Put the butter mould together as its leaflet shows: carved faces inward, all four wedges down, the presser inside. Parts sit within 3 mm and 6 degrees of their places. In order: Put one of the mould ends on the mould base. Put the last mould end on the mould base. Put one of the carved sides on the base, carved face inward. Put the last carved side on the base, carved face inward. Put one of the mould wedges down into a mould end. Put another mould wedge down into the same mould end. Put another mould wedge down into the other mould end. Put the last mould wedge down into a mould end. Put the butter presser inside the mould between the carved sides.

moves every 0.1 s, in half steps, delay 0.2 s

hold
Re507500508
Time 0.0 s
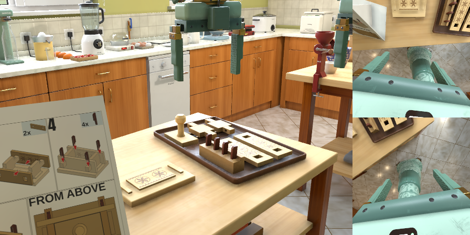C519 R597536434500600500590500543110e650490386 L515536411500600500591500542110e534487341

Re518500523
Re525500530
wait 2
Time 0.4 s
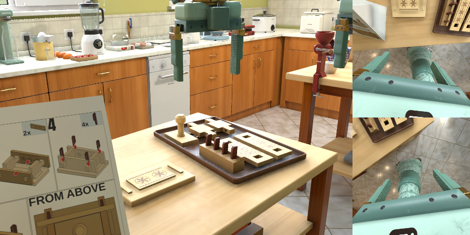C519 R597536434500600500590500543110e652490388 L515537411500600500591500542110e534487341

hold
hold
B502500501
B505499505
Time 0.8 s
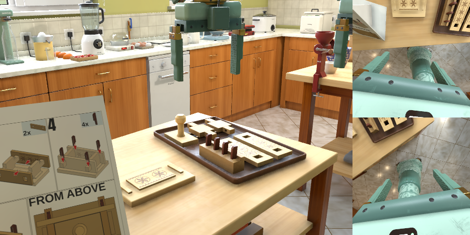C519 R597536434500600500590500543110e654490391 L515537411500600500591500542110e534487341

B510497509
B515496513
B520495517
B523494521
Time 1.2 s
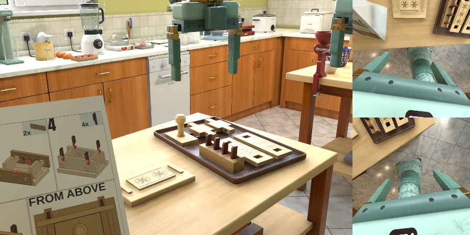C519 R595536436500600500590500545110e653490393 L513536412500600500590500544110e533487342

B527493524
B529493526
B531493527
B531493527
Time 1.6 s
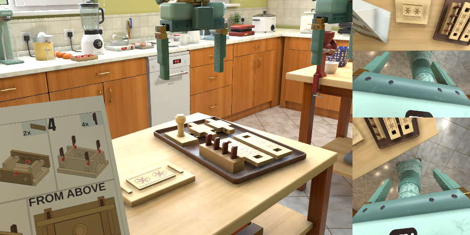C519 R587536446500600500587500550110e648490405 L507536416500600500587500550110e532487347

B531492527
B530492526
B528493525
B525494523
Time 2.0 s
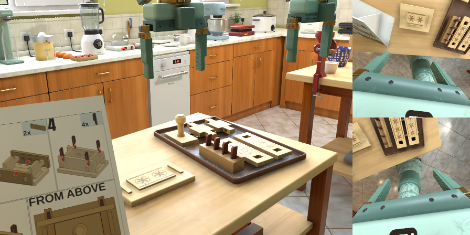C519 R576536457500600500582500557110e640490421 L499537421500600500583500556110e529487354

B522495520
B518496515
R501498497 L501498497 B514497511
B508498507
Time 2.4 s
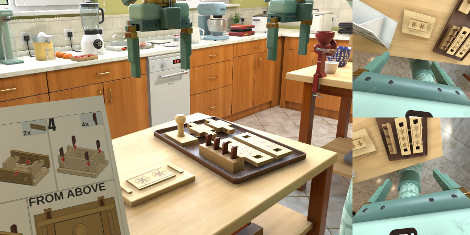C519 R567536465500600500579500562110e633490434 L492537424500600500579500561110e526487359

hold
hold
hold
hold
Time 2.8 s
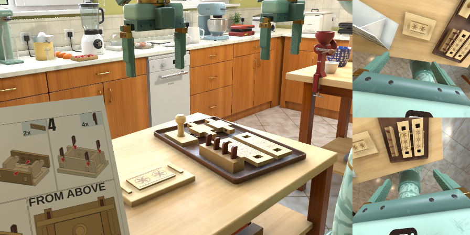C519 R564536467500600500577500563110e630490438 L490537425500600500578500563110e525487361

hold
hold
R502506499e500508500 L502506499e503508501
R501518497e500518500 L501518497e508520504
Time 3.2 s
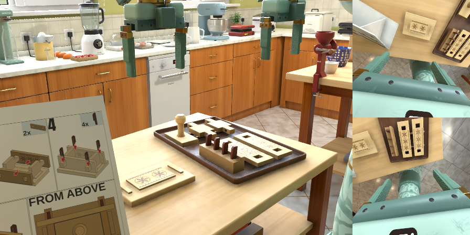C519 R564536467500600500577500563110e630490438 L490537425500600500578500563110e525487361

R499530498e500532500 L501532497e510534505
R500542500e500540500 L500542500e508542506
R501552502e503544503 L501550502e508546504
R501554502e503544503 L500552500e506546504
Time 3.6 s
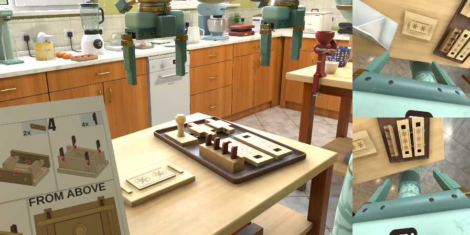C519 R564541466500600500577500563110e630493438 L490541424500600500578500563110e526491362

R500546500e501544502 L500546500e508544504
R501542497e500542500 L500542500e506544504
R501540497e500542500 L500542500e506544504
R500542500e500542500 L500542500e508544504
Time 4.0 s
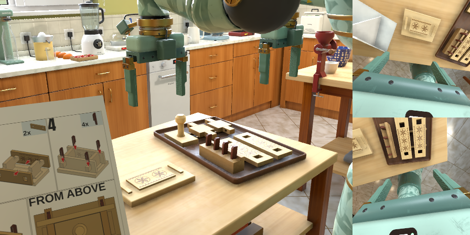C519 R564552466500600500577500563110e631503438 L490552425500600500578500563110e528500363

R500540500e500542500 L500540500e508544504
R500540500e500542500 L500538500e506544504
R500540500e500544500 L502540499e508544504
R500544500e500544500 L502544499e508544506
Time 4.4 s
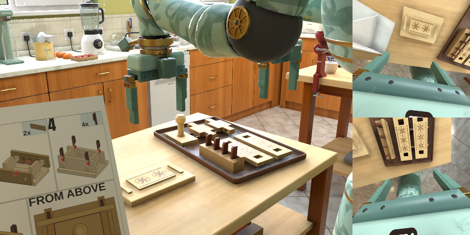C519 R564561466500600500577500563110e631512438 L490561425500600500578500563110e529510363

R500542500e500544500 L500542500e508544506
R502542499e500544500 L500542500e509544508
R502540499e500544500 L500540500e511544507
R500540500e500544500 L502542499e514546510
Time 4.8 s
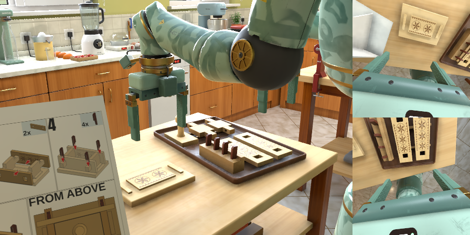C519 R564570466500600500577500563110e631521438 L490570425500600500578500563110e531519364

R500536500e497544497 L500536500e517546513
R500526500e496540495 L499526498e518540517
R500512500 Le518522515
L500502500
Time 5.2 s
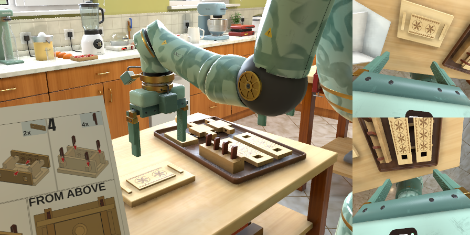C519 R564578466500600500578500563110e630530438 L490578425500600500578500563110e533529366

hold
hold
hold
R496500514503500501495 L500500506500500500495
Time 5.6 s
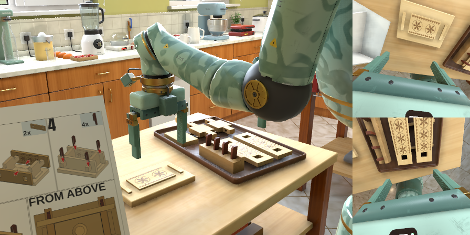C519 R564579466500600500577500563110e630533438 L490579425500600500578500563110e536531368

R489498531506502504485 L501498515500500500484
R484496552511504507500 L503496527
R480494566514504510491 L503496535500500500490
R478492573515504512500 L502498537
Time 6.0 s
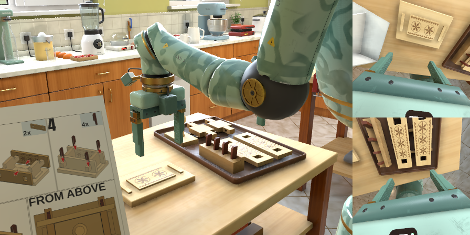C519 R563578471498600503578500562095e630532440 L490579427500600500578500563094e535531370

R480492572515504512490 L500496538500500500489
R478492571515504512500 L500494538
R476494572515504512490 L500494538500502500490
R476494572515504512500 L500494538
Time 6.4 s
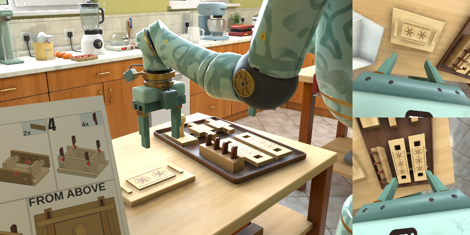C519 R558577486491599513580499560076e629531449 L490578435500600499578500563073e533529375

R478492573515504512491 L500496538501500502490
R476492573515504512500 L501498535
R474492574516504509492e491482541 L501498535502500499491
R477492569514504510500 L499496534
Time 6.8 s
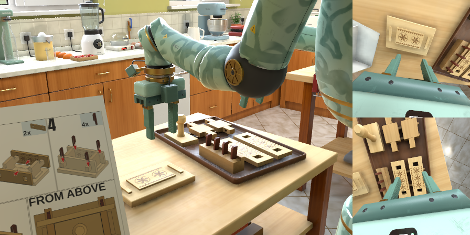C519 R553576501484596523582500557057e628528457 L490577443500600499578501562053e531526382

R479492562512504511496 L500496532500502500496
R484494548511504507500 L501496523
R490496533508502506500 L501496516
R492496515
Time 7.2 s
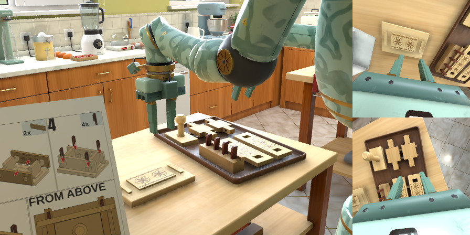C519 R549574516479592533584500555045e626524465 L490577450500600499579501562040e529524387

L501498502
hold
hold
R502500499
hold
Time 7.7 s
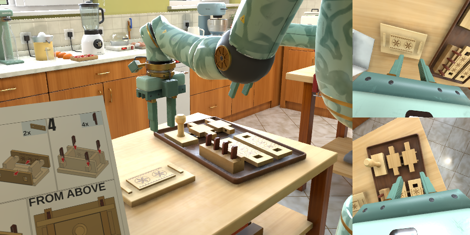C519 R547574519477591535584500555045e625523466 L491576451500600499579500562040e528522389

R501506497 L500498500
R499514498e501512502 Le503514503
R499524498e501524502 Le508526506
R502530499e501534502 Le511534507
R500532500e500538500 Le510534511
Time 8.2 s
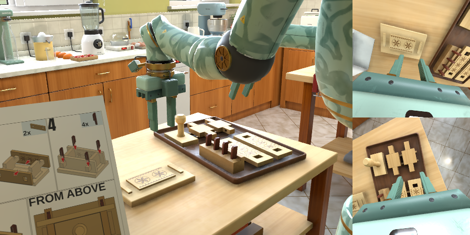C519 R547575518477591535584500555045e625524466 L491576451500600500579500562040e528523389

R500536500e500540500 Le513536513
R500536500e501540502 Le513534514
R502532499e501536502 Le511530515
R502526499e501530502 L502500499e511524513
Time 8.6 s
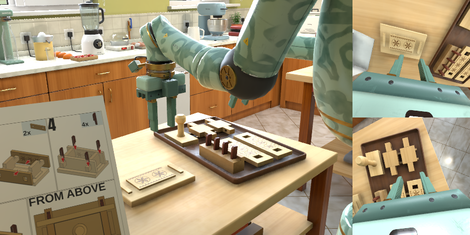C519 R547583518477591535584500555045e625532467 L491576451500600500579500562040e531531391

R500518500e500522500 Le508518510
R500510500
hold
hold
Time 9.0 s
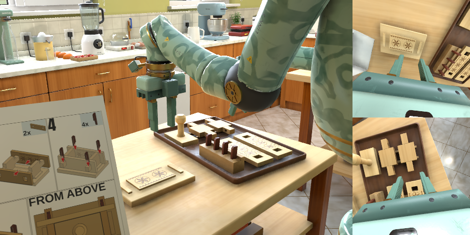C519 R548589519477591535584500555045e625538467 L491576451500600500579500562040e533536394

hold
hold
R497506503
R494514506500500500503
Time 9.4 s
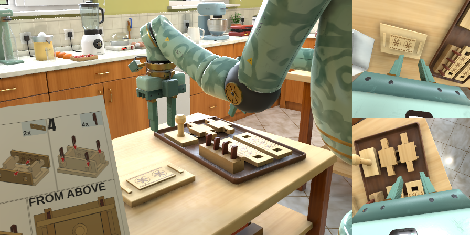C519 R548589519477591535584500555045e625538467 L491576451500600500579500562040e533536394

R491526511
R487534513500500500494 L500500500
R486538515
R488536515500500500496
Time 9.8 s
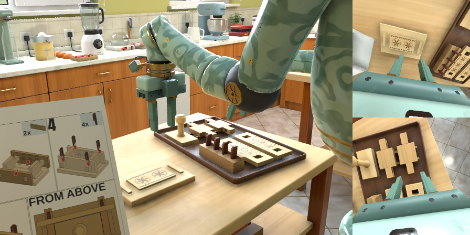C519 R546593521477591535584500554048e623537468 L491576451500600499579500562040e533536394

R490536514
R492534513
R491532511
R493528511501500502497
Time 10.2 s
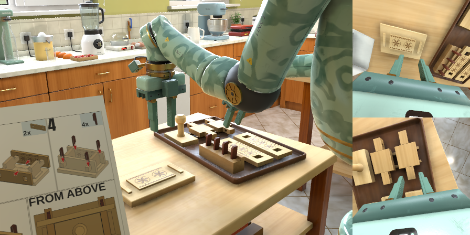C519 R543601524478591535584500554039e618535469 L491576451500600499579501562040e533536394

R494522508
R496516506
hold
hold
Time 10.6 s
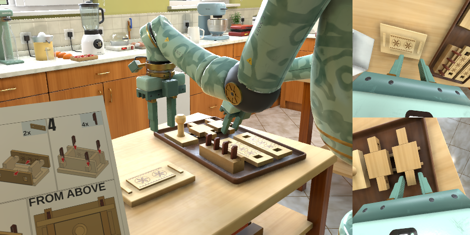C519 R542607526477591535584500554036e613532470 L491576451500600499579500562040e533536394

hold
hold
R500500500500500500464
hold
hold
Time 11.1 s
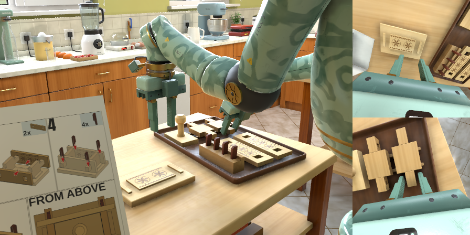C519 R542607526477591535584500554036e612532471 L491576451500600499579500562040e533536394

hold
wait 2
R501482497 L503498501502500499500
R501462497 L503494503
R500450494499500503500 L508490504504500499500
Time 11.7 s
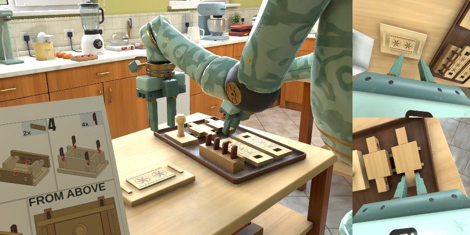C519 R542608526477591535584500554021e612532471 L491576451500600499579500562040e533536394

R500448487496500508500 L510488505e501502497
R497454478492498513500 L511490507504500501500
R492466469489498518500 L508490506504500501500
R488478464486496522500 L509490508506500498500e499502498
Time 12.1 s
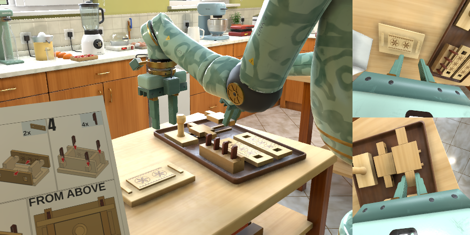C519 R542598525475591534584503555021e617534470 L492575452501600502579498562040e534536394

R489484461487496523500e536514494 L507488508506500498500
R488486458485496524500 L507486508
R485484456486496526500 L509486508504500499500e500500500
R485484456486496526500 L509488508504500499500
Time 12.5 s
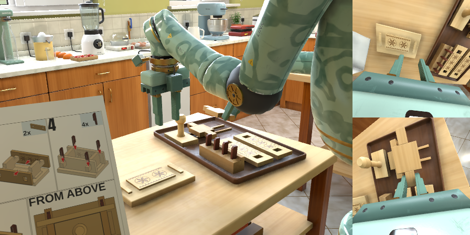C519 R540593518461588525581520555021e624538468 L494573454501600505579496562040e534537394

R486484454486496526500 L508490506506500498500e496502493
R489482455485496524500 L509490508
R490482459487494523500 L508490506504500501500
R490482459487494525500 L509488508504500501500
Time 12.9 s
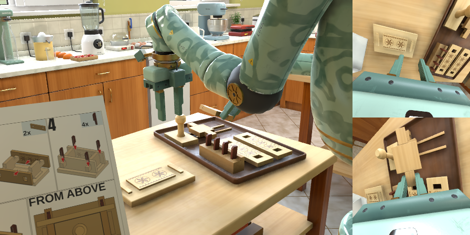C519 R536590508445582515574540554021e630540465 L495570456502600508579493561040e534537394

R490482459486496526500 L508488506506500498500
R490478459486496526500 L508488504506500498500e501502497
R490476459485496524500 L510490503504500499500
R490478457485496524500 L510492505504500499500e494502494
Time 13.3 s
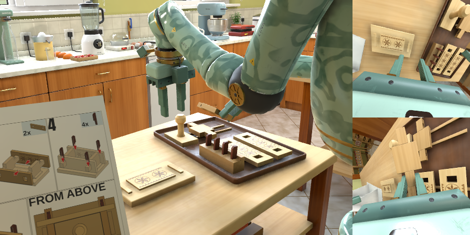C519 R534586500431572505563558552021e636542462 L497568457502599512579491561040e535537394

R488476458486496526500 L511492507504500499500
R490478457486496526500 L509490508504500501500
R494478458485494524500 L510486509506500498500
R495478460487494523500 L509486508
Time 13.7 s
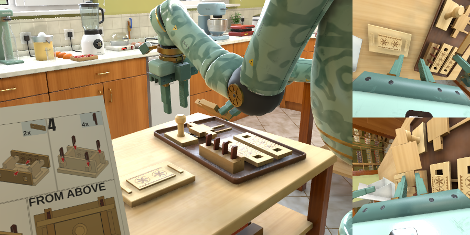C519 R532581491419558496550573546021e640544458 L499566458503599515579489561040e534537393

R493480460487496525500 L508486506504500499500e500500500
R493480460486496526500 L508488506504500501500
R492482458485496524500 L508488506506500500500e494502496
R492480458485496524500 L509488508e492502496
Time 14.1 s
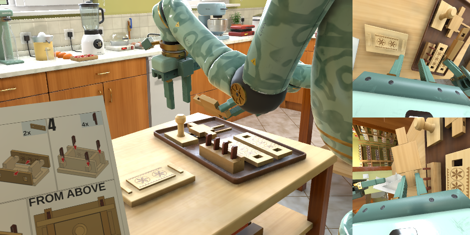C519 R530577482410542488534585540021e643545455 L501564460504598518578486560040e535537394

R490478459486496526500 L509488508504500499500
R488478460487496523500 L509488508504500499500
R484482459490496520500 L508488506506500498500e497500499
R472488455492498515500 L508488506
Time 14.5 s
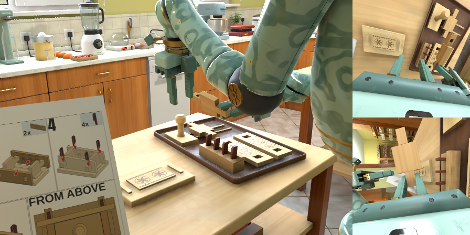C519 R528573474405524482517593531021e643547449 L503561462504598521578484560040e534537393

R457496453494498508500 L508488504504500499500e492500494
R449500454 L508490506504502499500
R450502458500500500500 L508492506504502499500e487502492
R461502467 L506494506504500499500
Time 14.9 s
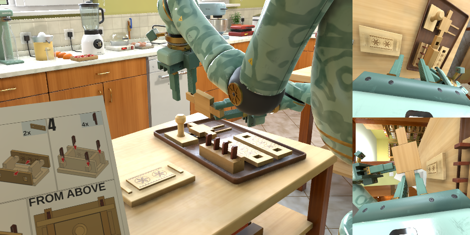C519 R522570464403511479506597525021e638548442 L504559463505597524578481560040e534537393

R475500477 L506494504
R487498487
R496498495
hold
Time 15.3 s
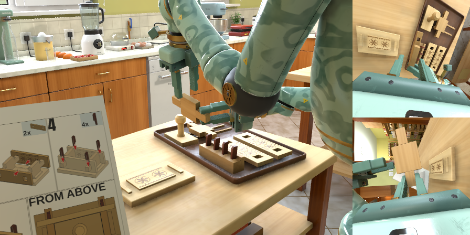C519 R513571457403511479506597525021e631548438 L506558464506596526578480559040e532537392

hold
L503504503502500499503
L506508506502502499496
L507516508
L506520511499502498492
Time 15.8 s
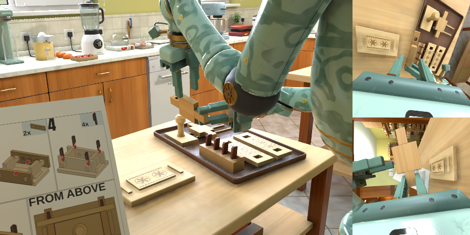C519 R513571457403511479506597525021e631548438 L506558465506596527578479559043e532537392

L506524511
L505524509
L504522507
L504520505501500502497
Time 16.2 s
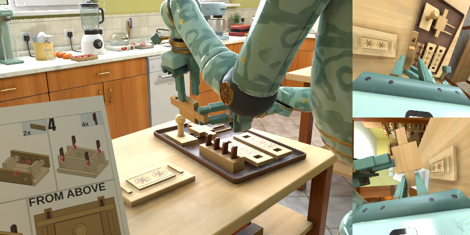C519 R513571457403511479506597525021e631548438 L507562467507596526579478558033e531538391

L501514504503500501507
L501510504
hold
hold
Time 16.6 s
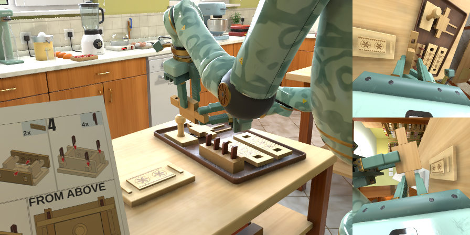C519 R513571457403511479506597525021e631548438 L508566468507596527579479557030e530538390

hold
L502500499
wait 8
L499500498497500499503
L496500495496502499496
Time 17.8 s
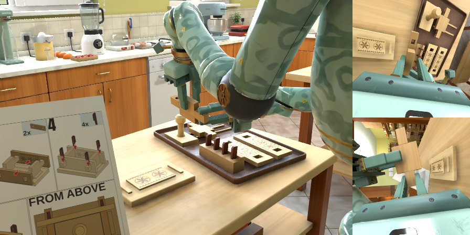C519 R513571457403511479506597525021e631548438 L508567468507596527579478557030e530538390

L493500492
L493498492497500499500
hold
L499498498
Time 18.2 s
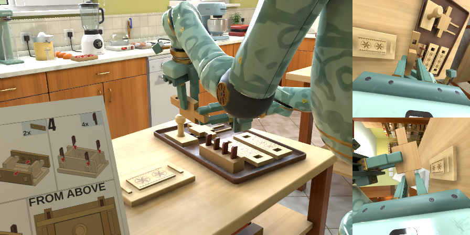C519 R513571457403511479506597525021e631548438 L507567468507596525579479557026e529538390

hold
L499500498501500502494
hold
hold
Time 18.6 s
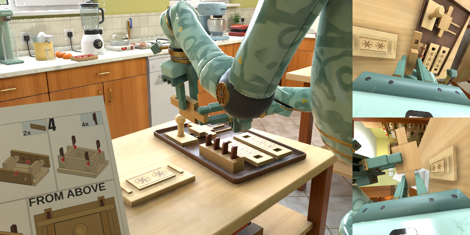C519 R513571457403511479506597525021e631548438 L507567467508597525579479557026e529538390

hold
L502500499500500500480
hold
hold
hold
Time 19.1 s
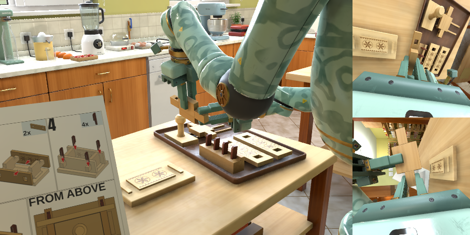C519 R513571457403511479506597525022e631548438 L507567467507597525579480557015e529538390

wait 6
R500500500501500502519
L500498500
R499500498500500500500 L500498500
hold
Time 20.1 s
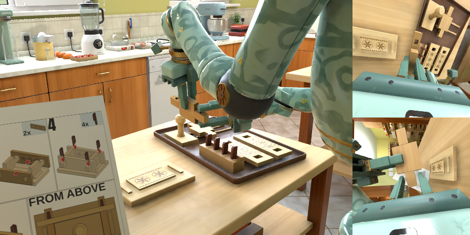C519 R513571457403511479505597525041e631548438 L507567467507597525579480557015e529538390

R502498499
hold
hold
hold
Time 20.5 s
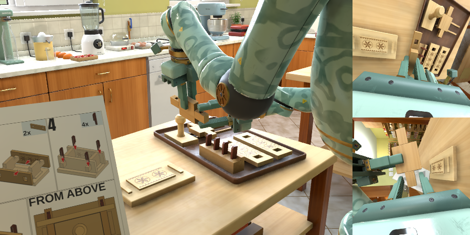C519 R513571457403511479506597525040e631548438 L507567467507597525579480557015e529538390

R516498503 L494500496
R534494506 L486500490
R551496514501500497500 L477500482498500501500
R554498522503500495500 L473502477
R542502530507502489500 L473508475496500499500
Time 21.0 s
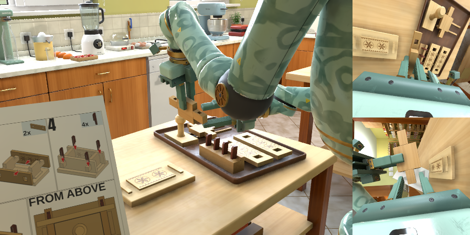C519 R516570458403511479506597525040e634548438 L505567466507597525579480557015e529538389

R525508536509504482500 L473514475494500500500
R509512539511504477500e509494533 L473514475494500502500
R500512542513504477500 L475514477494500502500
R498512543513506477500 L473516477494498502500
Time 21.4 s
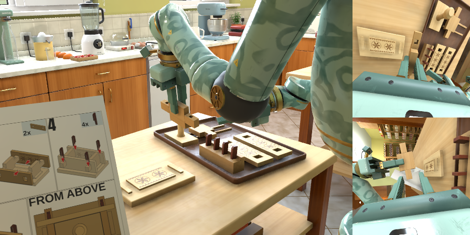C519 R525571463404520481514595529040e643548443 L500569461507597522579481558015e526538387

R501516542513506475500 L471518478494498502500
R501516542513504475500 L471516476494500502500
R501514542514504474500 L473516475494500502500
R502514544514506474500 L475516475494500502500
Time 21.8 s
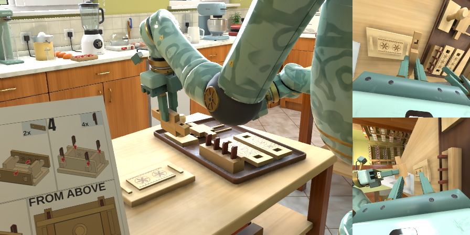C519 R525574472408538487531588536040e642546449 L494573457505598518579485559015e523539385

R503514546513506477500 L474516473492500503500
R503514546513506477500 L475518475492500501500
R505514545513506475500 L474518479494498500500
R505512545514506474500 L471518478494498502500
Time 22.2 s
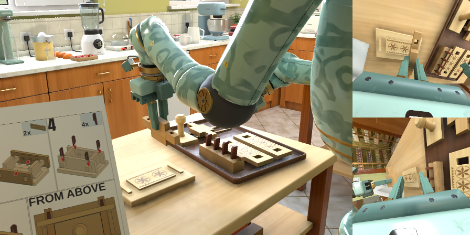C519 R526577482417555495548577543040e638545454 L488576451504599513579489560015e520539382

R505512545514504474500 L471516476494500502500
R506512542513504475500 L473516475494500502500
R504512543513506475500 L473514475494500502500
R504512543513506475500 L473516475494500502500
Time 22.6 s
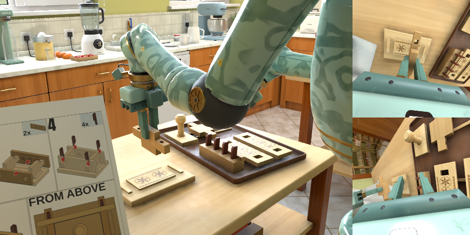C519 R527581492428569504562562548040e632543458 L482580446503600509579492561015e517538380

R506512542514506474500 L473516475494500502500
R507514540514504474500 L475516475494500502500
R505518534515504476500 L475514475494500502500
R502526531515502476500 L477516476494498502500
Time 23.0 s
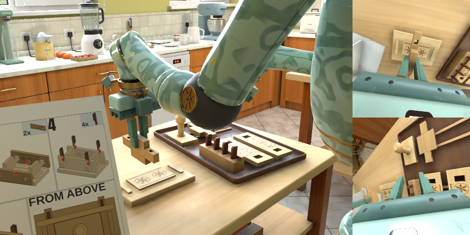C519 R528583501442581513574545550040e625541462 L476584441502600505579495561015e514538378

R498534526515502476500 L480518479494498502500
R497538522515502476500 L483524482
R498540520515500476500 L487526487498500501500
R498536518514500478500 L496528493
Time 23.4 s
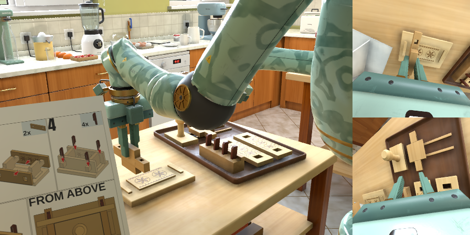C519 R528589508458588523581525553040e617538464 L471588437501600500579499562015e511537376

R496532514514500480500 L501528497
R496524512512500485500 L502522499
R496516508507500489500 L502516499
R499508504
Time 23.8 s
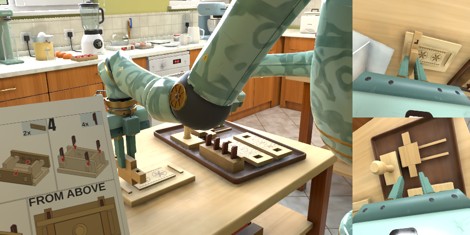C519 R528597512472590532584506554040e608534465 L470594435501600499579500562015e510537375

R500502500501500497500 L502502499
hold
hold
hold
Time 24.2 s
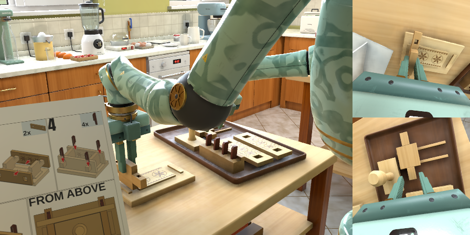C519 R527599513477591535584500554040e604531465 L470596435501600499579500562015e510537375

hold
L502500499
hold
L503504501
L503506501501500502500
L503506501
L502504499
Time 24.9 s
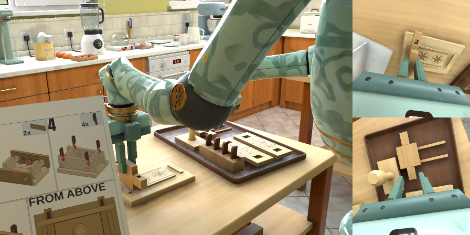C519 R527599513477591535584500554040e604531465 L470596435501600499579500562015e510537375

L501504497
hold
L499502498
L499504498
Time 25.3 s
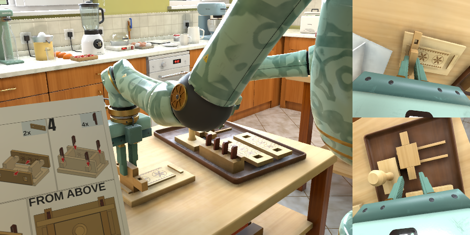C519 R527599513477591535584500554040e604531465 L471598435500600500579500562015e511537375

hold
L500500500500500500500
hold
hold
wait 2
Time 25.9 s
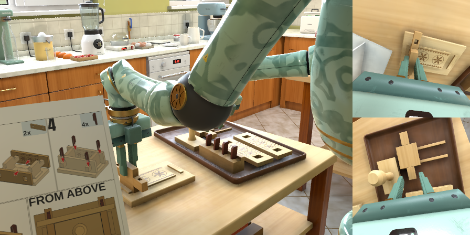C519 R527599513477591535584500554040e604531465 L470598435500600499579500562015e511537375

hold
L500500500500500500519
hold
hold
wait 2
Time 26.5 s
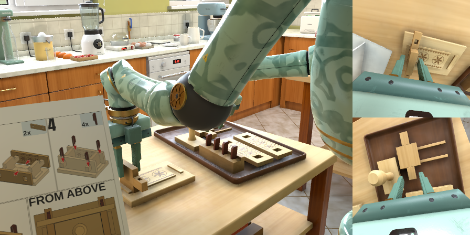C519 R527599513477591535584500554040e604531465 L470598435500600499579500562034e510537375

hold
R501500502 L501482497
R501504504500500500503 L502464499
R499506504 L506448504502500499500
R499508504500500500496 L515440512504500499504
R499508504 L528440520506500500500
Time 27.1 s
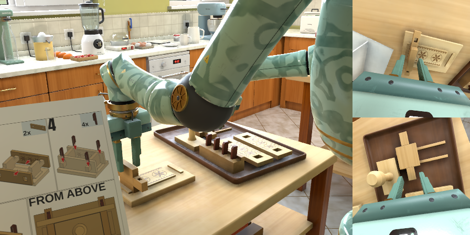C519 R527600513477591535584500554043e604531465 L471593435500600500579500562034e511537375

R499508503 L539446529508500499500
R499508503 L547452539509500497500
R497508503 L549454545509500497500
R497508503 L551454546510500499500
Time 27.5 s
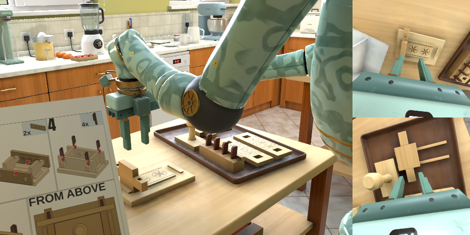C519 R527602514477591535584500554038e602530466 L477581440501600505579496562038e515538376

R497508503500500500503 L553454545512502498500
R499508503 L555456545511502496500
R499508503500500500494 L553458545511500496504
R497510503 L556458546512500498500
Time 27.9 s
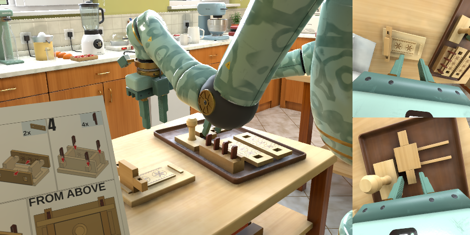C519 R526604515477591535584500554041e600528466 L488572450502599513579490560038e521539382

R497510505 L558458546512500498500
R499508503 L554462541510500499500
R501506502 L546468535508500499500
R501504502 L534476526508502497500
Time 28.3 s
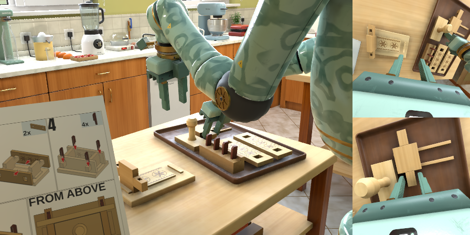C519 R526606516477591535584500554035e597526466 L499563459504598522579484559042e529538388

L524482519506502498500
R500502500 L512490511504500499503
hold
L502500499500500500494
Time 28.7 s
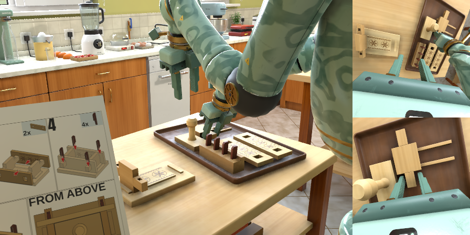C519 R526607516477591535584500554035e596525466 L506558465505596526579480558042e533537392

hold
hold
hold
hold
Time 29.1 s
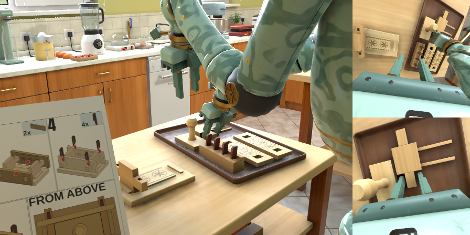C519 R526608516477591535584500554035e595524466 L506558465505596526579480558039e533537392

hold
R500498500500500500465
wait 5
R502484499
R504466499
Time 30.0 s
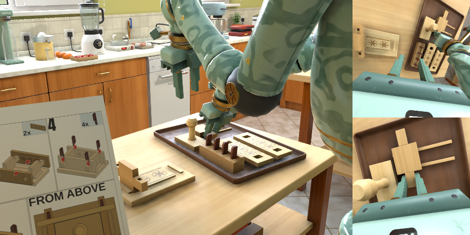C519 R526607516477591535584500554022e595524466 L506558465505596526579480558039e533537392

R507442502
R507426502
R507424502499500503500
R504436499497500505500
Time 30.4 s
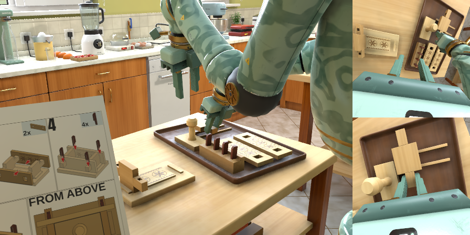C519 R526601516477591535584500554022e601528467 L506558465505596526579480558039e533537392

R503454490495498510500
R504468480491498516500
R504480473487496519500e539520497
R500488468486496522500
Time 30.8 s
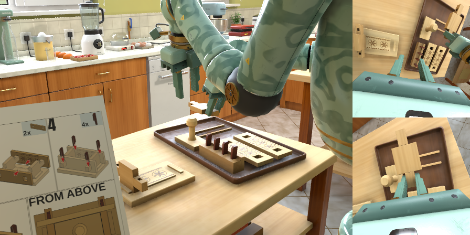C519 R527587516473590533584505555022e607532466 L506558465505596526579480558039e533537392

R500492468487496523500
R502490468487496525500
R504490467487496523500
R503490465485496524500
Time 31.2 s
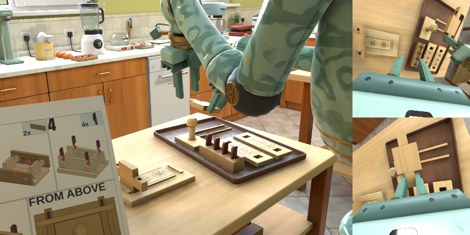C519 R527584510459588524580522556022e616537465 L506558465505596526579480558039e533537392

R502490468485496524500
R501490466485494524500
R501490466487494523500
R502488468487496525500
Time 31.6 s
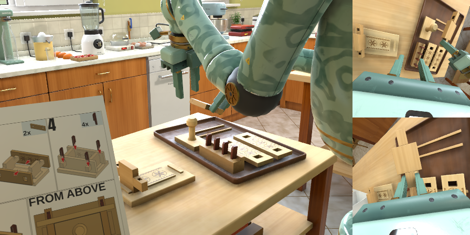C519 R528582503443581514573541555022e624540462 L506558465505596526579480558039e533537392

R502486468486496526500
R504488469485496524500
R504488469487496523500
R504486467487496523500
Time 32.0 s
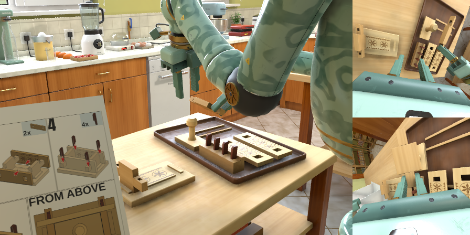C519 R528580496429571504562559552022e631543459 L506558465505596526579480558039e533537392

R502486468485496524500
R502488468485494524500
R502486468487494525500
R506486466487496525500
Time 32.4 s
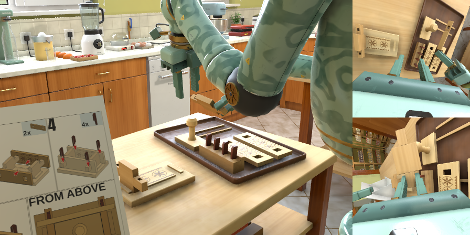C519 R528577489418558495549573547022e637544456 L506558465505596526579480558039e533537392

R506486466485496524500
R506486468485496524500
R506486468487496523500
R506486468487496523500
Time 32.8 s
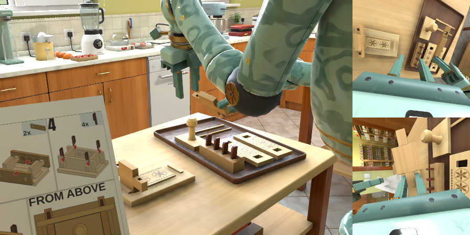C519 R529575482410541488534585540022e642545453 L506558465505596526579480558039e533537392

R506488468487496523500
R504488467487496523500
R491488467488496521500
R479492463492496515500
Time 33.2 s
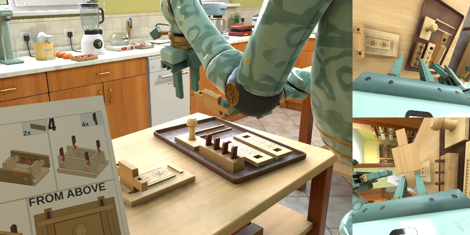C519 R530572476405524482517593532022e644547448 L506558465505596526579480558039e533537392

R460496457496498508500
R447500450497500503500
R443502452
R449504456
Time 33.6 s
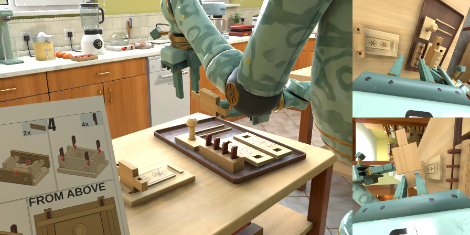C519 R526570468403512478506596526022e640548442 L506558465505596526579480558039e533537392

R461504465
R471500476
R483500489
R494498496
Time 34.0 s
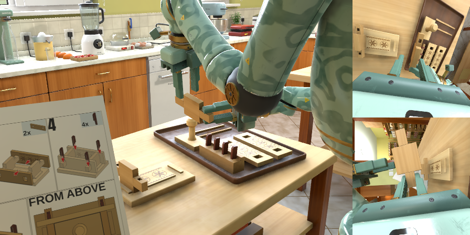C519 R515571459403511479505597526022e631548437 L506558465505596526579480558039e533537392

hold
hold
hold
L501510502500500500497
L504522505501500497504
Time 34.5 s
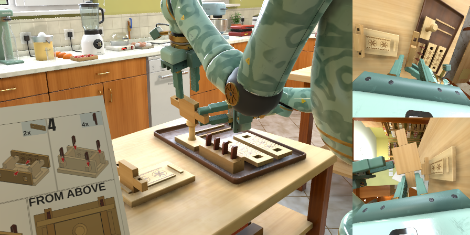C519 R513571457403511479506596526022e630548437 L506558465505596526579480558039e533537392

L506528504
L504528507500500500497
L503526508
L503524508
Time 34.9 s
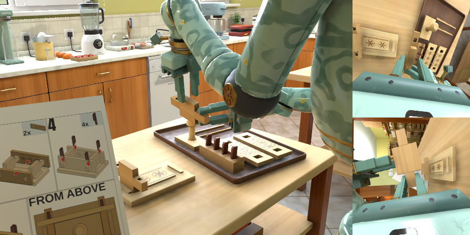C519 R513571457403511479506596526022e630548437 L507562466506596526579479558033e532538391

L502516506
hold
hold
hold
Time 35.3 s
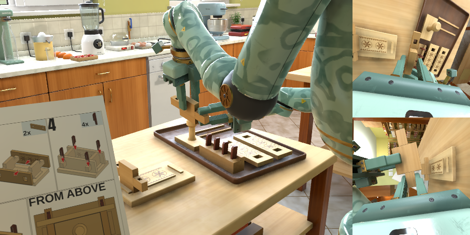C519 R513571457403511479506596526022e630548437 L507567467506596526579480558030e531538390

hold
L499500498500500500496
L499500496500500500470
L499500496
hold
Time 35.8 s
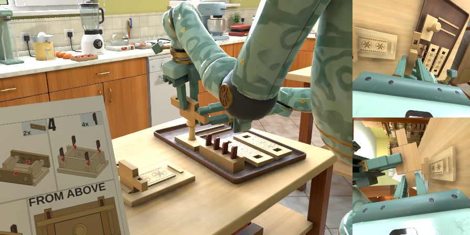C519 R513571457403511479506596526022e630548437 L507567467506596526579480558015e530538390

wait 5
R500498500500500500519
hold
hold
hold
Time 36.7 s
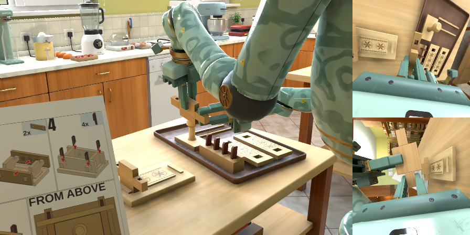C519 R513571457403512478506596526030e630548437 L507567467506596526579480558015e530538389

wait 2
R516498503 L497500497
R534496507 L492500494
R553498512501500497500 L489500491
R561500513503500495505 L487500487
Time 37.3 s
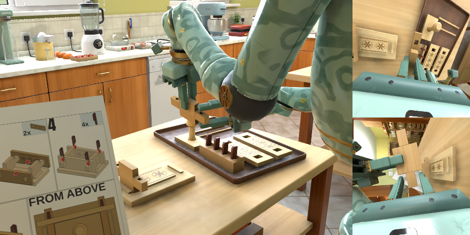C519 R514571458403512478506596526041e631548437 L507567467506596526579480558015e530539389

R558504516505500490500 L487504486498500501500
R548506516506500485500 L485506488496500501500e487500492
R537508517508502480500 L486510490496500501500
R532510519509502476500e532494519 L488512489496500499500
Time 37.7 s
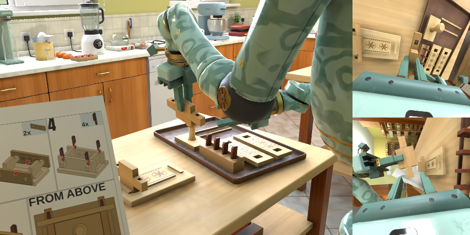C519 R526571460404516479510596528046e642548439 L504568464506596526579480558015e529539388

R532510519511500475500 L492514490494500500500
R532510519511500475505 L492516490492500503500
R534510518511500475500 L493518492492500503500
R534510520509502476508 L493518492492498501500
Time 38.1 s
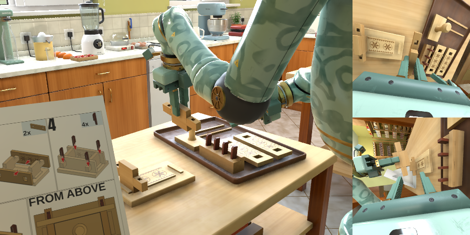C519 R533573464407533481526591533046e649547443 L501571462505597522579482559015e527539387

R534510520508502474500 L492516490492498501500
R534510520510502473500 L492516490492500503500
R534512520511500475500 L492514490492500503500
R534512518511500475505 L492514490492500501500
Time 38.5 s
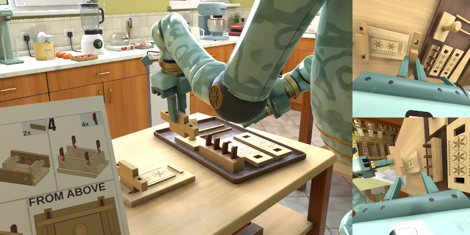C519 R540576468415550485542582539054e654546446 L500575460504599516578487561015e526538387

R534510518510502473500 L492516490492500501500
R534512520510502473500 L490518491494498502500
R534512520511500475500 L490518491494498502500
R534510520511500475505 L492518490492500501500
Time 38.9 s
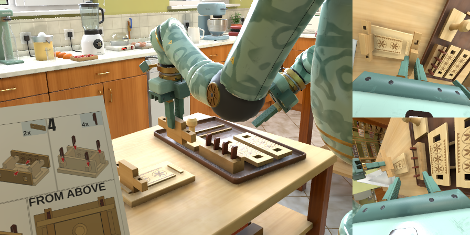C519 R548578473426566490556570544059e656545450 L498578458503599510579491561015e525538387

R534508520508502474500 L494516494492500501500
R536510519508502474503e498498511 L494518494492500503500
R538510519511500475500 L492516494494500502500
R536510518511500475500 L492516494494500502500
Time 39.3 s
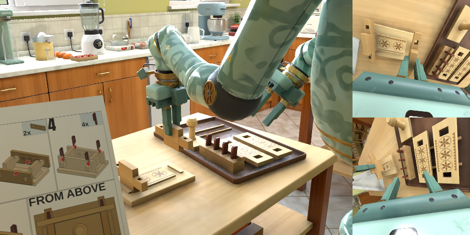C519 R555580477439579496569555548064e656543453 L496582457502600505578495562015e524537388

R531516517511502475500 L494516496
R527524512511502475500 L499520496496498501500
R525534506513500475500 L501522496
R522542503515500476504 L499520496
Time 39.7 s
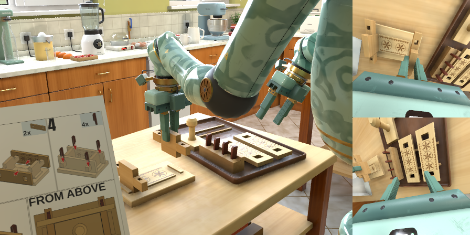C519 R563583481454589503577538551067e656543455 L495586456501600501578499562015e522537388

R517546501516500478500 L499520496
R515546499514500478500 L499522498
R515542499514500478500 L500520500
R512538498513500481500 L500514500
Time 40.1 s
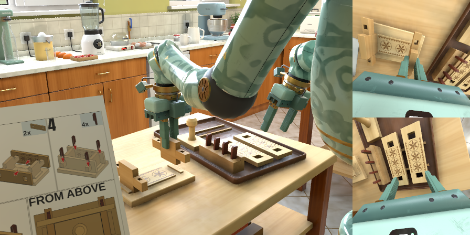C519 R567592482470595512582519553071e653544454 L494591455501600500578500563015e522537388

R509530501509500484500 L502512499
R507520502507500489503 L502510499
R505510503
R502504499502500499494
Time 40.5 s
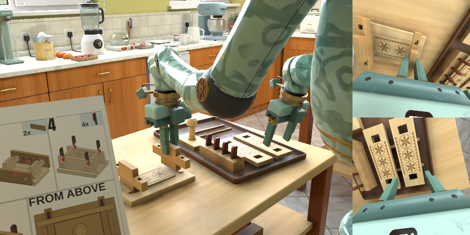C519 R570600482484597520584503554071e649545452 L494594455501600500578500563015e521537387

hold
hold
hold
hold
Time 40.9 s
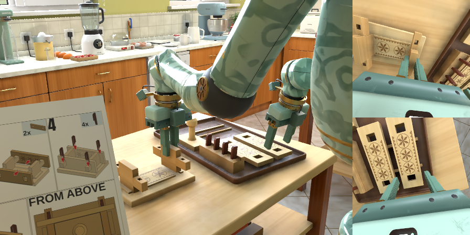C519 R570601482486596522584500554068e648545452 L495595455501600500578500563015e521537387

L499500498497500499500
L499502498
L500504500
L501504502
L501506502
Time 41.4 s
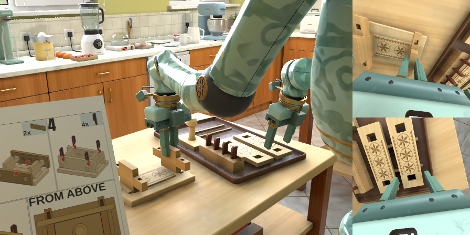C519 R570601482486597522584500554068e648545452 L494596455501600499578500563015e521536388

L501506502
L501504502
L502504499
hold
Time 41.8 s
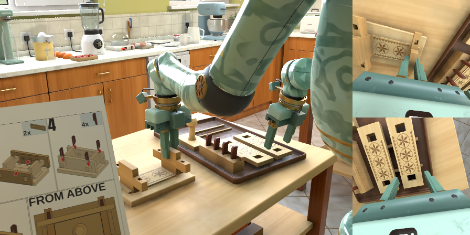C519 R570601482486597522584500554068e648545452 L494597455501600499578500563015e521536388

hold
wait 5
L500500500500502500519
hold
L499498498500500500500
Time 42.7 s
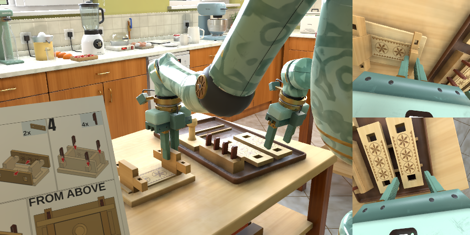C519 R570601482486597522584500554068e648545452 L495598455501600499578500563015e521536388

hold
hold
hold
R498500501 L500488500
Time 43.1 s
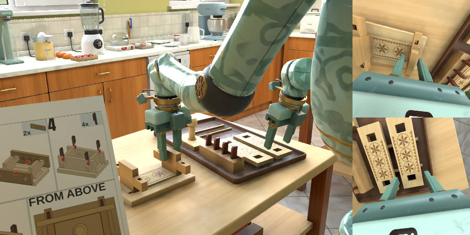C519 R570601482486597522584500554068e648545452 L495598455501600499578500562034e521536388

R498502501 L500472500
R497506503 L503452501
R497508503 L508438504502500499500
R495510504499500498500 L514432510508500499500
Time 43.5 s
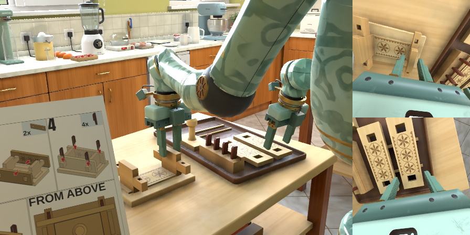C519 R570602483486597522584500554068e648545452 L494594455501600499578500562034e521536388

R495510504 L522434514512500498504
R495510504 L525436519516502497500e518504502
R499510503 L524436521518502496497
R499510503 L526436521518502496500
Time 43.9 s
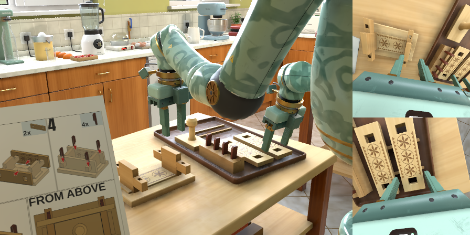C519 R569604484487597522584500554068e646545453 L498580457502600506578495562038e525537389

R499510503 L528438520518502496500
R499510503 L525442517516500497500
R501508502 L522446514514500497500
R501506502 L519456513510502499500
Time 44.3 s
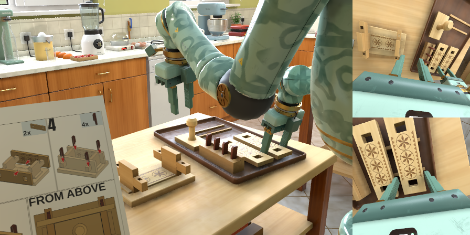C519 R569606484487597522584500554068e646545453 L503567462505598519579485559035e529538390

R499504503 L512468511508500497500
L506482506504500499500
hold
hold
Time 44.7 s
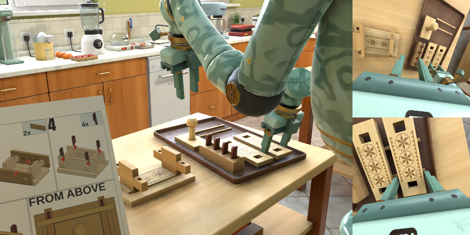C519 R568608485487597522584500554068e645545454 L506558464506596526579479558035e533537392

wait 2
R502500499500500500460
R504500501500500500460
R504498501500500500490
R502498499500502500490
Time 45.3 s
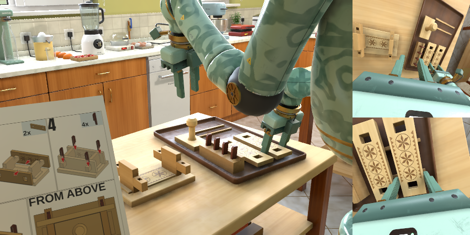C519 R568608485486597522584500554059e645545454 L507558464506596526579479558035e534537393

R500498500500502500490
hold
hold
R500500500
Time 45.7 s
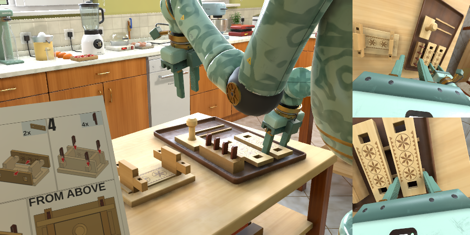C519 R569608485487597522584500554059e646545453 L507558464506596526579479558035e534537393

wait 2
R499484498
R498466501
R499444503
R498430501499500503500
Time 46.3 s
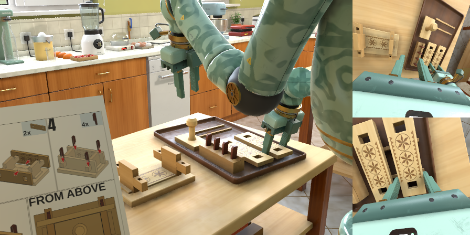C519 R569607485487597522584499554059e646545453 L506558464506596526579479558035e534537393

R496434499497498505500e504498505
R493448498494498508500
R486464496492498513500
R478478493489496518500
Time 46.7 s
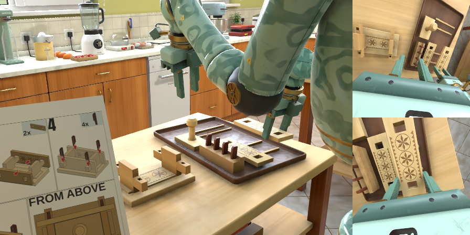C519 R568594485484597521584502554059e646545453 L507558464506596526579479558035e534537393

R473486490489496523500
R473488488487496523500
R472488486487496523500
R473486488487496523500
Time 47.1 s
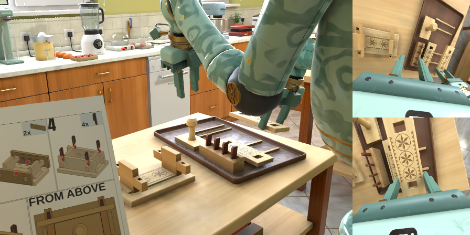C519 R564589484472595513582516556059e648544455 L506558464506596526579479558035e534537392

R473486490487496525500
R474486492487496525500
R474486492487496523500
R473486490487496523500
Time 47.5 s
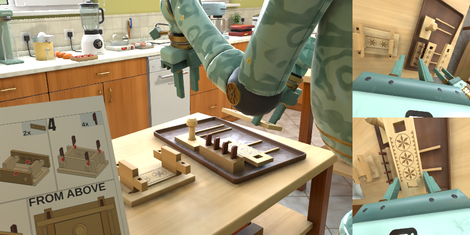C519 R558586481456590503576535555059e650544455 L506558464506596526579479558035e534537392

R475486489487496523500
R477486487487496523500
R477484489487496523500
R475484489487496525500
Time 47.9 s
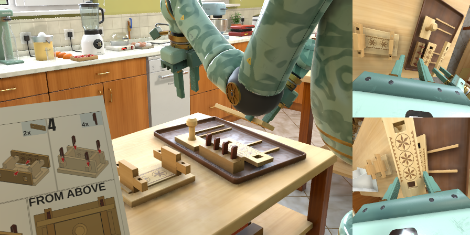C519 R552584479442581494566552553059e652544455 L506558464506596526579479558035e534537393

R476484491487494523500
R474482492487496523500
R474482492487496523500
R476484491487496523500
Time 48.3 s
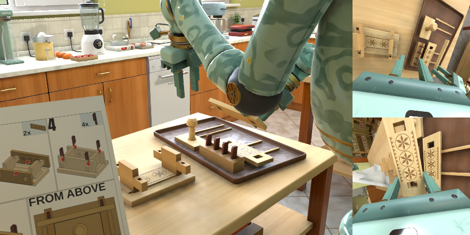C519 R547580477429569484554568550059e652544455 L507558464506596526579479558035e534537393

R476484491487496523500
R476484491487496523500
R478484491487496525500
R478482491487496525500
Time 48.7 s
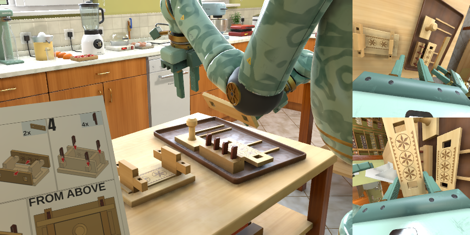C519 R542577476419554476540580544059e650544455 L507558464506596526579479558035e534537393

R478482491487496523500
R478482491487496523500
R478482491487496523500
R475482489488496521500
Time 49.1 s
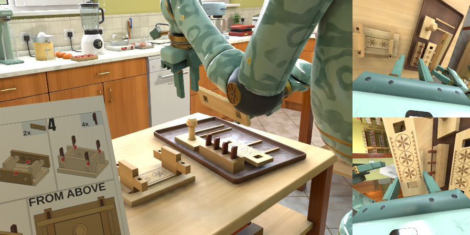C519 R537574474412536469524590537059e647545453 L507558464506596526579479558035e534537393

R468486481491496516500
R461490473494498513500
R454496463496498508500
R449502456
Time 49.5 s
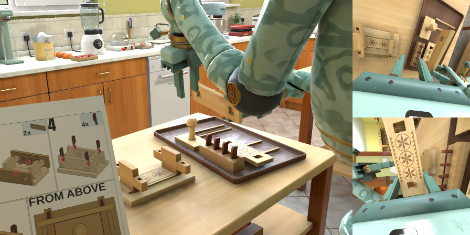C519 R531570471409520463509595529059e640546451 L507558465506596526579479558035e534537393

R447504455e457504472
R451504462500502500500
R463504470
R473504477
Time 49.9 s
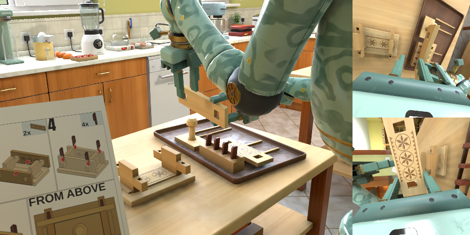C519 R520570463409516462505596528059e632547447 L507558464506596526579479558035e534537393

R485502488
hold
hold
hold
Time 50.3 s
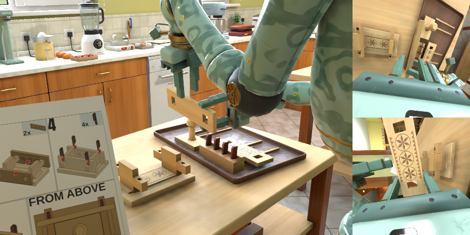C519 R514571458408516463506596527059e627547444 L506558464506596526579479558035e534537393

hold
L501506502
L502514506500500500497
L503522509500500500507
L502528512
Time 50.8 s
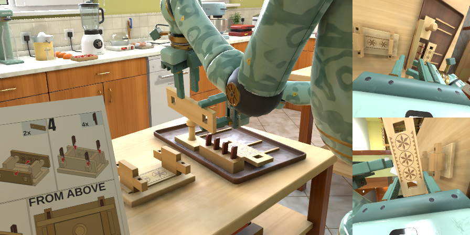C519 R514571458409516463506596527059e627547444 L507559465506596526579479558035e533537392

L504530511500500500497
L503528508500500500496
L504522505
L503514501
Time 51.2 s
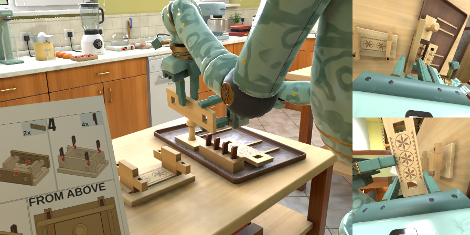C519 R514571458409516463506596527059e627547444 L507565467506596526579480558028e531538391

L502506499
L500502500
L500500500
hold
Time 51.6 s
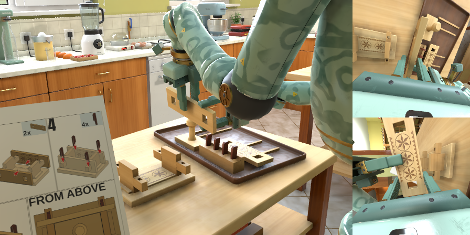C519 R514571458409516463506596527059e627547444 L507568468506596526579480558028e531538390

hold
hold
hold
L502498499
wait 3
L500498500500500500472
hold
hold
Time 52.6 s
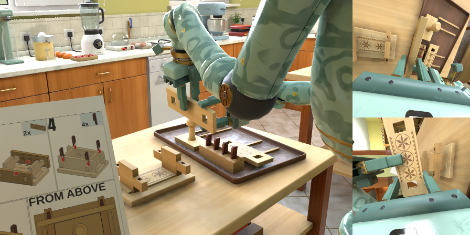C519 R514571458409516463506596527059e627547444 L508568468506596526579480558028e531538390

hold
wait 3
R500500500500498500517
hold
hold
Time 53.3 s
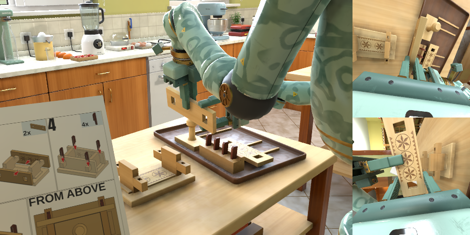C519 R514571458409516463506596527059e627547444 L508568468506596526579479558011e531538390

hold
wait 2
R504498499 L489498491
R506498500 L476496479
R509498501 L466498467500496500500
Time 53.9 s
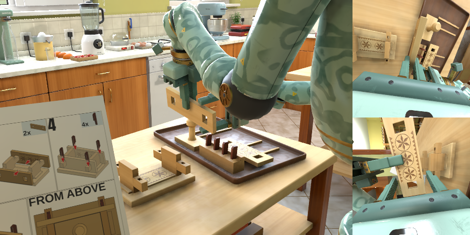C519 R514571458409516462505596527076e626546444 L507568468506596526579480558011e531538390

R511496502 L464500464500490500500e486506477
R514494504 L475502470497482499500
R514494504 L486504477495476497500
R514496504 L495504480495474497500
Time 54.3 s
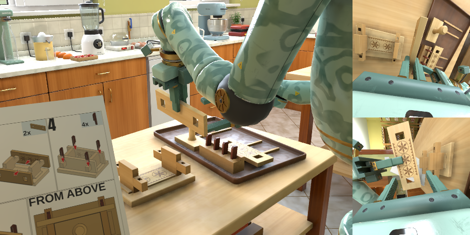C519 R516571459409516462506596527076e628547444 L500567461505596526576479562011e528539386

R514498504 L498506482495472497500
R515498501 L499506479495472497500
R515498501 L499506479497472497500
R513498502501498502500 L499506479495472497500
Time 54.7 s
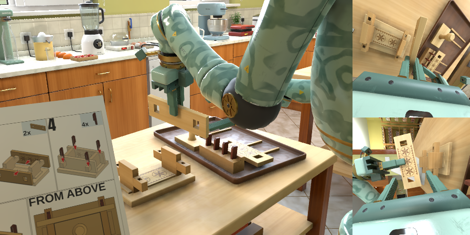C519 R519570460409516462506596527076e631547445 L499569457502597523562481576011e531540385

R511500502 L498506482495472497500
R511500502500498500500 L500506481495472497500
R513500500500498500500 L502508480495474497500
R512500498500496500500 L499506479495474497500e505506490
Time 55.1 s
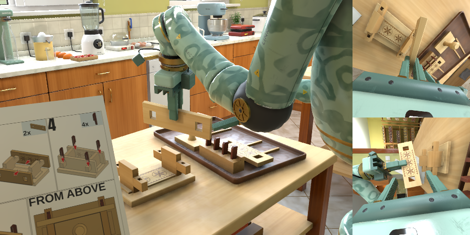C519 R522570460409516461505596528076e633547445 L499570453500598520544482588011e535541385

R512500498 L499506479497472497500e495506485
R511500496500496500500 L497506480497472497500
R511502494500496500500 L497508480495472497500e501504491
R511502494500496500500 L500508481495472497500e496504489
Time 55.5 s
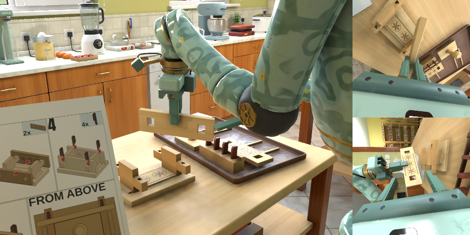C519 R524570460410516460504596528076e635547446 L499572448498598517525484595011e537543383

R511502494500496500500 L497508480495472497500
R510502492500496500500 L497506480496472495500e510502499
R512502492500494500500 L500504481497474497500e507502496
R512502492500494500500 L502504480495474497500e501504491
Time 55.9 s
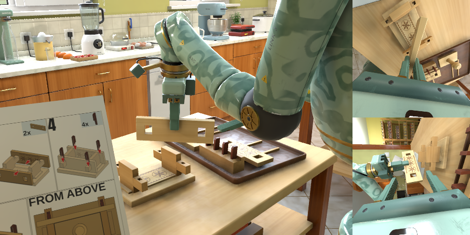C519 R526571459411516457504596528076e636547446 L498574444497599513505487599011e538543381

R510502492500494500500 L501506478495472497500
R508504493500494500500 L499508479495472497500e504504492
R506504494 L499506479495472497500e499502490
R508504493500496500500 L499506479495472497500
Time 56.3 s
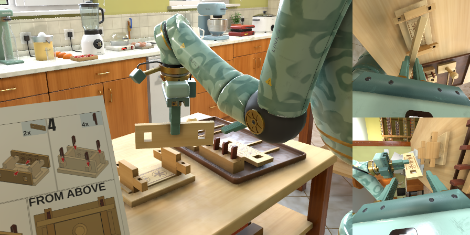C519 R528572457413516453502596528076e638547446 L498575440497600509484490598011e539544379

R509504490500494500500 L499506479497472497500e504502492
R510504492500494500500 L499506479497474497500e496504489
R509502495500494500500 L499506479495474497500e496504489
R508502493500494500500 L499508479494472496500
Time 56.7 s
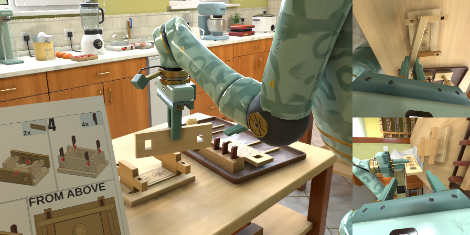C519 R530573455415516450502596528076e638547447 L498577436497600506464494593011e540545378

R510502492500494500500 L500508481495472497500e503500497
R512502492500494500500 L499512484495474497500
R510502492500494500500 L499518484497478497500
R510504492500496500500 L496536489499484498500
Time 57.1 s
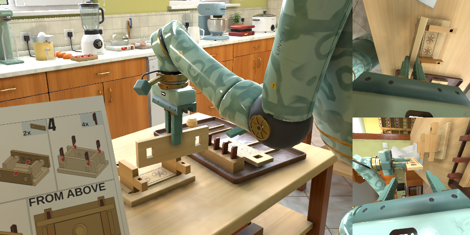C519 R532573454417516447500596528076e639547448 L498578431499600502447498584011e540545376

R511504494500496500500 L493552492498492501500
R509502495500494500500 L494562494500496500500
R507502496 L496560495
R505502496500496500500 L497552497
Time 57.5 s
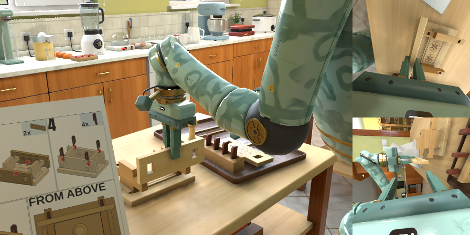C519 R534574453419516444499596528076e640547448 L497587429500600500438500579011e538546372

R505502496 L497538499
R503500497 L500520500
hold
hold
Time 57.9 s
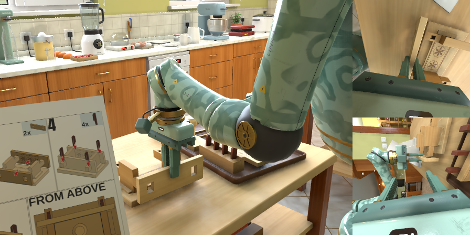C519 R535575452420516442499596528076e640546449 L496597429500600500438500578011e534546368

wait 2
L498500501
L494500502
L492500503
L495500504
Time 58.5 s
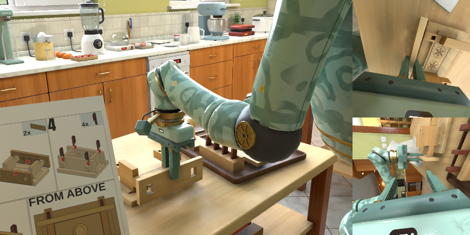C519 R535574452420516442499596528076e640546449 L496598429500600500438500578011e534546367

hold
hold
hold
hold
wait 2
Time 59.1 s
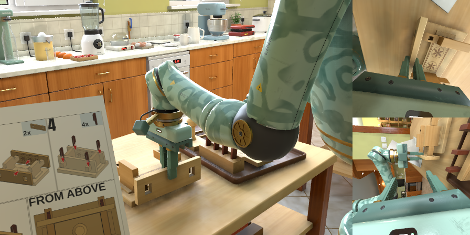C519 R535574452420516442499596528076e640546449 L495598429500600500438500578011e533546368

L498498501
L497498503
L495498504
L496498506
L496498506
L497498505
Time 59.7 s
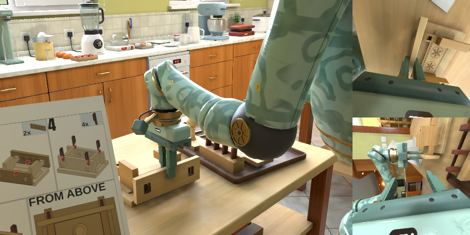C519 R535574452420516442499596528076e640546449 L494598430500600500438500578011e532546368

L497498503
hold
hold
hold
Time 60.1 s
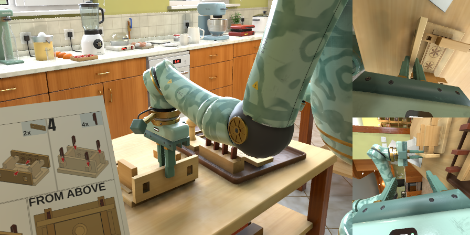C519 R535574452420516442499596528076e640546449 L494598431500600500438500578011e531546370

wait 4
L501500497
L501500497502500499500
L502500499
hold
L499500503
L497498503
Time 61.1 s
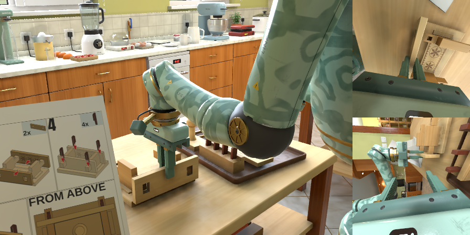C519 R535574452420516442499596528076e640546449 L494598431500600501438499578011e531546369

L496498506
L497498503
L499498503
hold
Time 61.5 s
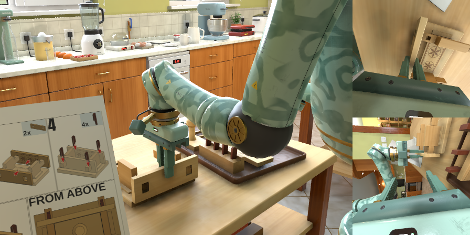C519 R535574452420516442499596528076e640546449 L493598431500600501438499578011e531545370

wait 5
L499500503
L497500503
L496500506
L494500506
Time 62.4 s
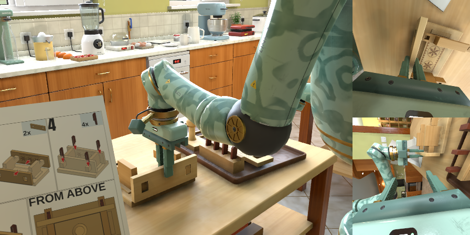C519 R535574452420516442499596528076e640546449 L493598432500600501438499578011e531545370

L492500509
L494498508
L494498508
L494498508
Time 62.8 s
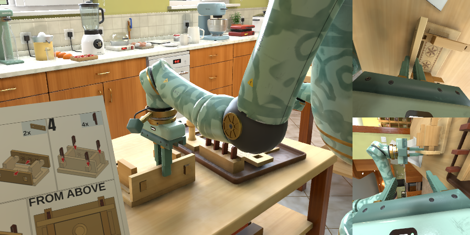C519 R535574452420516442499596528076e640546449 L492598433500600501438499578011e529545372

L492498509
L492500509
L494500506
L496500506
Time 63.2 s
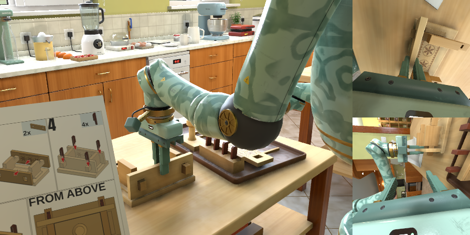C519 R535574452420516442499596528076e640546449 L490598435500600501438499578011e528544373

L496498506
L497500505
L499500503
hold
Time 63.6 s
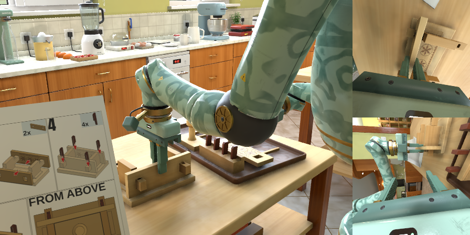C519 R535574452420516442499596528076e640546449 L489598437500600501438499578011e527543375

hold
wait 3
L500500500500500500519
hold
hold
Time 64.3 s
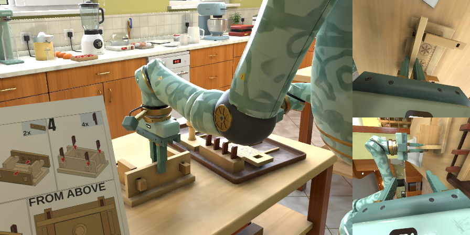C519 R535574452420516442499596528076e640546449 L489598437500600501438500578011e527543375

hold
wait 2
R501500504503502497500 L500482500
R504502505506504492503 L500464500
R508504510508506487500 L501446504500502500500e508500510
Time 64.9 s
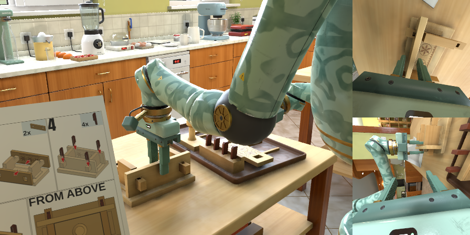C519 R535574452420516442499596528076e640546449 L489598437501600501438500578030e527543375

R511504513509508484495 L504438505501506502500
R511504515511508483500 L506446511503514501500
R511506513513508483500 L506464513503520501500
R510506511513510481500 L507476515503524503500
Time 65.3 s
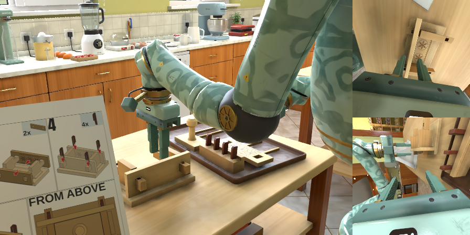C519 R537575454420528447510594534074e644546450 L489587438500600502440498580030e529543377

R509504514513510481500 L510482516503528503500
R509506514513508483500 L509482514503528503500
R510506516513508483503 L509484514505528503504
R511506515511510482500e509498501 L510484516505528503500
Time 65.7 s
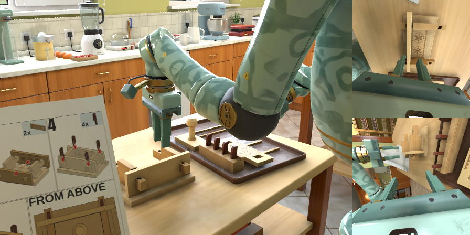C519 R539577457421543456525588541074e648545452 L491582441498600504456495590030e529543379

R513504514511510482496 L510484516503528503497
R513504514513508481500 L512482517503528503500e487496500
R513506514513508483500 L513482519505528503500
R513506514513508483500 L512482517505528503500
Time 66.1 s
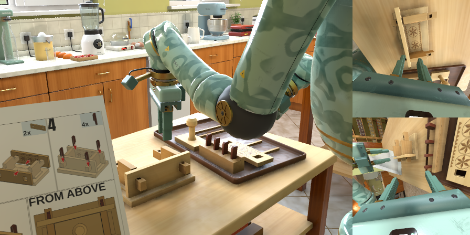C519 R542578461425556465539580546072e650545453 L493578444497600508476492597032e528542379

R513506514513508481500 L511484515505528503500
R514502516513510481500 L511482515505528503500
R513502514511510482503 L510480518503526503505
R513504514511508482500 L510480518503528503500
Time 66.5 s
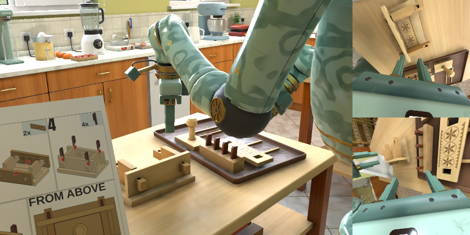C519 R544579464432569475552569551072e651544454 L495575448497599512496488599032e526542379

R511504515513508483495 L512482517505528503497
R511502515513508483500 L511482515505528503500
R513502514513510481500 L513482514505528503500
R514504516513510481500 L513484514505528503500
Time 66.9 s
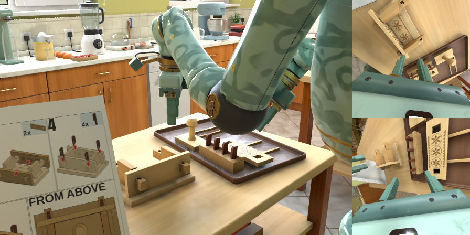C519 R547580467440579486563557552070e650544455 L497571452498599515517485597033e524541380

R511504515513508481500 L514484516505528503500
R511506515513508481500 L511482515503528503500
R513510514513508481503 L511482515503528503505
R511520509513506481500 L512480517505528503500
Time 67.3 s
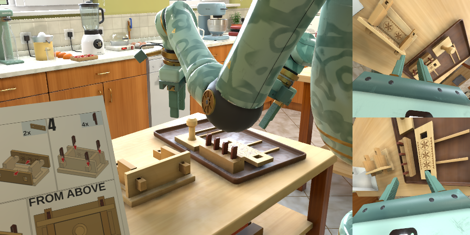C519 R550581471451587497573543552070e647544455 L500567455499598519537483591033e523540381

R508528504513504481497 L512480517505528503497
R504536501513502481500 L512480517505528503500
R502542499513500481500 L511482515503526503500
R503546497514500480500 L513482514503526503500
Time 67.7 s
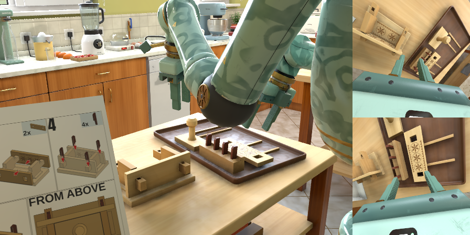C519 R552586473463593507581528552068e643545454 L502563459501598522555481581035e521539383

R504544494514500480500 L513482514505528503500
R504540494513500481500 L511484515505526503500
R503536495509500484500 L511488513503522503500
R503528497509500489500 L510492511503518501500
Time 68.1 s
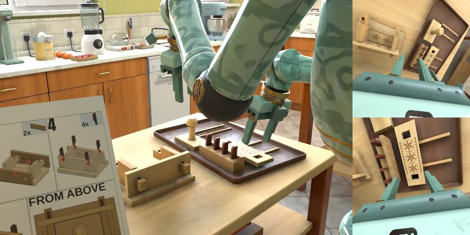C519 R553595472477596516583511554068e638546452 L505560462504597524571480568035e519537385

R504518499508500491500 L507494508503514501500
R504508499 L503496503
hold
R500500500
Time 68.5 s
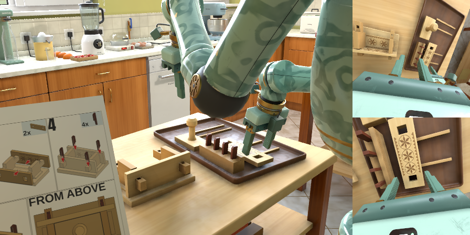C519 R553601472485597522584500555068e634546450 L507558465505597526579480559035e518536386

R500500500
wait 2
R499508504
R499518509
R497524510
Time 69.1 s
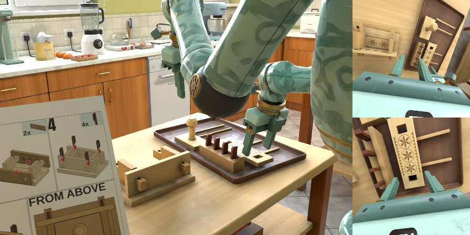C519 R553601472485596522584500555068e633546450 L507558465505597526579480559035e518536386

R496524508
R497522503
R497518503
R498510501500500500500
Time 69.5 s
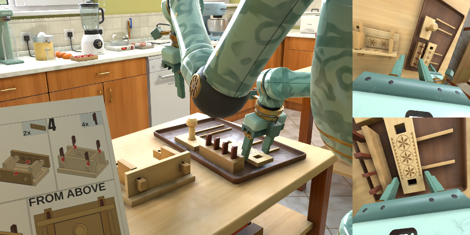C519 R553606473485597522584500554068e632546451 L507558465505597526579480559035e518536386

R500504500
hold
hold
R500500500500500500460
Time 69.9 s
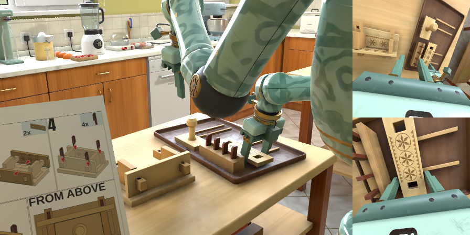C519 R552608474486597522584500555068e631545452 L507558465505597526579480559035e518536386

R500498500500500500460
R500498500500500500460
R500498500500500500490
R502498499500500500490
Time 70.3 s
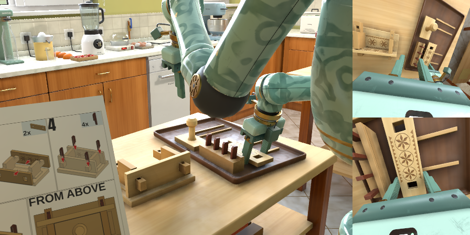C519 R552608474486597522584500555059e631545452 L507558465505597526579480559035e518536386

R502498499500500500490
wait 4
R501482502
R503464503
R506442504
R506428506
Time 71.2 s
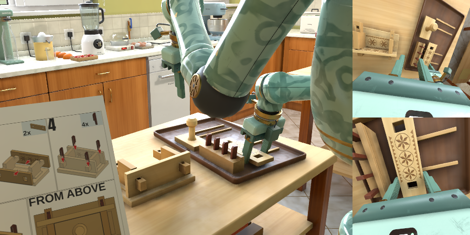C519 R553607474486597522584500555059e632545452 L507558465505597526579480559035e518536386

R504424505498500501500e501500497
R499432503497500503500
R494450500495500510500
R489470498492498515500
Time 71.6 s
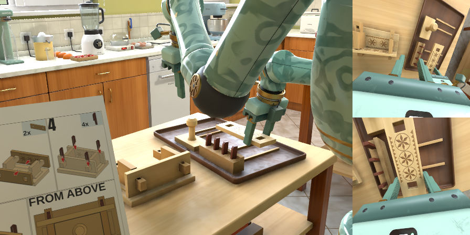C519 R554593475485597521584501555059e633546451 L507558465505597526579480559035e518536386

R487484498489496518500
R484488497486496522500
R482490496487496523500
R481490494487496525500
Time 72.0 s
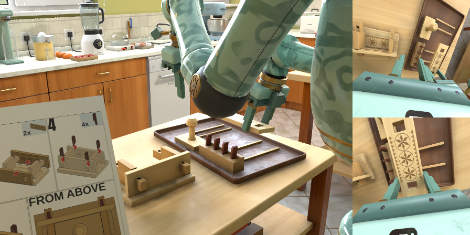C519 R552586475476596515582512555059e635546451 L507558465505597526579480559035e518536386

R481490494487496525500
R483490493487496523500
R484490495487496523500
R484490495485496524500
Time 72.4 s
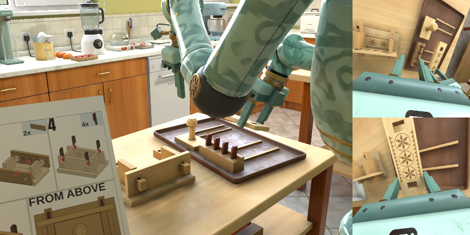C519 R547584474459591505577531556059e639545453 L507558465505597526579480559035e518536386

R484488497487496525500
R484488497487496525500
R484488495487496523500
R482488498487496523500
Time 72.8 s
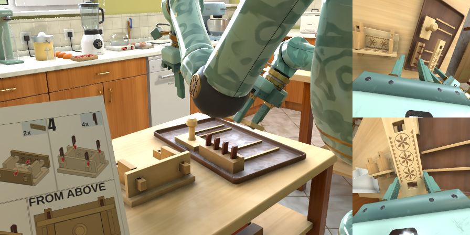C519 R544582473444583495568549554059e644545454 L507558465505597526579480559035e518536386

R482488498487496523500
R484488497487496523500
R484488495487496523500
R484486495487496523500
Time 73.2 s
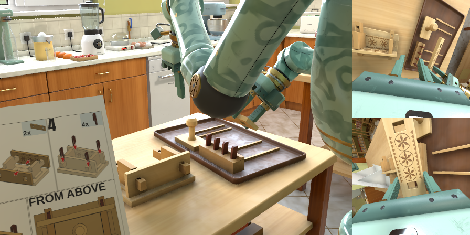C519 R540580472431571486557565550059e646544455 L507558465505597526579480559035e518536386

R484484497487496523500
R484484497485496524500
R484486497485496524500
R484486497487496525500
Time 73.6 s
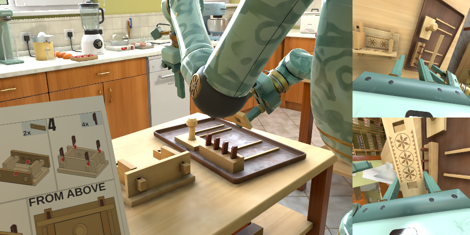C519 R536577471421557477543578545059e647544455 L507558465505597526579480559035e518536386

R484486497487496525500
R486486496487496523500
R487484498487498523500
R485486494487496523500
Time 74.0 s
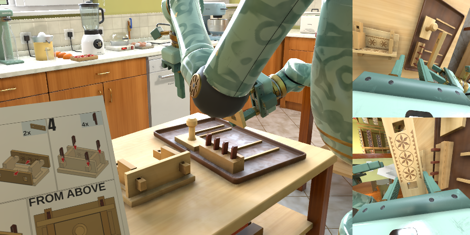C519 R533574471413539469526589537059e645545455 L507558465505597526579480559035e518536386

R479490488488496521500
R471492482491498516500
R459496474495498510500
R452498465497500505500
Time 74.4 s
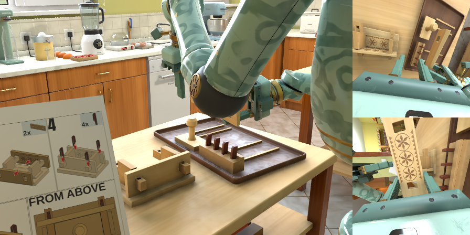C519 R529572470409521464510595529059e640546452 L507558465505597526579480559035e518536386

R450500458
R454500457500500500500
R462500464
R471500476
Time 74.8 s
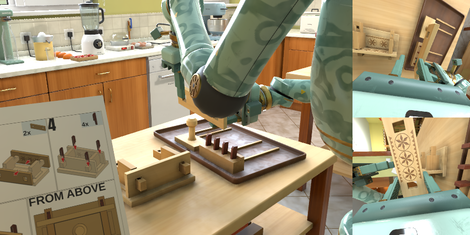C519 R520571463408515463505596526059e632546448 L507558465505597526579480559035e518536386

R485500488
hold
hold
R500498500
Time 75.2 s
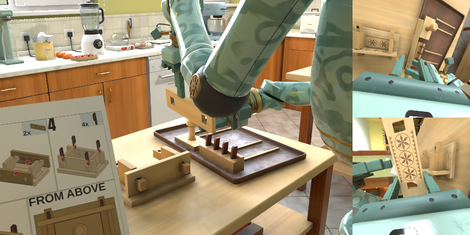C519 R513572457408515463505596526059e627546446 L507558465505597526579480559035e518536386

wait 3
L499504503
L497512505500500500497
L499522509500502500507
L501528510
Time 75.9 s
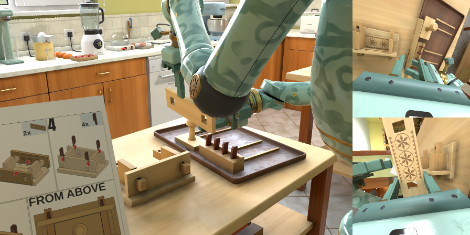C519 R513572457408515463505596526059e627546446 L507559465505597526579480559035e518536386

L501530510502500499497
L501526508502500499496
L502520506
L503514503500500500500
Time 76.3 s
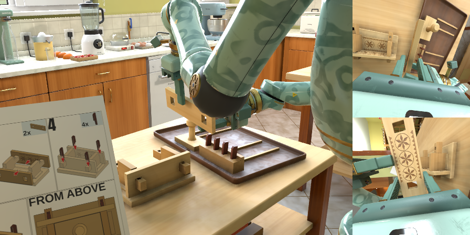C519 R513572458408515463505596526059e627546446 L507564467506596526579480558029e518536386

hold
hold
L500500500
L500500500
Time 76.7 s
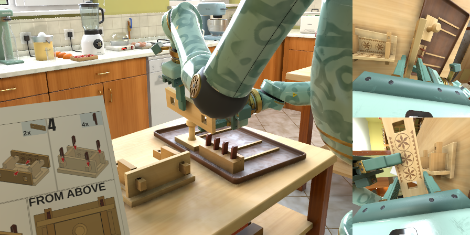C519 R513572458408515463505596526059e627546446 L507568468506596526579480558028e518536386

hold
hold
L500498500500500500472
L499500498
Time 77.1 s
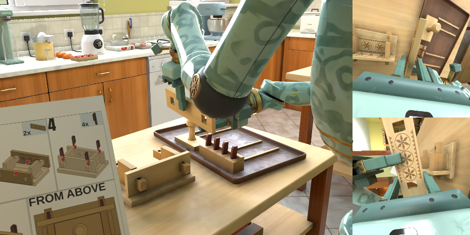C519 R513572458408515463505596526059e627546446 L507568468506596526579480558028e518536386

hold
hold
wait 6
R502498499500500500517
hold
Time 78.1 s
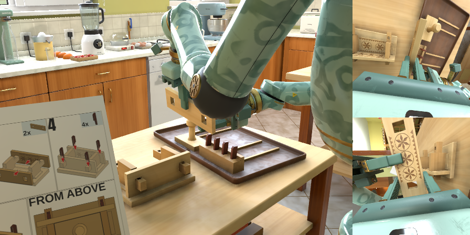C519 R513572457408515463506596526059e627546446 L507568468506596526579480558011e518536386

hold
hold
hold
R500500500
hold
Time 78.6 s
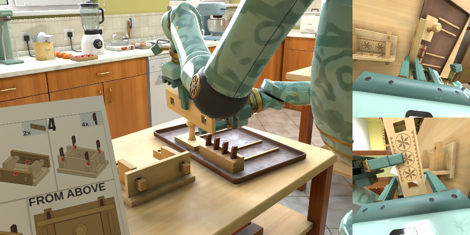C519 R513571457408515463506596526076e627546446 L507568468506596526579480558011e518536386

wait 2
R502500499 L488498489
R504500501 L473498477
R507498502 L465498472500504500500
R509498501 L465500472498510501500
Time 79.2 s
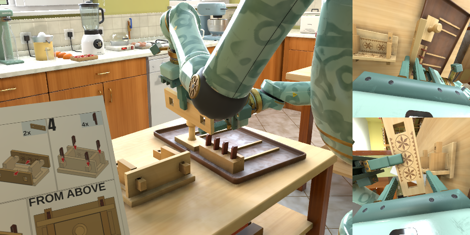C519 R513572458408515463506596526076e627546446 L505568467506596526579480558011e518536385

R511500502 L471502478497516503500
R510498505 L477504487497522503500
R510498505 L481504494497524503500
R510498503 L482504498497526505500
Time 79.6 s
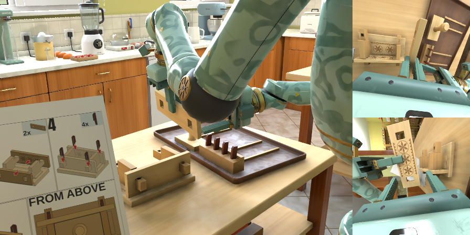C519 R515572458408516463506596526076e629546446 L498568462507597524584481551011e514536381

R508498504 L485504499497526505500
R508498506 L487504498497528505500
R508498506 L485504499497528503500
R508500506 L484506501497526503500
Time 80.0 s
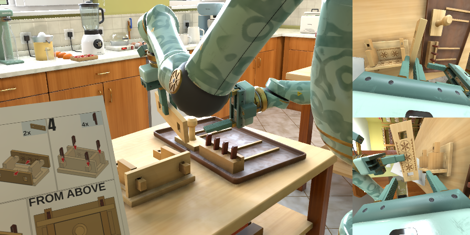C519 R517571459408515463506596526076e630546447 L495569461508598521593485534011e510534382

R506498504 L485504501497526505500
R506498504 L487504500497526505500
R506496504 L487504498497526505500
R506498504 L487504498497528505500
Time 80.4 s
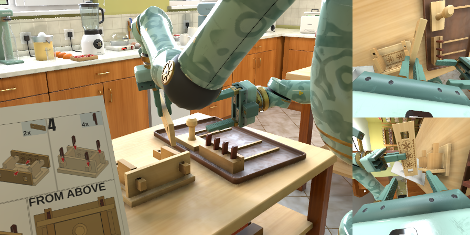C519 R518571461408516463506596526076e631546447 L492571461509598517598489515011e507531384

R506500506 L485506499497528503500
R506500506 L485504499497526503500
R506500506 L484504497499526504500
R504500507 L484504497497526505500
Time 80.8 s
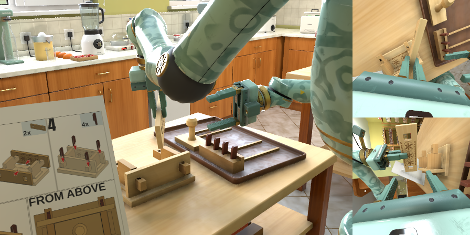C519 R519571462408515463506596526076e632546448 L488572461509599512600491496011e505529385

R504500505 L482502498497526505500
R504498505 L483502499497526505500
R503498508 L484504497497526505500
R503500508 L484502497497526503500
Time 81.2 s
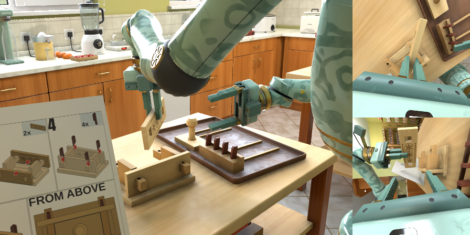C519 R520571463408516463506596526076e633546449 L485573461508599509597494477011e503527387

R503500508 L484504497497528503500
R502500506 L485504499497528505500
R500500506 L485504499497526505500
R501500508 L485504499497526505500
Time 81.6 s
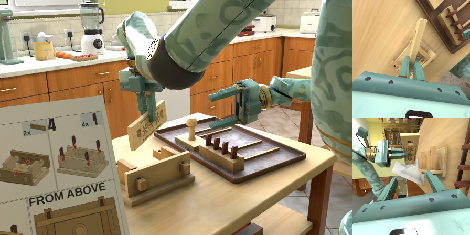C519 R521571465408515463506596526076e633546450 L482574461507600505590496458011e501524388

R501500508 L485504499497526505500
R501500508 L485502501497526505500
R501498508 L485504501497526503500
R501498508 L485506501497528503500
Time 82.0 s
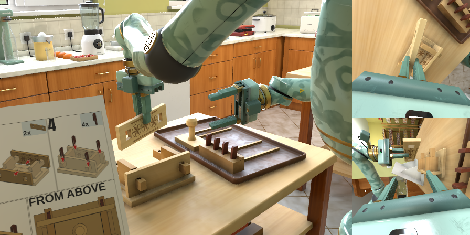C519 R521571466408516463506596526076e632546451 L478575461504600502581498441011e500522390

R499500509 L481508500497526505500
R497502510 L479512501497522505500
R498502507 L478518503499516503500
R500500506 L477526506501512502500
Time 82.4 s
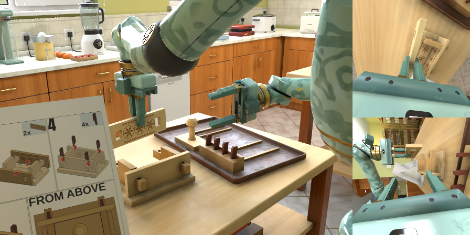C519 R521571468408515463506596526076e632545452 L475577461502600499568499427011e499520392

R499500504 L479526507501506502500
R499500504 L482522508
L489512504
hold
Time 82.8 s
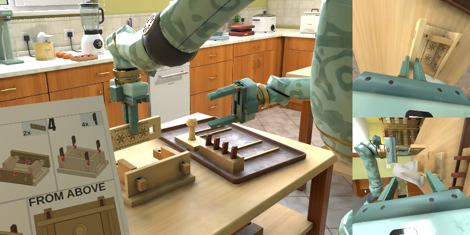C519 R520572470408515463506596526076e631545453 L470583462501600499562499422011e499516396

hold
hold
hold
L502500499
R502498499 L504506501e504510501
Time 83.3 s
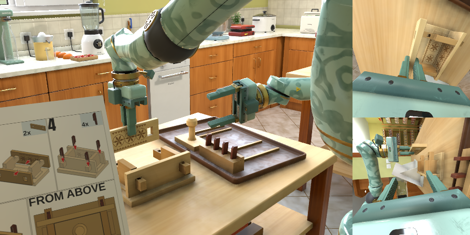C519 R520572470408515463506596526076e630545453 L469584463500600499563499422011e500515398

R501496497e506516498 L504514501e507522502
Re508526499 L502522499e507532502
Re510532505 L500528500e504540501
R500498500e512536511 L500534500e502546499
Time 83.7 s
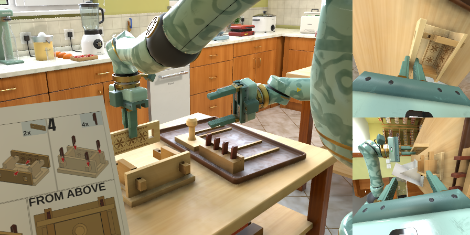C519 R520571470408516463506596526076e631546453 L470586463500600499563499422011e500517398

Re512538511 L500536500e502548499
R500498500e510536509 L499534498e502546499
Re510532509 L500528500e503542501
R500500500e507526508 L500522500e503534501
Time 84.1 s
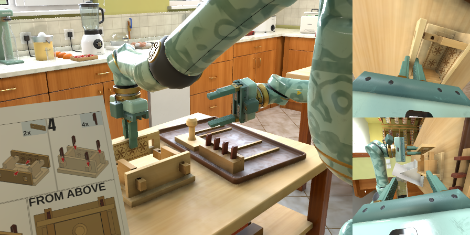C519 R520571470408516463506596526076e633553454 L470593463500600499563499422011e501526398

L500514500
Le504512501
hold
hold
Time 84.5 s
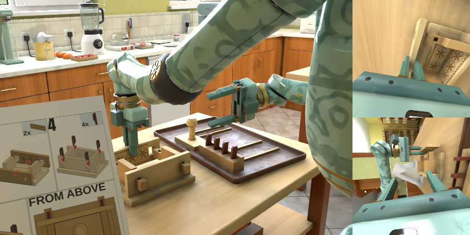C519 R520572470408516463506596526076e635559456 L469598463500600499563499422011e501533398

hold
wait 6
L504498499
L506498498
L505500496
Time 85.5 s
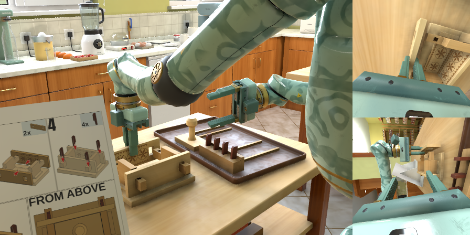C519 R520572470408515463506596526076e635559456 L469598463500600499563499422011e502534398

L504500494501502502500
L506500494
L507500496
hold
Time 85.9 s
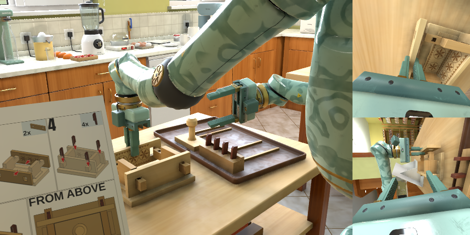C519 R520572470408515463506596526076e635559456 L470598462500600499562499422011e502536397

hold
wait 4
L502498499
L503498497
L504498494
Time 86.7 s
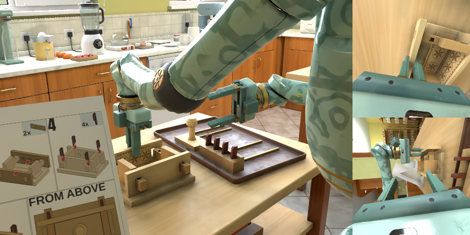C519 R520572470408515463506596526076e635559456 L471598461499600499562500422011e503537396

L504498492
L504498494
L504500494
L503500497
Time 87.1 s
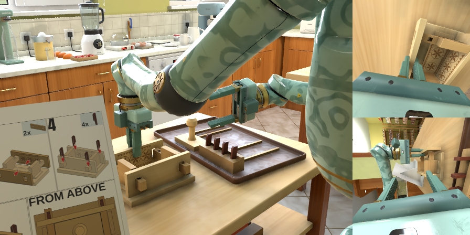C519 R520572470408515463506596526076e635559456 L472598461499600499562500422011e503538395

hold
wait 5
L501498497
L503498497
L504500494
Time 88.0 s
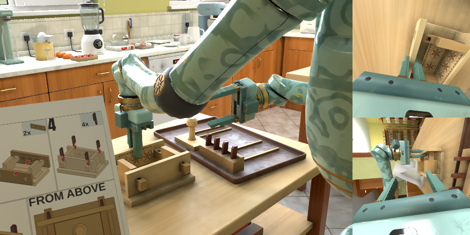C519 R520572470408515463506596526076e635559456 L472598460499600499562500422011e503538394

L505500490
L506500487
L509498489
L511498490499500498500
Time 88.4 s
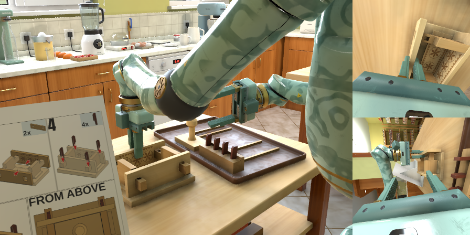C519 R520572470408515463506596526076e635559456 L473598459499600499562500422011e504540393

L511498490
L509500490
L508500491
L508498491
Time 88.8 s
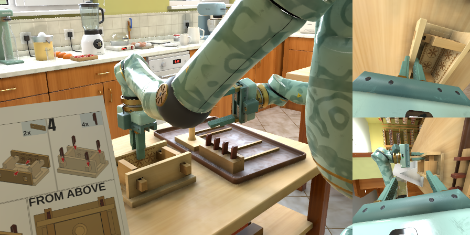C519 R520572470408515463506596526076e635559456 L475598457500600499562500422011e504542390

L508498491
L508498493
L506498494
L504498494
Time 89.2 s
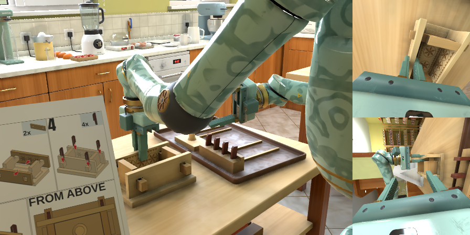C519 R520572470408515463506596526076e635559456 L477598455500600499562500422011e505544388

hold
hold
hold
hold
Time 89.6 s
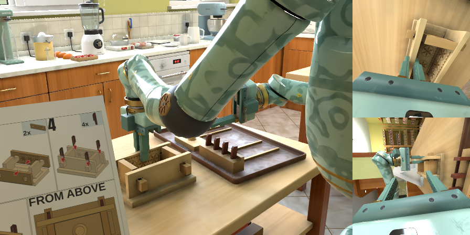C519 R520572470408515463506596526076e635559456 L477598454500600499562499422011e505544387

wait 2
L501498497
hold
L503500495
L504500494
L504500494
L503500495
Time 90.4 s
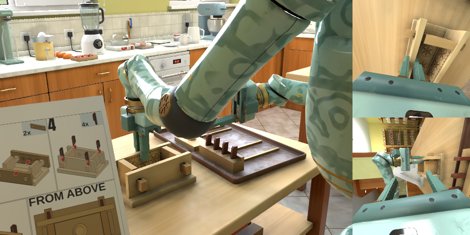C519 R520572470408515463506596526076e635559456 L478598454500600499562499422011e506545387

L503500495500500500500
hold
L501500497
hold
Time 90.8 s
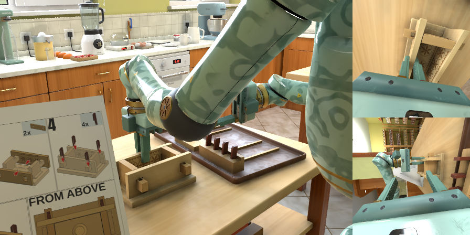C519 R520572470408515463506596526076e635559456 L478598453500600499562500421011e506546386

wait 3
L502500499500500500515
L502500499500500500511
hold
hold
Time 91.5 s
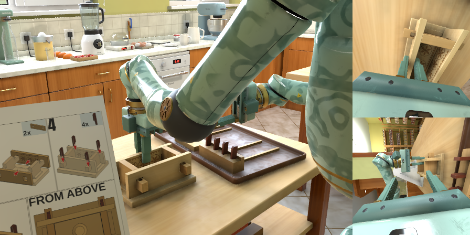C519 R520572470408515463506596526076e635559456 L478598453499600500562500421023e506546385

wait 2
R509500501 L499482498
R518500502500498500500 L501466496
R528500507501496502500 L506452498
R535500509501496502500 L515448501
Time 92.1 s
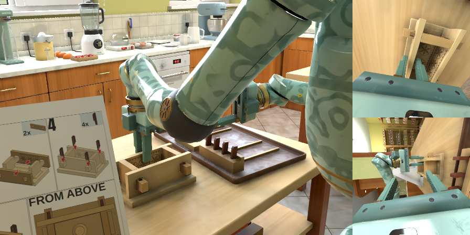C519 R521572470408516463506596526076e635559456 L478596452500600500562500422022e506546385

R539500510500496500500 L529454505498502501500
R541500507500494500500 L544468504
R541498507500494500500 L559484505498504501500
R539496508500494500500 L568494507498504501500
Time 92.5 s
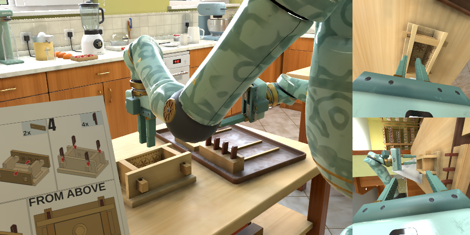C519 R529572472410515460505596527076e641559457 L483586453499600499561500421022e507546386

R539498508500494500500 L574498507497504503500
R539498508500494500500 L574496507497504503500
R539498510500496500500 L573498505
R541498509500496500500 L573496503498504501500e554516509
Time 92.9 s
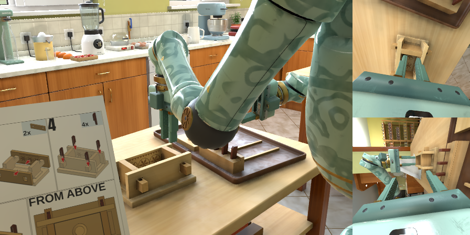C519 R537572474411515456503596527076e647557459 L497585454497600498559500419022e515550387

R541500507500494500500 L575498502498504501500
R541500507500494500500 L573500505496504501500
R539498508500494500500 L570502508497504503500
R539498508 L569502510499504503500
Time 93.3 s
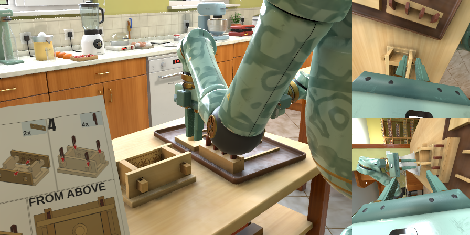C519 R545571476413516453503596527076e653556461 L512584455496600497557500418022e525553389

R539500508500494500500 L568504513498504501500
R539502508 L565508516
R535500509500494500500 L556516521498502501500
R530500507 L546522523
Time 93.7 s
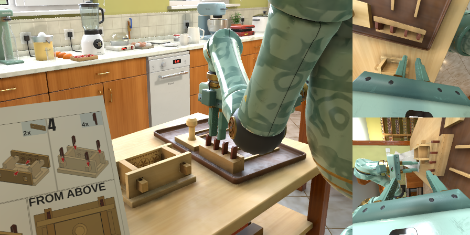C519 R554571477415516450502596527076e659554463 L527585457495600496555499416022e535554391

R523498505500496500500 L534522520
R518498502 L524518515
R510498503 L513508508502500499500
hold
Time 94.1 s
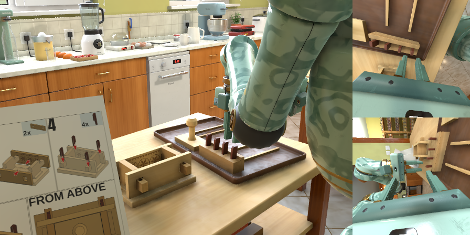C519 R560571479416516448501596527076e663552464 L536589461494600495554499416022e536553394

hold
hold
hold
L499510498500500500503
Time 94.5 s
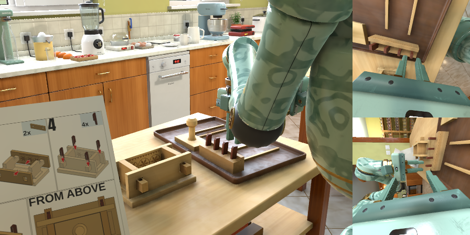C519 R560571479416516448501596527076e664551464 L537590462494600495554499416022e535552394

L497520499500500500497
L496524499
L497522499500500500496
L499520496503500501506
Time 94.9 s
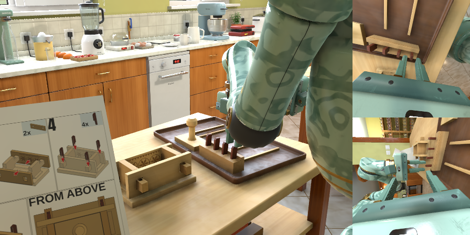C519 R560571479416516448501596527076e664552464 L536593462494600495554499416022e534552394

L499518496
L499510498
L499504498
L502500499
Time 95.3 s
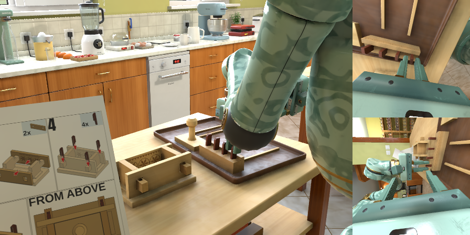C519 R560571479416516448501596527076e664552464 L536597462493600496554500416018e532553392

hold
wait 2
L500498500500500500482
hold
hold
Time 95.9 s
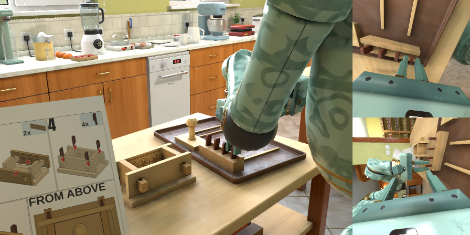C519 R560571479416516448501596527076e664552464 L536597462494600496554500416018e532553392

hold
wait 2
L500490500
L500480500
L502472499
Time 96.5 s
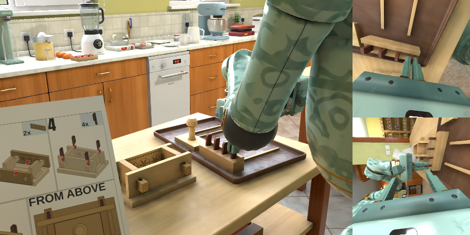C519 R560571479416516448501596527076e664552464 L536597462494600496554500416006e532553392

L502470499
L504468501
L503470501
L497472497498496501500e511498507
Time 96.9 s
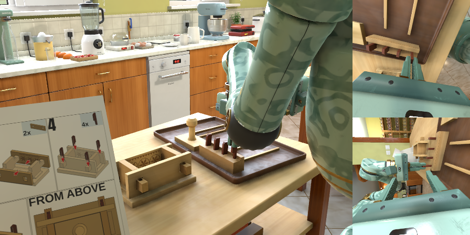C519 R560571479416516448501596527076e664552464 L536592462494600496554500416006e534553393

L491474492498490501500e506498504
L485476488500482500500e493500498
L480480484500476500500e438492491
L476484481500474500500e412486490
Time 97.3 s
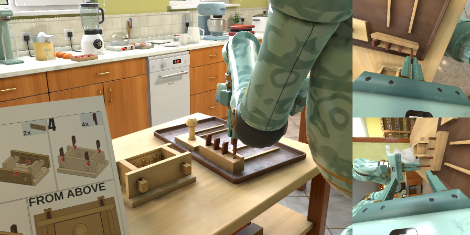C519 R560571479416516448501596527076e664552464 L536586461494600496557500418006e536552394

L476488479499472498500e418482490
L479492482499472498500e438484491
L482496485499472498500e444484491
L480500486499472498500e451484491
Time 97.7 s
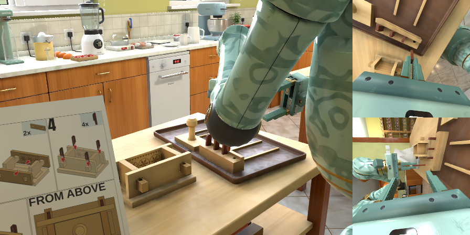C519 R560571479416516448501596527076e664551464 L531583458494600495571501430006e523550392

L480500486500470500500e454482488
L480500486500468500500e456482488
L482500485502468499500e457482485
L480498486502468499500e457482485
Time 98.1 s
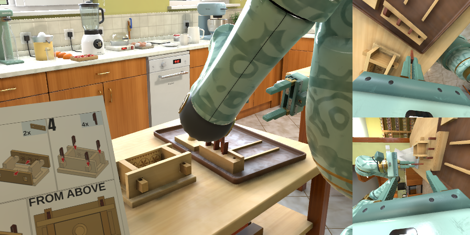C519 R560571479416516448501596527076e664551464 L527582455496600494584501446006e512547390

L478498486502466499500e457480485
L478498486502464499500e459478484
L479498488502464499500e463480485
L481498487502466499500
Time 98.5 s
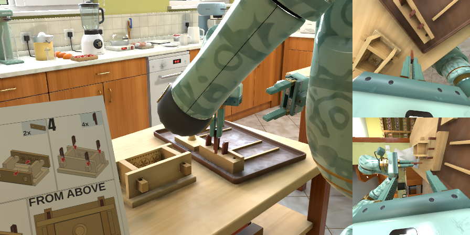C519 R560571479416516448501596527076e664551464 L523582452497600495595501468006e503543387

L481500487502466499500
L479500488502466499500
L480498490502466499500
L482498489503466501500
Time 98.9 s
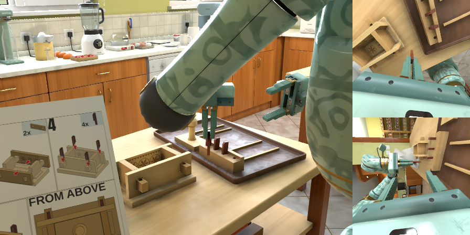C519 R560571479416516448501596527076e664551464 L518582449498600496600501494006e497540383

L482498489503466501500
L480500490502468499500
L480500490502468499500
L482500489503470501500
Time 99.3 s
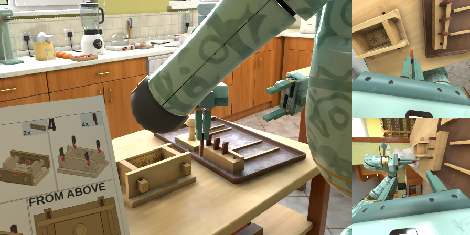C519 R560571479416516448501596527076e664551464 L514582447499600497598502519006e494539380

L484500491503472501500e497502484
L485498492502474499500
L485498492500474500500
L485500492500476500500
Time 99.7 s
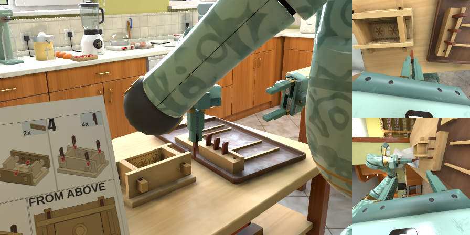C519 R560571479416516448501596527076e664551464 L510582445500600499592501540006e493539376

L485500492500478500500
L487500494500480500500
L490500495500484500500
hold
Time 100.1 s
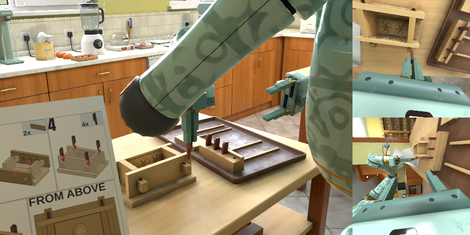C519 R560571479416516448501596527076e664551464 L507582443500600499583501556006e491538374

hold
hold
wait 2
L498504501501498502500
L494508500
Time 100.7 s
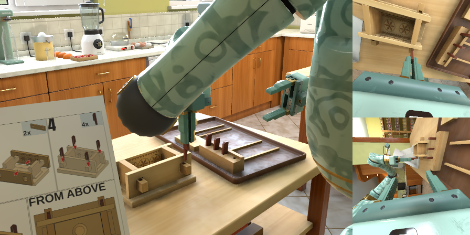C519 R560571479416516448501596527076e664551464 L505582443500600499579501561006e491538373

L494508500
L494508502502500499500
hold
hold
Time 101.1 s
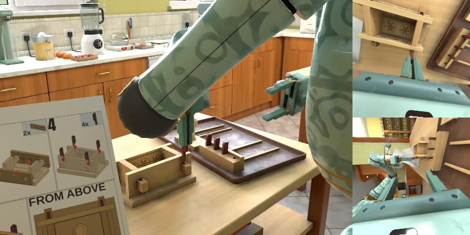C519 R560571479416516448501596527076e664551464 L504584443499600499578501562006e491539373

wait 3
L502500499
L503500501
L503502501
L503504501
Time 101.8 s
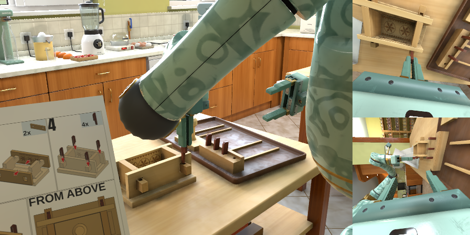C519 R560571479416516448501596527076e664551464 L504584443500600500578501562006e491539373

L502506499
L500506500
L500508500
L500510500
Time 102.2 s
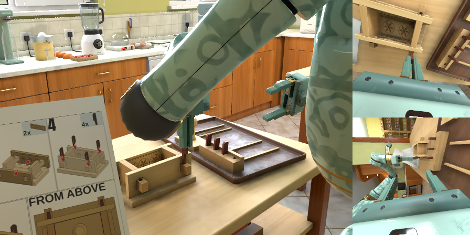C519 R560571479416516448501596527076e664551464 L504585443500600499578501562006e492539373

L500512500e510510499
L501512497
L499510498
L500510500
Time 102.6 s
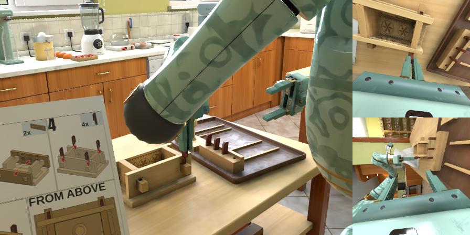C519 R560571479416516448501596527076e664551464 L504588443500600499578500562006e493541373

L500512500
L500512500
L500510500
L500508500
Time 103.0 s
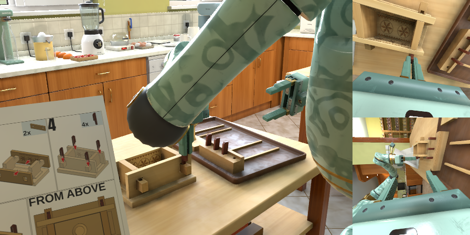C519 R560571479416516448501596527076e664551464 L504590443500600499578501562006e494542372

L500508500
L500508500
L500508500
L500500500
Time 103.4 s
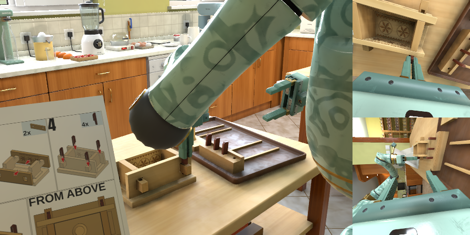C519 R560571479416516448501596527076e664551464 L504592443500600500578501562006e495543372

hold
hold
hold
hold
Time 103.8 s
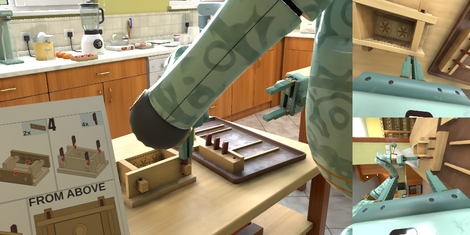C519 R560571479416516448501596527076e664551464 L504592443500600500578501562006e495543372

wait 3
L499502498
L499506498
hold
L500508500
hold
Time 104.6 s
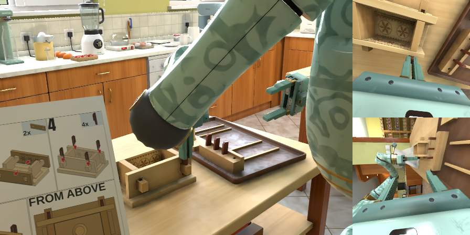C519 R560571479416516448501596527076e664551464 L504592443500600500578500562006e495543372

L500510500
hold
L500500500
hold
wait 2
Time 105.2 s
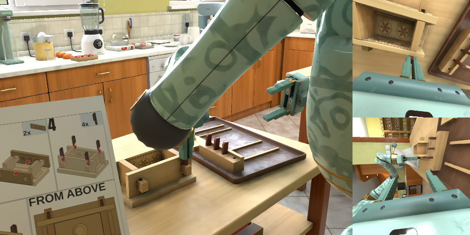C519 R560571479416516448501596527076e664551464 L504592443499600500578501562006e495543372

hold
hold
L500500500500500500515
L499500498500500500514
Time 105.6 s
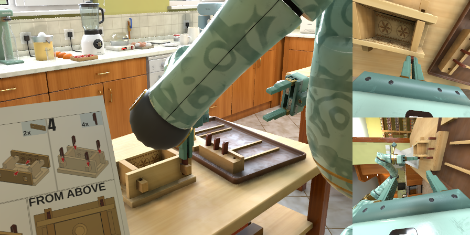C519 R560571479416516448501596527076e664551464 L504592443500600500578501562006e495543372

hold
L500500500
hold
hold
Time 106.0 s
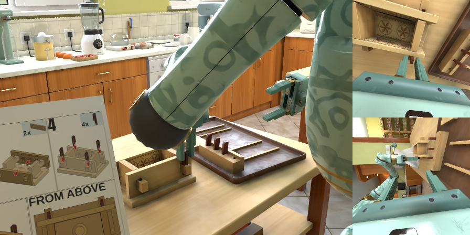C519 R560571479416516448501596527076e664551464 L504593443500600500578501562020e495543372

hold
L500486500
L500474500
L500468500
L502470499
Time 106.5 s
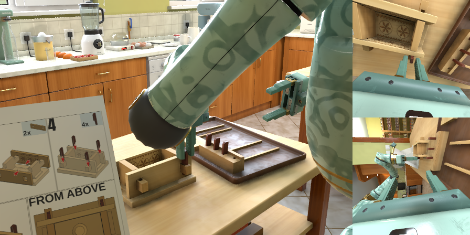C519 R560571479416516448501596527076e664551464 L504591443500600500578501562020e495543372

L504476505498506501500
L504484511498512501500
L511490520500522500500
L514492523500530500500
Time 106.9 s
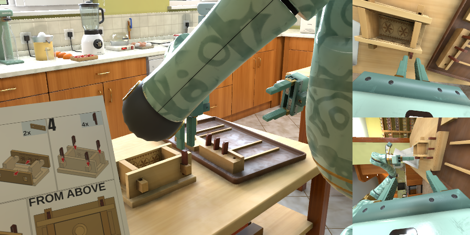C519 R560571479416516448501596527076e664551464 L505585444499600499580501560020e493540373

L517492526500536500500
L517494526500536500500
L516496528500534500500
L514498529500532500500e519502530
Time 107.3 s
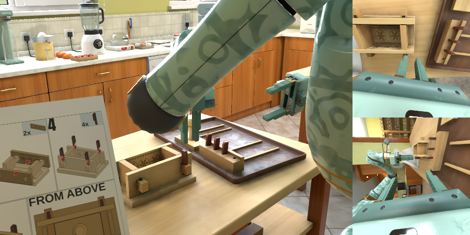C519 R560571479416516448501596527076e664551464 L507584449499600499591501541020e494539379

L512498530500534500500
L511500532498534501500
L512500534498536501500
L512502536498536501500
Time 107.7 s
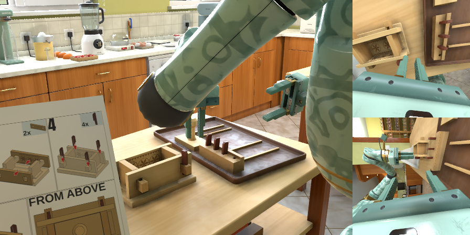C519 R560571479416516448501596527076e664551464 L510584456499600499599501517020e497539385

L510502537498536501500
L508502537498538501500
L510502537498538501500
L511502539498538501500
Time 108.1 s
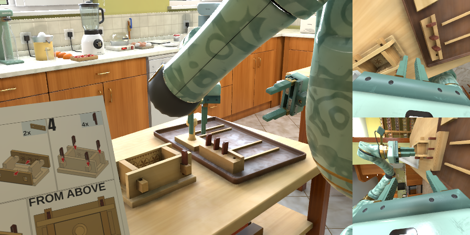C519 R560571479416516448501596527076e664551464 L513584464498600497600501490020e501537393

L513504538498536501500
L514504535498536501500
L513506532498536501500
L511506532498536501500
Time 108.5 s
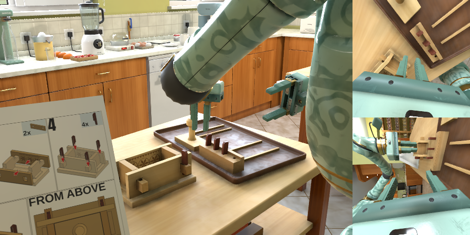C519 R560571479416516448501596527076e664551464 L515585472497600495593501464020e505534401

L510506530501534502500
L512504528501532502500
L510504524500530500500
L509506520498528501500
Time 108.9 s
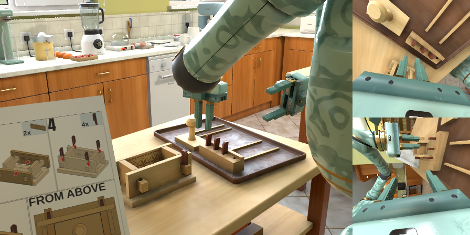C519 R560571479416516448501596527076e664551464 L518587478495600495581501441020e510531408

L508508516498526501500
L507508515500524500500
L505508509502522499500
L506510506502520499500
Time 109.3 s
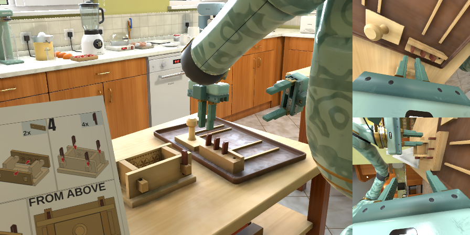C519 R560571479416516448501596527076e664551464 L520588483494600494567500426020e514528413

L506510504500518500500
L505508503500514500500
hold
L500500500
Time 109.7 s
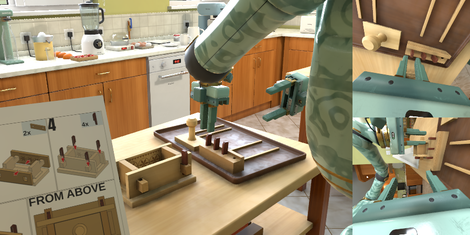C519 R560571479416516448501596527076e664551464 L521590484494600496556500417020e516528414

L500500500500500500500
hold
hold
hold
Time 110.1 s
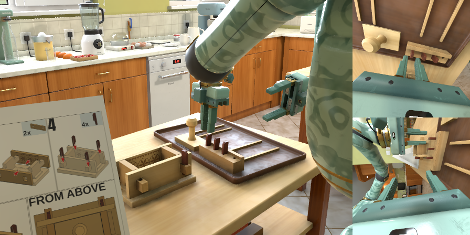C519 R560571479416516448501596527076e664551464 L521591484494600496554500416020e516528414

L500506500500500500503
L502514499
L501518497501500502495
L501520497501500502493
L501520497
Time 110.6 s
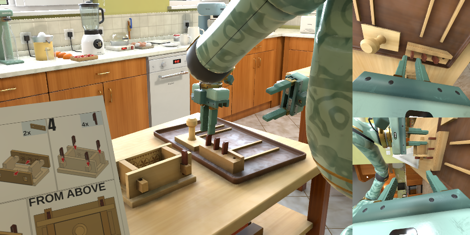C519 R560571479416516448501596527076e664551464 L521592484494600496554500416023e517528415

L502518499
L500512500
hold
hold
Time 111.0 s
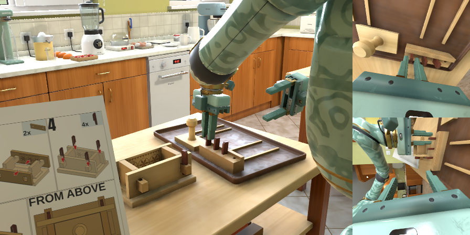C519 R560571479416516448501596527076e664551464 L521597484493600496554500416016e519529415

hold
L499498498500500500484
hold
hold
hold
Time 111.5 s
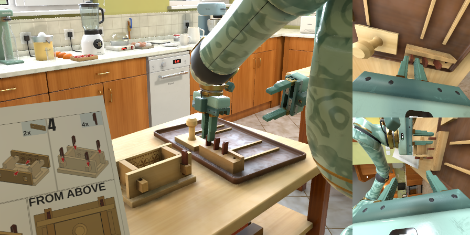C519 R560571479416516448501596527076e664551464 L521597484493600496554500416014e519529415

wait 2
L500490500
L500478500
L501470502
L503468501
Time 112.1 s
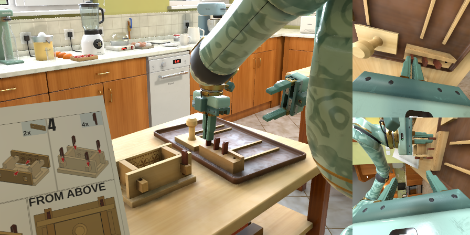C519 R560571479416516448501596527076e664551464 L521596484493600496554500416006e519529415

L503470501
L502472499500502500500
L494474496500506500500
L487478494500510500500
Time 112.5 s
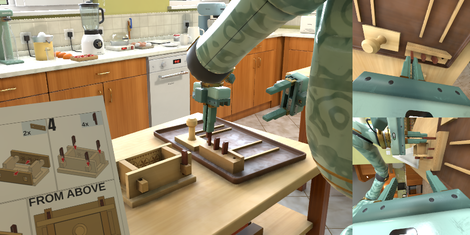C519 R560571479416516448501596527076e664551464 L522590485493600496554500416006e517528415

L480482490500516500500
L477486487499524498500
L472488486499526498500
L472490486500528500500
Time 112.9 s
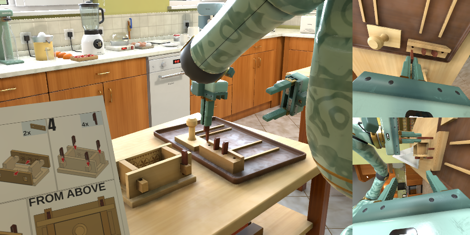C519 R560571479416516448501596527076e664551464 L519585483493600497548501412006e513528413

L473492488500528500500
L475494489498528501500
L473496490500530500500
L472496486499532498500
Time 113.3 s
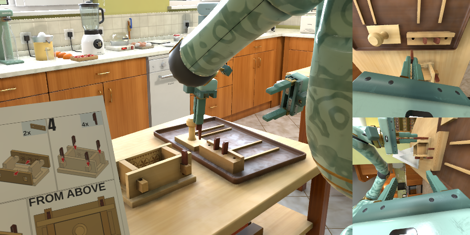C519 R560571479416516448501596527076e664551464 L514584481493600498529500404006e508528409

L470498485499532498500
L470498485499534498500
L471498484499536496500
L471496484499536496500
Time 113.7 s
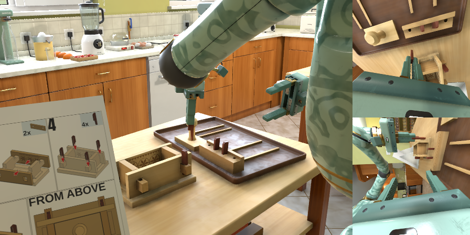C519 R560571479416516448501596527076e664551464 L508583478493600499507500400006e504528406

L470496485499536496500
L468498488499536498500
L466498488499536498500
L468498488499536496500
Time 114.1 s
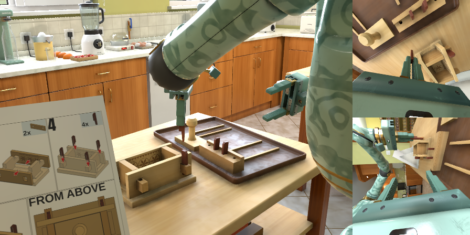C519 R560571479416516448501596527076e664551464 L502582475496600500480499402006e500528402

L470498487499536496500
L472498486499534498500
L475498487499532498500
L477500489499530498500
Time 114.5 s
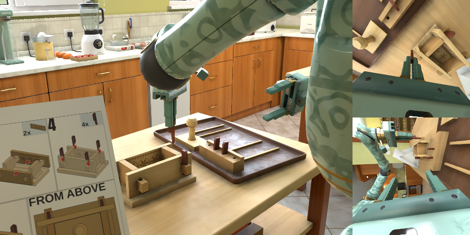C519 R560571479416516448501596527076e664551464 L495582472498600500455499411006e496527400

L482500489499528498500
L484500491500526500500
L485500488500524500500
L489502485500522500500
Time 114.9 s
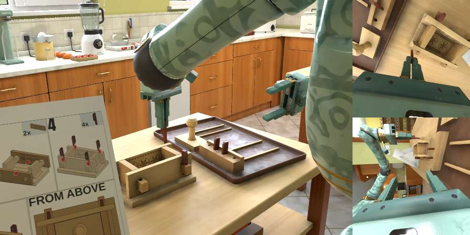C519 R560571479416516448501596527076e664551464 L490582470499600500436499423006e494527398

L493502485500520500500
L494504489500516500500
L497502492
hold
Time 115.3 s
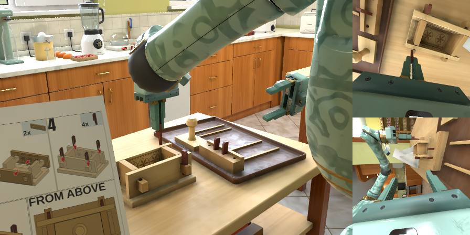C519 R560571479416516448501596527076e664551464 L488583467499600500424499435006e492527395

hold
hold
hold
L501502497500502500500
L503506495499502498500
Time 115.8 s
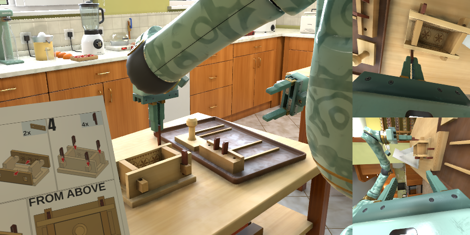C519 R560571479416516448501596527076e664551464 L487583466499600500422499438006e492527394

L504506492
L503504495
L501504497
L499506498
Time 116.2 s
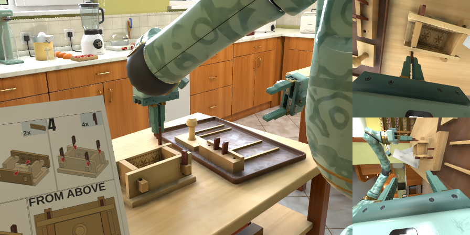C519 R560571479416516448501596527076e664551464 L488584465500600500421500438006e492528394

L499508498
L499508498
L499508498
L499510498
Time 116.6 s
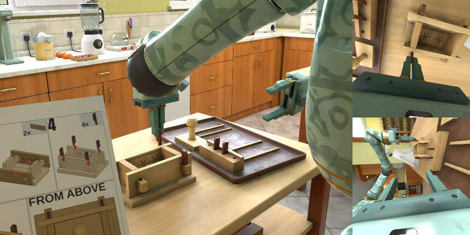C519 R560571479416516448501596527076e664551464 L488586465500600500421500438006e492529393

L501512497
L502512499
L502512499
L502512499
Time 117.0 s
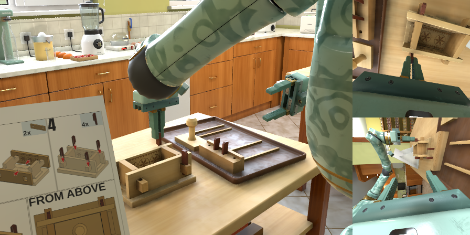C519 R560571479416516448501596527076e664551464 L488588465500600500421500438006e493529393

L502512499
L499512498
L499510498
L500508500
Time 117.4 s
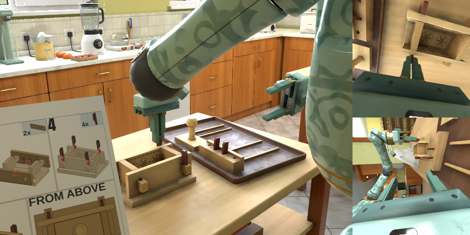C519 R560571479416516448501596527076e664551464 L488591465500600500421500438006e494530393

L500506500
L500504500
L502506499
L502508499
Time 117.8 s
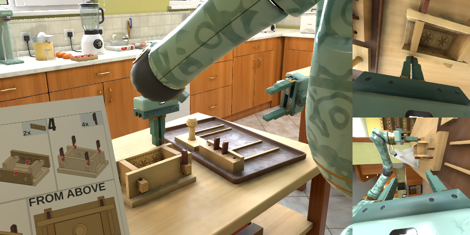C519 R560571479416516448501596527076e664551464 L488592465500600500421500438006e494531393

L500500500
hold
L499500498
hold
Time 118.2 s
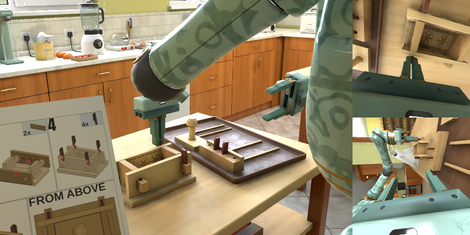C519 R560571479416516448501596527076e664551464 L488592465500600500421500438006e494531394

hold
hold
L499500498500500500514
hold
hold
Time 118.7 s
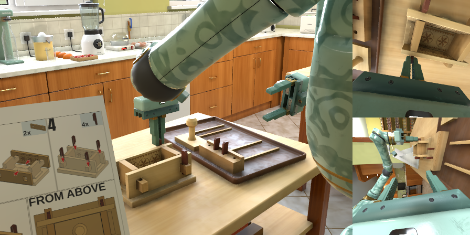C519 R560571479416516448501596527076e664551464 L488592465500600500421500438006e494531393

hold
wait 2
L502486499
L502472499
L500466500
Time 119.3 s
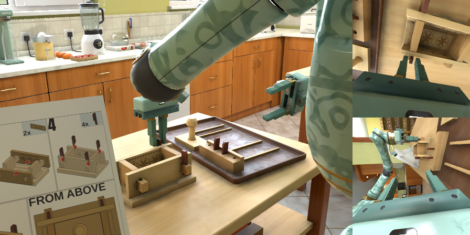C519 R560571479416516448501596527076e664551464 L488592465500600500421500438020e494531393

L500470500500500500504
L511478502503502501500
L527486506504502505500
L545492508507504508500
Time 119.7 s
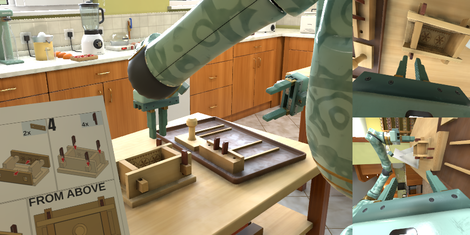C519 R560571479416516448501596527076e664551464 L488586465500600500421500438024e492529393

L554494509510504511500
L560498509513504513500
L564502508512504511504
L571506503512506511500
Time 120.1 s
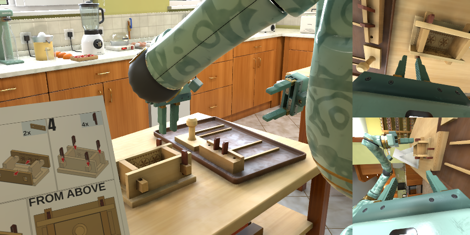C519 R560571479416516448501596527076e664551464 L496584467494600505420499440024e493531392

L575508504513506513500
L577508503513506514500
L577508501513506514500
L570510502513506513500
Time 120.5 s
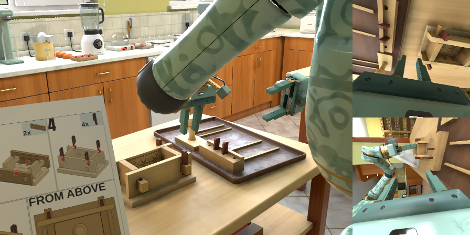C519 R560571479416516448501596527076e664551464 L510585468486598515418497443028e497536390

L564510502512504511500
L554510503510504509500
L545510502509504508500
L530510502506502506500
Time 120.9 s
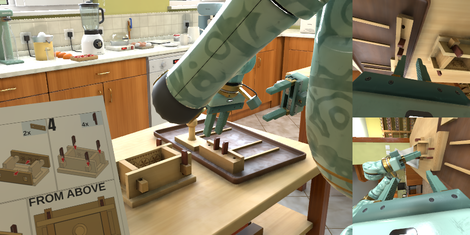C519 R560571479416516448501596527076e664551464 L525587468477594525416494446028e503540391

L520508504504502505500
L512508504503502503500
L510506503503502503500
hold
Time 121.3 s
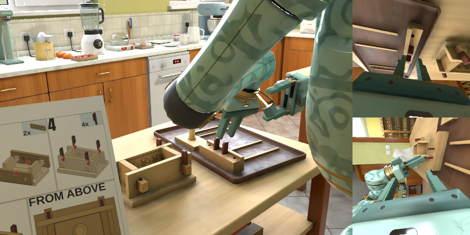C519 R560571479416516448501596527076e664551464 L532589469473592530415492447028e507542392

L502500499
hold
L500500500
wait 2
L500506500
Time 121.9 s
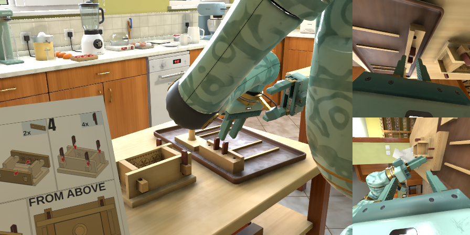C519 R560571479416516448501596527076e664551464 L533590470472591531415492448028e508543392

L497514499500500500503
L496518499
L494518500500500500497
L494518500
L496516501
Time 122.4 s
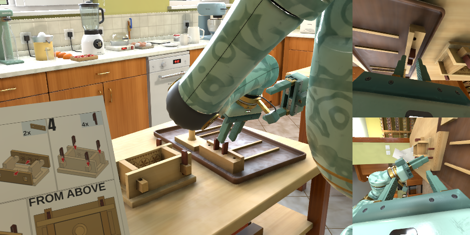C519 R560571479416516448501596527076e664551464 L533593470472591531415492448028e508543392

L498510501502498499507
hold
hold
hold
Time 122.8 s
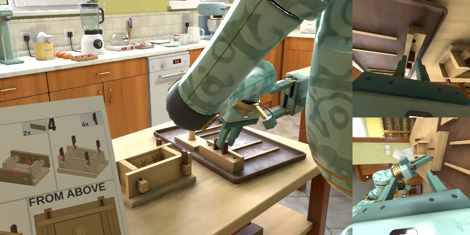C519 R560571479416516448501596527076e664551464 L532596470472591531415492447025e508543392

hold
hold
L500500500500502500475
hold
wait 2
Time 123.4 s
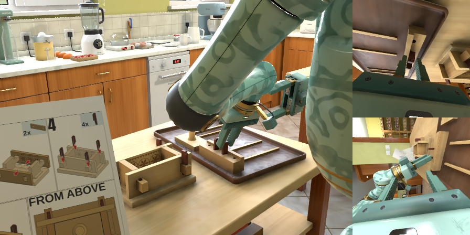C519 R560571479416516448501596527076e664551464 L532596470472591532415492447015e508543392

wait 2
Le496494506
Le479474518
Le468456530
Le465448535
Le470446536
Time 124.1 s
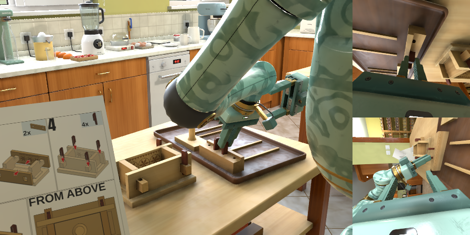C519 R560571479416516448501596527076e664551464 L532596470472591532415492448015e506541393

L500496500e477450533
L502486499
L502474499
L502466499
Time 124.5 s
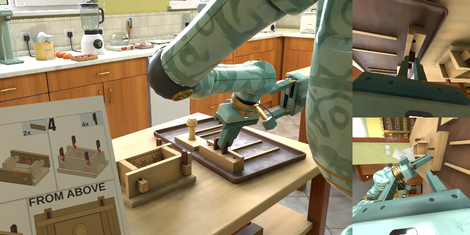C519 R560571479416516448501596527076e664551464 L532596470472591532415492448015e499530400

L503466501
L503470501
L502474499501498502500
L498478494501494502500
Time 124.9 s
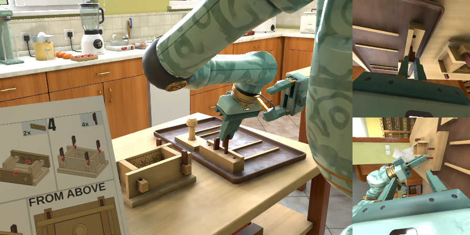C519 R560571479416516448501596527076e664551464 L532590470472591532415492448015e498527401

L494482489500488500500
L490484482500480500500
L485486475500476500500
L482488472500474500500
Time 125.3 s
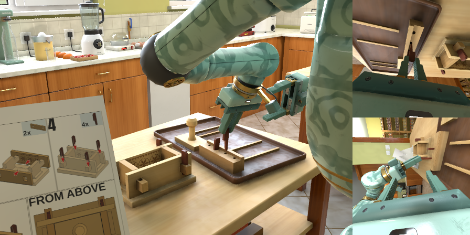C519 R560571479416516448501596527076e663551464 L532585469471590531417492444015e497526401

L480490471500472500500
L480490471503470501500
L480492467503470501500
L480492465500468500500
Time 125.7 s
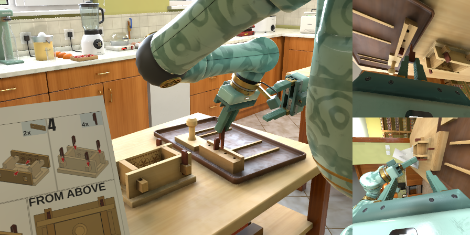C519 R560571479416516448501596527076e663551464 L528583464466590525429493430015e495526400

L478492461500466500500
L476492460500462500500
L475494458500460500500
L474494456503460501500
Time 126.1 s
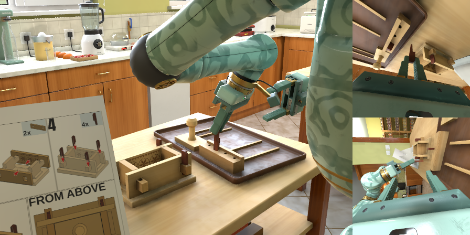C519 R560571479416516448501596527076e663551464 L524581457461590518447494415015e492525397

L473494457503460501500
L473494458500460500500
L471496459500460500500
L470498462500460500500
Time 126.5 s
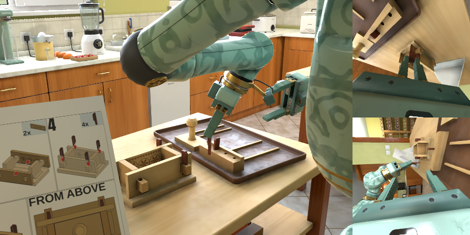C519 R560571479416516448501596527076e664551464 L518580448457590508474496404015e489523394

L464500464502462499500
L461500467502464499500
L457500468500464500500
L452500472500464500500
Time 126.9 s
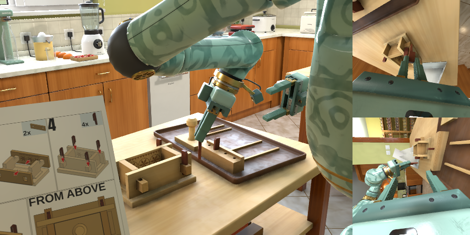C519 R560571479416516448501596527076e664551464 L511579440456590496502497400015e484520391

L449502473503466501500
L443504469503466501500
L442504467502466499500
L443504469502466499500
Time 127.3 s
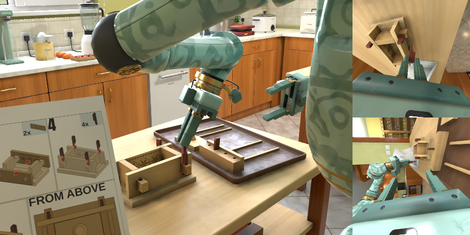C519 R560571479416516448501596527076e664551464 L501580434459590486528498404015e480517385

L450504471500470500500
L456504475500476500500
L464502481501482502500e493502473
L472500486501488502500
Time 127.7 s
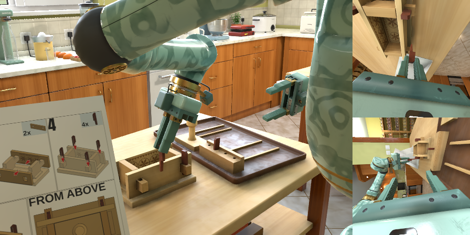C519 R560571479416516448501596527076e664551464 L489581427463590477550499414015e476514377

L478500491500492500500
L480500492500492500500
L483500493500494500500
L488500496502496499500
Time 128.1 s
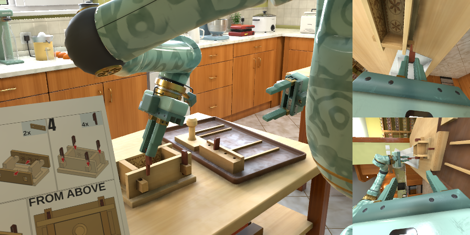C519 R560571479416516448501596527076e664551464 L483581424466590474559499419015e475514373

L492502496
L495502497501498502500
hold
L500498500500500500500
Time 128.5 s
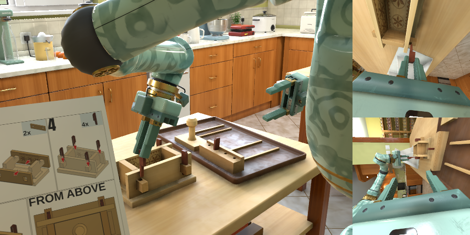C519 R560571479416516448501596527076e664551464 L480582423467591474562499421015e474514371

L502498499
hold
hold
hold
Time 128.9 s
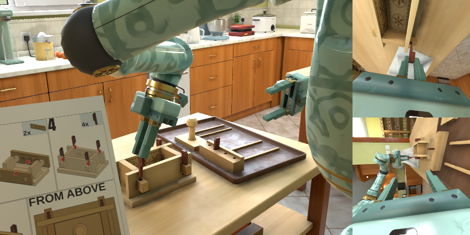C519 R560571479416516448501596527076e664551464 L480582423467590473562500421015e474514371

L501500502
L499504504499500498500
L499506504
L499504503
L500504500502500499500
L500506500
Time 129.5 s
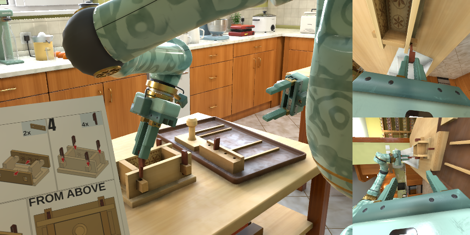C519 R560571479416516448501596527076e664551464 L479582424467591473562499422015e474515372

L500506500
L498508501
L498510501
L500498500
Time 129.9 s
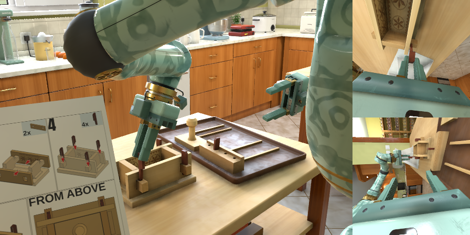C519 R560571479416516448501596527076e664551464 L479584424468591474562499422015e475515371

hold
hold
hold
hold
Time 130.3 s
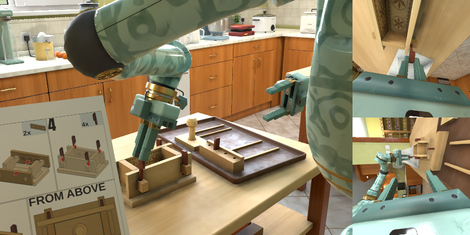C519 R560571479416516448501596527076e664551464 L479584424468591474562499422015e475515371

hold
L499500498
hold
L499500498500498500500
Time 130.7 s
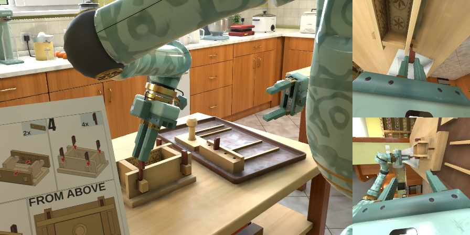C519 R560571479416516448501596527076e664551464 L479584424468591474562499422015e475516371

L499500498
L499502498
L499504498
L502508499
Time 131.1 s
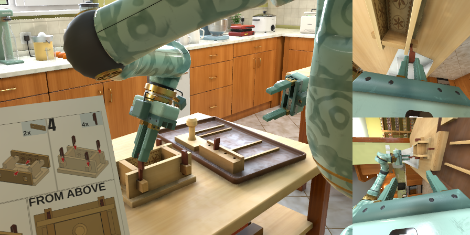C519 R560571479416516448501596527076e664551464 L479584423468591473563499422015e475516371

L502510499
L500512500
L500512500
L501510502
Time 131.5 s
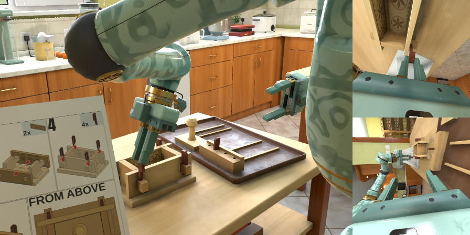C519 R560571479416516448501596527076e664551464 L479585423468591473563499422015e475516371

L501508502
L498510501
L500510500
L502510499
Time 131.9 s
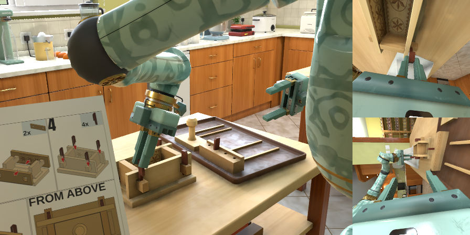C519 R560571479416516448501596527076e664551464 L479588424468591473563499422015e476518371

L502510499
L499510498
L499508498
L500508500
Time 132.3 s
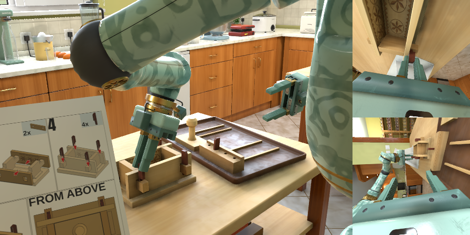C519 R560571479416516448501596527076e664551464 L479590424468591473563499422015e476519372

L500506500
L500500500
hold
hold
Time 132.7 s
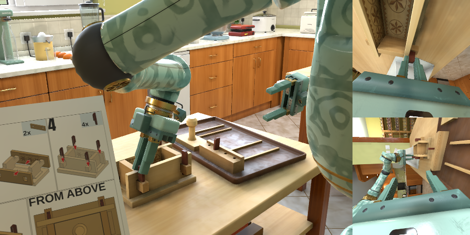C519 R560571479416516448501596527076e664551464 L479591424468591473563499422015e477520372

hold
hold
hold
L500500500500500500514
L502500499500500500511
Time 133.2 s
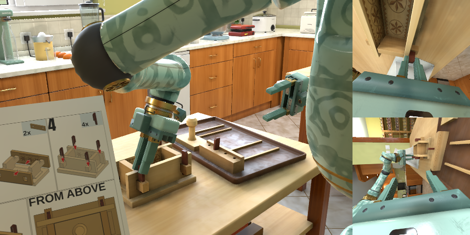C519 R560571479416516448501596527076e664551464 L479591424468591473563499422015e477520372

hold
hold
L500500500
hold
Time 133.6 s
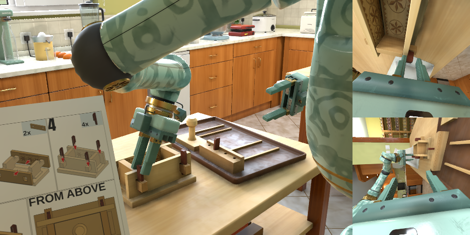C519 R560571479416516448501596527076e664551464 L479591424468591473563499422026e477520372

hold
L500488500
L503476501
L503466501
L505466503
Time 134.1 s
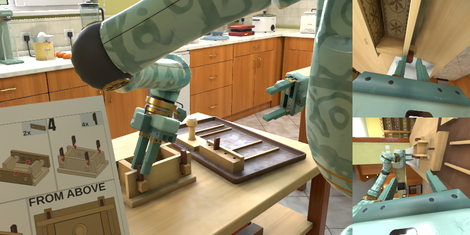C519 R560571479416516448501596527076e664551464 L479591424468591473563499422026e477519372

L510468511
L519476525499502498500
L531482540501502497500
L540490550503502495503
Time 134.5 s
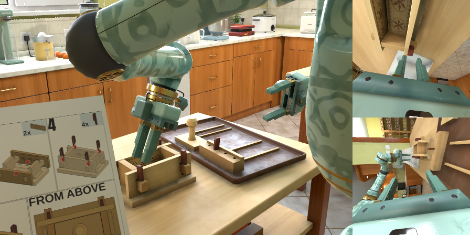C519 R560571479416516448501596527076e664551464 L480584425468591473563499422026e475516373

L545494557504502494500
L547498562508502491495
L551500569509504489500
L554502572510506486500
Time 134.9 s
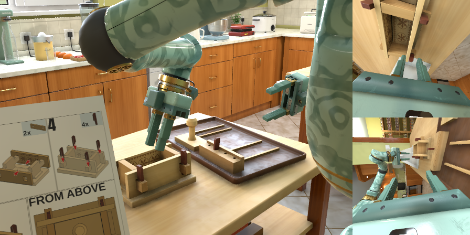C519 R560571479416516448501596527076e664551464 L488581435470592475561499421029e478515382

L556502572510506486500
L557504567511506488500
L555506564511504488500
L555510557509504489503e540522537
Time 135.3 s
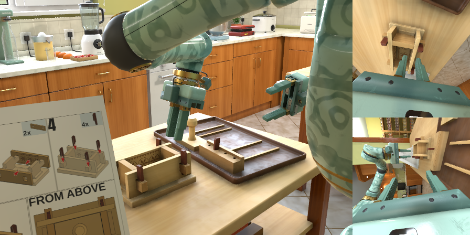C519 R560571479416516448501596527076e664551464 L499582450478596482559498419023e484517393

L555514557509504490500
L557520555508504491495
L555522551508504491500
L552522548508504493500
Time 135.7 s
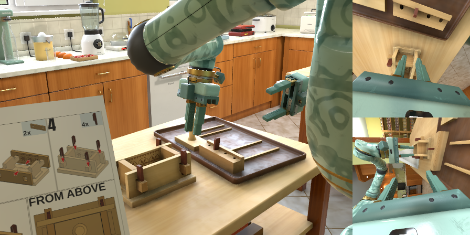C519 R560571479416516448501596527076e664551464 L511584462486598488556498417026e493521401

L544520542506504494500
L534516533507502496500
L525512523
L517510518503500497500
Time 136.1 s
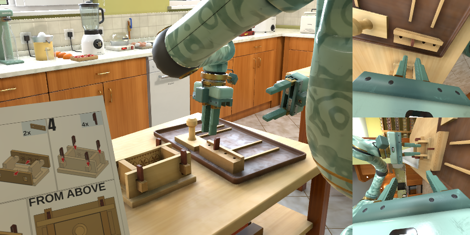C519 R560571479416516448501596527076e664551464 L522588473491599492554498416021e503524409

L510510511
L508508506502502499500
hold
hold
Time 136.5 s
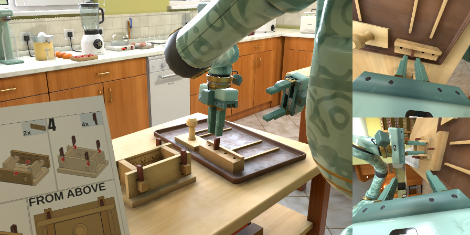C519 R560571479416516448501596527076e664551464 L526591477493600494553499416021e507525411

L500500500
hold
hold
hold
L499506498500500500503
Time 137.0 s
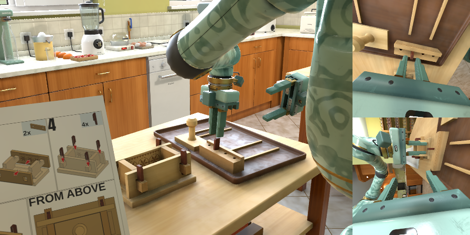C519 R560571479416516448501596527076e664551464 L526591477493600495553499415021e508525411

L499512498500498500497
L501516496
L499518496500500500493
L499520496
L499518496
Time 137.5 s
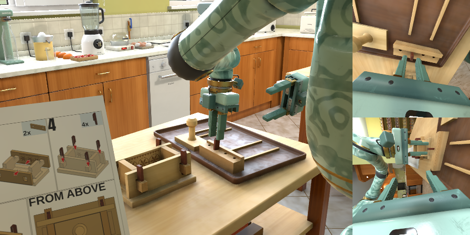C519 R560571479416516448501596527076e664551464 L526594477493600495553499415024e508526411

L499510498
hold
hold
hold
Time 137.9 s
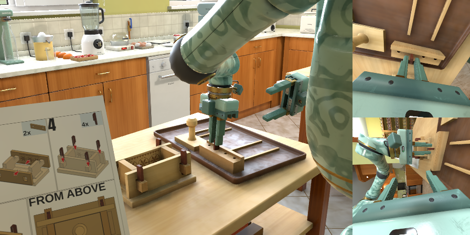C519 R560571479416516448501596527076e664551464 L526597476493600494553499415017e509527411

hold
hold
L500500500500500500484
hold
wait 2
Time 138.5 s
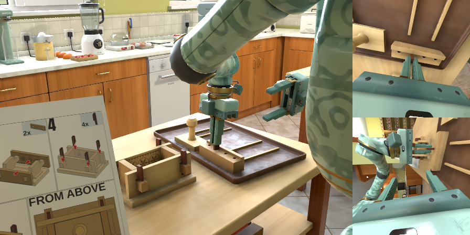C519 R560571479416516448501596527076e664551464 L526597476493600495553499415006e509527411

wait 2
L502490499
L502478499
L503470501
L504468501
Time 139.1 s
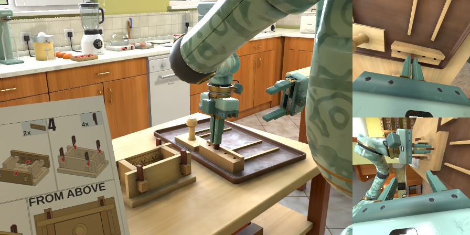C519 R560571479416516448501596527076e664551464 L526596476493600495553499415006e509527411

L503468501
L500470500
L494476500500504500500
L487480500500510500500
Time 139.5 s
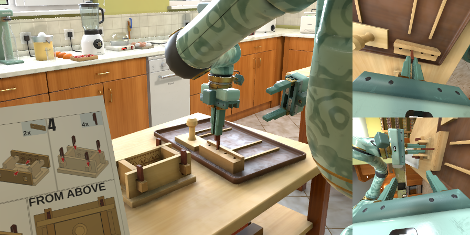C519 R560571479416516448501596527076e664551464 L527589477493600495553499415006e507525411

L478480499500518500500
L472480499500522500500
L467484496500526500500
L465488495500528500500
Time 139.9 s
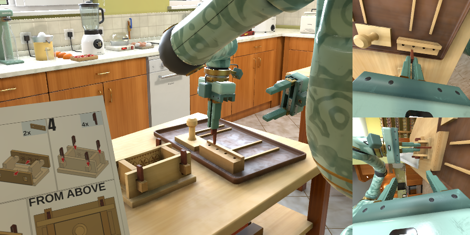C519 R560571479416516448501596527076e664551464 L523585477493600496545499411006e504523411

L465492495500528500500
L465494497499528498500
L466494501499532498500
L463492504499534498500
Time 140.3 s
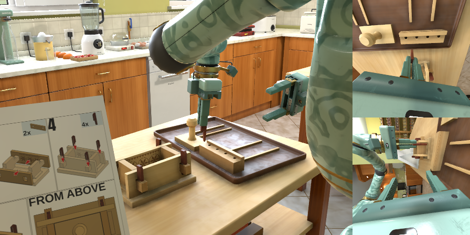C519 R560571479416516448501596527076e664551464 L516583476492600497526499404006e500522408

L461492505501534497500
L461494505501536497500
L461494503501536496500
L460492501501536496500
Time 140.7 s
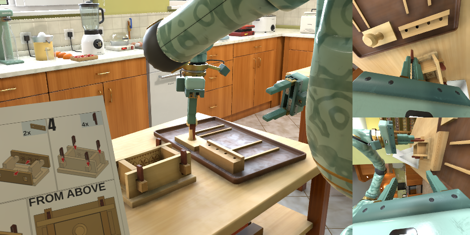C519 R560571479416516448501596527076e664551464 L508582477494600499502499400006e498521407

L460494501501538496500
L458496501499538496500
L458496500499536498500
L457496498501534497500
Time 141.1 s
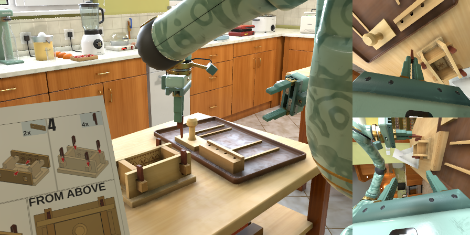C519 R560571479416516448501596527076e664551464 L500581477497600500474499403006e495519405

L456496496501534497500
L458496493499532498500
L458498489499528498500
L459498484499526498500
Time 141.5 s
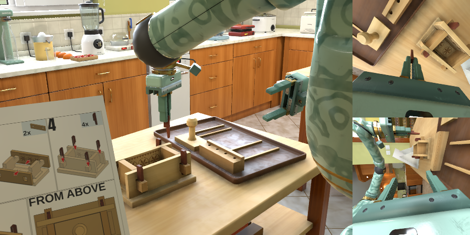C519 R560571479416516448501596527076e664551464 L491580477499600500451500413006e494518405

L458500476500524500500
L457502468500522500500
L457506460500520500500
L457506453500520500500
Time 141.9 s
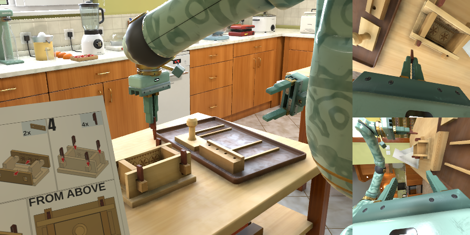C519 R560571479416516448501596527076e664551464 L482580473500600500435500424006e491517402

L462504452500518500500
L465502453500516500500
L472500461500512500500
L479500469499510498500
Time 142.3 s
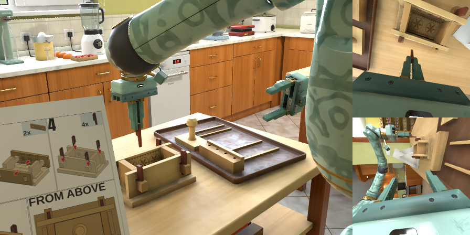C519 R560571479416516448501596527076e664551464 L473581463500600500425500433006e485519393

L488500483
hold
hold
hold
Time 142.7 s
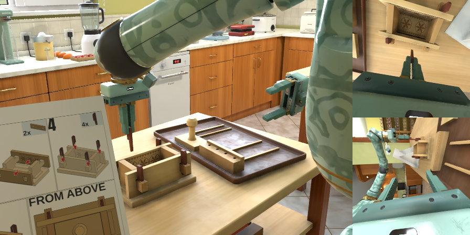C519 R560571479416516448501596527076e664551464 L469581458501600500422500438006e482519387

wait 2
Le490478501
Le482462502
Le480456503
L502498499500500500500e485458505
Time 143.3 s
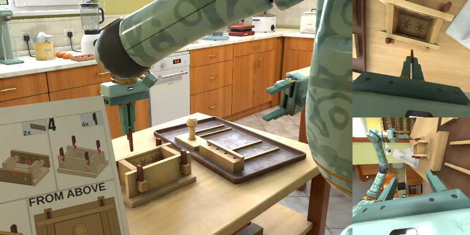C519 R560571479416516448501596527076e664551464 L470581458500600500422500438006e482518388

Le487456506
Le488456508
L499500498e491458511
Le494458513
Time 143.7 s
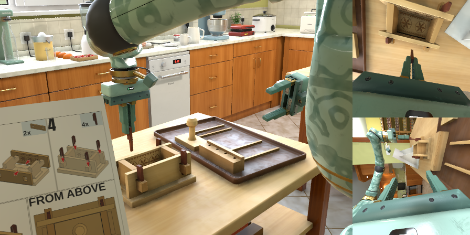C519 R560571479416516448501596527076e663551464 L470581458500600500422500438006e478508389

hold
Le499486504
hold
hold
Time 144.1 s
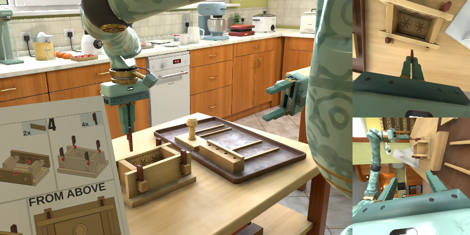C519 R560571479416516448501596527076e664551464 L469581458500600500422500438006e477501391

hold
L508514497
L513528496
L517534494
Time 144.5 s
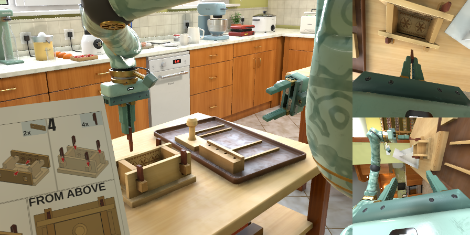C519 R560571479416516448501596527076e663551464 L469581458500600500422500438006e477500391

L517530494
L517522494
L513514494
L508508493
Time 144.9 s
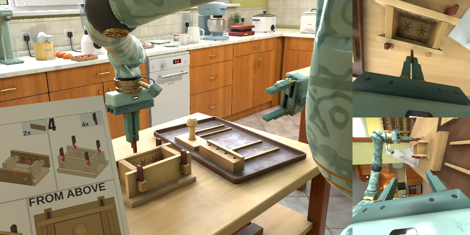C519 R560571479416516448501596527076e663551464 L472587457500600500422500438006e478503391

L508504493
L506502494
L504500494
L502500493
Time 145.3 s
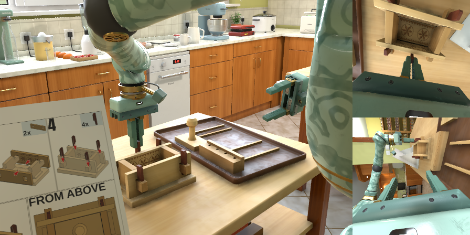C519 R560571479416516448501596527076e663551464 L475590456500600500422500438006e478505390

L504500492
hold
L504500494
hold
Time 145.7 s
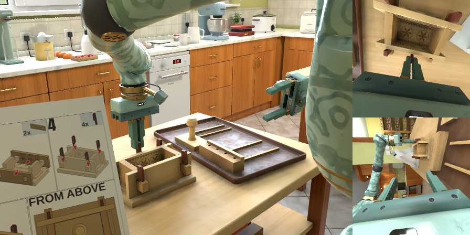C519 R560571479416516448501596527076e663551464 L475590455500600500422500438006e477504389

hold
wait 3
L500496500
L496492501498502501500
L492486503500502500500
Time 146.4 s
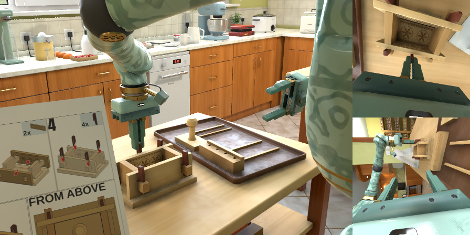C519 R560571479416516448501596527076e663551464 L476590454500600500422500438006e477504389

L491484503
L484478497
L477474489
L474476479
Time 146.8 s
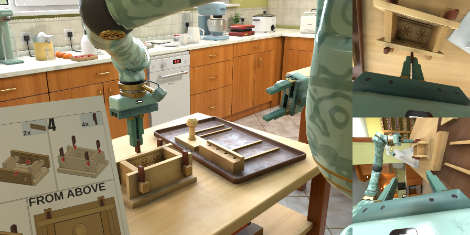C519 R560571479416516448501596527076e663551464 L474588455500600500421500439006e476503389

L473480475
L475488475
L480498477
L482502479
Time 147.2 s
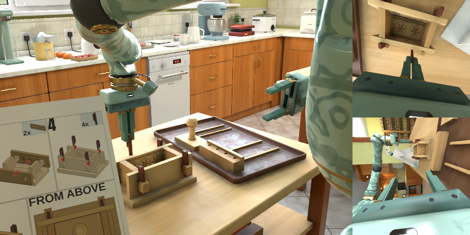C519 R560571479416516448501596527076e663551464 L469583451500600500421500439006e474501384

L483502482e494494487
L484502484
L489502487
L495500491
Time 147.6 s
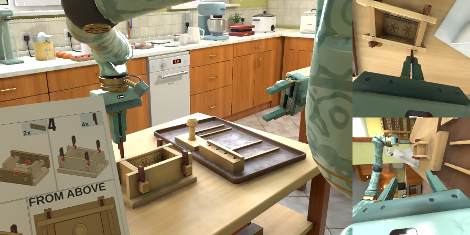C519 R560571479416516448501596527076e664551464 L465583447500600500421500439006e472500381

hold
hold
hold
hold
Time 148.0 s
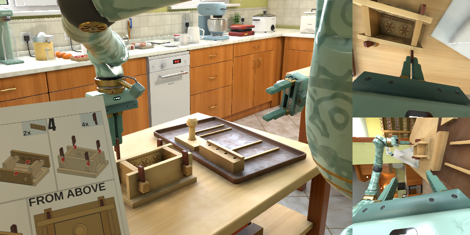C519 R560571479416516448501596527076e664551464 L463584445500600500421500439006e472500379

L499500498
hold
L499502498
L501504497
L501504497
L502504499
L502506499
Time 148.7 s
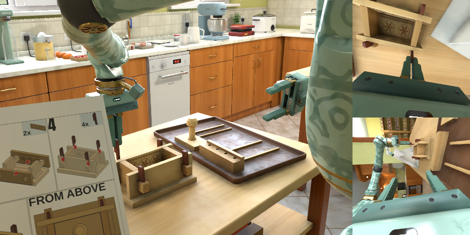C519 R560571479416516448501596527076e664551464 L463584445500600500421500439006e472500379

L500508500
L499510498
L499510498
L502510499
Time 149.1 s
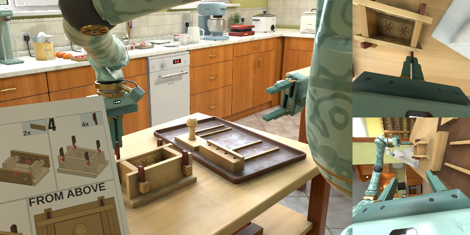C519 R560571479416516448501596527076e664551464 L463586445500600500421500439006e472501379

L502510499
L502512499
L502510499
L502510499
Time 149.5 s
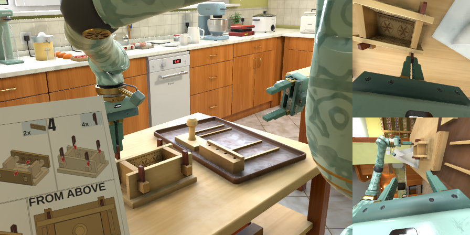C519 R560571479416516448501596527076e664551464 L463588445500600500421500439006e472502380

L502510499
L500510500
L499508498
L499508498
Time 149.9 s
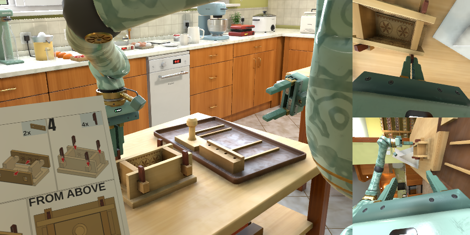C519 R560571479416516448501596527076e664551464 L464591445500600500421500439006e473504380

L499506498
L500506500
L500506500
L500506500
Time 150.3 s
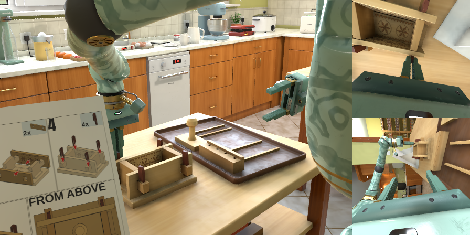C519 R560571479416516448501596527076e664551464 L463592445500600500421500439006e473505380

L500508500
L501510497
L500500500
L501500497
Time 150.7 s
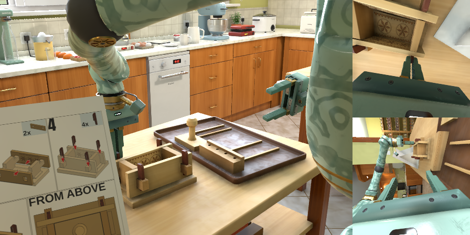C519 R560571479416516448501596527076e664551464 L463593445500600500421500439006e474505381

hold
hold
hold
hold
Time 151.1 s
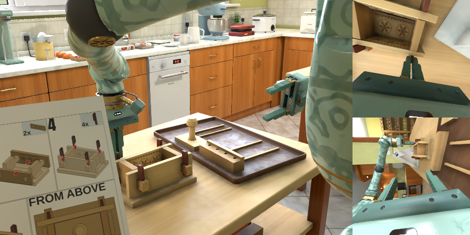C519 R560571479416516448501596527076e664551464 L463593445500600500421500439006e474505381

L499500498500500500514
L501500497
hold
hold
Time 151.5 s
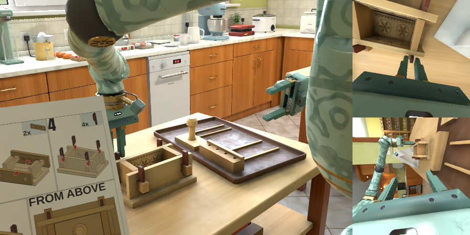C519 R560571479416516448501596527076e664551464 L463593445500600500421500439020e474505381

hold
L500500500
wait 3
L500486500
L503474501
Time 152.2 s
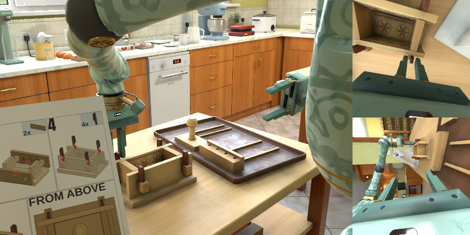C519 R560571479416516448501596527076e664551464 L463593445500600500421500439020e474505381

L501468502
L501468504500500500505
L506472513501500502500
L517478526503500503500
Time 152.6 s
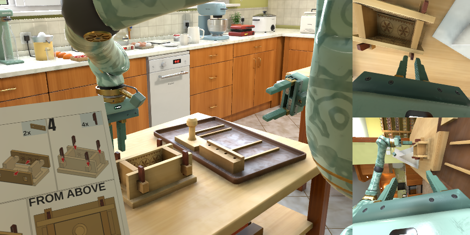C519 R560571479416516448501596527076e664551464 L463588445500600500421500439020e473503380

L529484543506502504500
L536486557508502506506
L543488566511502507500
L547490569514502510506
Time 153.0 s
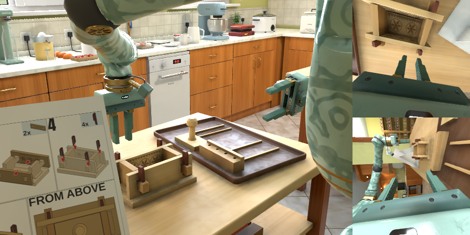C519 R560571479416516448501596527076e664551464 L468584452497600503421500439031e473501382

L552490578517504511500e523496549
L557492586517504513505
L559494588517504513500
L558496584517502513504
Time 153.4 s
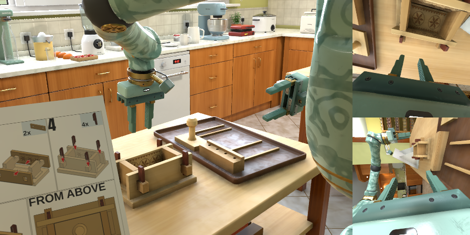C519 R560571479416516448501596527076e664551464 L478581468490599513419500441042e477501391

L559498579517502511500
L559504575514504510503
L560508572514504510500
L559508569511502509500
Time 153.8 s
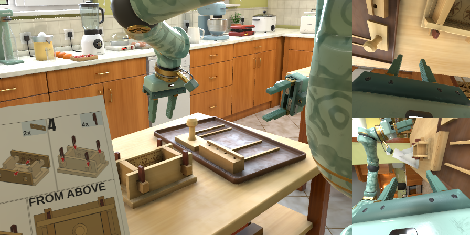C519 R560571479416516448501596527076e663551464 L490581485482595524418500442049e486503403

L555508562511502509500
L549508557511502507503e557510544
L541508547508502506500
L533508535506502506500
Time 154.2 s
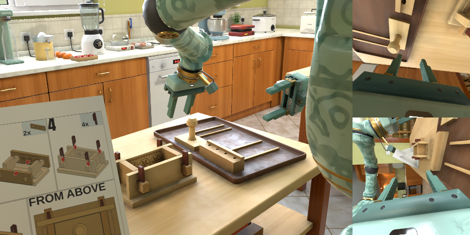C519 R560571479416516448501596527076e663551464 L502583499477592532417499444052e497506414

L523510524506500504500
L514510516505500503500
L510508511
L510506505
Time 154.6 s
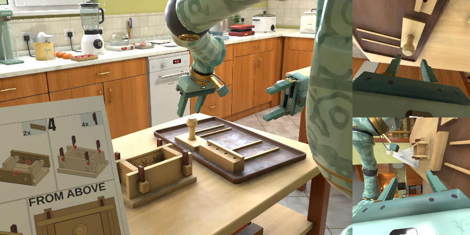C519 R560571479416516448501596527076e664551464 L508585507475590536417499444052e507508420

L507504502
hold
hold
hold
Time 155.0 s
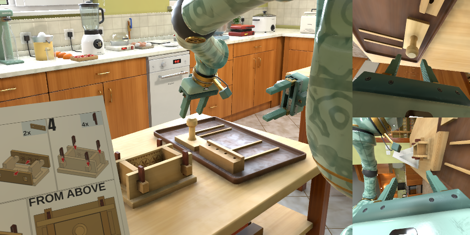C519 R560571479416516448501596527076e664551464 L510586508474589537417499445052e510509421

hold
L502510499501500502503
L504522501501500502496
L504528501
L501526502
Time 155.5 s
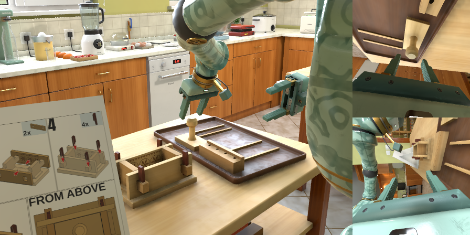C519 R560571479416516448501596527076e664551464 L510588508474589537417499445055e511510421

L501526502
L503522501
L504514501
L500504500502500499503
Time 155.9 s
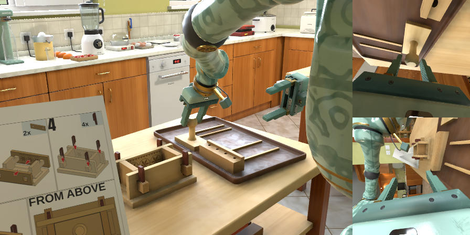C519 R560571479416516448501596527076e664551464 L510594508474589537417499445048e515514422

hold
L499500498500500500497
hold
hold
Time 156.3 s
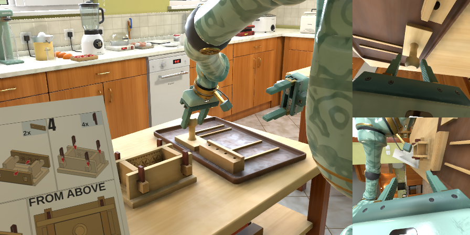C519 R560571479416516448501596527076e664551464 L511595508474589538417499445051e517515422

L500498500
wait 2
L502498499500500500460
L502498499500500500460
L500500500500500500462
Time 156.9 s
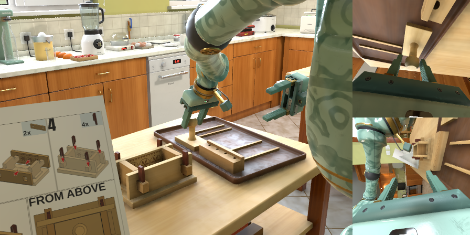C519 R560571479416516448501596527076e664551464 L511595508474589537417499445047e517515422

hold
hold
hold
hold
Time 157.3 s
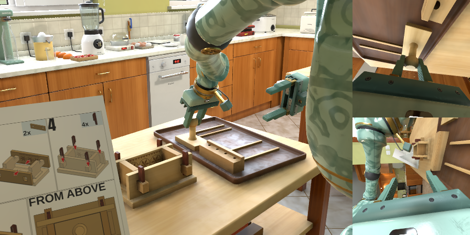C519 R560571479416516448501596527076e664551464 L511595508474589538417499445033e517515422

L499488498
L499476496
L499464496
L503458497
L503456497
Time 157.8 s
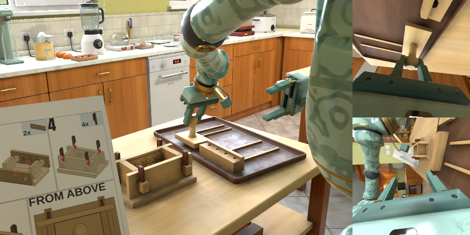C519 R560571479416516448501596527076e664551464 L511592508474589538417499445033e515514422

L501456497e474468498
L497454492500496500500
L495450485500488500500
L490448478500480500500
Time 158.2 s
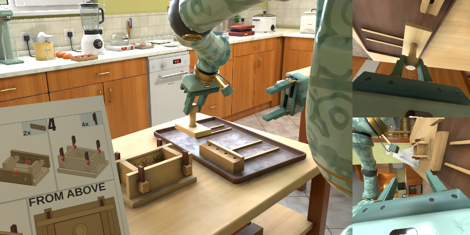C519 R560571479416516448501596527076e664551464 L511583508474589538417499445033e509508421

L488452472500474500500
L487462467500470500500
L485474463500470500500
L485486461500470500500
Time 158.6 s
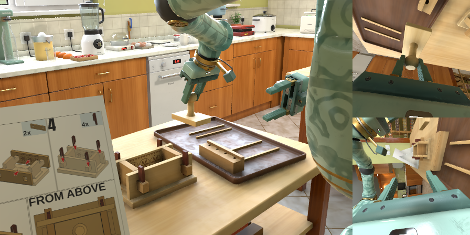C519 R560571479416516448501596527076e664551464 L509573503468589534426499433033e503501420

L485492461498470501500
L486496458498468501500
L485498456500466500500
L484498453500464500500
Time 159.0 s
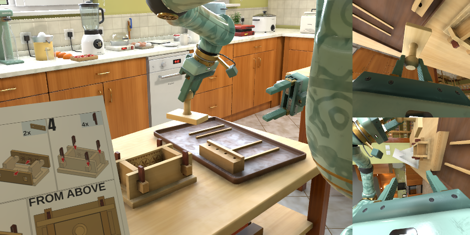C519 R560571479416516448501596527076e664551464 L506570495462589526442499418033e499498418

L483498449500462500500
L482498447500460500500e487484492
L481500445498460501500
L481498443497460499500
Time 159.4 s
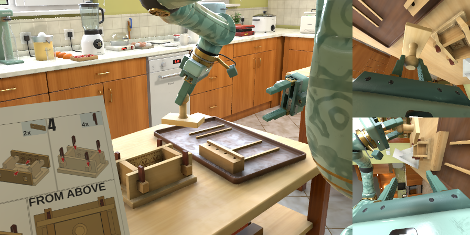C519 R560571479416516448501596527076e664551464 L502570485456589516465500406033e495496415

L480498441499460498500
L480498441500460500500
L480498441498460501500
L480498448498460501500
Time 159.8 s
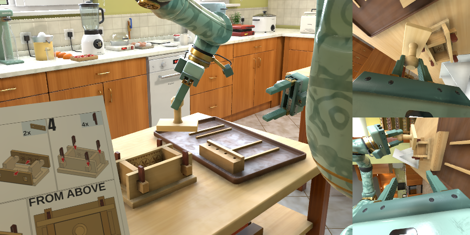C519 R560571479416516448501596527076e664551464 L498569473455589503493500400033e492493412

L481498450500460500500
L481498450500462500500
L481496450500464500500
L482496453498468501500
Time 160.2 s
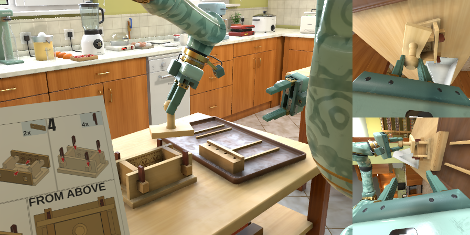C519 R560571479416516448501596527076e664551464 L494569462455589490521500402033e488490409

L485498455497470499500
L484498459499472498500
L483498463500474500500
L483498470500478500500
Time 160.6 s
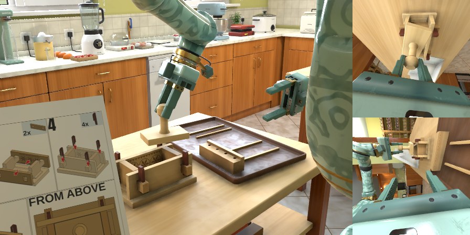C519 R560571479416516448501596527076e664551464 L490569453459589480543499410033e484488405

L485500474500482500500
L483506476500486500500
L482514479500488500500
L483520482500490500500
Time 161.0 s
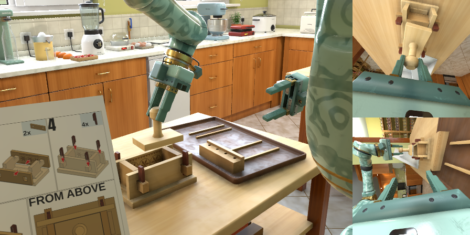C519 R560571479416516448501596527076e664551464 L486569447463589474556500417033e481486402

L487522487500492500500
L493518492
L497512497
L499508498
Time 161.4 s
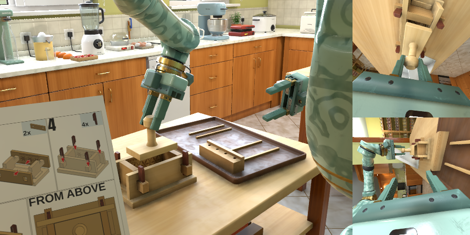C519 R560571479416516448501596527076e664551464 L483573443465589471562499421033e480489399

L500508500
hold
hold
hold
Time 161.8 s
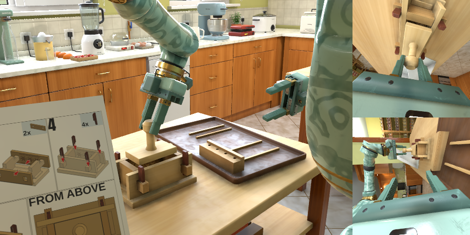C519 R560571479416516448501596527076e664551464 L483576443465589472562499421033e480490399

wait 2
L500500500
L499504498500498500500
L499506498
L502504499
L502504499
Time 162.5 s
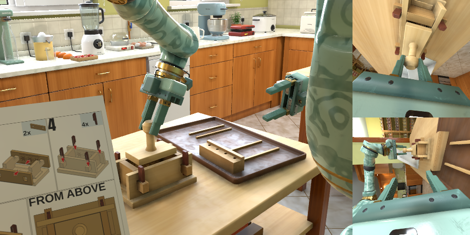C519 R560571479416516448501596527076e664551464 L482576443465589471562500422033e480491399

L502506499
L502508499
L501508497
L501510497
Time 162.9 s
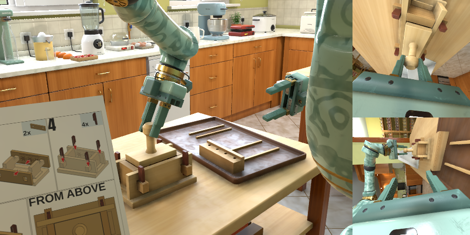C519 R560571479416516448501596527076e664551464 L482577443465589471562500422033e480492399

L499510498
L500510500
L500510500
L502512499
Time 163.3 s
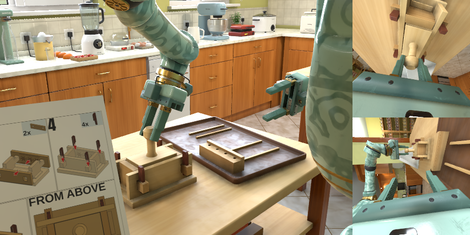C519 R560571479416516448501596527076e664551464 L483580443465589471562499422033e480493399

L504512499
L501512497
L499512498
L499512498
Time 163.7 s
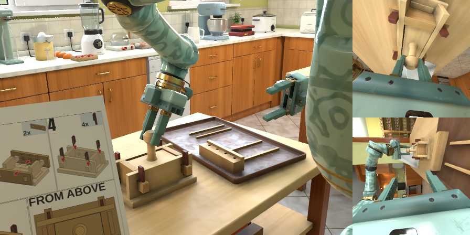C519 R560571479416516448501596527076e664551464 L483582443465589471562499422033e481495400

L500510500
L500510500
L501510502
L501510502
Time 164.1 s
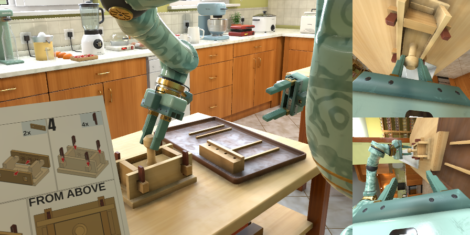C519 R560571479416516448501596527076e664551464 L482585443465589471562499422033e481497400

L500508500
L501510497
L501512497
L500510500
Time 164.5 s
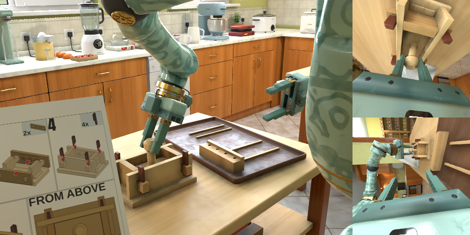C519 R560571479416516448501596527076e664551464 L482587443465589471562499422033e482499400

L501508502
L501506502
L500506500
L502506499
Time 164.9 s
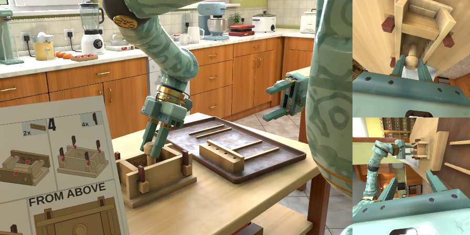C519 R560571479416516448501596527076e664551464 L482590443465589471562499422033e483501401

L503506501
L500498500
L502498499
hold
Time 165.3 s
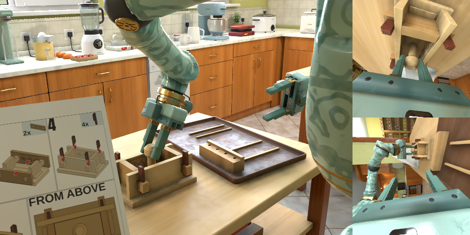C519 R560571479416516448501596527076e664551464 L483591443465589471562500422033e483501401

hold
hold
hold
L500500500500500500514
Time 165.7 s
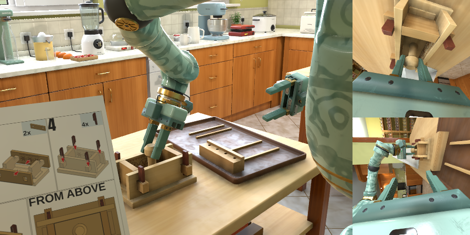C519 R560571479416516448501596527076e664551464 L483591443465589471562500422033e483501401

L500500500500500500509
hold
hold
hold
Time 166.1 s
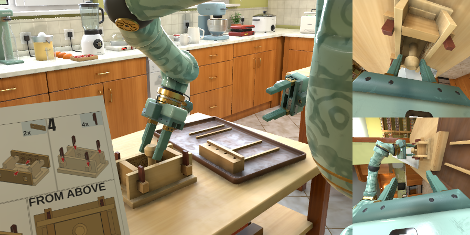C519 R560571479416516448501596527076e664551464 L483591443465589471562499422042e483501401

hold
L503482501
L506464504501500502505
L508452504
L507448502498500501507
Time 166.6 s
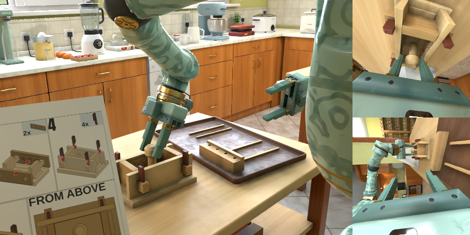C519 R560571479416516448501596527076e664551464 L483589444465589471562500422042e483501401

L511450501
L517452501500500500515
L524454496
L531452492500498500510
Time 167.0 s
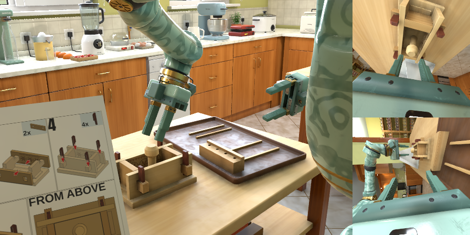C519 R560571479416516448501596527076e664551464 L485578444464589471562500422043e482494401

L534456488
L539460489497500499509
L539466489
L535468490500500500505
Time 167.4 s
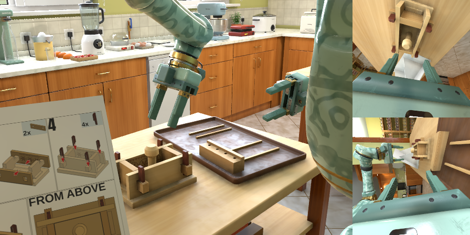C519 R560571479416516448501596527076e664551464 L491569442464589472563500422075e481486401

L527474491
L521480493
L511490496
L504496499
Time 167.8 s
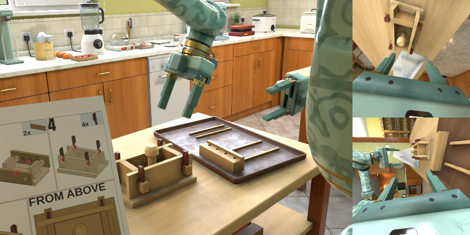C519 R560571479416516448501596527076e664551464 L498563441464589472562500422080e482480402

hold
hold
hold
hold
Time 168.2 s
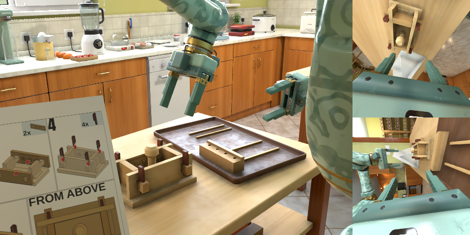C519 R560571479416516448501596527076e664551464 L499562440464589471563500422080e482479403

hold
hold
hold
hold
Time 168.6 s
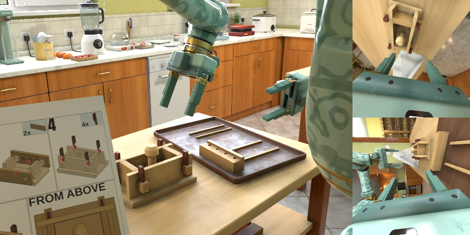C519 R560571479416516448501596527076e664551464 L499562440464589471563500422080e482479403

done
